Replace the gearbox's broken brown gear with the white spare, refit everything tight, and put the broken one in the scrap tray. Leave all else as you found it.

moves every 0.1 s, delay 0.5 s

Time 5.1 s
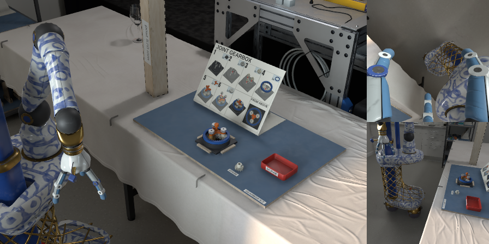C533 R416743526500600501409500541142t500418647i571541647m429541647e392646595

hold
B500499500
B499495500
B499491500
B498486500
B498482500
B497478501
B497473501
B496469500
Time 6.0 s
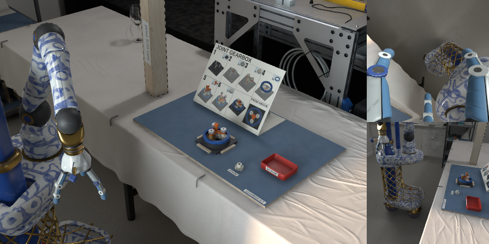C533 R418743525500600501409500541142t500418647i571541647m429541647e393646594

B495466500
B495463501
B495460501
B495457501
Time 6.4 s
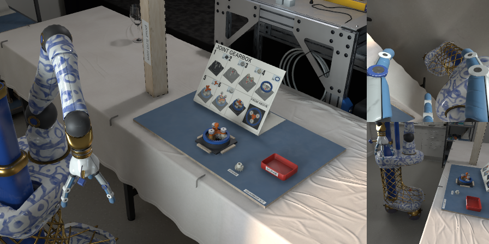C533 R426743520500600501409500540142t500418647i571541647m429541647e402646589

B494454501
B494453501
B494452501
B494451500
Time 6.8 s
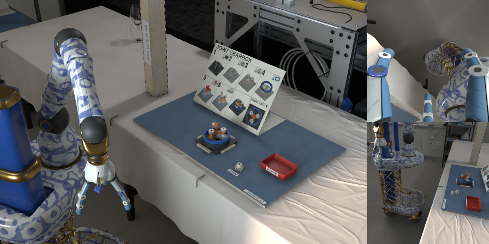C533 R442743511500600501408500540142t500418647i571541647m429541647e415646581

B493450500
B493450501
B494450501
B494451501
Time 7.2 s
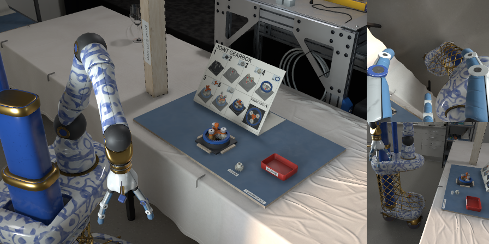C533 R461743500500600501408500540142t500418647i571541647m429541647e433646570

B494453501
B494454501
B495456501
B495459501
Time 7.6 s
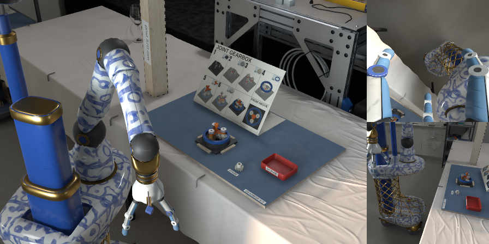C533 R477743490500600501408500540142t500418647i571541647m429541647e452646559

B495462500
B495465500
B496469501
B497473501
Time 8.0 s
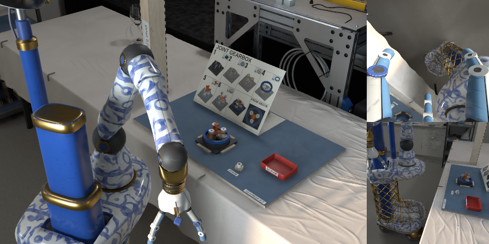C533 R497743479500600501408500540142t500418647i571541647m429541647e470646549

B497476500
B497480500
B498485500
B499490500
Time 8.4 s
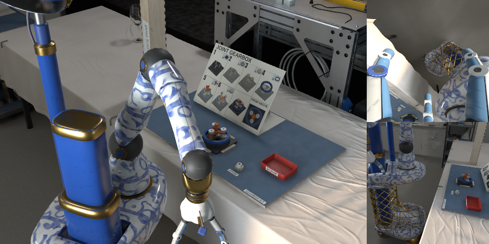C533 R510743472500600501408500539142t500418647i571541647m429541647e483646541

B499494500
hold
hold
hold
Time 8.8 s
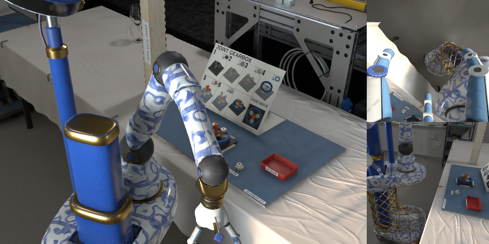C533 R517743468500600501408500539142t500418647i571541647m429541647e491646537

hold
R508500509500492500500t500502500i498499500m502499500
R517499520500483500500t500508500i493496500m507496500
R525499530500479500500t500512500i490494500m510494500
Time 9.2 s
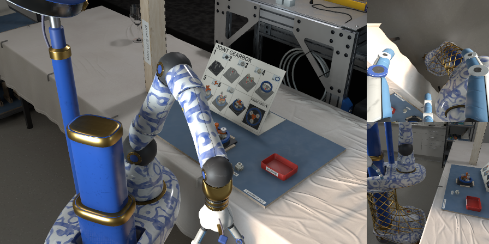C533 R518743467500600501408500539142t500418647i571541647m429541647e492646536

R531500536500478500500t500511500i491495500m509495500
R534500540500476500500t500508500i491495500m509495500
R535499543500475500500t500506500i491495500m509495500
R534499544501473500500t500505500i491495500m509495500
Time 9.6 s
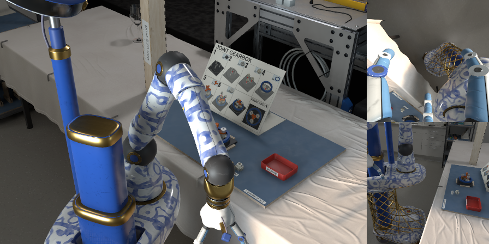C533 R523743473500600501403500524137t500423647i566538647m434538647e491645538

R533499545501472500500t500505500i491495500m509495500
R531500546501471500500t500507500i491495500m509495500
R529500548501470500500t500507500i491495500m509495500
R527500549501469499500t500508500i490494500m510494500
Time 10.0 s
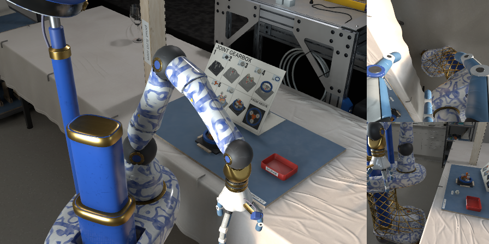C533 R536743488499600500400499492115t500434647i556533647m444533647e489643544

R524500550500468499500t500508500i490494500m510494500
R521500551500467500500t500508500i492495500m508495500
R520500552501467500500t500508500
R517500553501466500500t500509500
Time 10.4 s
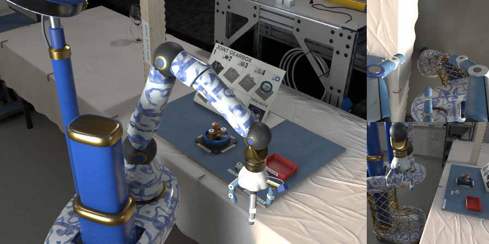C533 R551743511499600500417499445091t500442647i545526647m456526647e489643548

R513500554501466500500t500501499i497498499m503498499
R510500555501466500500t500504499i493496498m507496498
R507500555501466500500t500504500i499500500m501500500
R503501555501465499500t500504500i498499500m502499500e500501507
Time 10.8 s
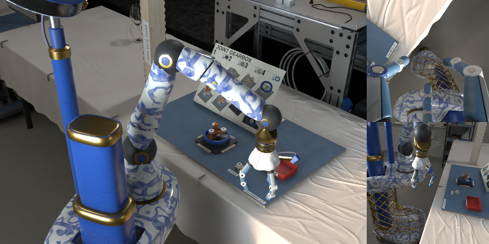C533 R559743531499600499448499414073t500451647i536521647m464521647e490643553

R499501555501465499500t500507499i495497499m505497499e500501506
R495501555500466500500t500502500i502501500m498501500
R492501555500467500500
R489501555501467500500
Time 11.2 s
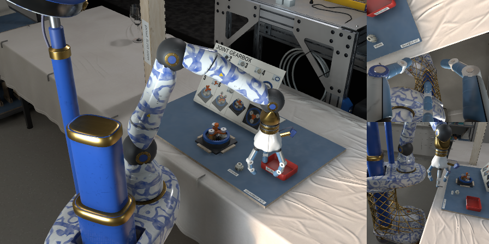C533 R564743554499600499498499400062t500456646i532518646m469518646e491644558

R485501554501467500500
R483502553500468500500
R481502552500469500500
R480502552501469501500
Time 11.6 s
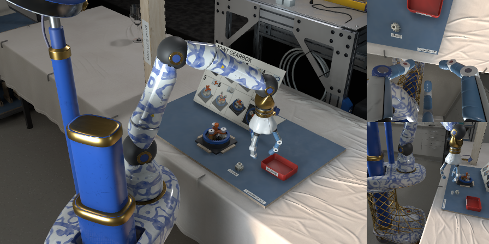C533 R561743582500600499554499416061t500460646i533519646m467519646e491645562

R480503552501470501500
R480504551501472500500
R480506552501473500500
R480508551501474500500
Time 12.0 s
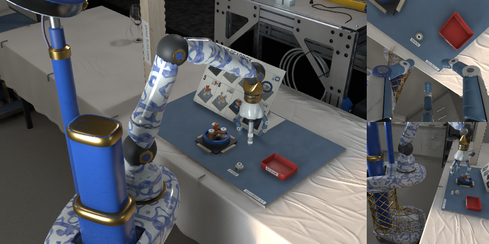C533 R555744602500600498584499446063t500460647i534520646m466520646e491645567

R480510551501476500500
R480513550501477500500
R481518547500479500500
R484523539501484500500e512517523
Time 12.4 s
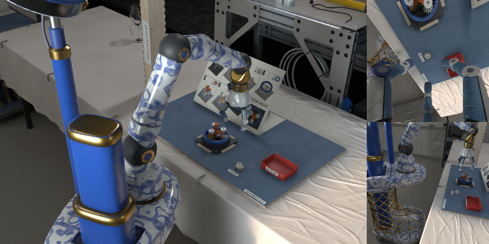C533 R545747627500600499600500493063t500460647i534520646m466520646e493648575

R488525530502490501500
R494523518
R497520509501499500500
R499511503
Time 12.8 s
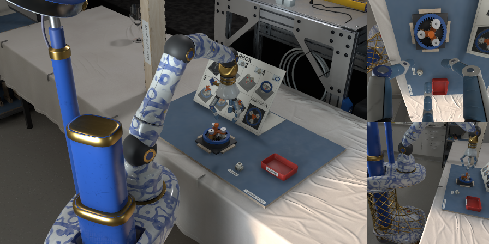C533 R538752646500600499597500523063t500460647i534520646m466520646e496654586

hold
hold
hold
hold
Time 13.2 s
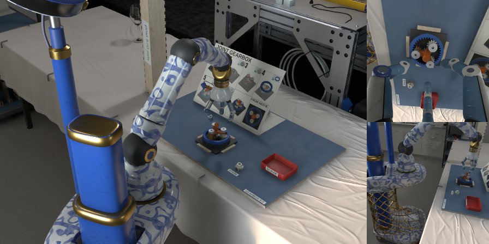C533 R534762656500600500595501532063t500460647i534520646m466520646e500660593

hold
hold
hold
R495506501
R490512502500501500500
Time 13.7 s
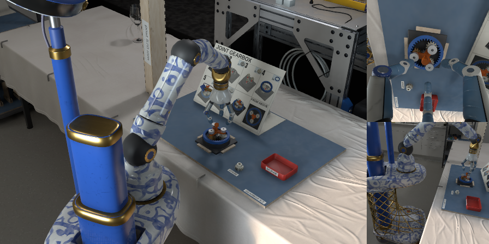C533 R534763656500600500595500532063t500460647i534520646m466520646e500661593

R491516502500502500500
R496518501500502500500
R498520500500502500500
R499518500500498500500
R500510500500478500500
R501505500500456500500
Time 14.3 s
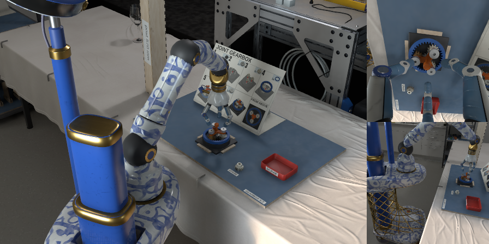C533 R531767656500600500595500531063t500460647i534520646m466520646e500661595

R501503499500445499500i501496501
R501502500500447499500t500507499i499490500m507503500
R500495501499465500500t500510499i496487500m510503500
R499486500499489500500t500509499i493488499m511501500e503497493
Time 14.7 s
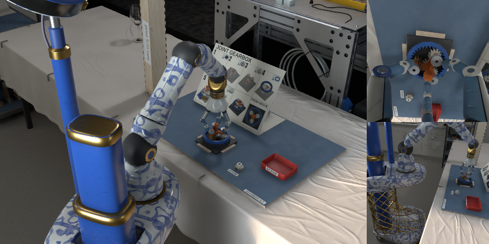C533 R530774656500600500591500541068t500457647i534525646m462517646e502664597

R499488500500519500500i494492499m510502499
R500496500501543501500t500502500i498499500m504501500
R500499501501553501500t500498500i501502500m499500500
R500501500500551500500t500497500i501504500m497499500
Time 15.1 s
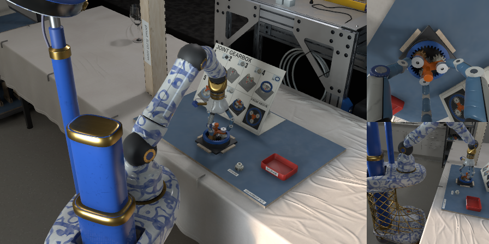C533 R531773656500600500545500589071t500458647i538522647m461520647e506665594

R500508500500533500500i501503500m497499500
R500514500500509500500
R500510500500479500500
R500505500500456500500
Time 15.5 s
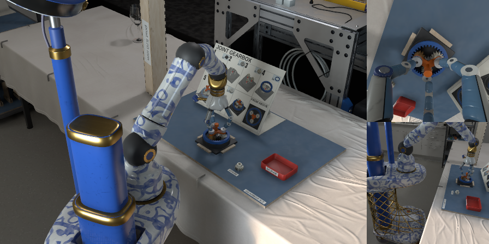C533 R531770656500600500583500555059t500463646i533517646m468521646e502663594

R501504499499445499500m504502500
R502502500499446499500t500507500i498493500m509505500
R500495501500464500500t500509500i495489500m512504500
R500487500500488500500t500509500i493488500m512501500e503497492
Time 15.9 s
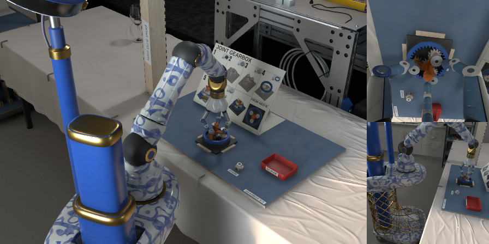C533 R530774656500600500587500549072t500456647i534527646m459516646e502664596

R500488500500519500500t500507499i495490499m509500499
R500495500500543501500t500503500i498496500m502499500
R499499501500553501500t500498500i501501500m498499500
R500501500500551500500t500497500i501504500m496499500
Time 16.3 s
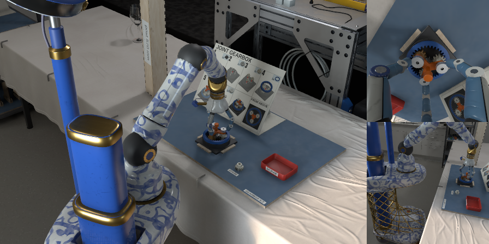C533 R531773656500600500544500590068t500459647i537523647m464521647e506665594

R500508500500533500500t500497500
R500514499500509500500i501502500
R500511499500479500500
R500506499500456500500
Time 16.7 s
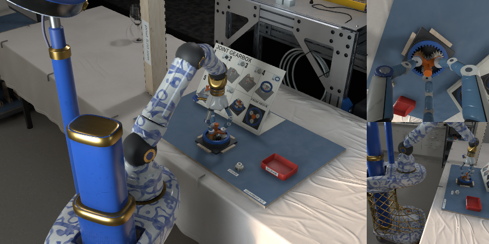C533 R531770656500600500588500547060t500462647i533517647m468520646e502663595

R501504500500445500500e517505491
R501502501500446500500t500507499i499490500m507503501e517505490
R500494501500464500500t500509499i496486500m510502501
R500486500500488500500t500509499i493488499m512501500
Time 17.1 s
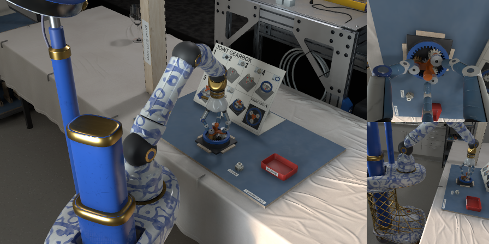C533 R530774656500600500587500549072t500456647i534527646m460516646e502664597

R500488500500518500500t500507499i494492499m510501499
R500496500500543500500t500501499i498500499m504501499
R499500501500553500500t500498500i501503500m499500500
R500500500500551500500t500497500m496499500
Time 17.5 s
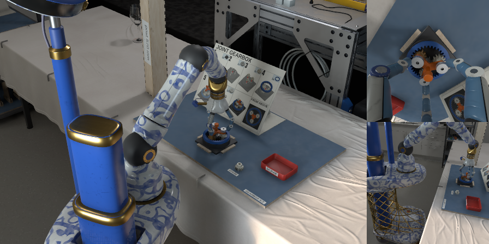C533 R531773656500600500545500589071t500458647i538522647m461520647e507665593

R500500500501532500500
hold
R500499499500501500500
hold
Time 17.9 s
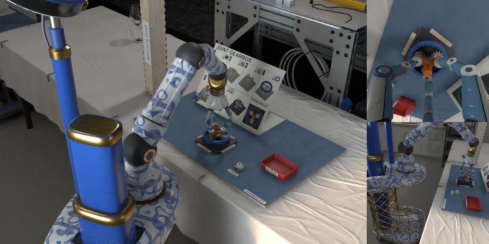C533 R531770656500600500583500556059t500463646i533517646m469521646e502663595

R500501500i500501500
R500508500500501500500
R500514500500498500500
R500511500500478500500
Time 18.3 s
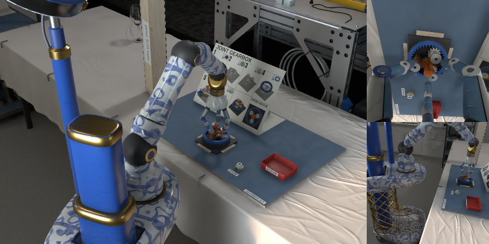C533 R531770656500600500595500530063t500461646i534519646m465520647e500662596

R500505499500456500500e515505493
R501504499499445500500t500503500m504502500e517506491
R501502500499446500500t500507500i500490501m507502500e515506492
R500495501500465500500t500509500i496486500m510502500
R499487500500489500500t500508500i493488500m512501500
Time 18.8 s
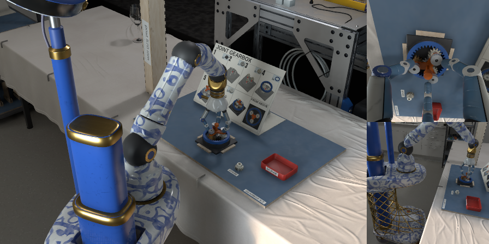C533 R530773656500600500594500534066t500459646i534523646m463519646e502664596

R499488500500519500500t500506499i494492499m511502499
R500496500500543500500t500501500i498499500m503501500
R500499500500553501500t500498500i501503500m499500500
R500501500500551501500t500497500m496499500
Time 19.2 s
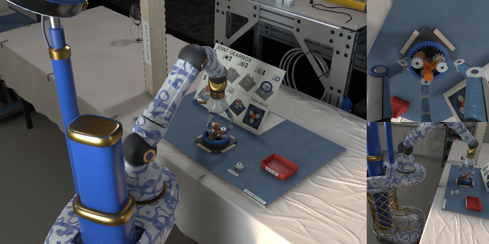C533 R531774656500600500548500588074t500457647i539525647m458519647e507665592

R500508500500533500500
R500514500500509500500
R500511500500479500500
R500506500500456499500e514505494
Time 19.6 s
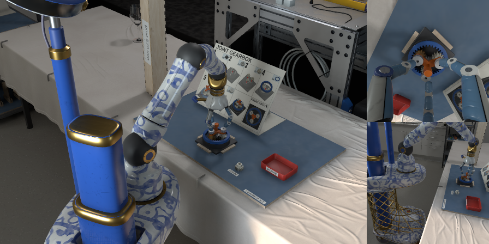C533 R530770656500600500577500564058t500463647i533516646m469521646e502663594

R501504499500445499500
R501502500500446500500t500507499i499490500m508505500
R500495501499464500500t500509499i495487499m512505500
R499487500499488500500t500508499i493488499m512501500
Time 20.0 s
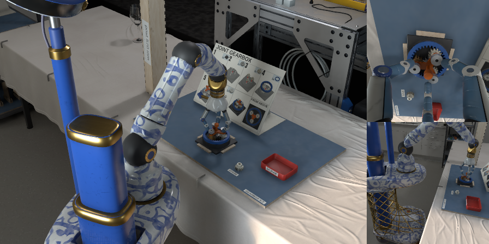C533 R530773656500600500591500541068t500457647i534525646m462517646e502664596

R500488500500519500500t500506499i494492499m509500500
R500495500501543500500t500501500i498499500m502499500
R500499501500553501500t500498500i501503500m498499500
R500501500500551501500m496499500
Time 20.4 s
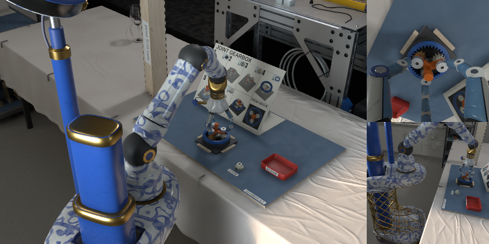C533 R531774656500600500548500588074t500457647i539524647m459521647e507665593

R500509500500533500500
R500514500500509500500
R500511500500479500500e510505498
R500505499500456499500t500500501i500500501e515504493
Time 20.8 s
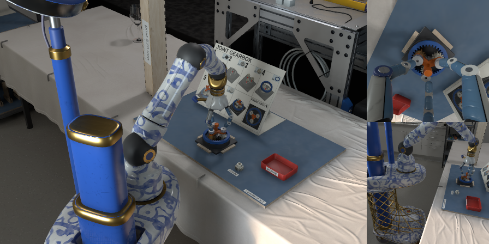C533 R531770656500600500583500556059t500462646i533517646m468520647e502663594

R501504499500445499500m504502500
R501503500500446500500t500507500i499491501m507503500
R500496501499464500500t500509499i496487500m510502500
R499487500499488500500t500508499i493488500m512501500
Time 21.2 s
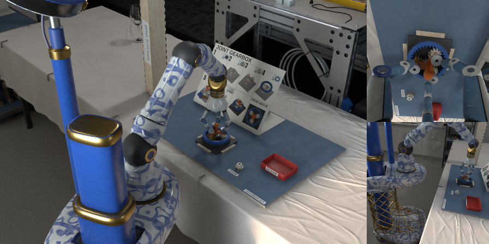C533 R531773656500600500594500534066t500459646i534522646m463519646e502664596

R499488500500518500500t500506499i494491499m511501500
R500495500500542501500t500502500i498498500m504501500
R500499501500553501500t500498500i501502500m499500500
R500501500500552500500i501504500m496499500
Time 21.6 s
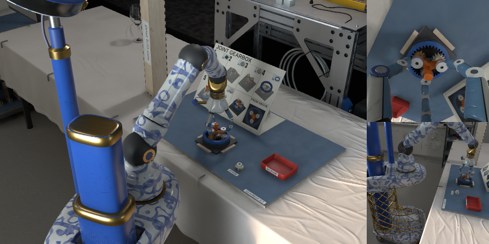C533 R531773656500600500545500589072t500458647i538523647m460520647e507665592

R500508500500533500500
R500514500500509500500t500499500m498500500
R501511499500479500500
R500506499500456499500e514505492
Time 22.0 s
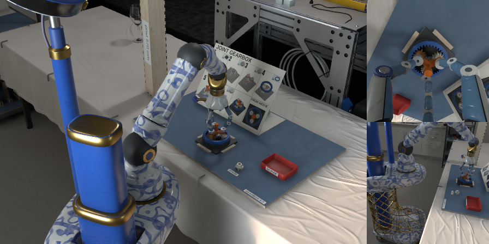C533 R530770656499600500583501556059t500463647i533517647m469520647e503663594

R501503499500445499500i500496500
R501502500500446500500t500507499i499490500m508506500
R500495501500464500500t500509499i496486499m511505499
R499486501500488500500t500508499i493488499m511501499
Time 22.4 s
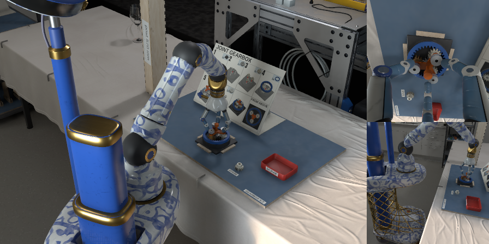C533 R530773656500600500594500534066t500459647i534522647m464518647e502664596

R499488500500518500500t500506499i494491498m508500499
R500496500500542501500t500501500i498499500m502499500
R500499500500553501500t500498500i501502500m498499500
R500499500500551500500
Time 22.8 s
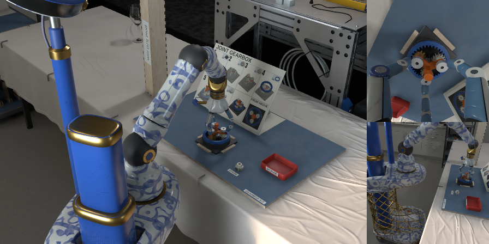C533 R531774656500600500549500587074t500457647i539526647m460521647e507665592

R500500500500532500500t500498500
R500500500500511500500i501502500
hold
R500500500500500500500
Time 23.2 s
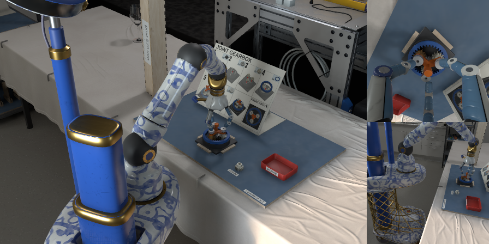C533 R531770656500600500577500564059t500463646i533516646m468521646e503663594

hold
R500501500
R500508499500500500500
R500514499500498500500
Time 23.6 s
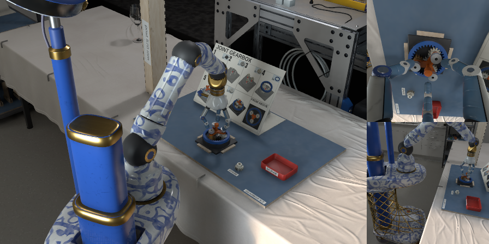C533 R530770656500600500595500530064t500461646i535520646m466520646e501662595

R501511500500478500500e511506499
R501505500500456499500i500499501e515505493
R501503500500446499500t500503500i500495501m503502501
R500502500499447500500t500508500i499490501m506503501
R499495501499464500500t500509499i496486500m510502500
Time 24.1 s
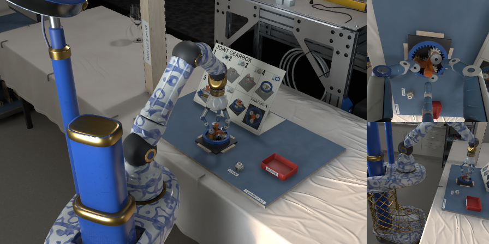C533 R531773656500600500595500531065t500460646i535521646m465519646e502664596

R500487500500489500500t500508499i493488499m511501499
R500488500500519500500t500506499i494491499m510501499
R500496500500543501500t500501500i498499500m504501500
R500499500500553501500t500498500i501502500m499500500
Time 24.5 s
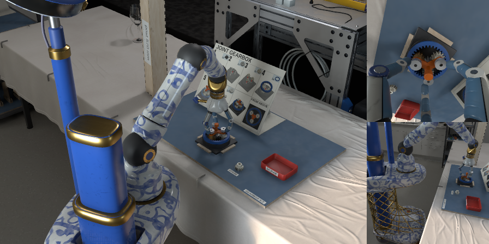C533 R531773656500600500561499579079t500454647i539530647m456518647e507665593

R500501500500551500500i502504500m497499500
R500508500500533500500t500498500
R500514500500509500500i501502500
R500511500500480500500e510506498
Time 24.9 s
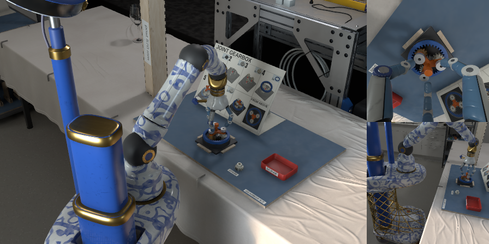C533 R531770656500600500562500578059t500463646i533516646m468521646e505663593

R500506500500456499500e515505493
R501505499500445499500i500496500
R501503500500446500500t500507500i498493501m508506501
R500496501499464500500t500509500i495489501m511506501
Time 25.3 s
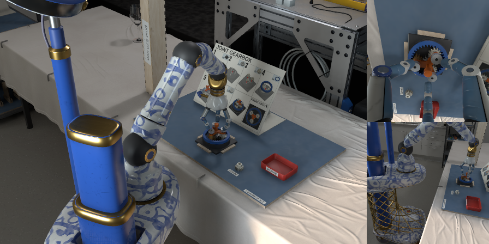C533 R531773656500600500595500530064t500460646i535520646m465519646e502664596

R499488500499488500500t500508500i493488500m511502500
R499488499500518500500t500506500i494488499m508500500
R500496500500542501500t500502500i498494499m501499500
R500500501500553501500t500498500i501500500m498499500
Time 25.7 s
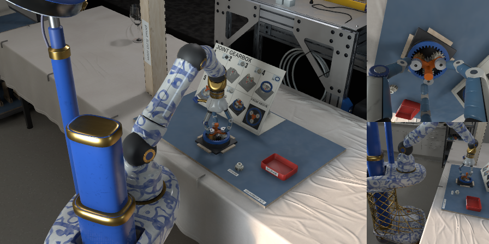C533 R531773656501600500562499579078t500454647i538531646m457516646e507665592

R500501500500551500500i502503500
R500508500501533500500
R500514500501509500500i501502500
R501511499500479500500e511506498
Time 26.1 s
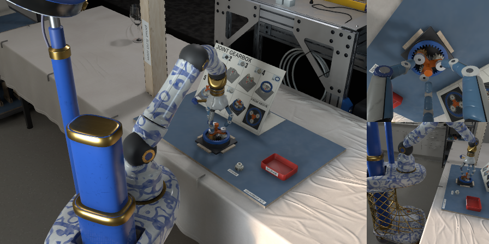C533 R531770656500600500562500578059t500463647i533517647m469521647e505663593

R500506499499456500500e515506493
R501503500499445499500t500503499e515506492
R501501501500446499500t500507499i498492500m506502500
R500494501500464500500t500509498i494488499m510502499
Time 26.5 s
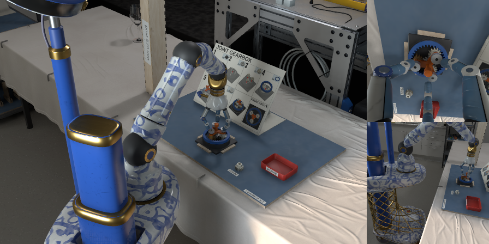C533 R531773656500600500595500530065t500460647i534520646m465519647e502663596

R499486500500488500500t500509499i493488499m511501499
R499488500500518500500t500506499i494489499m510501499
R500496500500543501500t500501500i499496500m503501500
R500500500500553501500t500498500i501501500m499500500
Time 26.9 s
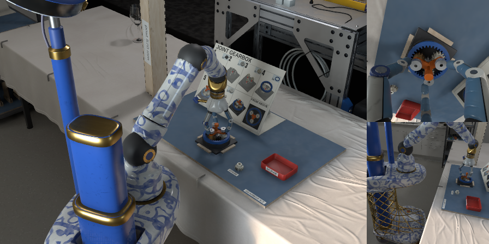C533 R531774656500600500554500584077t500455647i539529647m458519647e508665592

R500501500500551500500t500497500i502504500m497499500
R500508500500533500500
R500514500500509500500m498500500
R500511499500479500500
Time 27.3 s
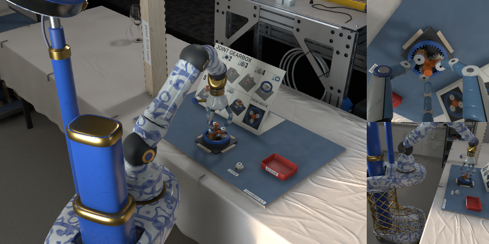C533 R530770656500600500562500578058t500463646i533516646m469521646e505663592

R500506499500456500500t500500501e515505493
R501504500500445500500i500496501e517506491
R501503500500446500500t500507500i499490501m507505501e515506492
R500496500499464500500t500509500i496487501m511505501
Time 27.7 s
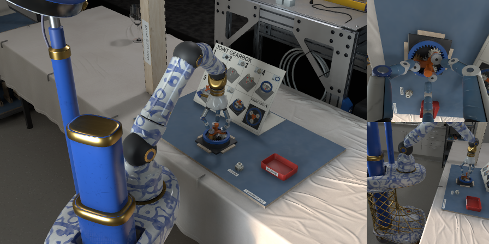C533 R531772656500600500596500530063t500460646i534520646m466520646e502664596

R499487500499488500500t500509499i493488500m511501500
R500488500500518500500i494491499m509500499
R500496500500543500500t500501499i497498499m502499499
R500499500500553500500t500498500i501502500m498499500
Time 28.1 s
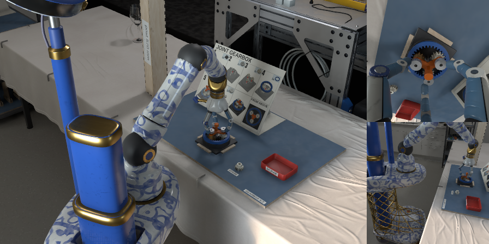C533 R531773656500600500554500584078t500455647i539529647m458519647e508665592

R500499500500551500500t500497500
R500500500501532500500i502503500
R500500500501511500500
Rt500499500
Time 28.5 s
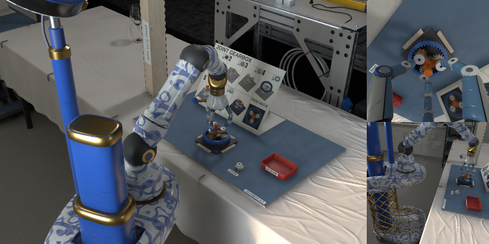C533 R531770656500600500562500578059t500463647i533516647m469521647e505663592

hold
R500501501
R500508501500501500500e505505502
R500514501500498500500
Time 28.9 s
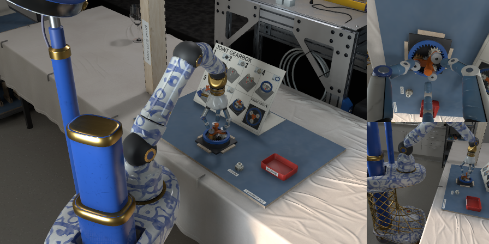C533 R531770656500600500595500530063t500461646i534519647m466520647e501662594

R500511500500478500500
R500505500500456500500
R501503499499445500500t500503500i500496500m504502500
R501502500499447499500t500507499i498491500m508502499
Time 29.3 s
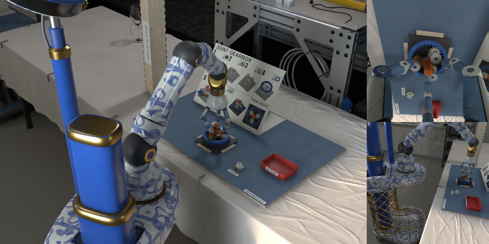C533 R531771656500600500596500529064t500460646i535520647m466520647e502663595

R500495501500465500500t500509499i495488500m511502499
R499487500500489500500t500508499i493489499m511501499
R500488500500519500500t500506499i495493499m510501499e495495498
R500496500500543501500t500502500i498499500m502501500e492496504
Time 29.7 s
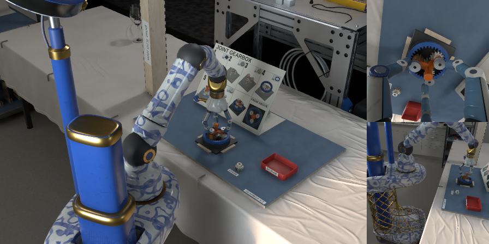C533 R531773656500600500568500573079t500453647i539530647m456517647e506665593

R500500500500553501500t500498500i501502500m498500500e489496507
R500500500500551500500t500497501
R500499500500532500500i501503500
hold
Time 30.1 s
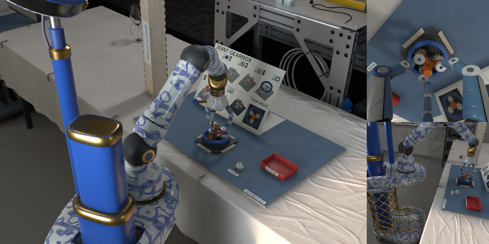C533 R531770656500600500555500584060t500463646i534517646m468520646e507664591

Rt500499500
Rm499500501
Rt500503500i498499501m501498501
R500495499500499500500t500509500i493496500m506496500
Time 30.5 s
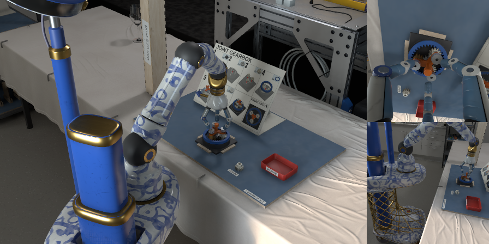C533 R531770656500600500595500530063t500461647i534519646m466520646e502663594

R499490499500498500500t500512500i490494500m510494500
R497488497500497500500t500512500i489493500m511494500
R495490496500496500500t500505500i494496500m509495500
R493494494500497500500t500505500i496497500m505497500
R491497493500497500500t500502499i498499499m502499499
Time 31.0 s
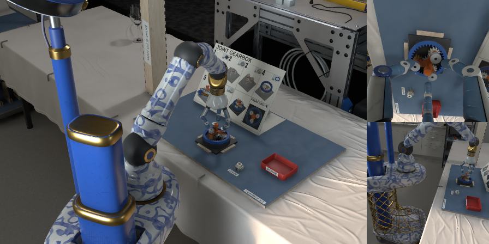C533 R531769656500600500595500531059t500463647i532519647m467519647e502662594

R491501492500497500500t500506498i494496498m505497498
R492505493500497500500t500501499i498499499m502499499
R495509495500497500500t500504499i495497498m505497498
R497511497500497500500t500505498i493496497m508496497
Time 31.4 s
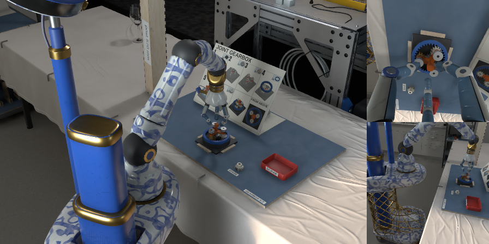C533 R529765655500600500594500535036t500474647i523513647m478513647e500659591

R499512499t500499501i500500501m500500501
R499512500t500501500i498499500m502499500
R500512500500503500500t500496502i505503503m494503503
R500511500500506500500
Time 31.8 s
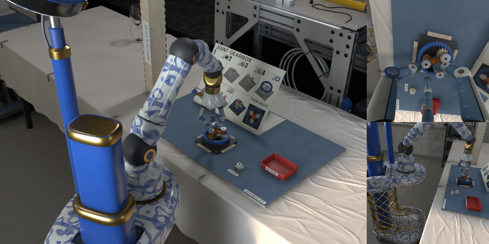C533 R525767652500600500592500540027t500478645i518510645m482510645e499658590

R500507500500505500500
hold
hold
hold
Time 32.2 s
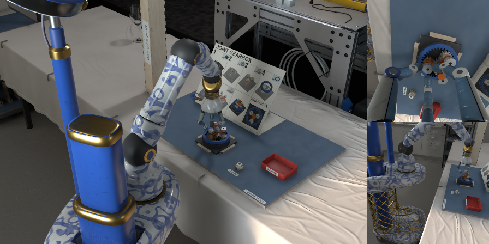C533 R525773651500600500593500538026t500478646i518510646m482510646e500660592

Rt500504500i495497500m505497500
hold
Rt500505500
Rt500504501i495497500m505497500
Rt500501500i498499499m502499499
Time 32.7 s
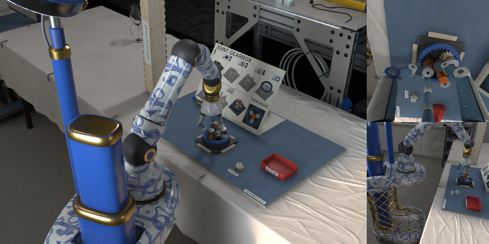C533 R525774651500600500594500535031t500477646i520511647m480512647e500660593

Rt500503498i494496497m506496497
Rt500507496i490494494m510494494
Rt500509496i488493494m512493494
R500500500500489500500m511494494
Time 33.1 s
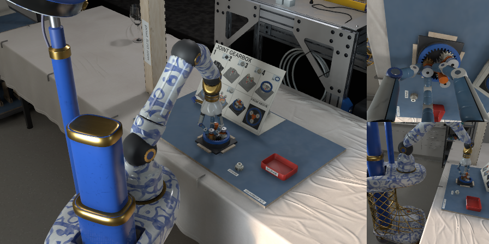C533 R525774651500600500594500535022t500481647i516509647m483509647e500660593

R500500500500470500500i489494494
R500500500500456500500
R500500500500452500500e515505491
R500499500500463499500
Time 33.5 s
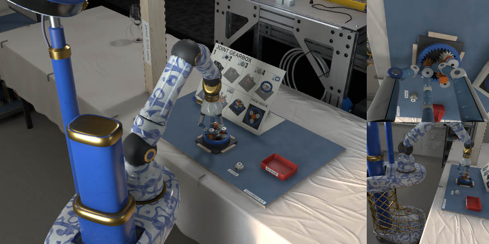C533 R525774651500600500594500535020t500482646i515508647m485509646e500660593

R500497500500482499500
R500497500
hold
hold
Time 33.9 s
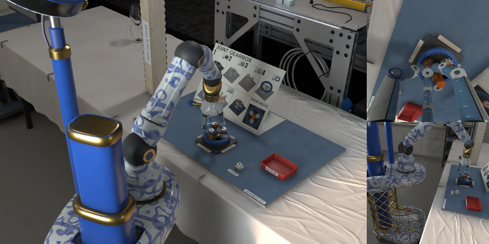C533 R525774651500600500559500580019t500482646i515508646m485509646e505662590

hold
R500494500
R499488499
R495487495500502500500
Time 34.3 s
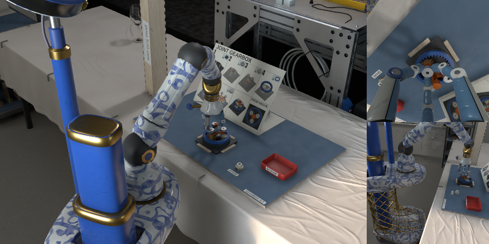C533 R525773651500600500546499589019t500482646i515508646m485509646e506662589

R489491490499503501500
R481495484500507501500
R475498479500511500500
R470502474500513500500
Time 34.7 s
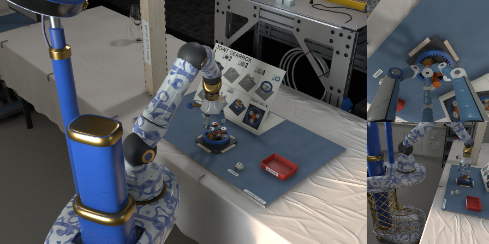C533 R525770651501600500546499589019t500482646i515508646m485509646e505660588

R469508473500514501500
R479522481499515501500
R489535491499514501500
R496538497500510501500
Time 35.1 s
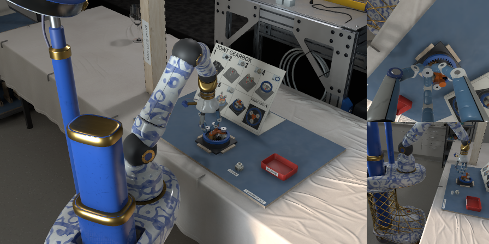C533 R517768645500600500555499583019t500482646i515508646m485509646e499654584

R499533499500505500500
R500525500
R500517500e508509509
R500509499
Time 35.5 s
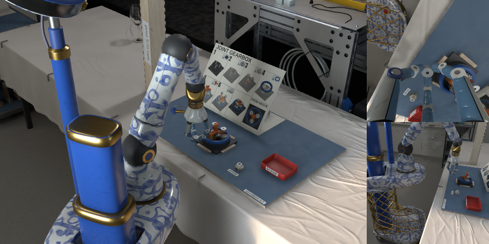C533 R508778636500600500572500570019t500482646i515508646m485509646e495653585

Rt500508496i489495495m510494495
hold
hold
Rt500504499i495497498m505497498
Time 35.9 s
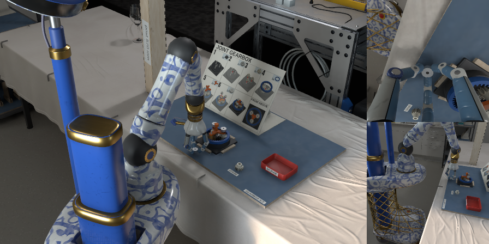C533 R508789636500600499575500566019t500482646i515508646m485509646e498659592

Rt500500501i500499500m501500500
Rt500499500i501500500m499500500
Rt500498500i501501500m499501500
Rt500498499i502501499m498501499
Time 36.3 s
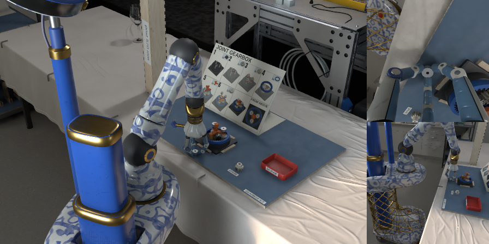C533 R508790636500600500575500566019t500482646i515508646m485508646e499659592

Rt500497499i502501499m498501499
Rt500498500i502501500m498501500
Ri503502500m498502500
R500496500
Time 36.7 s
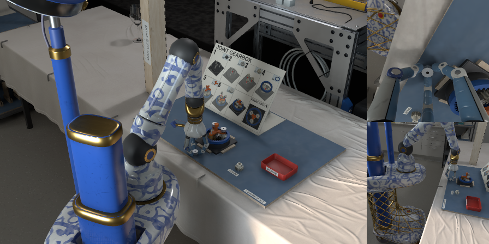C533 R508790636500600500575500566023t500480647i517509647m483509647e499659592

R500490500t500499500m498501500
R500482500500501500500
R500474500500504500500
R500467500500506500500
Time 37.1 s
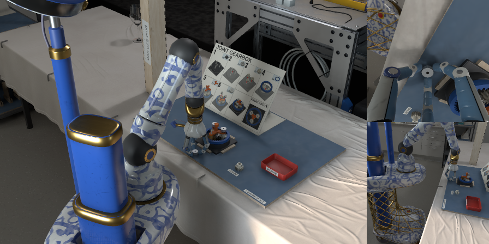C533 R508790636500600500575500566029t500477646i519510646m481511646e499659592

R500459500500507500500
R506460507500509500500
R515469519500509500500
R523481530500509501500
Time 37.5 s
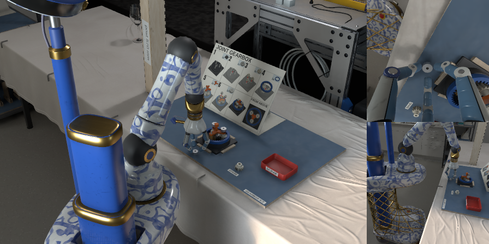C533 R508782636500600500577500564031t500476646i520511646m480511646e496655588

R528492536500510501500
R530498539500509500500
R531501539500507499500
R527507534500505499500
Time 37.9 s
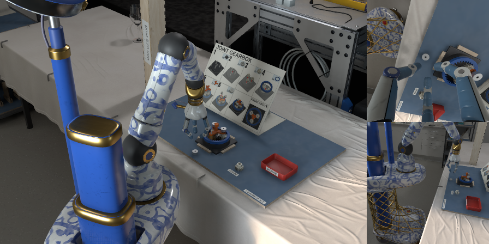C533 R511766640501600501584499555031t500476646i520511646m479511646e491650581

R520517525e517525520
R512522515501503499500
R505523507501506500500
R500523504501506500500m496506506
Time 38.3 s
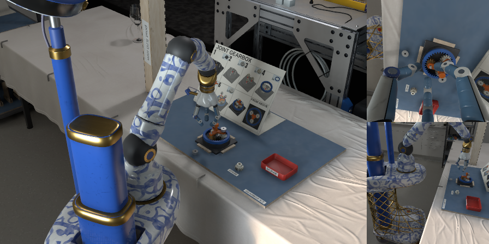C533 R523764656500600500590500543031t500476646i520511646m479511646e499659592

R497521503m495510509
Rm496509506
Rm501503501
hold
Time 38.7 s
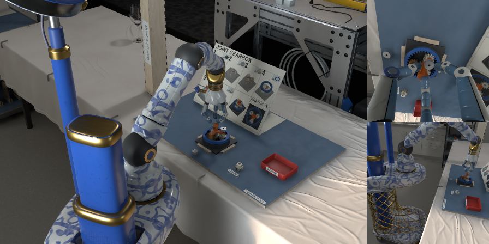C533 R530769663501600499593500537028t500476646i520511646m481502639e503666598

Rm501499499
Rt500502500i498499500m504497499
Rt500504500i496498500m505496499
hold
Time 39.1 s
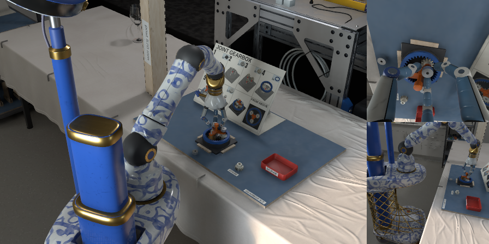C533 R529774664501600500594500535032t500476646i520511646m478513648e504668600

Rt500504500i496498500m504497500
Rt500504500i496498500m504498500
Rt500504500m500501500
Rt500502499i497499499m504498498
Rt500505497i493496496m508495496
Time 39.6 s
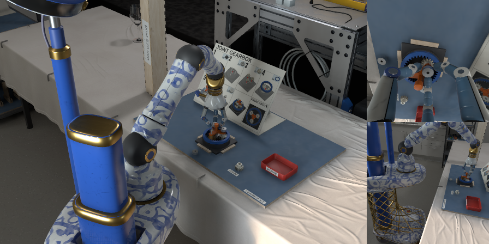C533 R529774664501600500594500535026t500479646i518510646m482510647e504668599

R500500500500497500500m509494495
R500500500500480500500m508495496
R500500500500461500500
R500500500500453500500t500505498i493496497
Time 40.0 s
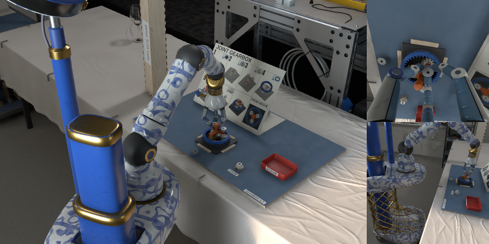C533 R529774664501600500594499535022t500482647i516510647m484510647e504668599

R500500500500456500500t500506497i492496496m509495496
R500498500500472500500t500507497i491495495m510495495
R500497500t500508497i490495495
hold
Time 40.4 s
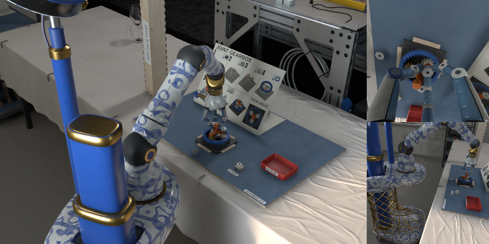C533 R529774664500600500573500568020t500482646i516509646m485508646e506668598

Rm510494495
hold
hold
R500493500
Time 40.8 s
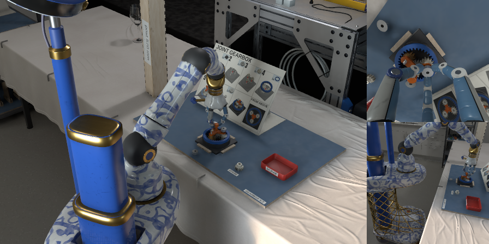C533 R529773664500600501546500589020t500482646i515509646m485509646e508669596

R500487499
R497483497
R491482496499502500500
R479486490499506500500
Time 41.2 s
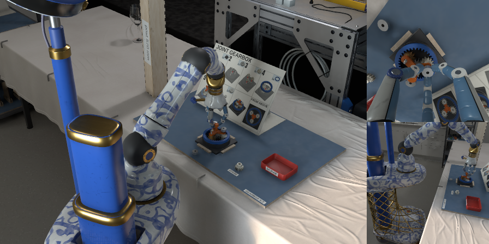C533 R529773664500600500546500589020t500482646i515509646m485508646e508669596

R467492483500509500500e484480486
R459496478500510500500e480478484
R456499477500511501500
R454503477500512501500
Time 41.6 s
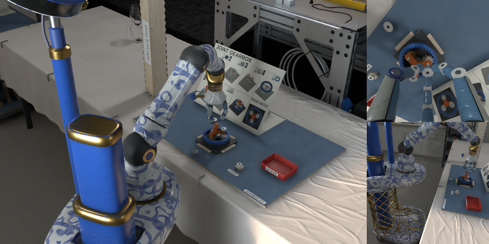C533 R526766662500600500549500587020t500482646i515509646m485508646e506665594

R457508478499512501500
R471525485499512501500
R487541494500511501500
R496545498500507501500
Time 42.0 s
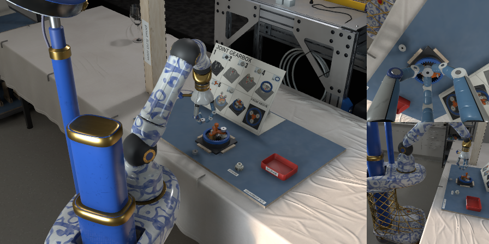C533 R508765653501600501562499578020t500482646i515509646m485508646e497656588

R499540499
R500531500
R500521500
R500510500
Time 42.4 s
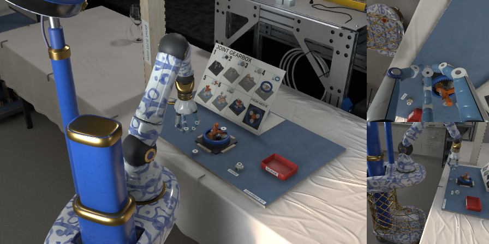C533 R498775648500600500574500568020t500482646i515509646m485508646e492655590

Ri491494496m511495495
hold
hold
Rt500506497i493496496m508496496
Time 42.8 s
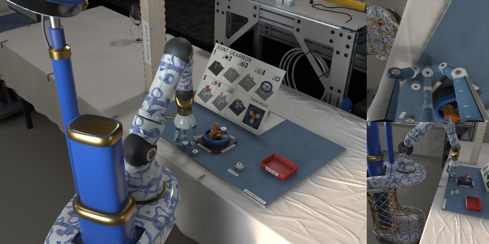C533 R498789647500600500575500566020t500482646i515509646m485508646e494661598

Rt500502499i497499499m502498499
Rt500499500i500501500m499500500
Rt500499500i501501500m498500500
Rt500498500i501501500m498501500
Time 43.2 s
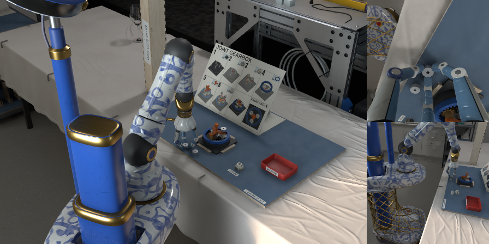C533 R498790647500600500575500566020t500482646i516508646m485509646e494662599

Rt500497500i502501500m498501500
Rm498501500
Ri502501500m498501500
R500499500t500499500m498501500
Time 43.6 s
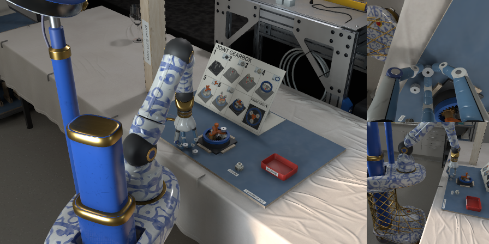C533 R498790647500600500575500566023t500481646i517509646m484510646e494662599

R500493500t500499500i501501500
R500486500i501501500
R500477499500502500500
R500468499500505500500
R501459500500507500500
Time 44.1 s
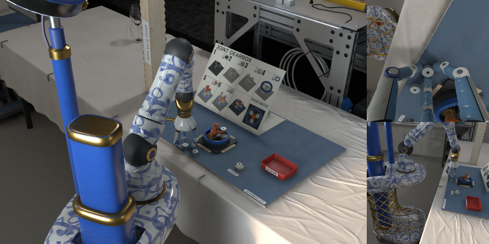C533 R498790647500600500575500566028t500478646i519510646m481511646e494662599

R505455501500508500500
R521465503499509501500e502492484
R539479506499509501500e514502494
R550491508499509500500e520509502
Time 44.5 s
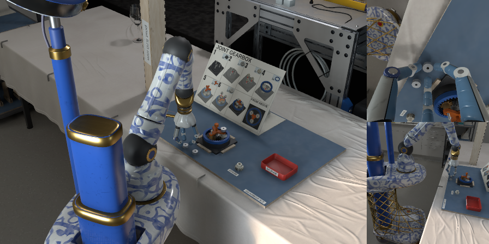C533 R498782647500600500576500565030t500477646i520511646m480511646e492656593

R552497509500509500500
R553500508500509500500
R552502508500507499500
R543510507
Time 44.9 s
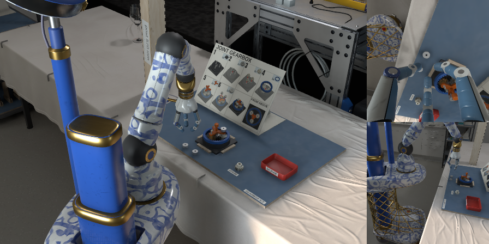C533 R504766648500600500584500555030t500477646i520511646m480511646e492652586

R531519505501502499500
R517522503501504499500
R505519501501506499500
R500511500500505500500
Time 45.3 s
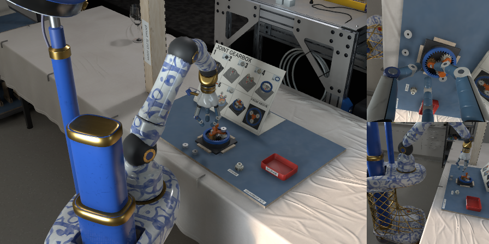C533 R526764652499600500590501543030t500477646i520511646m480511646e502659589

hold
hold
hold
Rt500504500i496498500m504498500
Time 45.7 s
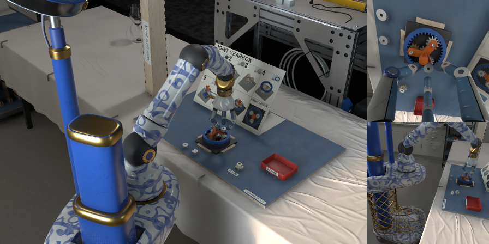C533 R538773654500600500593500537030t500477646i520511646m480511646e507665593

hold
Rt500504500i496498500m504498500
Rt500504500i496498500m504498500
Rt500499500i496498500m504498500
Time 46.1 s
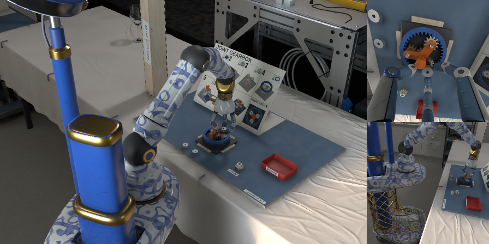C533 R538774654500600500594500535030t500477646i520511646m480511646e507666594

Rt500501499i498499499m502499499
Rt500505498i494496497m506497497
Rt500509496i490494494m510494494
R500500500500489499500i489494494
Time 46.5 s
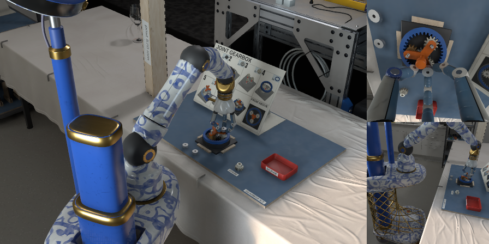C533 R538774654500600500594500535022t500481647i516510647m484509647e507666594

R500500500500470499500
R500500499500456500500m510495495
R500500499500452500500i491494495e514505490
R500499500500463500500
R500497500500482500500
R500497500
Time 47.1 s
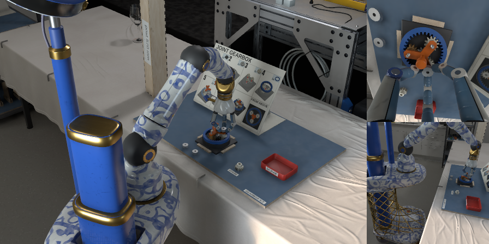C533 R538774654500600500588500547020t500482646i515509646m485508646e508666593

hold
hold
R500494500
R500487499
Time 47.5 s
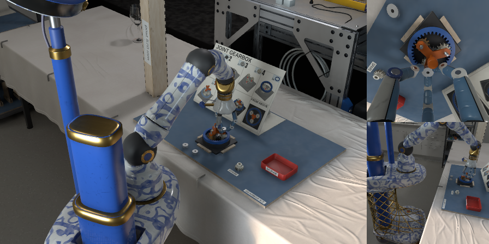C533 R538774654500600500547500588020t500482646i516509646m485509646e512667590

R498482497500501500500
R494482493500502500500
R486486481500506500500
R479492469500509500500
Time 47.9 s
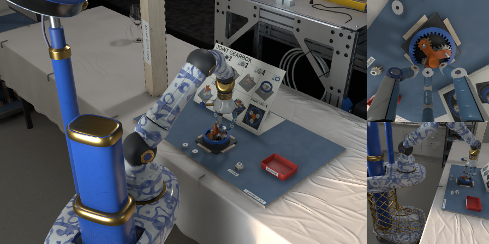C533 R538773654500600500546500589020t500482646i516509646m485509646e512667589

R474496462500510500500
R472499459499511501500i490494495m509493495
R471503458499512501500
R473509460499512501500
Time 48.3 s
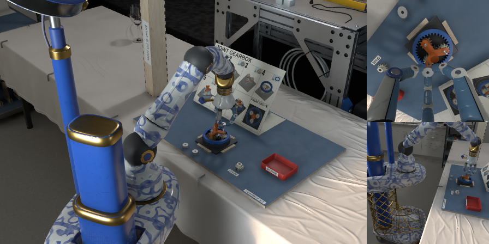C533 R535765650500600501550499587020t500482646i516509646m485509646e508661585

R481525473500512501500
R491541488500511501500e514511513
R497545497499507501500e522518521
R499540499
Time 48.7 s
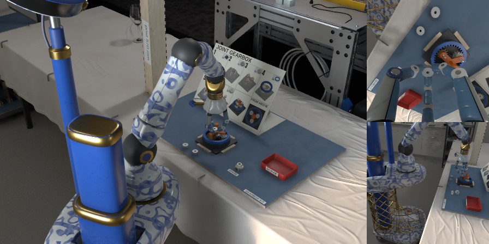C533 R525765635501600501562499579020t500482646i515509646m485509646e497650575

R500530500
R500521500
R500510500
hold
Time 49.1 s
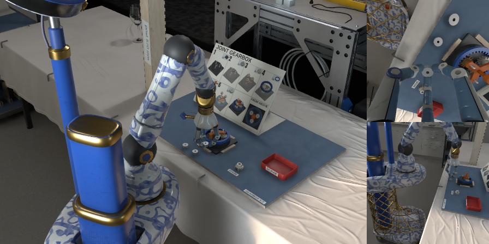C533 R518778625500600500574500567020t500482646i515509646m485508646e499653578

R500500500
hold
Rt500505498i493495496m508496496
Rt500502499i497498499m503499499
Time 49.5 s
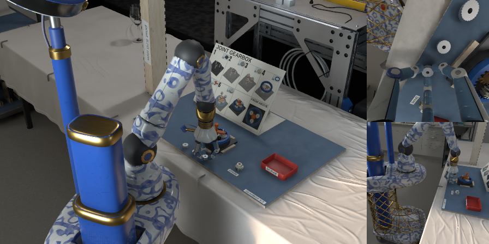C533 R518790625500600500575500566020t500482646i515509646m485508646e504658584

Rt500499500i501500500m499500500
Rt500499500i501501500m499500500
Rt500498500i502501500m498501500
Rt500498500i502501500m498501500
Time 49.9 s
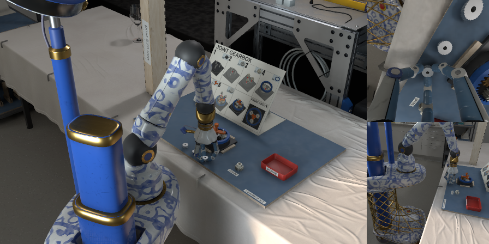C533 R518790625500600500575500566020t500482646i515509646m485508646e503658585

Rt500498500i502501500m498501500
Ri502501500m497502500
R500499500i502501500
R500493500t500499500
R500486500i501501500
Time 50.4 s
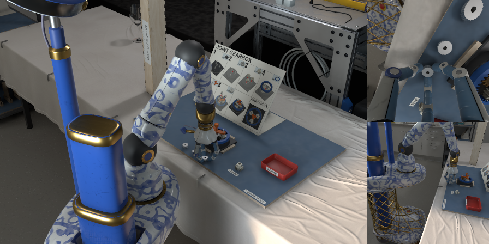C533 R518790625500600500575500566027t500478646i518510646m482510646e503658585

R500478500
R500472499
R500464499
R501459502500500500500
R505460511
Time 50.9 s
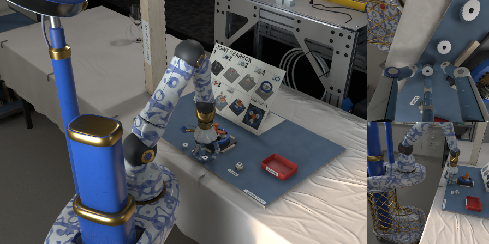C533 R518786625500600500575500566030t500477646i520511646m480511646e502656583

R509467522
R514481534
R517493542
R519500545e523521525
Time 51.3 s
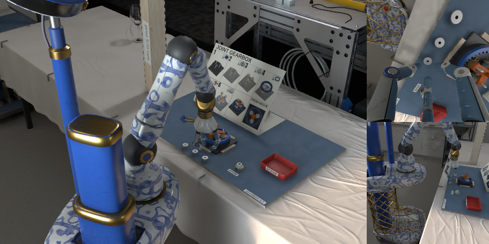C533 R518769626500600501575499566030t500477646i520512646m480511646e495649575

R518502543e522523525
R515507536
R511513528
R507516517
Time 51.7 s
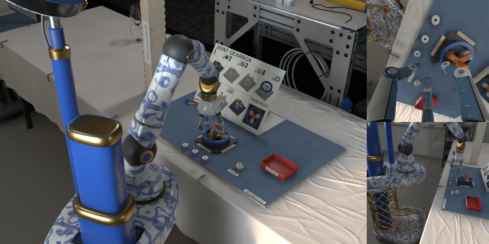C533 R523762638500600500575500566030t500477646i520512646m480511646e497651578

R503516507
R501510502
hold
hold
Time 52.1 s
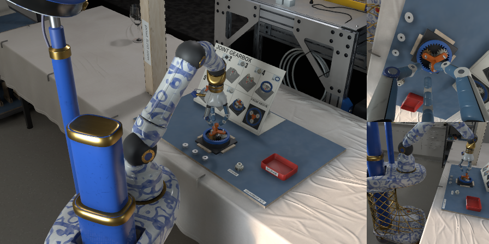C533 R530765654500600499575501567030t500477646i520512646m480511646e505661589

hold
Rt500504500i496498500m504498500
hold
Ri496498500m504498500
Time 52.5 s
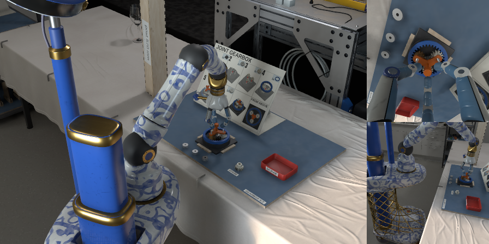C533 R531770656500600500575500567030t500477646i520512646m480511646e507664592

Rt500504500i496498500m504498500
Ri496498500m504498500
Rt500504500i496498500m504498500
Rt500504500i496497500m504497500
Rt500502501i496497500m504497500
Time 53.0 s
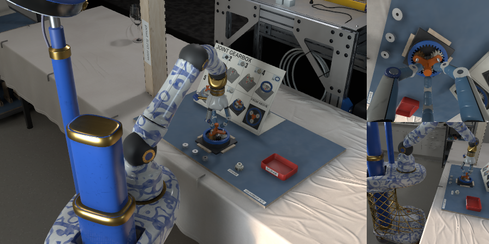C533 R531770656500600500575500567023t500481646i517510646m483510646e506664591

Rt500501499i497498498m503498498
Rt500504498i493496496m507496496
Rt500508495i489494493m511494493
hold
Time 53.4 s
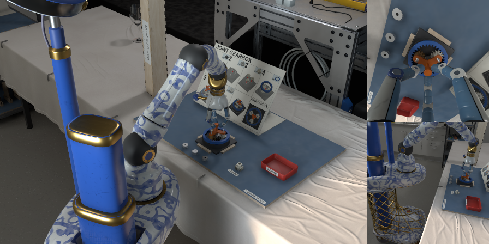C533 R531770656500600500575500567015t500484647i513508647m487507648e506664591

R500498500
R500495500t500507497i490495495
R500490500
R500486500
R503485498
R509487494
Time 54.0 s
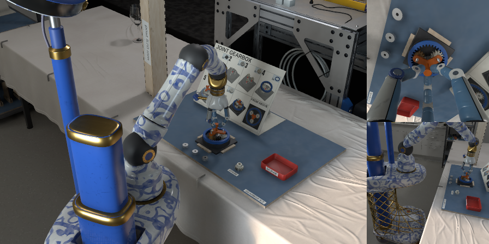C533 R531769656500600500575500567013t500485646i512507646m488507646e506664591

R518490488
R527495482
R534498478
R538499476
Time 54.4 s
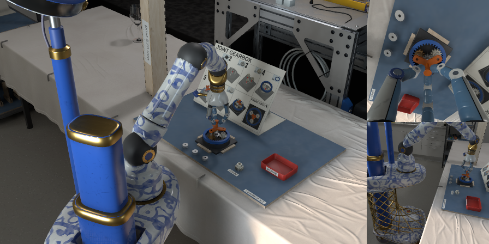C533 R531764656500600500575500567013t500485646i512507646m488507646e505662590

R539501475
R539505475e518508487
R533514479e519511491
R523529485e517515498
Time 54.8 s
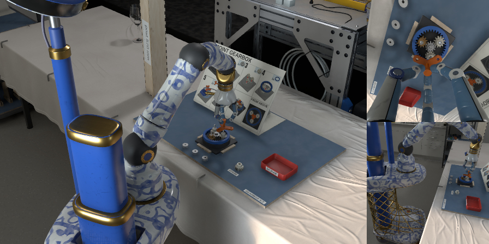C533 R542762649500600500575500567013t500485646i512507646m488507646e508661585

R512537492500501499500e514517504
R504536497e511515506
R501529499
R500522500
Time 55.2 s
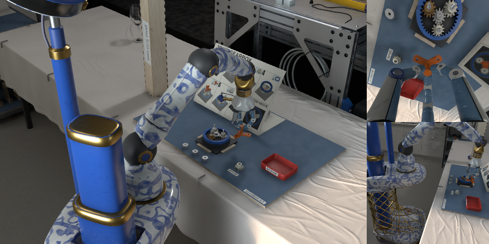C533 R558765639499600500575500567013t500485646i512507646m488507646e516665580

R500514500
hold
hold
hold
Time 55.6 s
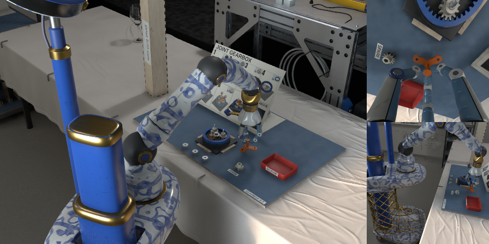C533 R561781636500600500575500566013t500485646i512507646m488507646e521671582

hold
Rt500506497i493496496m507496496
Rt500502499i498499499m502499499
Rt500499500i501500500m499500500
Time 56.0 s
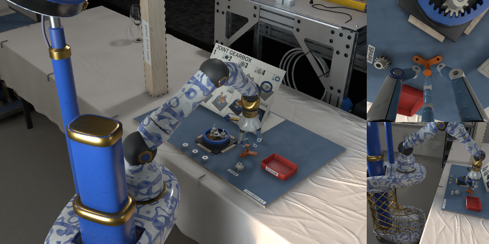C533 R561783636500600500575500566013t500485646i512507646m488507646e522673583

Rt500498500i501501500m499501500
Rt500498500i501501500m499501500
Rt500498500i502501500m498501500
Rt500497500i503502500m497502500
Ri504502500m496502500
Rt500498500
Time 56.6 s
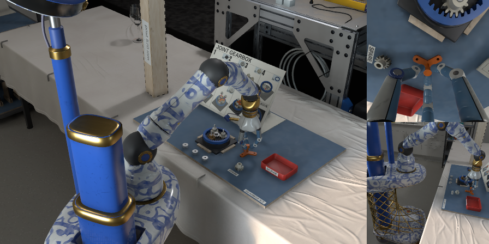C533 R561783636500600500575499566016t500483646i514508646m486508647e522673583

hold
R500499500t500499500
R500493500i501501500m499501500
R499486500
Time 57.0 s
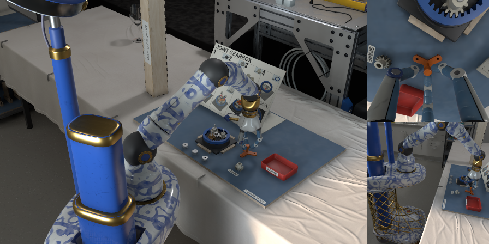C533 R561783636500600500575499566021t500481646i516509646m484509646e522673583

R499477500
R496471502
R481474508
R465481514
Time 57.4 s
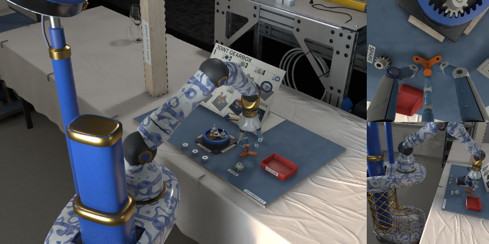C533 R561782637500600500575499566026t500479646i518510646m482510646e522672583

R456490518
R452496520
R450499521
R451502520t500499501e485495510
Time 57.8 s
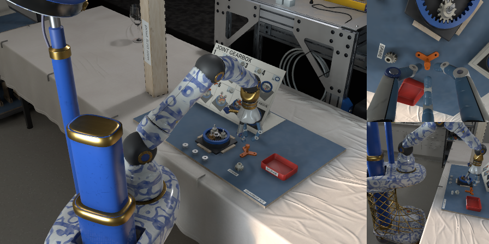C533 R558772638500600501575499566027t500479646i519511646m481511647e517666581

R461512515e493502511
R474522511500499501500e498507514
R487524506
R496520502
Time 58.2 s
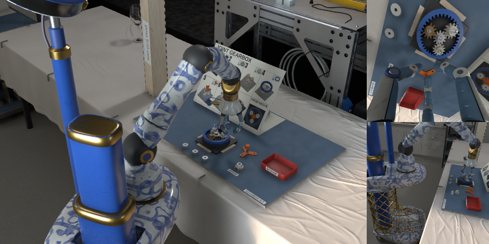C533 R537769646501600500575499566027t500479646i519511646m481511647e507660586

R500511499
R500504499
hold
hold
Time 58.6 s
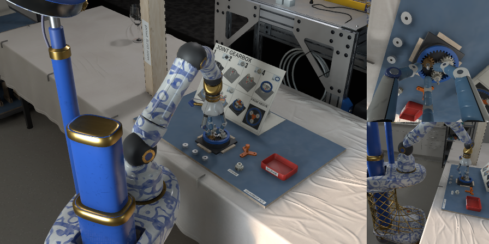C533 R525777651500600500575500566028t500478647i519511646m481511647e505663591

Rt500504500i498499500m502499500
Rt500506500i496497500m504498500
Rt500506500
Rt500506500i496497500m504497500
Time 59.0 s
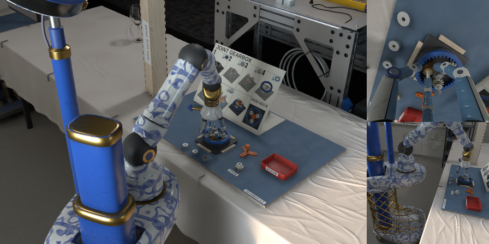C533 R525780651500600500575500566028t500478647i519511646m481511647e506664592

Rt500506500i496498500m504497500
Rt500501499i496498500m504497500
Rt500503499i498499499m502499499
Rt500506497i494496497m506497497
Rt500510495i490494494m509495494
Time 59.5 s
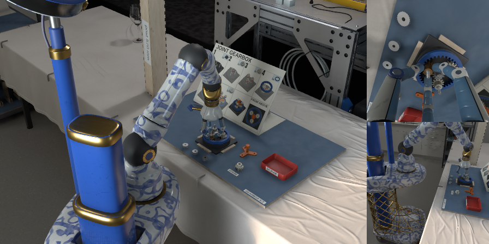C533 R525780651500600500575500566018t500484647i515509647m485509647e506664592

Rt500511495i488493494m511494494
R500499500
R500496501i489493494
R500491501
R500486500
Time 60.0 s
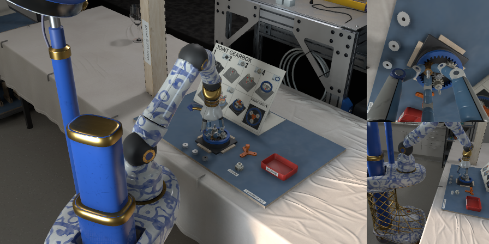C533 R525780651500600500575500566015t500485647i514508647m487508647e506664592

R500483500
R500480500
R502477499
R509480494
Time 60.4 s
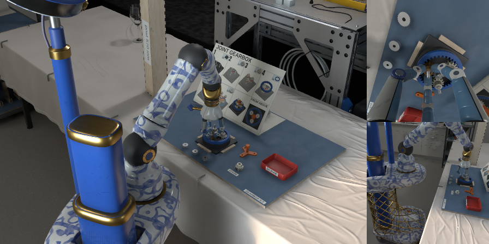C533 R525778651500600500575500566014t500486647i513508647m487507646e505663591

R519485489
R530491483
R538496478
R542500476
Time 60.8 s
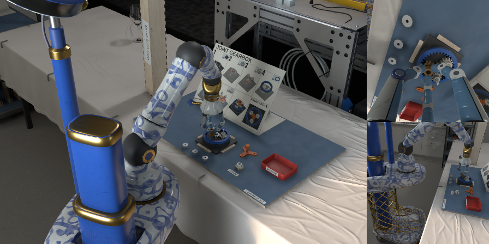C533 R525769651500600500575500566014t500486647i513508647m487507646e503659588

R543501475t500509496i490492494
R543501475e519508486
R543501474
R543501475
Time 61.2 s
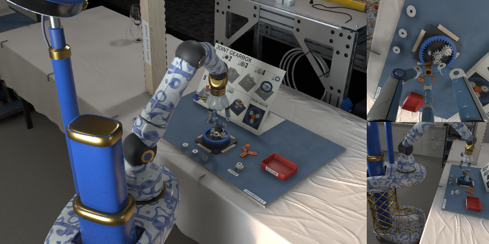C533 R535765646500600500575500566014t500486647i513508647m487507646e506658583

R543501475
R543501475
R543501475500501499500
R542503475
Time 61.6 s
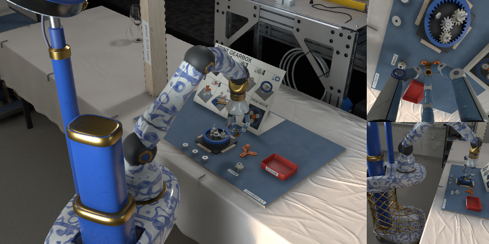C533 R554765635499600501575500566014t500486647i514508647m487507646e514662577

R540507476
R533515480
R523522486e517520496
R513522493e512516497
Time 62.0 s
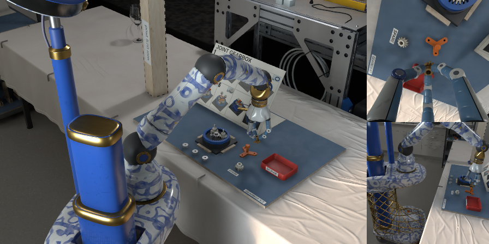C533 R575766622499600501575500566014t500486647i514508647m487508646e521667572

R505518498
R501510499
hold
Ri489492493
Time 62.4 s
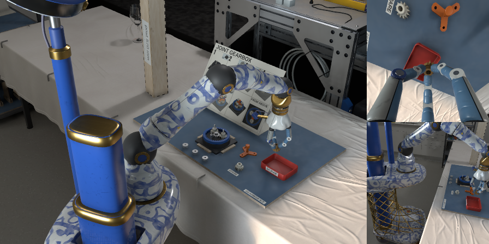C533 R589772614499600501575500566014t500486647i514508647m487508646e529676570

hold
R499500500
R498505497
R497511494
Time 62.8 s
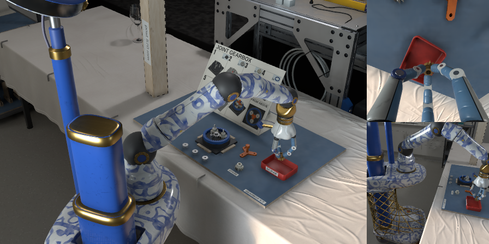C533 R590777613500600501575500566014t500486647i514508647m487508646e531679570

R498515495
R499517497
R499515499
R499512500
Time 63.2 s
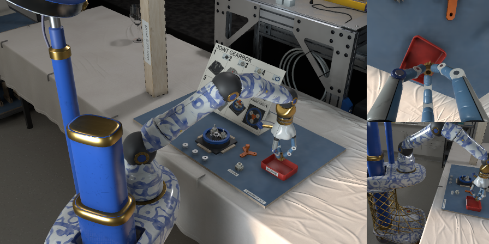C533 R590777613500600501575499566014t500486647i514508646m487508646e531678569

R500506500
hold
R500500500
hold
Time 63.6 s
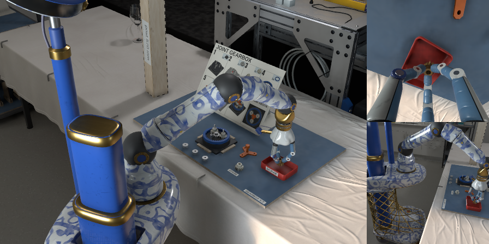C533 R589785611500600501575500566014t500486647i514508646m487507646e533681569

Rt500507497i492494496m507496497
Rt500502499i497498499m502499499
Rt500499500i501500500m499500500
Rt500499500i501501500m499501500
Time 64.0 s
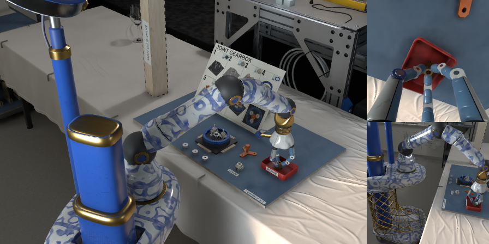C533 R589786611500600501575499566014t500486647i514508646m487507646e533681570

Rt500498500i502501500m499501500
Rt500498500m498501500
Rt500493500i505502500m495503500
Ri504502500m496502500
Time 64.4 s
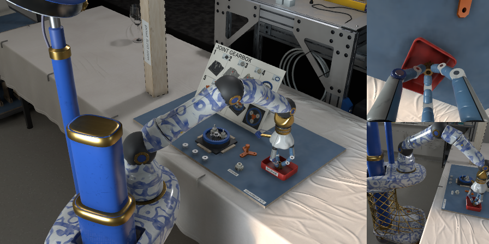C533 R589786611500600501575499566016t500485647i514508647m486508647e533681570

Rt500496500i504502500
Rt500499499i501501500
R500498500
R500493500i499500500
R499487500
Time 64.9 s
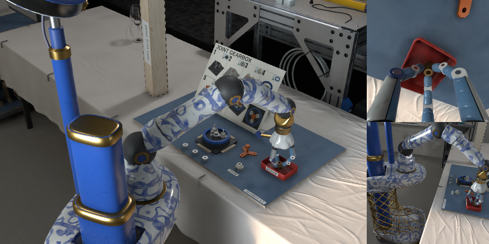C533 R589786611500600501575499566026t500479647i518510647m482510647e533681570

R491482500
R481482500
R468488500499503500500
R457495501499506501500
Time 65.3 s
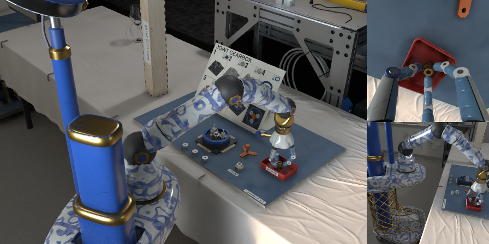C533 R589784611500600501575499566028t500478646i519511647m481511647e533681570

R450499501500510501500
R449500500500513501500
R453500500500513501500e478479501
R460501501500511501500
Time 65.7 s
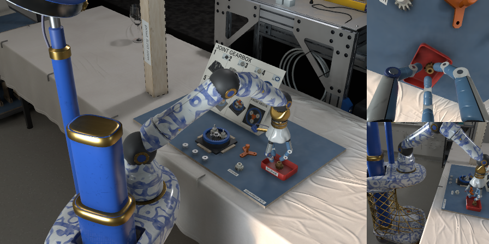C533 R581779611501600500576499565028t500478646i519511647m481511647e527672569

R471503500500507501500
R480505500
R490503500
hold
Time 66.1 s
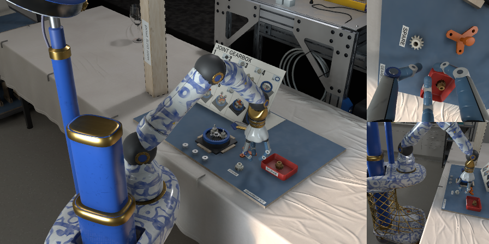C533 R558778611501600500587499549028t500478646i519511647m481511647e516661569

hold
hold
R498508500
R496515499
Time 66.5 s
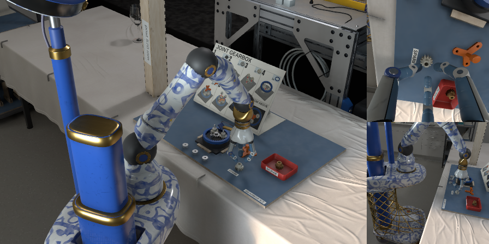C533 R551780611500600500589499545028t500478646i519511647m481511647e512658571

R496516499500501500500
R498514499
R499508500
hold
hold
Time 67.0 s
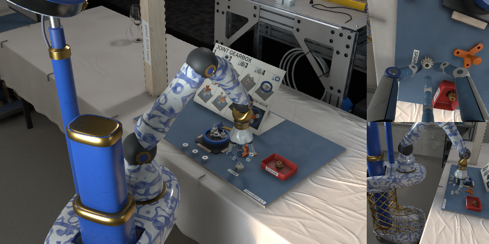C533 R550782611500600500589500545028t500478646i519511647m481511647e513659572

hold
R500491500
R501483500
R502490500
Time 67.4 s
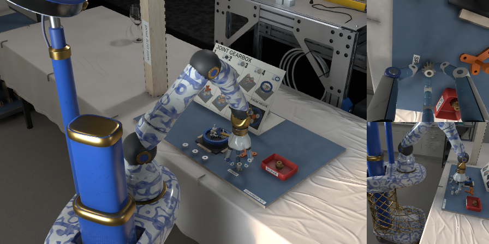C533 R549787611500600500590500544028t500478646i519511647m481511647e515661573

R504502501
R504510501
R501512500
R500508500
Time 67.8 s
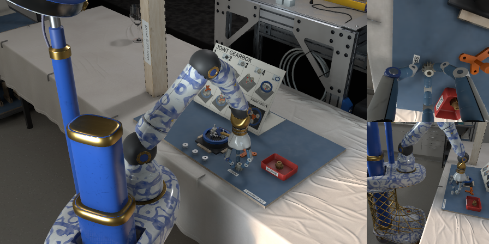C533 R549784611500600500590500544028t500478646i519511647m481511647e513659572

hold
hold
hold
Rt500504500i496497500m504497500
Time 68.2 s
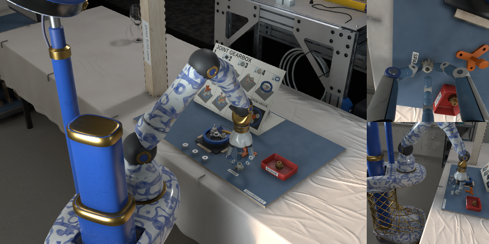C533 R551786611500600500590500544028t500478646i519511647m481511647e515661573

hold
Rt500504500i495497500m504497500
Rt500504500i495497500m505498500
Rt500504500i495498500m505498500
Rt500502500i495497500m503499500
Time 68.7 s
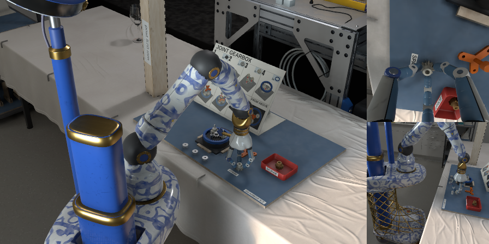C533 R551787611500600500590500544024t500480646i517510647m483510647e515661573

Ri497498498m503498498
Rt500505497i493496495m507496495
Rt500508496i489494493m511493493
Rt500506497i492496496m508495496
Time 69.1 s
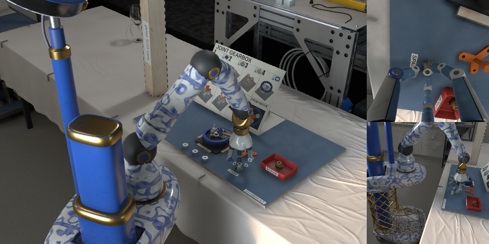C533 R550787611500600500590500544016t500483647i513507647m486508648e515661573

R500498500
R500494500i493496497
R499489499
R499483499
R500478500500499500500
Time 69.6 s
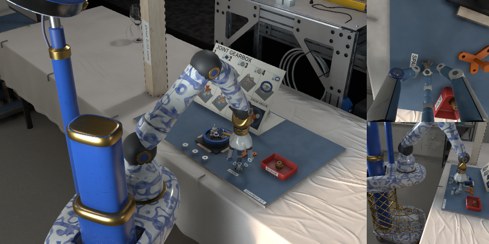C533 R550787611500600500590500544014t500484646i512507646m487507646e515661573

R500474501500498500500
R497470504500497500500
R493465511499495500500
R486469523499493501500t500507497i491495495m509494495e487491499
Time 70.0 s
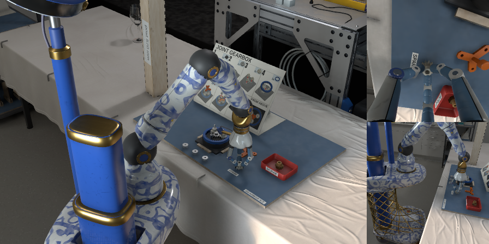C533 R550783611500600500590500544014t500484646i512507647m487507646e513659572

R479481534500492501500t500508496i490494494m510494494
R475492540500491500500m510493494
R474497542500492500500
R473499542500492500500t500506498i493497497m507495497
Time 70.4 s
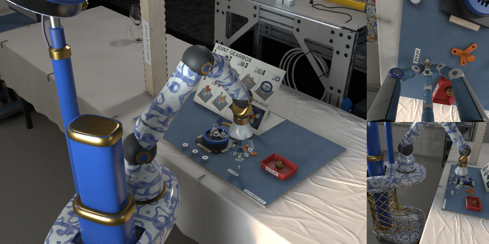C533 R549769613500600500587500549014t500484646i512507647m487507646e506653569

R474500542500492500500
R475502540501494500500
R478505535501497501500
R483507526
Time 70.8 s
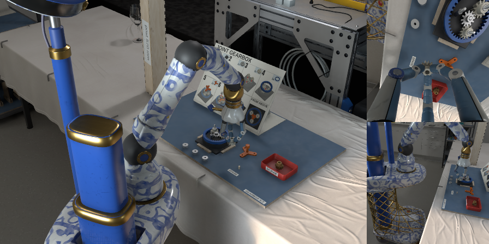C533 R539764630500600499580500559014t500484646i512506646m487507646e503653574

R489510517
R494510508
R498505502
hold
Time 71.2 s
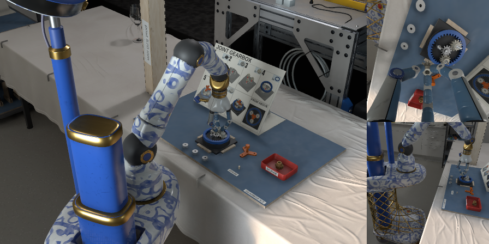C533 R529764645500600500575500566014t500484646i512507646m487507647e502657584

hold
hold
Rt500506497i493495496m508494496
hold
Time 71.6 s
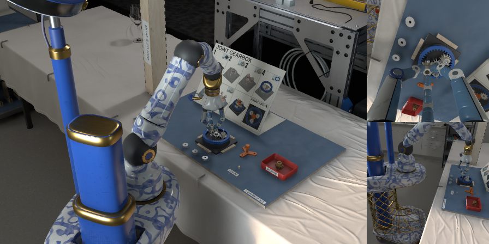C533 R525768651500600499575501566014t500484646i512507646m487507647e503659588

hold
R500500501
R500501501500502500500
R501502501
R501503500
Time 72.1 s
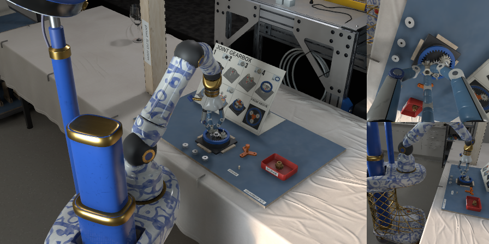C533 R525768651500600500575500566014t500484646i512506646m487507647e503659588

R500505500
R499505500
R500505500
R500505499
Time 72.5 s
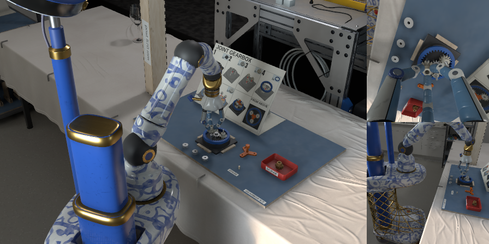C533 R525769652500600500576500565014t500484646i512506646m487507647e503660589

R500505500
R500505500
R500505500
R500505500
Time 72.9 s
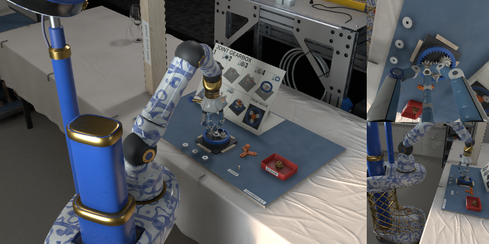C533 R525771652500600500576500565014t500484646i512506646m487507647e503660590

R500505500
R500505500
R500504500
R500504500
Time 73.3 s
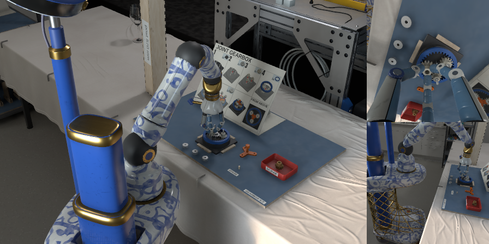C533 R525774652500600500576500565014t500484646i512506646m487507647e504661590

R500505500
R500505500
R500505500e504503500
R500505500
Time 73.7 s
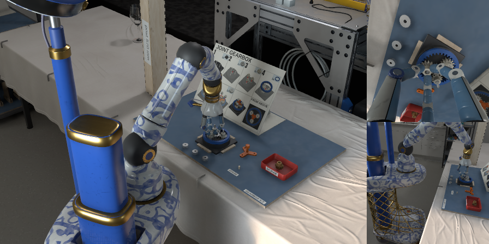C533 R525776652500600500576500565014t500484646i512506646m487507647e505662591

R500505500
R500505500
R500504500t500507497i494496497m507494496
hold
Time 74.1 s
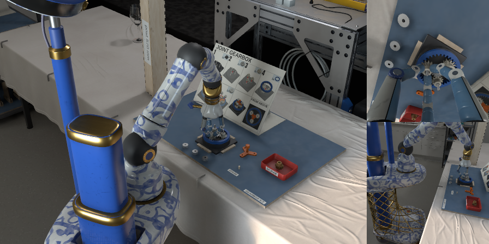C533 R525778652500600500576500565014t500484646i512506646m487507647e506663592

Rt500508496i493496496m508493495
Rt500509496i491495496m509493495
Ri491495495m509493494
Rt500505498i495497498m505496497
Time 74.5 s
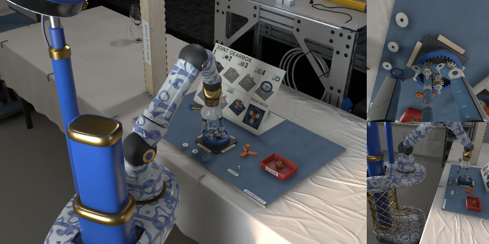C533 R525780652500600500576500565014t500484646i512506646m487507647e506664593

R500501500t500499500i500499500m500500501
R500500500i501500500m499500500
Rt500498500i502501500m499501500
R500497500t500498500i502501500m498501500
R500490500t500497500i503502500m497501500
R502483499t500494500i506504500m494504500
R504477497t500496500
R514479494i504503500
R528487489i502502500
R538496484500500500500
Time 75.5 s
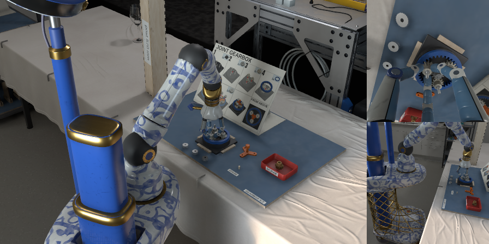C533 R525777652500600500576500565021t500480646i515508647m484508647e506663592

R543499482
R544500481
R544500481e519510488
R539502483500499499500e518511490
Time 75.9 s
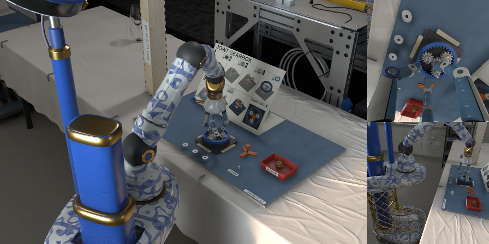C533 R532770649500600500576500565031t500476646i520511647m480512647e506661587

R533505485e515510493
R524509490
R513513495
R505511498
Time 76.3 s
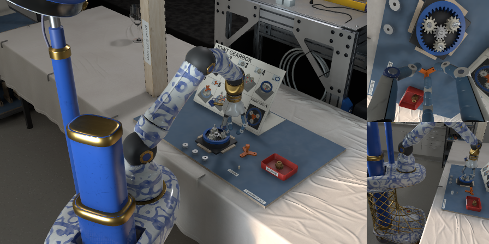C533 R550770641499600500576500565031t500476646i520512647m479512647e514664582

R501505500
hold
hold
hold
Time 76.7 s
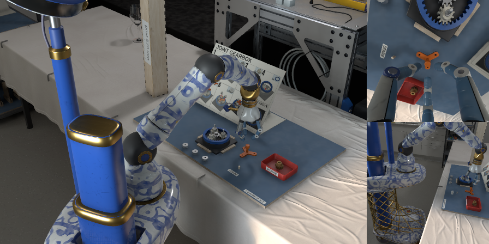C533 R561774636500600500575500566031t500476646i520512647m479512647e519669581

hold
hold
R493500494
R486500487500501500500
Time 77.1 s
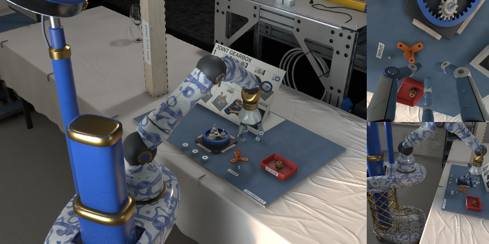C533 R561775636500600500575500566031t500476646i520512647m479512647e520669581

R481500482500502500500
R479502481
R484510485500501500500
R490518491
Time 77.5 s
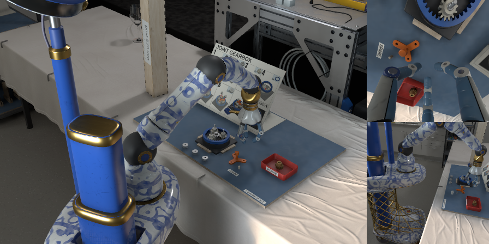C533 R560775635500600500575500566031t500476646i520512647m479512647e519668580

R495519496499501501500
R499515498
R500509500
R501506501t500500501
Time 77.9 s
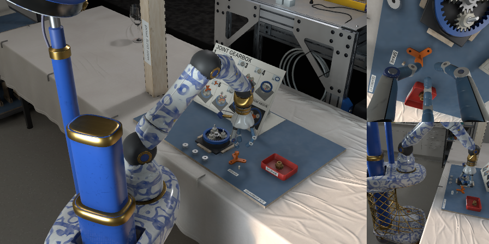C533 R552777628501600501577499564031t500476646i520512647m479512647e515662577

hold
hold
hold
R500488500
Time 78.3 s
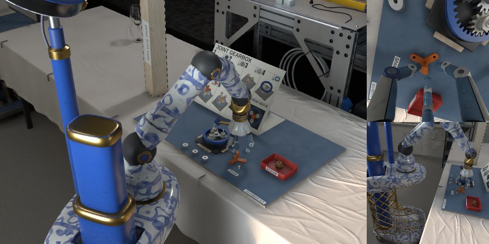C533 R551784627500600500577500563032t500476646i520512647m479512647e517665579

R500479499500499500500
R497487496500498500500
R495502494
R497512496500499500500
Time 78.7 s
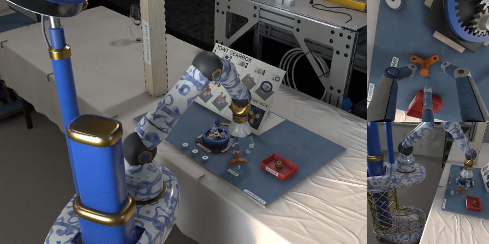C533 R551784627500600500577500563031t500476647i520512647m479512647e517665579

R500515499
R500511500
hold
hold
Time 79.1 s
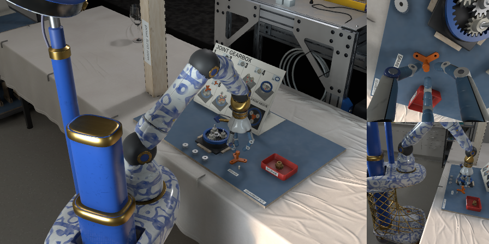C533 R550779625500600500576500565031t500476647i520512647m479512647e514662577

hold
Rt500503500i498499500m503499500
Rt500506500i496498500m505497500
hold
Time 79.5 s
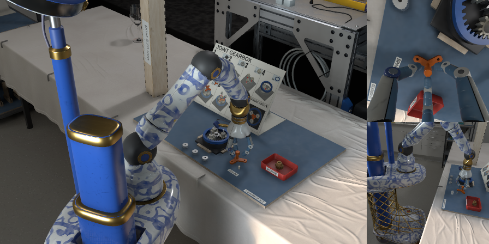C533 R550783625500600500576500565031t500476647i520512647m479512647e516664578

Rt500506500i496498500m505497500
Rt500506500i496497500m505497500
Rt500506500i496497500m505497500
Rt500506500i496497500m505497500
Rt500500499i495497500m501500499
Rt500504498i496498498m505497497
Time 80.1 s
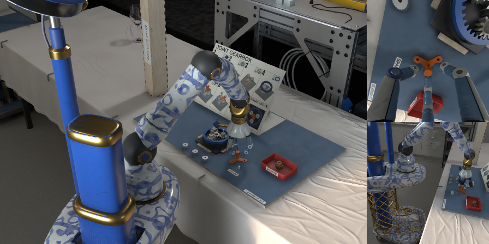C533 R550783625500600500576500565022t500482647i517510647m483509647e516664578

Rt500508496i492496495m510494494
R500499500
R500494500
R500488500
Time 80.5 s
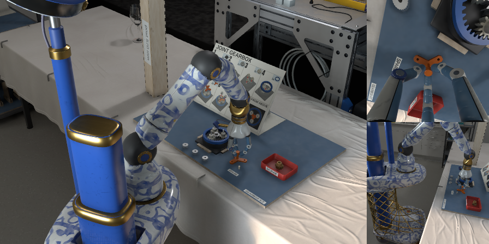C533 R550783625500600500576500565015t500485647i513507648m486508647e516664578

R500482500e496492491
R500476500m509494495
R499466501
R495460506
R487467521i491495496m510493495
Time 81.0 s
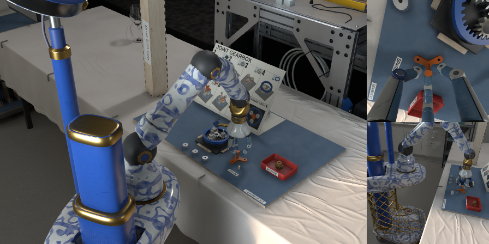C533 R550781625500600500576500565013t500487647i513508646m487508647e515662577

R478480536500499501500t500508496i490494495m511493494
R473492544t500507496i491495495m510493495
R472498545t500507497i493495496m508494496
R474500542
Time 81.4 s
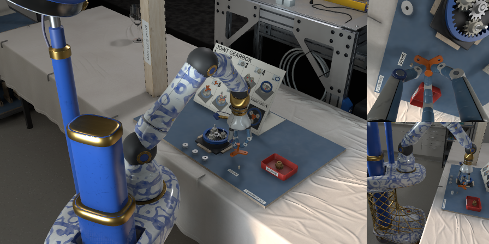C533 R549767626501600500576499565013t500487647i513508646m487508647e509657573

R477502536i493496496
R484506526
R490509516
R496507507
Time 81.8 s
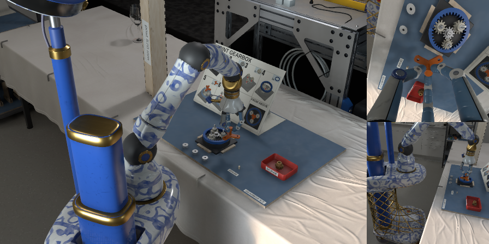C533 R540762641500600500575500566013t500487647i513508646m487508647e506658582

R499502502
hold
hold
hold
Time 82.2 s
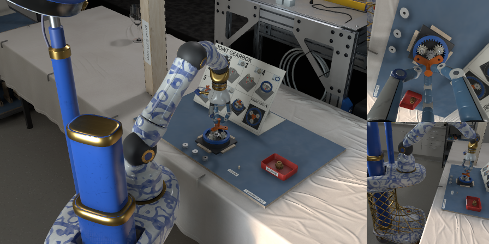C533 R531764655500600499575500566013t500487647i513508646m487508647e505662590

R500500498500499500500
R499501497500498500500
R499503498
R500504500
R500504500
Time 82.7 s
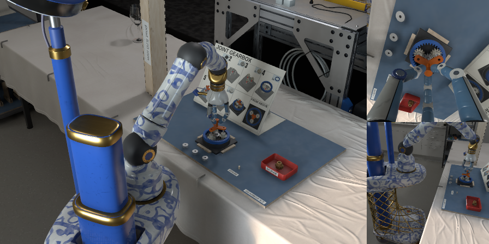C533 R531765656500600500575500566013t500487647i513508646m487508647e505662590

R500504500e504503499
R500505500
R501505500
R500504500
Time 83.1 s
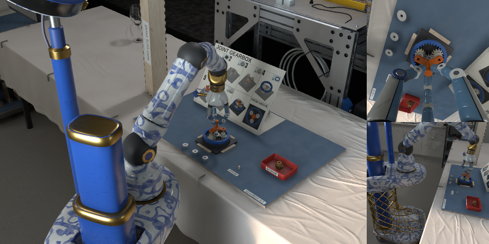C533 R530766656500600500574500567013t500487647i513508646m487508647e505662590

R500504500
R500505500
R500504500
R500502500
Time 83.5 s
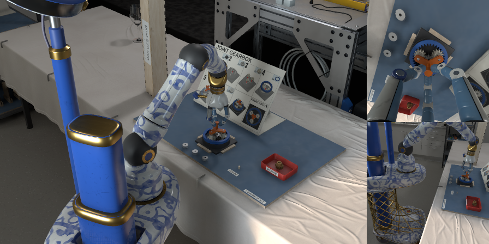C533 R531768656500600500574500567013t500487647i513508646m487508647e507663590

Rt500507496i492494496m510493495
Rt500508496i490494495m511493494
Rt500509495i489493494m512492493
Rt500507497i492495496m509494495
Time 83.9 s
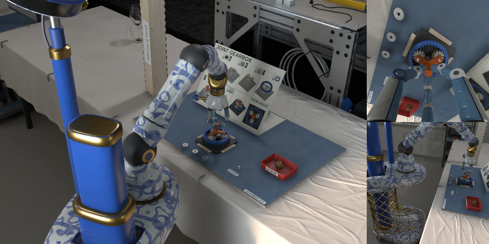C533 R530770656500600500574500567013t500487647i513508646m487508647e507664591

Rt500502499i497498499m503498499
R500500499t500499500i501500500m499500500
Rt500498500i501501500m499501500
R500499499t500498500i502501500m498501500
R500493500t500498500i502501500m498501500
R499487498t500494500i505503500m495502500
R496485490t500492500i506504500m494503500
R492487481i504502500
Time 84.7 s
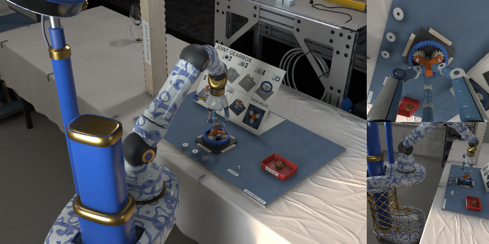C533 R531770656500600500574500567016t500486647i515509647m486508647e507664591

R487492469i501501500
R483497460
R481499455
R481502454
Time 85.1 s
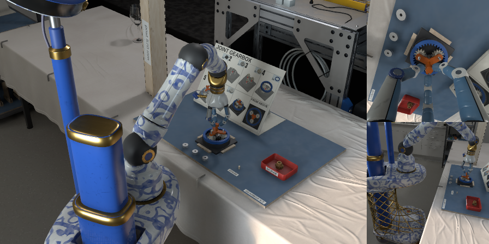C533 R530766654500600500574500567025t500480647i519511647m482510647e505661588

R483513460
R488526470
R493534484499501500500
R498535495
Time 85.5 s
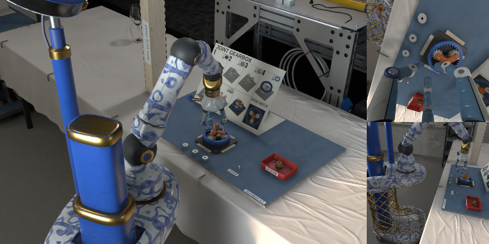C533 R522764635500600501574499567031t500477647i520512647m480512647e498651578

R500529500e517513513
R500521500e513511509
R500510500e506505505
Re501501502
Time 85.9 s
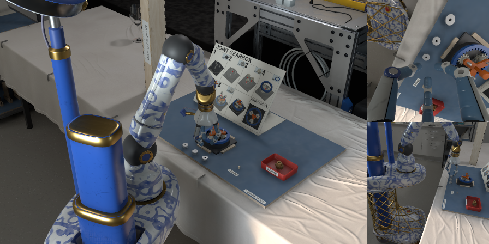C533 R517775625501600500575499566031t500477647i520512647m480512647e496650575

R500500500
hold
R500501500
R500507500
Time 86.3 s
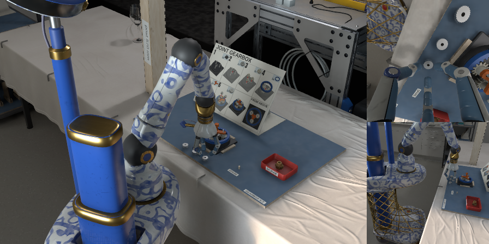C533 R517783625500600500575500566031t500477647i520512647m480512647e501654580

R499514501500500501500
R499516501
R500513500
R500507500
hold
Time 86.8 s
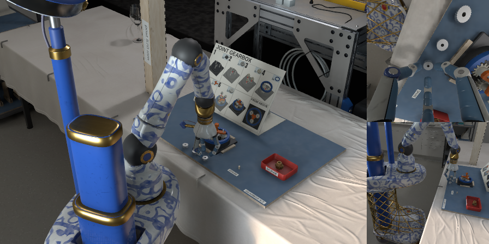C533 R517783624501600500575500566031t500477647i520512647m480512647e502655581

hold
hold
Rt500505500i496497500m505497500
hold
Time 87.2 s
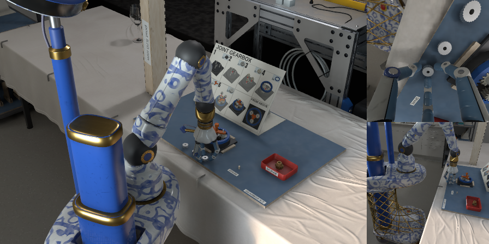C533 R517790625500600500575500566031t500477647i520512647m480512647e504658584

Rt500505500i496497500m505497500
Rt500505500i495497500m506497500
Rt500501500i499499500m502499499
Rt500504498i495497497m506496497
Rt500507496i490495495m510494494
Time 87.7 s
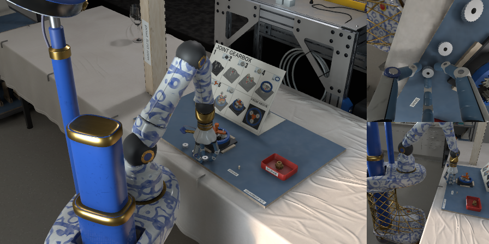C533 R517790625500600500575500566025t500480647i518510647m482510647e504658584

Rt500509495i488494493m512493493
R500497500i489494494
R500491500
R500485500
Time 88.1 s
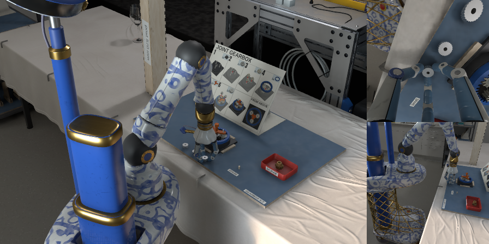C533 R517790625500600500575500566021t500482647i517509647m484509647e504658584

R500480500500499500500
R500474500500497500500
R500465500500494500500
R504461504500492500500
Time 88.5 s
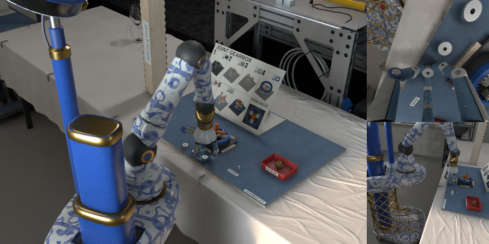C533 R517787625500600500575500566019t500482646i516509646m485509646e503657583

R509461512500491500500
R517471523500491500500
R524486534500491500500
R529497540500490500500
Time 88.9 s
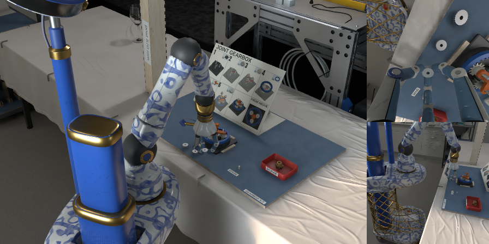C533 R517774625500600500570500571019t500482646i516509646m485509646e498651576

R530500541500490500500
R527503538500493500500
R523509533e522526521
R516514524501499499500
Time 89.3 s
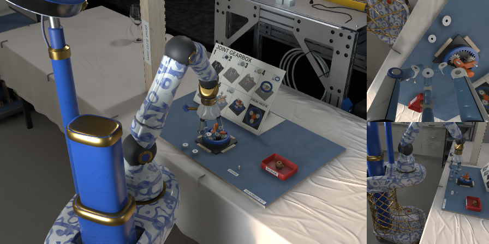C533 R524764634500600501561499579019t500482646i516509646m485509646e499651575

R509516512
R503513504
R500506501
hold
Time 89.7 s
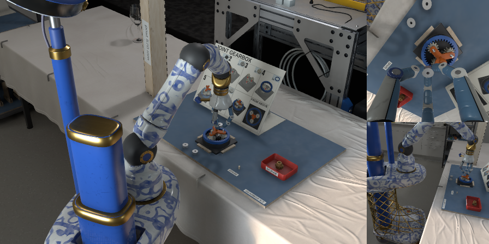C533 R536767652499600500552501585019t500482646i516509646m485509646e510662585

R500500500
hold
R500501500
R500503500
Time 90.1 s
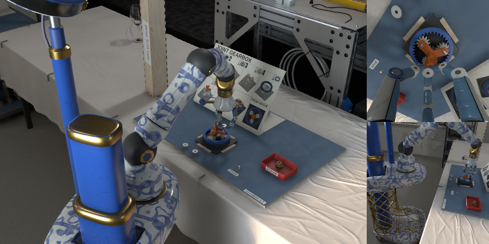C533 R538771654500600500552500585019t500482646i516509646m485509646e512667588

R500504500
R500504500
R500505499
R500505499
R500504500
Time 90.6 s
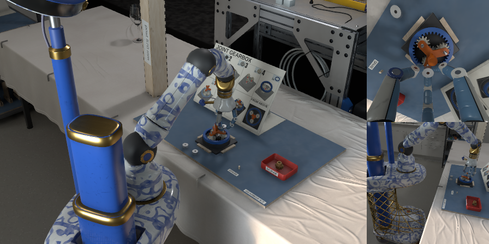C533 R538772654500600501552500585019t500482646i516509646m485509646e512667589

hold
R500501500
Rt500508497m510493495
R500501500500510500500
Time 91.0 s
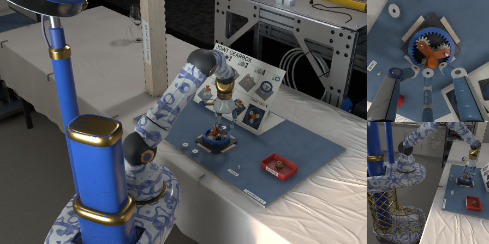C533 R538774654500600501552500585019t500483646i516509646m485509646e513667589

R500501500500527500500
R500501500500539500500
R500501500500543501500
R500500500500492500500
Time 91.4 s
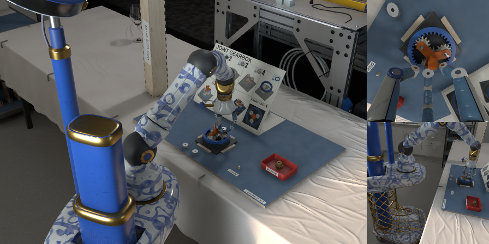C533 R538775654500600501552500585019t500483646i516509646m485509646e513668589

hold
hold
hold
hold
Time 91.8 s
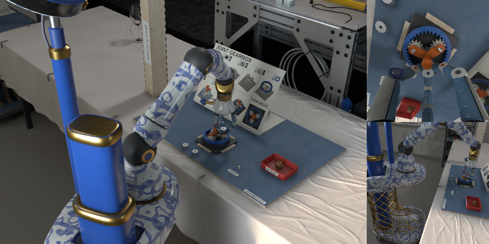C533 R538774654500600500586500551019t500482646i516508646m485509646e509666592

hold
R500500500t500506497i492495496m508495496
R500499500t500502499i497498499m503498499
Rt500499500i501500500m499500500
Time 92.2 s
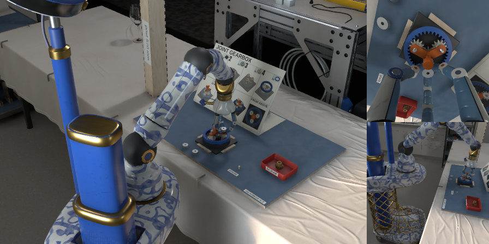C533 R538774654500600500573500568021t500482646i516509646m484508647e510667591

R500498500t500499500i501501500m499501500
R500493500t500498500i502501500m499501500
R500486500t500498500m498501500
R496479499t500497500i502501500m497501500
R490475498500501500500i502501500m497502500
R476481496t500498500i502501500
R461490494
R453496493t500499500e480484493
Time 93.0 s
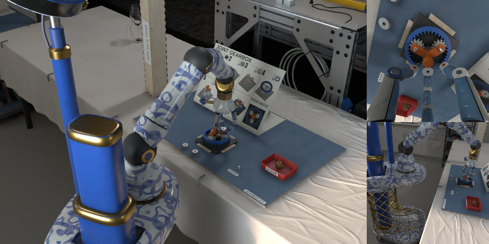C533 R538771654500600500573499568025t500480646i518510646m483509647e510665590

R451499492
R450500492499501501500
R451502493
R459514494
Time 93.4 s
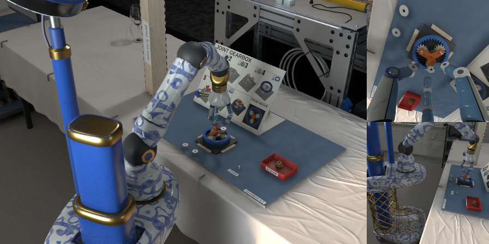C533 R525763652501600501574499567030t500477646i520511646m480511647e502658587

R470527495500501501500
R484534498
R495534499
R499528500
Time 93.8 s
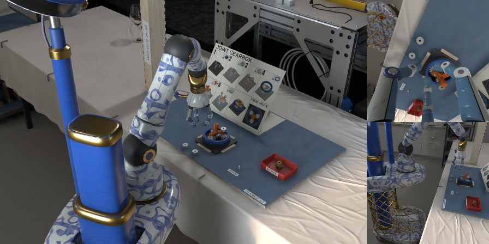C533 R506764649501600500575499566031t500477646i520511646m480511647e493652585

R500520500
R500510500
hold
R500500500
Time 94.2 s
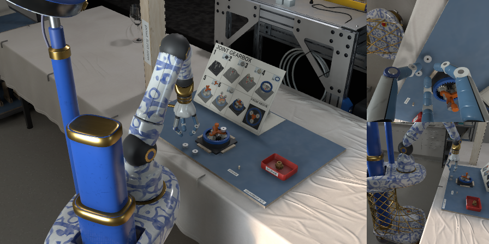C533 R498779647500600500575500566031t500477646i520511646m480511647e493656591

hold
R500501500
R500507500
R500514500
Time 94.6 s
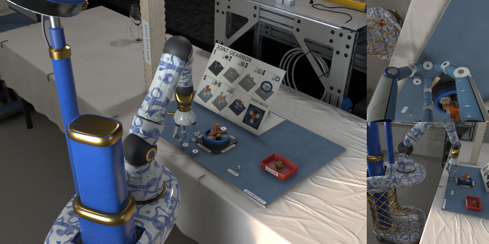C533 R498783647500600500575500566031t500477646i520511646m480511647e494658595

R500516500
R499514500
R499507500
R500502500
hold
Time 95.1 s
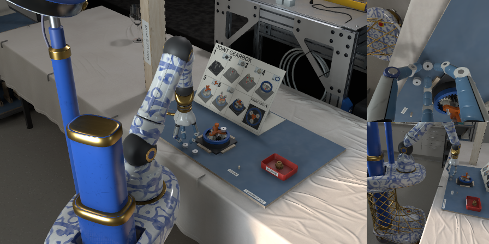C533 R498786647500600500575500566031t500477646i520511646m480511647e494660596

hold
Rt500503500i498499500m503499499
Rt500505500i496498500m505497499
Rm505498500
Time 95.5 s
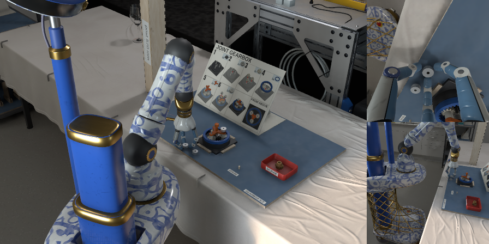C533 R498790648500600500575500566031t500477646i520511646m480511647e495662599

Rt500505500i496498500m504498500
Rt500505500i496498500m504498500
Rt500501499i498499499m502499499
Rt500504498i494496497m507496497
Rt500507496i490494494m511494494
R500499500t500509496i489494494
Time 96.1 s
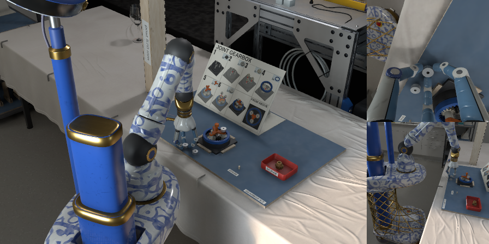C533 R498790647500600500575500566022t500481647i517510647m484509647e495662599

R500494500
R500488500e502495492
R500483500500499500500
R501478500500498500500
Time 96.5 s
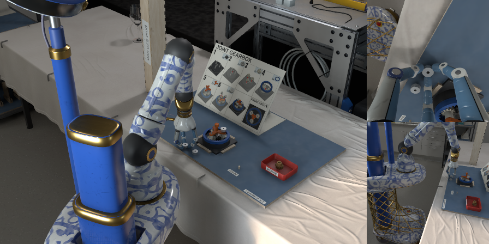C533 R498790648500600500575500566020t500482646i516509646m485509647e495662599

R500469500500496500500
R501462500500493500500
R509460504500491500500
R519465510499491500500
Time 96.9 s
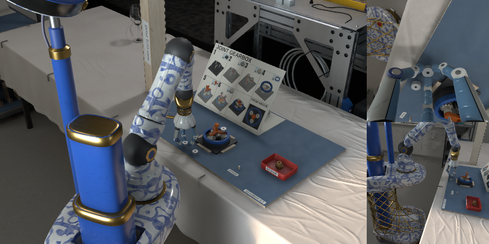C533 R498785648500600500575500566020t500482646i515509646m485509646e495659596

R532479516499491501500
R541493521499490501500
R546499523500490500500
R545501522500491499500
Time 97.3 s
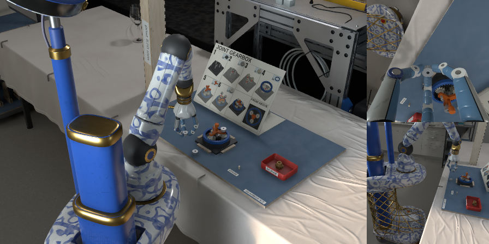C533 R500768649501600501567499574020t500482646i515509646m485509646e492653587

R539506519
R531512516501498499500
R519515510e514517508
R508515504
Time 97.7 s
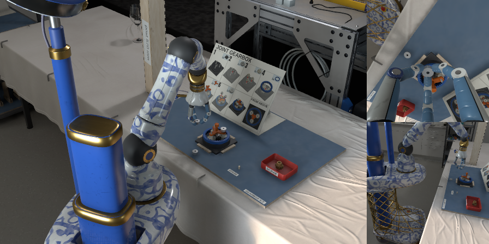C533 R515764657499600500557501582020t500482646i515509646m485509646e500658589

R503510501
R500504500500500500500
hold
hold
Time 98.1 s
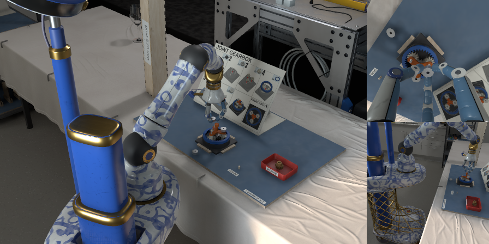C533 R529769664500600500552500585020t500482646i515509646m485509646e508667594

hold
R500502499
R500504499
R501505500
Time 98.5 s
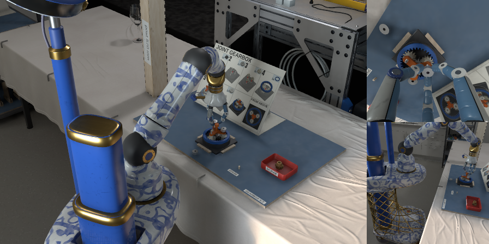C533 R529771664500600500552500585020t500482646i515509646m485509646e509669595

R500505500i491494495m510493494
R500505500
R500504500
R500503500
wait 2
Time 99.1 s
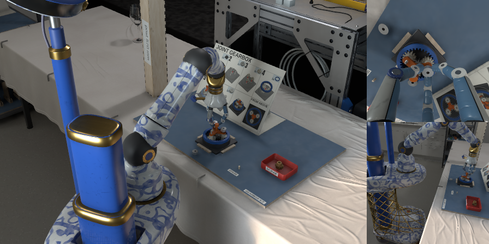C533 R529773663500600500552500585019t500482646i515509646m485508646e510670596

R500502499500503500500
R500502499500518500500
R500500500500499500500
Ri489495496m508493496
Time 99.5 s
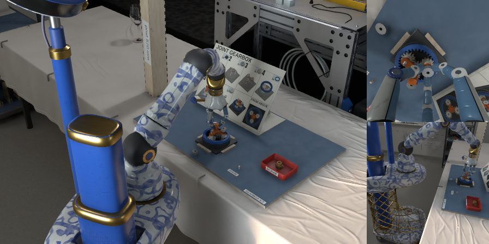C533 R529774664500600500552500585019t500482646i516509646m485508646e510670596

hold
R500500500
hold
Ri490494495m510494495
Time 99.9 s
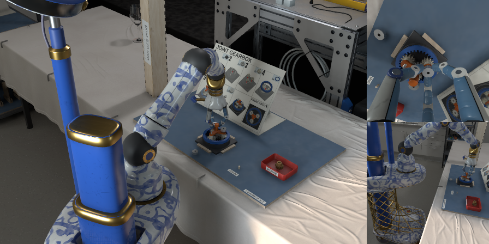C533 R529774664500600500554500584019t500482646i516509646m485508646e509670596

Rt500506497i492495496m508495496
Rt500502499i497498499m503498499
R500499500t500499500i501500500m499500500
Rt500499500i501501500m499501500
R500498500t500498500i501501500m498501500
R500493500t500498500i502501500m498501500
R500487499t500497500i502501500m497501500
R497480496500501500500t500498500i502501500m498501500
R493475491500503500500t500498500i502501500m498501500
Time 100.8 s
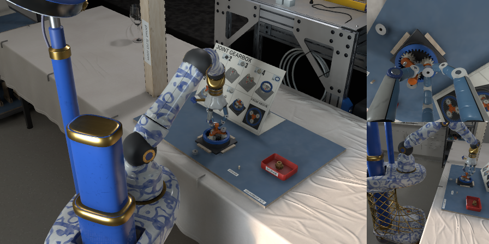C533 R529774664500600500553500585023t500481646i517510647m483509646e509670596

R483480478500506500500m499501500
R473491465500508500500m499501500
R469497459499509500500
R468500458499509501500
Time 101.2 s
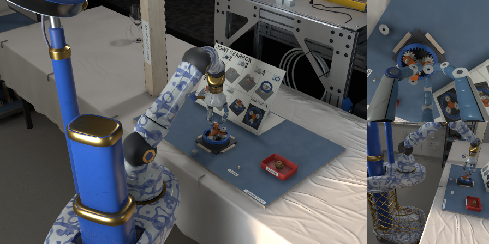C533 R529769663500600500554500584028t500478646i519511647m481510646e508667594

R470510461499509501500e483483480
R474520467499509501500
R484531480499508501500
R494538493500507501500
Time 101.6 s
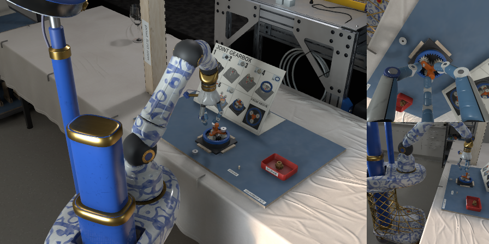C533 R519763650501600501563499578030t500477646i520512647m480511646e499655585

R499534499
R500524500500501500500
R500512499
R500504500
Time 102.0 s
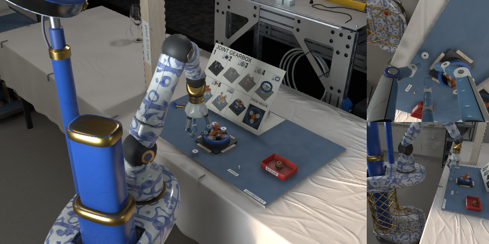C533 R508771636500600500572500569031t500477646i520512647m480511646e494651580

hold
hold
R500507500
R499515500
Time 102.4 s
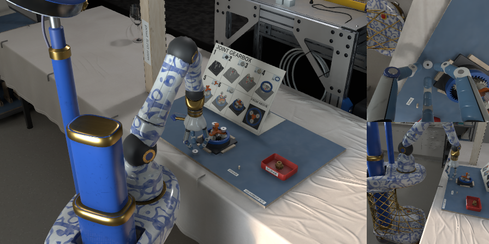C533 R508783636500600500575500566031t500477646i520512647m480511646e498656587

R499517501
R499513501
R499507500
hold
hold
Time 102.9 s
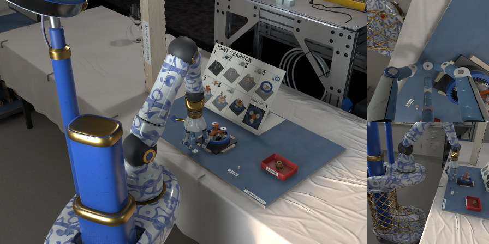C533 R508786636500600500575500566031t500477646i520512647m480511646e499657589

hold
Rt500504500i496497500m504498500
hold
Rt500504500i496497500m504498500
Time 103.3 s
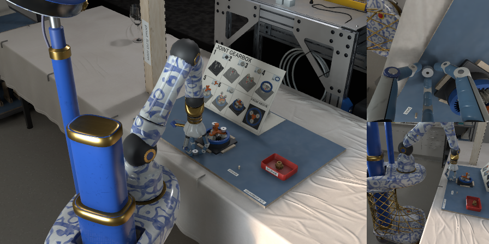C533 R507790636500600500575500566031t500477646i520512647m480511646e499659591

Rt500504500i495497500m504498500
Rt500504500i497499500m502499500
Rt500501500i497499499m502499499
Rt500503498i493497496m506497497
Rt500507496i489494494m511494494
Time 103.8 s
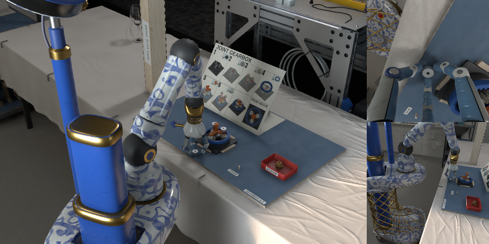C533 R507790636500600500575500566024t500480646i517510647m482510647e499659591

R501497500t500508496i489493494m512494494
R500491500
R500485500
R500479500500498500500m510494495
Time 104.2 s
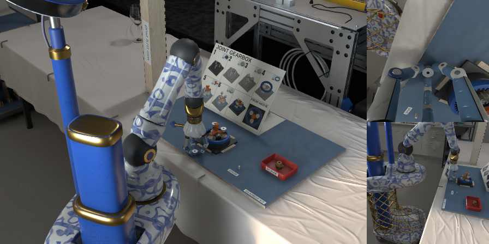C533 R507789636500600500575500566021t500482647i516509647m483509647e499659591

R501470500500494500500
R501461501500490500500
R510463508499488500500
R524474520499486500500e513504496
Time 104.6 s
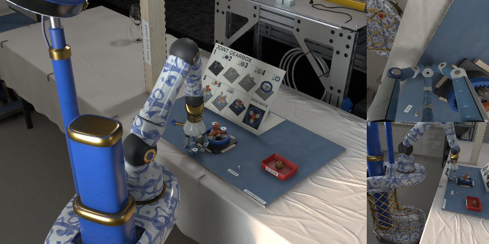C533 R507786636500600500575500566020t500482646i515508646m484509646e498657589

R533486529500487500500
R535496530500490500500
R528504524500494500500
R518510516
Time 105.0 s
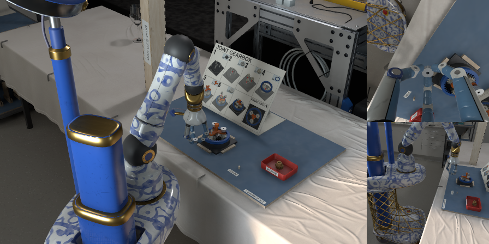C533 R509771637501600500565499576020t500482646i515508646m484509646e495651581

R510510508
hold
hold
hold
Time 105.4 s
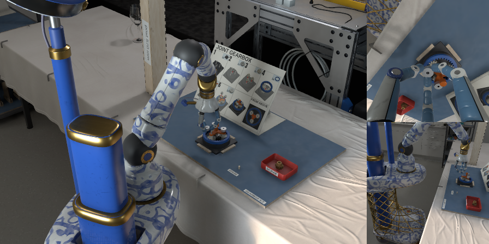C533 R523768649500600500553500585020t500482646i515508646m484509646e504659585

hold
R500500500
R500502501
R499504501
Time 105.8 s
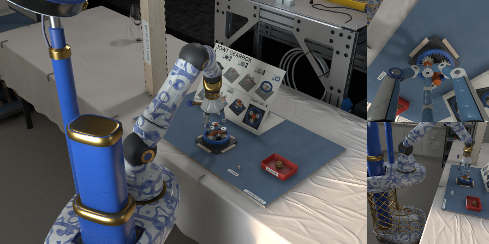C533 R525771651500600500553500585020t500482646i515508646m484509646e506661587

R499504500
R500504500
R500505500
R500505500
R500504500
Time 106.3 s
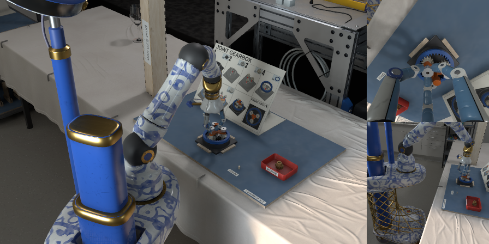C533 R525772652500600500553500585020t500482646i515508646m484509646e506662588

hold
hold
R500500500i490495495
hold
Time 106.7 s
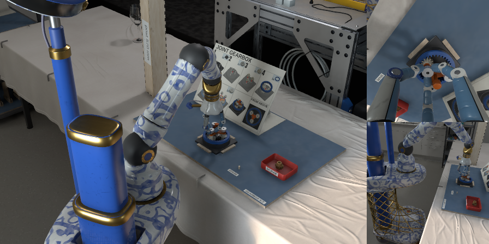C533 R525774651500600500553500585020t500482646i515508646m484508646e507662589

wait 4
R500500500500517500500
R500500500500535500500
R500500500500542500500
R500500500500539500500
R500500500500524500500
hold
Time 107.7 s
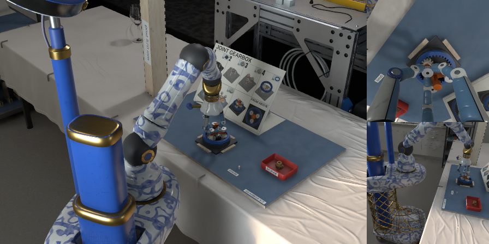C533 R525774651500600500561500579020t500482646i515508646m484509646e506662589

R500500500500501500500
hold
Rt500506498i492497497m507495497
Rt500502499i497499499m502498499
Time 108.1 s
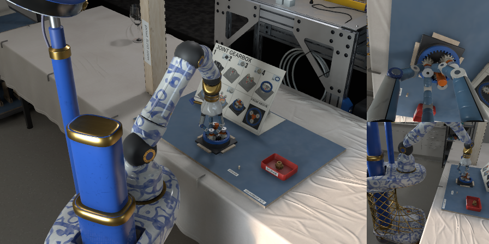C533 R525774651500600500593500538020t500482646i515508646m484509646e502661592

Rt500499500i501500500m499500500
R500499500t500499500i501500500m499501500
R500499500500497500500t500498500i502501500m499501500
R500499500500481500500t500498500m498501500
R500499500500467500500t500497500i502501500
R500500500500475500500t500498500
Ri502502500m499501500
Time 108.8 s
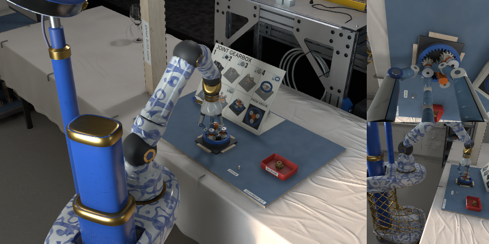C533 R525774651500600500593500537022t500481646i517508647m483509646e502661592

Rt500499500m499501500
Rm499501500
R500498500t500497500i502502500m497502500
R500493500t500492500i507504500m493504500
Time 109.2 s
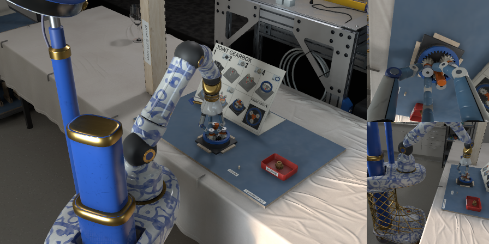C533 R525774651500600500576500565027t500478646i519510647m481511646e504661590

R500488500t500487500i511507500m488507500
R502486501500499500500t500486500i513508500m487507500
R504487503500498500500t500490500e503499495
R506492505500492500500m495503500
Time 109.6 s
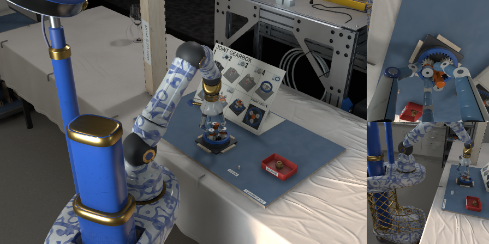C533 R525773652500600500575500566032t500476646i521512647m479512646e504661590

R508496507500485500500
R509499508500483500500
R509502507500482500500
R507505506500482500500
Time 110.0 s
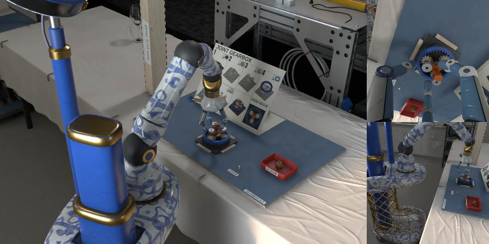C533 R526768652500600500574500567059t500462646i532519647m467519647e503660588

R504508504500484500500
R502505502500490500500
hold
hold
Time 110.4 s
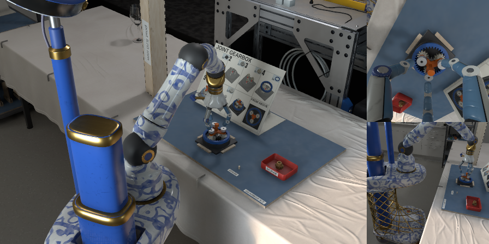C533 R529768655500600500555500583064t500460646i534520647m466520647e507663589

hold
hold
hold
R500508500500499500500
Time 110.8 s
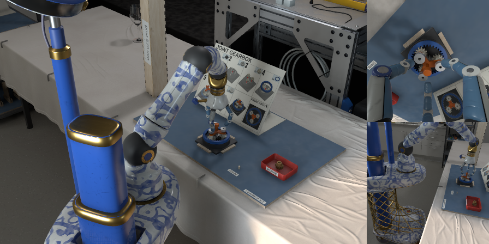C533 R530770656500600500542500591064t500460646i534520647m466520647e510665590

R500515500500502500500
R501512500500522500500
R500506500501543500500
R499504501501554500500i496502500
R500502500500554500500t500508500i492504500m501490500
R501494499500535501500t500510500i489503500m504486500
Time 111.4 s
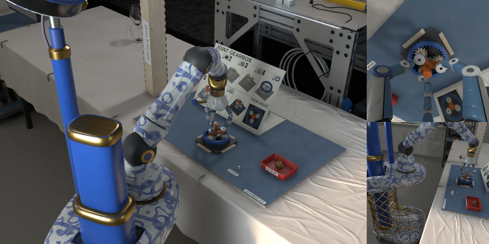C533 R531773656500600500543500591065t500459646i535520647m466521646e510666591

R500486499500511500500t500509499i488501499m507488499e498494495
R501488500500481500500i491499499m506492499
R501496500500457500500t500501499i498499499m502499499
R500500500500446500500t500497500i502499500m499502500
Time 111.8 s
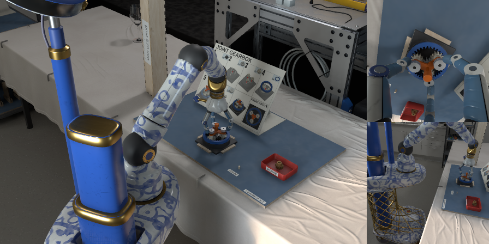C533 R530774656500600500591500542077t500455647i542519647m461528647e505665594

R500501500500448499500i504499500m499504500
R500508500500467499500
R499514500500491500500m499502500
R500510500500521501500
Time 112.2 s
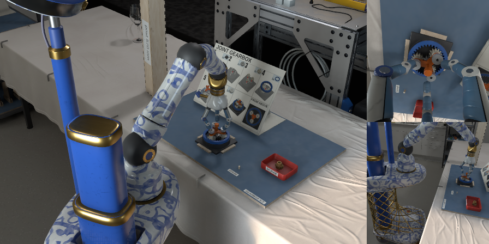C533 R531770656500600500580500560057t500464646i531521646m467516646e506664592

R500505500500545501500
R499503501500555500500i497502501e488498508
R500502501500554500500t500507500i492505501m501490501
R501495500500536501500t500509499i489505500m505487500
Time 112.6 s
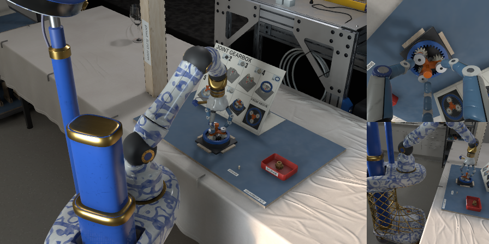C533 R531773656500600500542500591064t500460646i535519646m466521646e510666591

R501487499500512500500t500508500i488501500m507488500
R500488499500481499500t500506499i491500499m506492499
R500495500500457500500t500502500i498499500m503498500
R501500500499447500500t500498500i502500500m500502500
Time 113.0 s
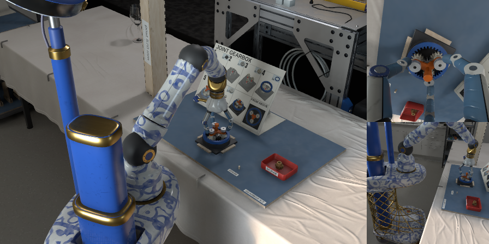C533 R530773656500600500593500537074t500457647i541520647m461524647e505665594

R501501500500449499500t500497500i503499500m499504500
R500508500500467500500
R500514500500491500500
R500511501500521500500i501500500m499501500
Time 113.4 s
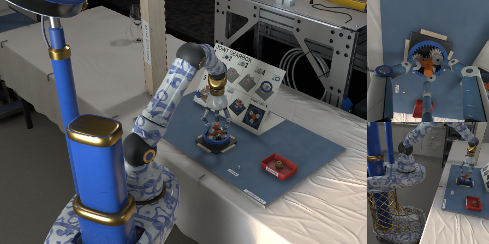C533 R531770656500600500573500568058t500463646i531521647m467516647e506664592

R499506500500544501500e493499507
R499503501500555501500e490497508
R501502500500554500500t500507499i492505500m501490500
R501494499500536500500t500509500i489504500m504487500
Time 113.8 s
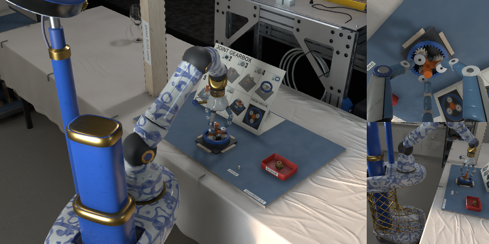C533 R531773656500600500542500591064t500460646i535519646m466520646e509666591

R500486499500512500500t500509499i488501499m507489499
R500488500500481500500t500507499i492499499m506493499
R500496500500457500500t500501500i498499500m502499500
R501500500500447500500t500498500i502499500m499502500
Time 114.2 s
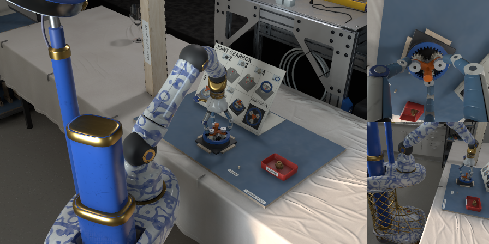C533 R531774656500600500593500537074t500456647i540521647m461524647e505665594

R501501500500449499500t500497500i503499500e515507492
R500508500500467499500m499503500
R500514500500491500500
R500511501500521501500t500499500i501500500
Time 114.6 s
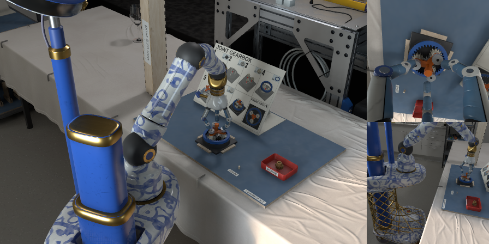C533 R530770656500600500580500561058t500464646i531521646m467516646e505663592

R500506500500544501500
R499504501500555500500t500503500
R500503501500554500500t500507500i494503501m501493500
R501496500500536501500t500509500i490503501m505489500
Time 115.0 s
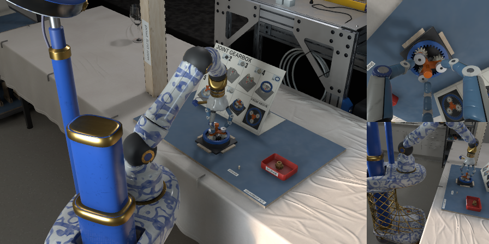C533 R531773656500600501542500591064t500460646i535519646m466521646e510666591

R500487499500512501500t500509499i489501500m507488499
R500488499500482500500t500507499i490501499m506489499
R500495500499457499500t500502500i496501500m502495500
R501500500499447499500t500498500i501500500m499501500e515505492
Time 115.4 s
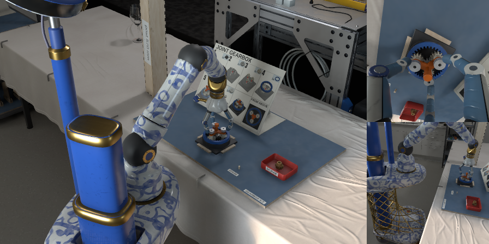C533 R531774657500600501593500537075t500456647i541520647m461528647e504664594

R500500500500449500500t500497500i503499500
R500500500500468500500t500497500i503499500
R500500500500489500500m499502500
hold
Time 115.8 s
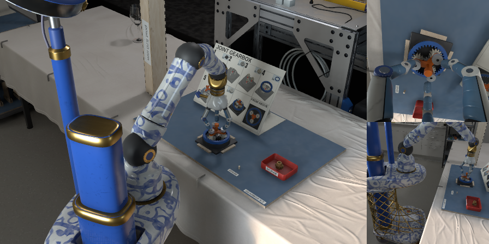C533 R531770656500600500573500568058t500463647i531521647m467516646e505663592

hold
R500508500500500500500
R500515500500503500500
R500511500500522500500
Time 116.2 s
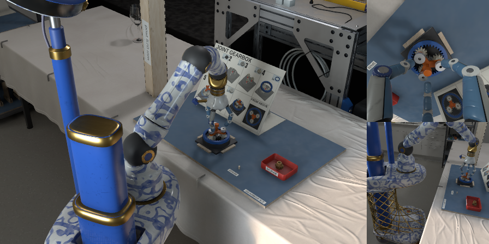C533 R531770656500600500541500591063t500460647i534520647m466519646e509665590

R499505500500543500500t500501500
R499503501500554501500
R500501501500554501500t500507499i493502500m501490500
R501494499500536500500t500509499i490502500m505486500
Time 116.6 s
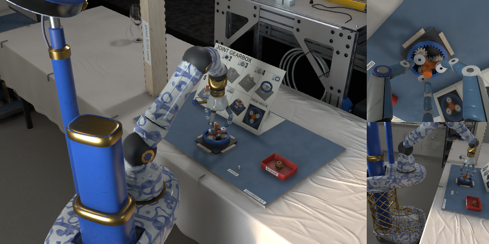C533 R531773656500600500546500589067t500458647i537518647m466523646e510666591

R500486499500511500500t500508499i488501499m507488500
R500488499500481500500t500506499i489501498m506492499e505497492
R501496500500457499500t500501500i496501499m502499500e513502491
R501500500500447499500t500498500i502500500m500503500
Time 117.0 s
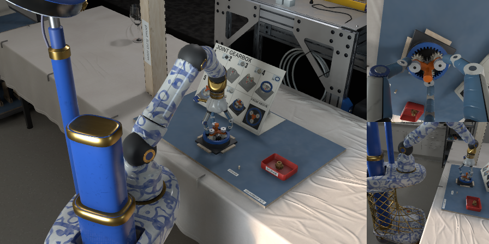C533 R530774657499600500591500542077t500455647i543519647m460528647e504665595

R500501500500449500500t500497501
R500508500500467500500m499503500
R500514500500491500500
R499511501500520500500m499501500
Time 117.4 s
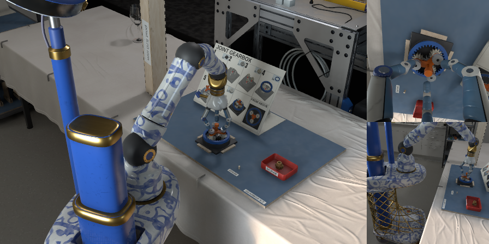C533 R531770656500600500573500568058t500463646i531521646m467516646e505663592

R499506500500544501500i500501501
R500504500500555501500
R501503500500554501500t500507499i495503501m500490501
R501496499499536500500t500509498i491502500m503485500
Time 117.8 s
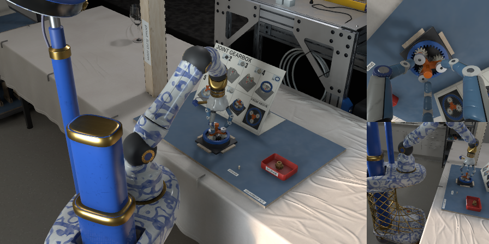C533 R531773656500600501546500589066t500459647i536519646m466522646e509666591

R500487499499512500500t500509498i489501499m507488499
R500488500500482500500i490501499m505491499e505497492
R501495500500458500500t500501500i495501500m502498500e513502490
R501499500500447500500t500498501i501500500m499502500e514504491
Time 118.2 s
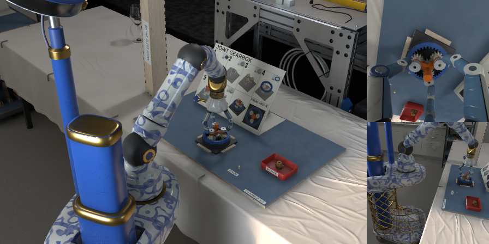C533 R531774656500600501593500537075t500456647i541520647m461526647e504664595

R500501500500449499500t500497501i503499500m499504500
R500508500500467499500
R500515500500491500500
R500511500500521501500
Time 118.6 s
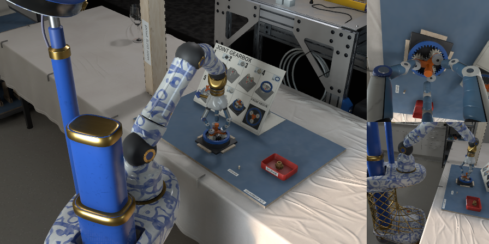C533 R531770656500600500580500560059t500463646i531521646m467516646e505663592

R499505500500544501500
R499503501500555500500m500496501
R500502500500554500500t500507499i492504500m501490500e488497508
R501495499500536501500t500509499i489504500m505487500
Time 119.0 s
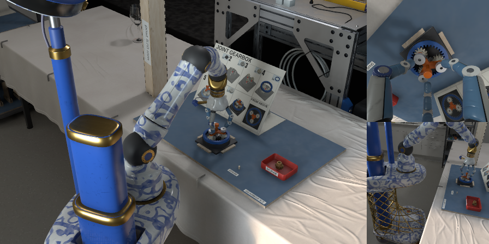C533 R531773656500600500546500589066t500459647i536519646m466522646e509666591

R501487499500512500500t500508499i489501500m508488499
R500488500500482499500t500506499i491499499m506492499
R500495500500457500500t500502500i498499500m502499500
R501500500499447500500t500498500i502499500m499502500
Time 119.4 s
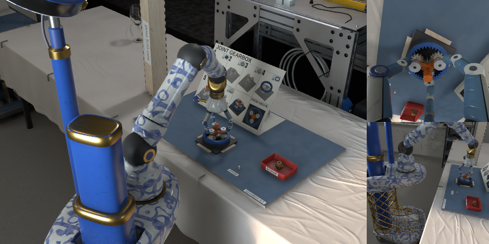C533 R530774656500600500593500537074t500457647i541521647m461525647e504664595

R500501500500449500500m498504500
R499508500500467500500t500497500
R500514500500491500500
R500511501500520500500e500504505
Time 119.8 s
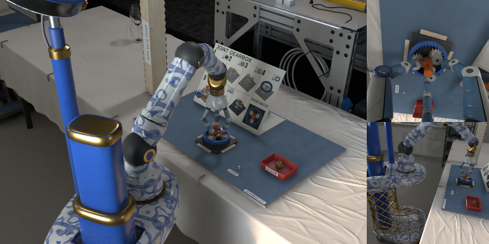C533 R531770656500600500573500568058t500463646i531521646m467516646e505663592

R500505500500544500500
R500503500500555501500
R500502500500555501500t500507500i494502500m501490500
R501494499500536500500t500509500i490502500m505487500
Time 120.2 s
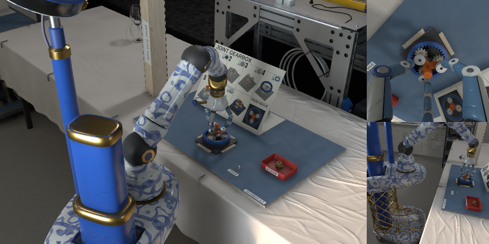C533 R531773656500600500542500591065t500460646i535519647m465521646e509665592

R500486499500511500500t500509499i488501499m507488499
R500488500500481500500i489501499m506493500
R501496500500458500500t500501500i496501500m502499500
R501500500500447499500t500497500i501500500m499503500e515504491
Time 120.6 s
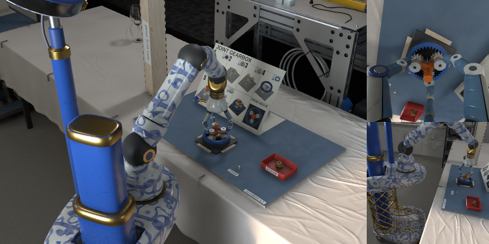C533 R530774656500600500593500537074t500457647i542520647m461524647e504665595

R500500500500449499500i504499500
R500499500500468500500i503499500
hold
Rm500501500
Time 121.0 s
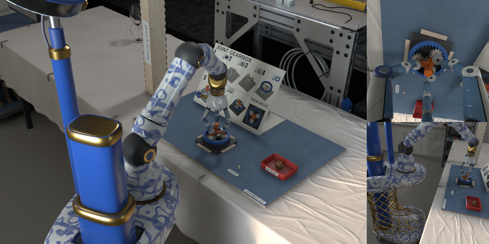C533 R531770656500600500573500568058t500463646i531521646m467516647e504663593

R499500500500500500500
R499502500
R500508501500499500500
R501514501500502500500
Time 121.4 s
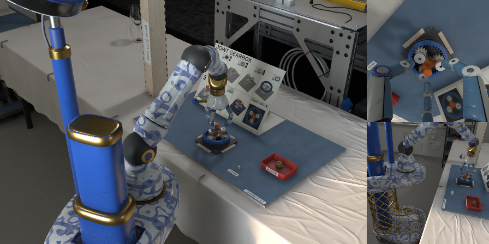C533 R531770656500600500542500591063t500460646i534520646m465519646e508664590

R501511500500522500500
R500505500500544500500
R499503501500555500500t500503500i496502500
R501502501500554500500t500508500i493502500m502492500
R501494499500535500500t500509500i490502500m505488500
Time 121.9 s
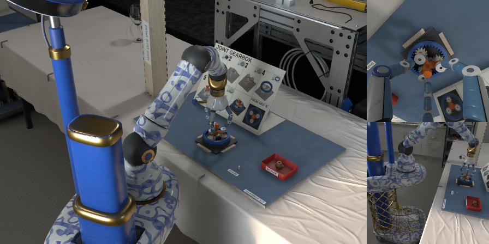C533 R531773656500600500541500591064t500460646i534520646m466520646e509666592

R500486499501511500500t500509500i489501500m507488500
R500488499501481500500t500507499i491501499m506489499
R501496500500457500500t500502500i497501500m502496500e513503491
R501500500499447500500t500498500i501500500m499501500e516506491
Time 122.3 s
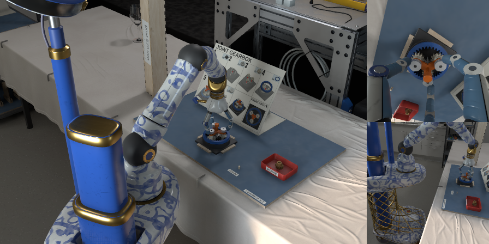C533 R530774657500600500586500550079t500454647i543518647m461531647e504665596

R500501500499449499500t500496500i503499500m498504500
R500507500500467500500
R500514500500491500500
R500511500500520500500
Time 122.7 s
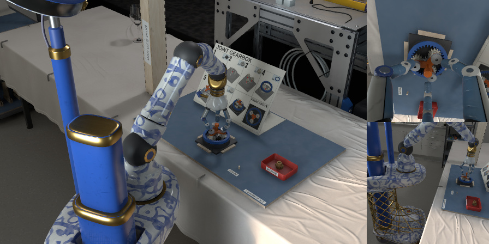C533 R531770656500600501586500552058t500464647i532520646m467516647e505663593

R499506500500544500500t500501500
R500503501500555501500
R501501501500554501500t500508499i494503500m502491500e489497507
R501494499500536500500t500509499i490503500m505487500
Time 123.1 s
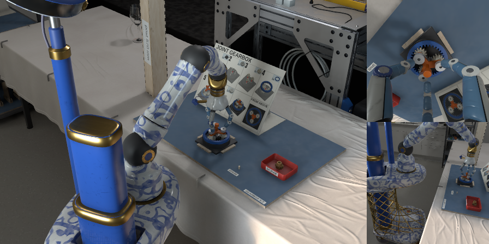C533 R531773656500600500541500591063t500460647i534520646m466519646e509666592

R500487499500512500500t500509499i489501500m507489499
R500488500500481500500t500507499i490501500m507492499
R501495500500457499500t500502500i497501500m502499500
R500500500500447499500t500498500i501500500m499502500
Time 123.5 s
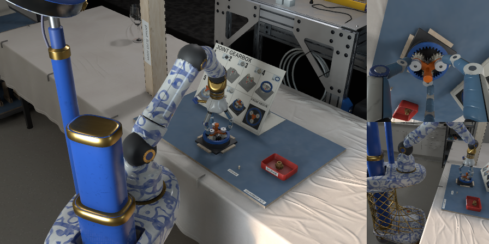C533 R530774657500600500586500551079t500454647i543517647m461529647e504665595

R500501500500449500500t500496501i503499500
R501508500500467500500t500497500m498503500e513508496
R500514500500491500500e509508502
R499511500500521500500i501500500e499503506
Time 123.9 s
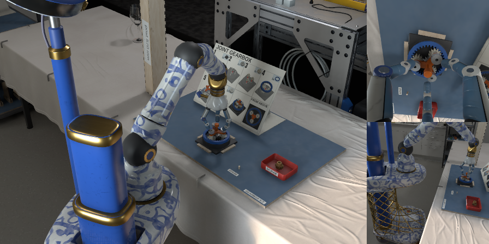C533 R531770656500600500580500560058t500464646i531521647m467516646e504663593

R500506500500544501500
R500504501500555501500
R501502501500554500500t500507499i494503500m501490500
R501495500500536500500t500510500i490502500m505487500
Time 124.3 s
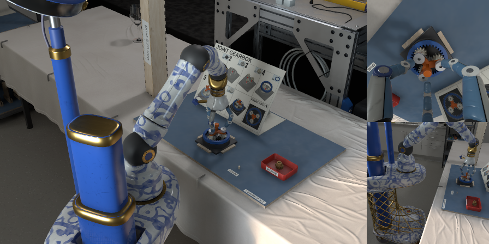C533 R531773656500600500541500591063t500460647i534520647m466520646e509666592

R500487499500512500500t500509500i489501500m507489500
R500488499500482500500t500507499i491501499m507492499
R500495500500457500500t500502500i497501500m502498500
R501500500499447500500t500498500i501500500m499502500
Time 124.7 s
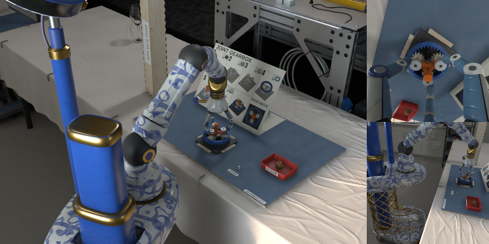C533 R531774657500600500590500543078t500455647i542519647m461528647e504664595

R500502500499449499500t500496500i503499500m498504500
R500508500500467500500t500497500
R500514500500491500500
R500511500500520500500e500504505
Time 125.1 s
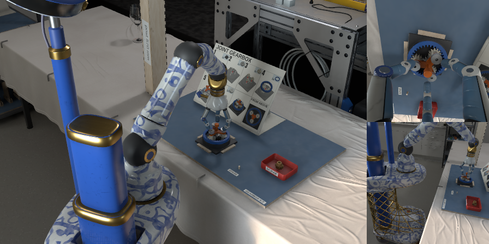C533 R531770656500600501580500560058t500464646i531521646m467516646e504663593

R499505500500544500500e493499506
R500503501501555501500
R501501501501554501500t500507499i492506500m503493500
R501494500500536500500t500509499i488505500m506490500
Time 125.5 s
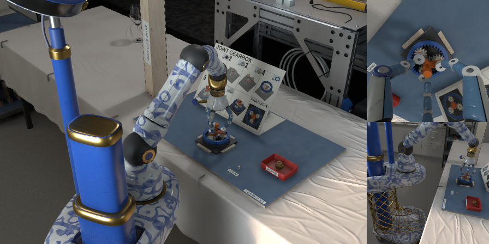C533 R531773656499600500542500591064t500460646i534520646m466520646e508666592

R500487499499512500500t500509499i489501500m507489500
R500488500500482500500t500508499i492500499m506490499
R500496500500458500500t500502500i499499500m502496500
R500500500500447500500t500498500i502499500m499501500
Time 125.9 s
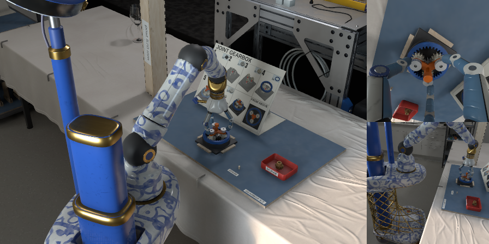C533 R530774657500600501586500551079t500454647i544517647m461529647e504664595

R500500500500449499500t500496500
R501499500500468499500m498503500
hold
R500500500i501500500
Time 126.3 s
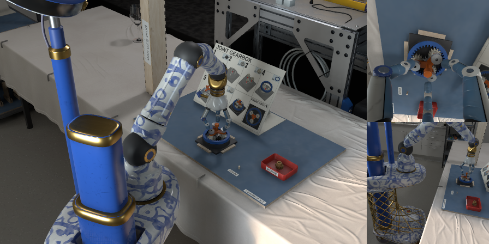C533 R531770656500600500580500560058t500464646i531521646m467516646e504663593

hold
R500502500500500500500
R499508500500499500500
R499514500500502500500
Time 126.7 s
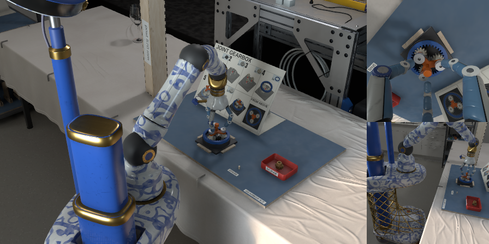C533 R531770656500600500542500591063t500460646i534520647m466519647e507664591

R500511500500522501500e500504505
R500505500500544501500t500501501e494500506
R500503500500554500500m500495500
R499500501500554500500t500508500i491505500m501491500
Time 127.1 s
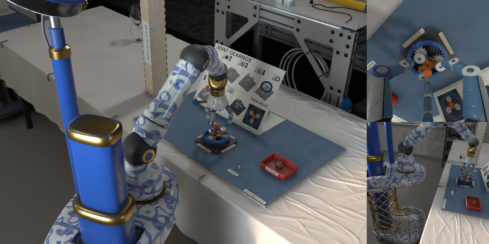C533 R531773656500600500542500591064t500460646i534520647m465520646e507665592

R500492500500535500500t500510499i488505499m504487499
R501485499500511500500t500509499i488501499m508488499
R501488499500481500500t500506499i491499499m507491499
R500496500500457500500t500501500i499499500m502498500
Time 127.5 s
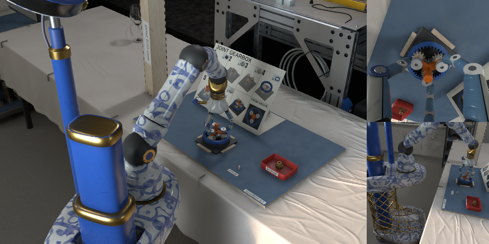C533 R530775656500600500581500559079t500453647i544516647m462531647e505665595

R500500500500447500500t500497500i503499500m499502500
R500500500500449499500
R500499500500468500500t500497500m498503500
R500499500500489500500
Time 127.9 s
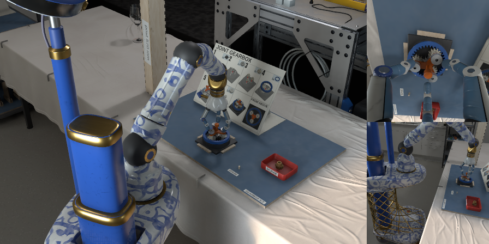C533 R531770656500600500586500552057t500464646i531521646m467516646e502663594

hold
hold
R500494500500502500500t500503500i498499500m502499500e502499497
R500489500500503500500t500508500i493496500m507496500
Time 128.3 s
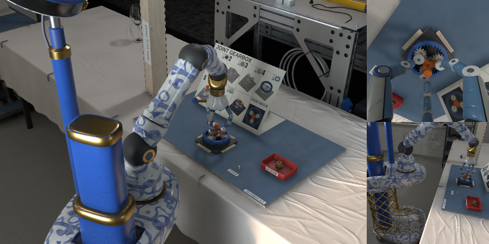C533 R530770656500600500543500590063t500461647i534520646m466519646e507664592

R503487499500503500500t500512500i490494500m510495500
R506488498500503500500t500512500i490494500m510495500
R509493496500503500500t500504500
R511497496500503500500t500503499i496497499m504498499
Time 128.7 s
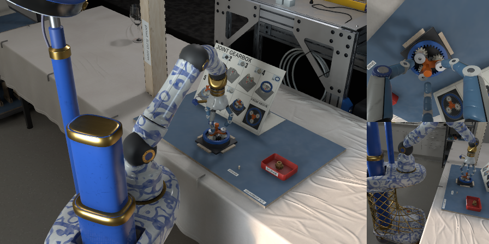C533 R531769656500600500543500590062t500462647i534520646m466519646e507664591

R512501496500503500500t500502500i499499500m501500500
R511505496500503500500t500501500
R507509497500503500500t500503499i496498499m504498499
R504512499500503500500t500501501i499500501m500499501
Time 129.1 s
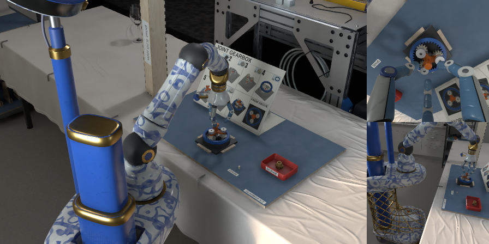C533 R533765655500600500547500589039t500473647i524514646m476514646e507662589

R502513500500502500500t500501500i499500500m500499500
R500514500500500500500t500504499i496498499m504498499
R499513500500493500500t500501500i500499500m501500500
R500512500500487500500t500503499i496497499m504498499
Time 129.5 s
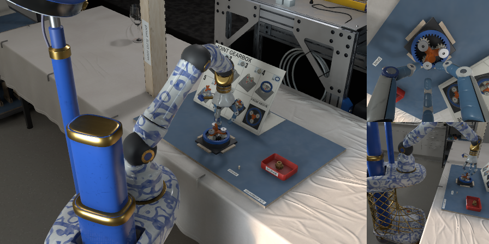C533 R537767654500600500551500586036t500475646i522513646m477514646e509664589

R500507500500490500500t500499501i501500501m499500501
R500502500t500501500i498499500m502499500
Rt500499501i502501501m499500501
hold
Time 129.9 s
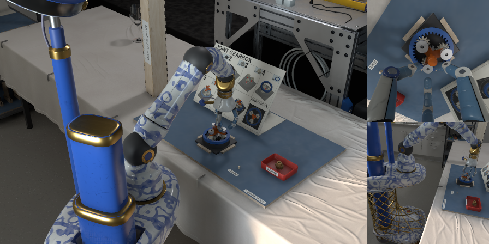C533 R538773654500600500546500589030t500477646i520511646m480512646e510666591

Rt500502501i499500501m501499501
Rt500505500i496498500m504498500
Rt500506500
Rt500506500i495497500m505497500
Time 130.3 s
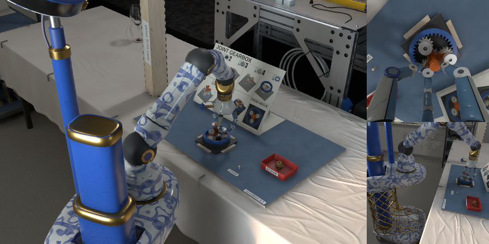C533 R538775654500600500540500591030t500477647i520511647m480511647e511667591

Rt500501500i496498500m501500500
Rt500511494i487493493m513492493
Rt500521487i475485482m526485482
Rt500529481i466481472m534480472
R501499500500502500500i467482473
R501499500500512500500t500527483
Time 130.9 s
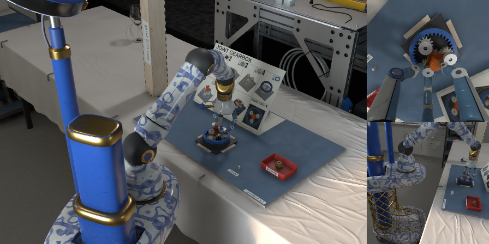C533 R538775654500600500540500591022t500481648i516509647m483510647e511667591

R500499501500523500500i467483474m533482474
R500499501500528500500
R500499500500530500500
R500499501500530500500i464489474m529478475
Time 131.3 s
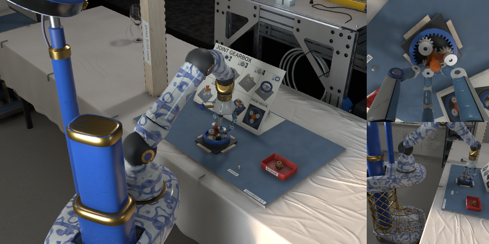C533 R538775654499600500544500590018t500484645i515507646m484508645e511667591

R500499501500530500500
R500498501501530500500t500526484i462492473m526475475
R500499501501528500500i461493473m526474475
R500499501500517500500
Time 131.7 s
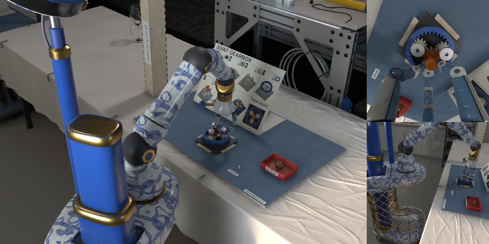C533 R538775653500600500577501564018t500485645i518502645m489512645e509666593

Ri461494473m525473475
Ri460495473m525472474
hold
Rt501520489i467493480m523479481
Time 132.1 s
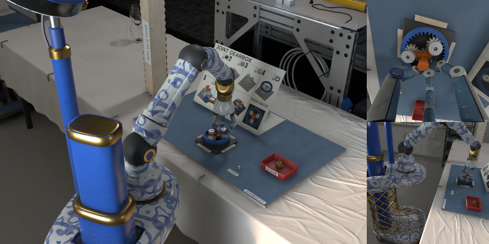C533 R537775654499600500596500529018t500485645i518502645m489513645e505666595

R501498501t500507497i489497496m508492496
Rt500500499i501498500m500501500
R500498500t500500499i502499500m499501500
R500497500t500500499i502500499m499501499
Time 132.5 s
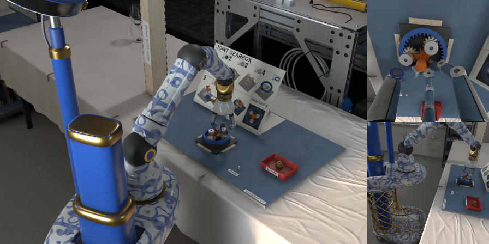C533 R538775654500600500596500527018t500484645i517505645m488512645e505666596

R500492500t500499499i501501499m499501499e500497495
R500487500t500498499i502501499m498501499e499495494
R499485500500493500500m498501500e498495494
R498485502500486500500t500497501i501504501m497499501e499495494
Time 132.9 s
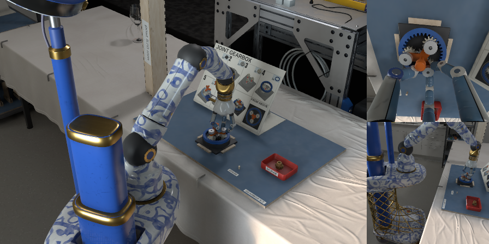C533 R538775654500600500596500527022t500482646i519504646m487514646e505665596

R497486504500483500500i500505501m496498501e500497496
R494489506500482500500t500498501i499505501m496498501e500498498
R492493509499483500500t500498501i499504501
R491495510499483500500m498499501
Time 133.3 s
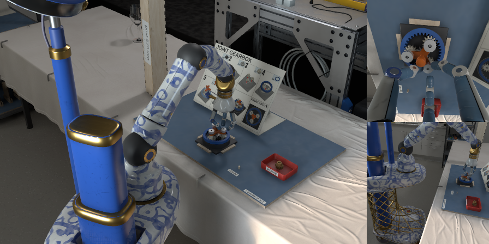C533 R537769654500600500594500534026t500480645i521505645m485515645e504664593

R490498511500483500500
R490501511500483500500i500501500
R491504511500482500500
R492507510500483500500
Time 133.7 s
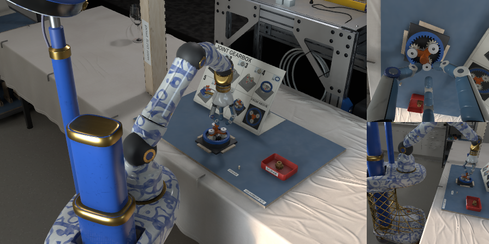C533 R535765657500600500582500557030t500477646i520510646m481512646e504663593

R494513506500486500500
R496517504501487500500
R498518503501485500500
R499517501500485500500
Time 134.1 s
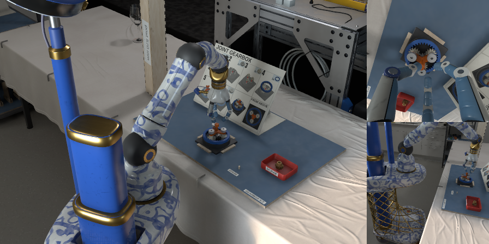C533 R531766662500600500564500577031t500477647i520512647m480512647e504665595

R500510499500490499500
hold
R500499500
hold
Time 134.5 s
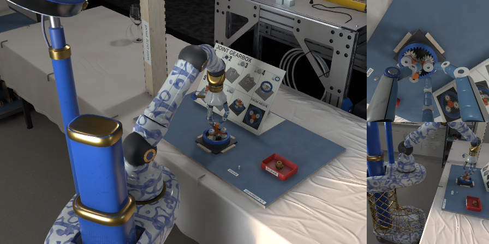C533 R529773664500600500545500589031t500477647i520512647m480512647e507668597

Rt500503500i497499500m503498500
Rt500505500i496497500m505497500
Rt500505500i496497500
Rt500505500i496497500m505497500
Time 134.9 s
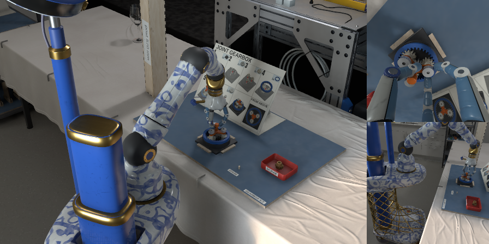C533 R529775664500600500540500592031t500477647i520512647m480512647e507669598

Rt500501500i495497500m501499500
Rt500506497i492496496m508495496
Rt500517491i479488487m522487486
Rt500525485i470483476m532482476
R500500500500502500500t500520489i476486483m526485482
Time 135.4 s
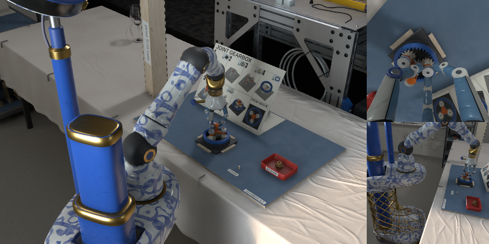C533 R529775664500600500540500592022t500481647i516509648m483509648e507669598

R500499500500512501500
R500499500500523501500m526486483
R500499500500528500500m525485483
R499499500500529500500
R499499500500529500500e495499502
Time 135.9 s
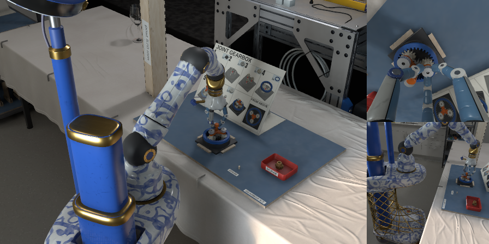C533 R529775664500600500541500591018t500483646i514508646m485508646e507669598

R499499500500529500500i473489484m522483484
R499499500500529500500t500522488i470488480m525480480
R499499501501528500500t500521489i470490481m523480482
R500499501501517500500t500522488i469489480m523479481
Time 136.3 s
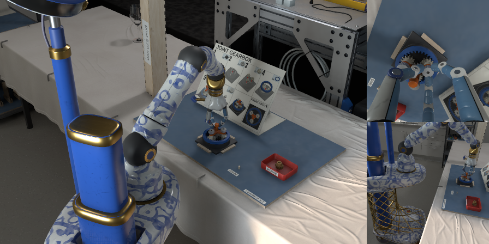C533 R529775664500600500573500569018t500483646i516506646m487510646e505668599

R500499501500506500500t500524486i466488476m526477477
Rt500527483i463487472m529476473
Rm529475473
Rt500521488i470489481m523480481
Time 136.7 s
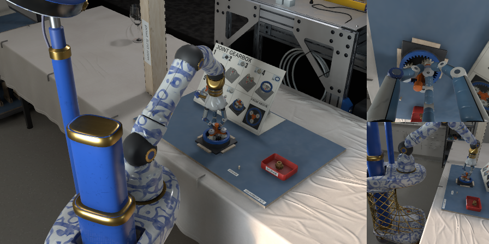C533 R529775663500600500595500531018t500483646i517506646m488511646e502668601

Rt500507497i489496495m508493495
R500498501t500499500i501500500m499500500
Rt500499500i501501500m499500500
R500497500t500498500i501501500m499500500
R500492500t500498500i501501500m499500500
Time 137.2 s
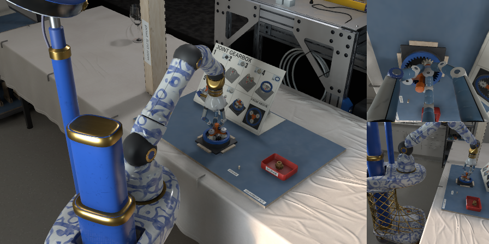C533 R529775663500600500596500526019t500483646i517506646m487511646e502668601

R500487500500498500500t500497499i503502499m498501499
R499485499500492500500
R499485497500486500500t500498500i502503500m496501500
R498486494500483500500i500503501m496500501
R498489491499483500500t500499501
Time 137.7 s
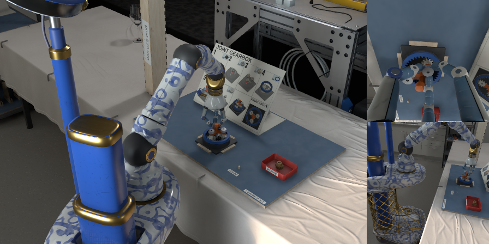C533 R529773664500600500596500526024t500480646i519507646m485512647e501667600

R497492489499483500500i499502501
R495496487500482500500m499499500
R495498487500482500500i500501500m499499500
R496501486500483500500
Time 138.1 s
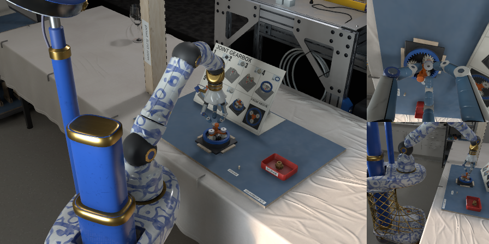C533 R529767662500600500590500543029t500478646i521510646m482513646e501664597

R496504487500483500500
R496507488499483500500
R497512492499485500500
R498517494500488501500
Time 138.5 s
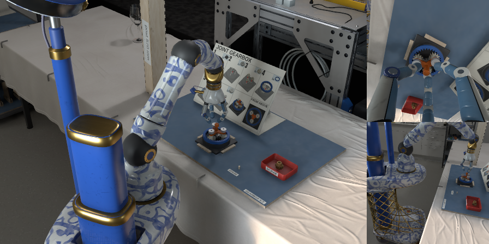C533 R527765657500600500576500566031t500477646i520512647m480512647e500660592

R499518497500486501500
R500517499500484500500
R500510501500490499500
R500503500
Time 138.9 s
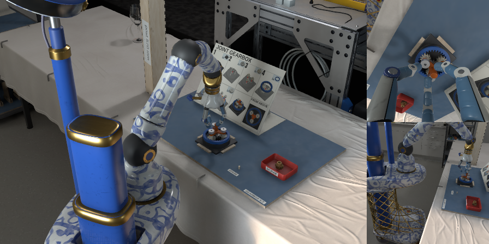C533 R525768652500600500557500582031t500477646i521512647m480512647e501659589

R500500499500500500500
hold
Rt500502500i497499500m503499500
Rt500504500i496498500m504497500
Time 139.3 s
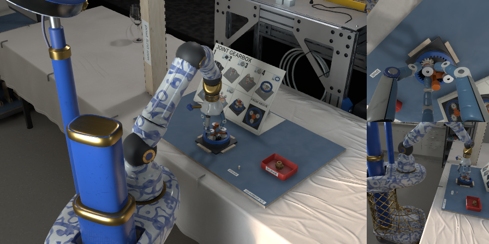C533 R525775651500600500540500592031t500477646i521512647m480512647e504662591

Rt500504500i496497500m504497500
Rt500504500i496497500m505497500
Rt500504500i495497500m502499500
Rt500501500i499499499m502499499
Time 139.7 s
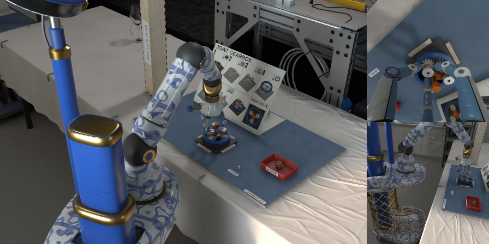C533 R525775651500600500540500592030t500477646i520512647m480511647e504662590

Rt500510495i486492492m515491492
Rt500519489i476486483m525485483
R500499500500502500500t500520489i474486483m526485482
R500499500500512500500e500499500
R500499500500523500500t500518490
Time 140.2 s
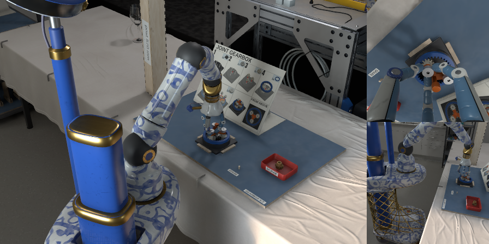C533 R525775651500600500540500592022t500481647i516509647m484509647e504662590

R500499500500528500500
R499499501500530500500m523484484
R499499501501530500500t500521488i470487480m525481480
R500499501501529500500t500524486i467486477m528479477
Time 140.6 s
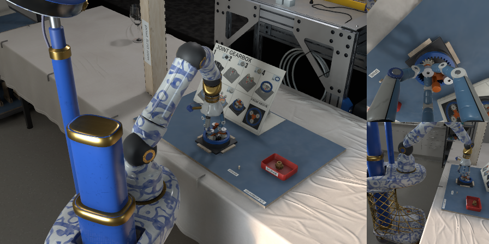C533 R525775651500600500551500586018t500483646i516508646m486509646e504662591

R500499501500529501500t500527483i464486473m530476473
R500499500500528501500t500524485i467490477m527475476
R500499500500517500500t500525485i466493477m526472475
R500498500500506499500t500526484i463494475m525470473
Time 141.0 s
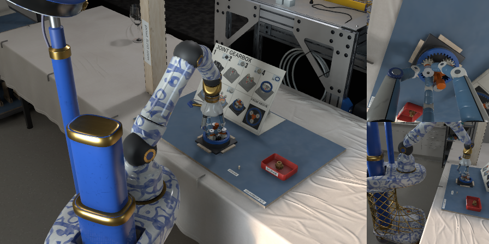C533 R525775651500600500580500560019t500483646i517506646m487511646e501661593

Rm525469473
Ri462495475m525468473
hold
Rt501526484i462496475m524467472
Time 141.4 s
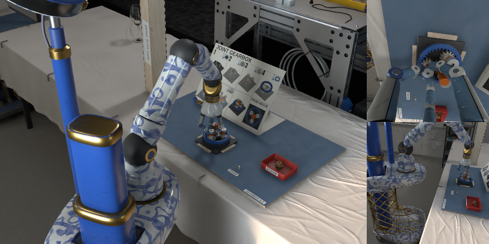C533 R525775651500600500596500528018t500484645i517501645m490514645e499661594

R500500500500500500500
Rt501526483i462497475m524466472
hold
Rt501526484i462497476m524465472
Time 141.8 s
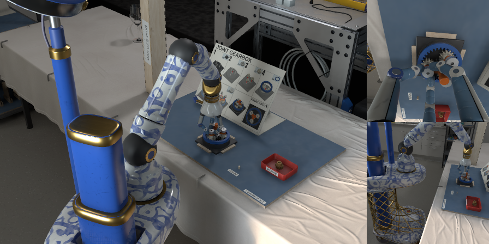C533 R525775651500600500596500527018t500484645i516502645m489514646e498660595

hold
Rt501525485i464495476m526467472
R500499498t500513494i481496491m515482489
Rt500500499i501499500m502501500
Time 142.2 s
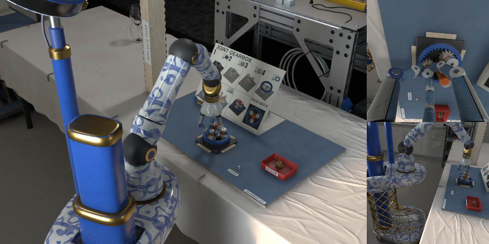C533 R525775652500600500596500527017t500484645i515504645m487512646e498660595

R500499498t500499500i501500500m501501500
R500498499t500499500i501501500m499501500
R500495500t500499499i500501499
R500489500t500497499i501502499m497501499
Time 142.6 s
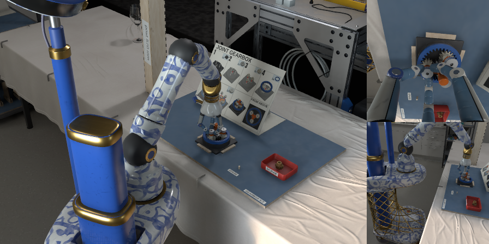C533 R525775652500600500596500528018t500483645i514505645m486511646e498660595

R500482499500496500500t500489500i508508499m490503499
R500477499500490500500t500488501i510510500m488503500
R499473499500486500500i508508501
R497471498500484500500
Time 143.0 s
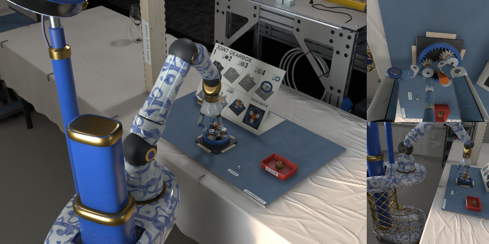C533 R525774651500600500596500527023t500481646i518505646m485514647e498660594

R495471496500483500500t500499501m498500500
R493472493499483500500
R490472490499485500500
R486472487500488501500
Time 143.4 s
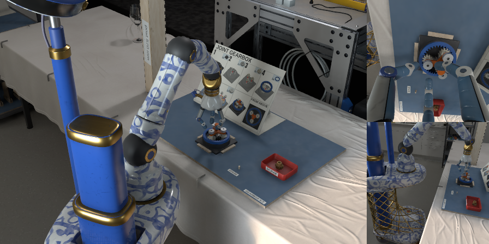C533 R525763651500600500591499542045t500469646i526515646m474516646e496656590

R482474485500493501500
R481477483499497500500
R483482485
R487487488
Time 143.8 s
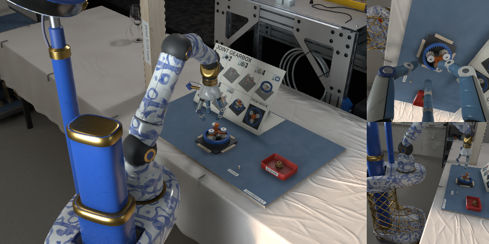C533 R521750648501600501578499562047t500468647i527515646m473516646e491651583

R492493493
R496497497
hold
hold
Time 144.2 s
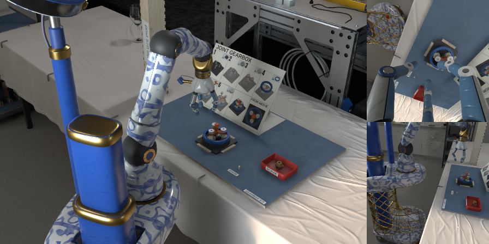C533 R513741641501600501575499566047t500469647i527515646m473516646e483645574

hold
hold
hold
R500501501
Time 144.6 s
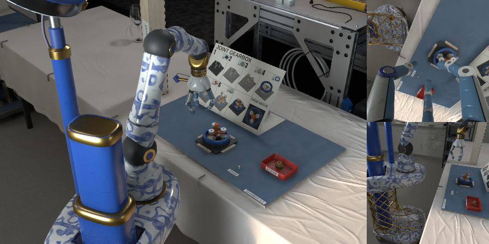C533 R512740640500600500575500566047t500469647i527515646m473516646e481643572

hold
hold
hold
hold
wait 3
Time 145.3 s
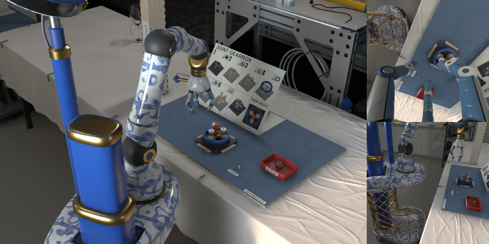C533 R512740640500600500575500566047t500469647i527515646m473516646e481644572

hold
hold
hold
hold
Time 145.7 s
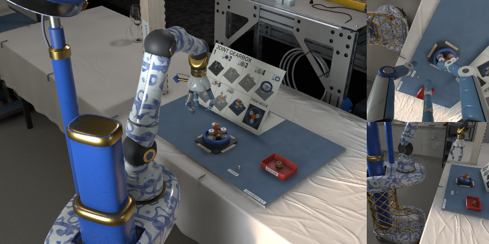C533 R512740640500600500575500566047t500469647i527515646m473516646e481644572

hold
hold
hold
hold
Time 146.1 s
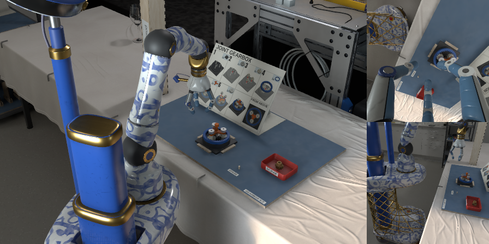C533 R512740640500600500575500566047t500469647i527515646m473516646e481644572

done
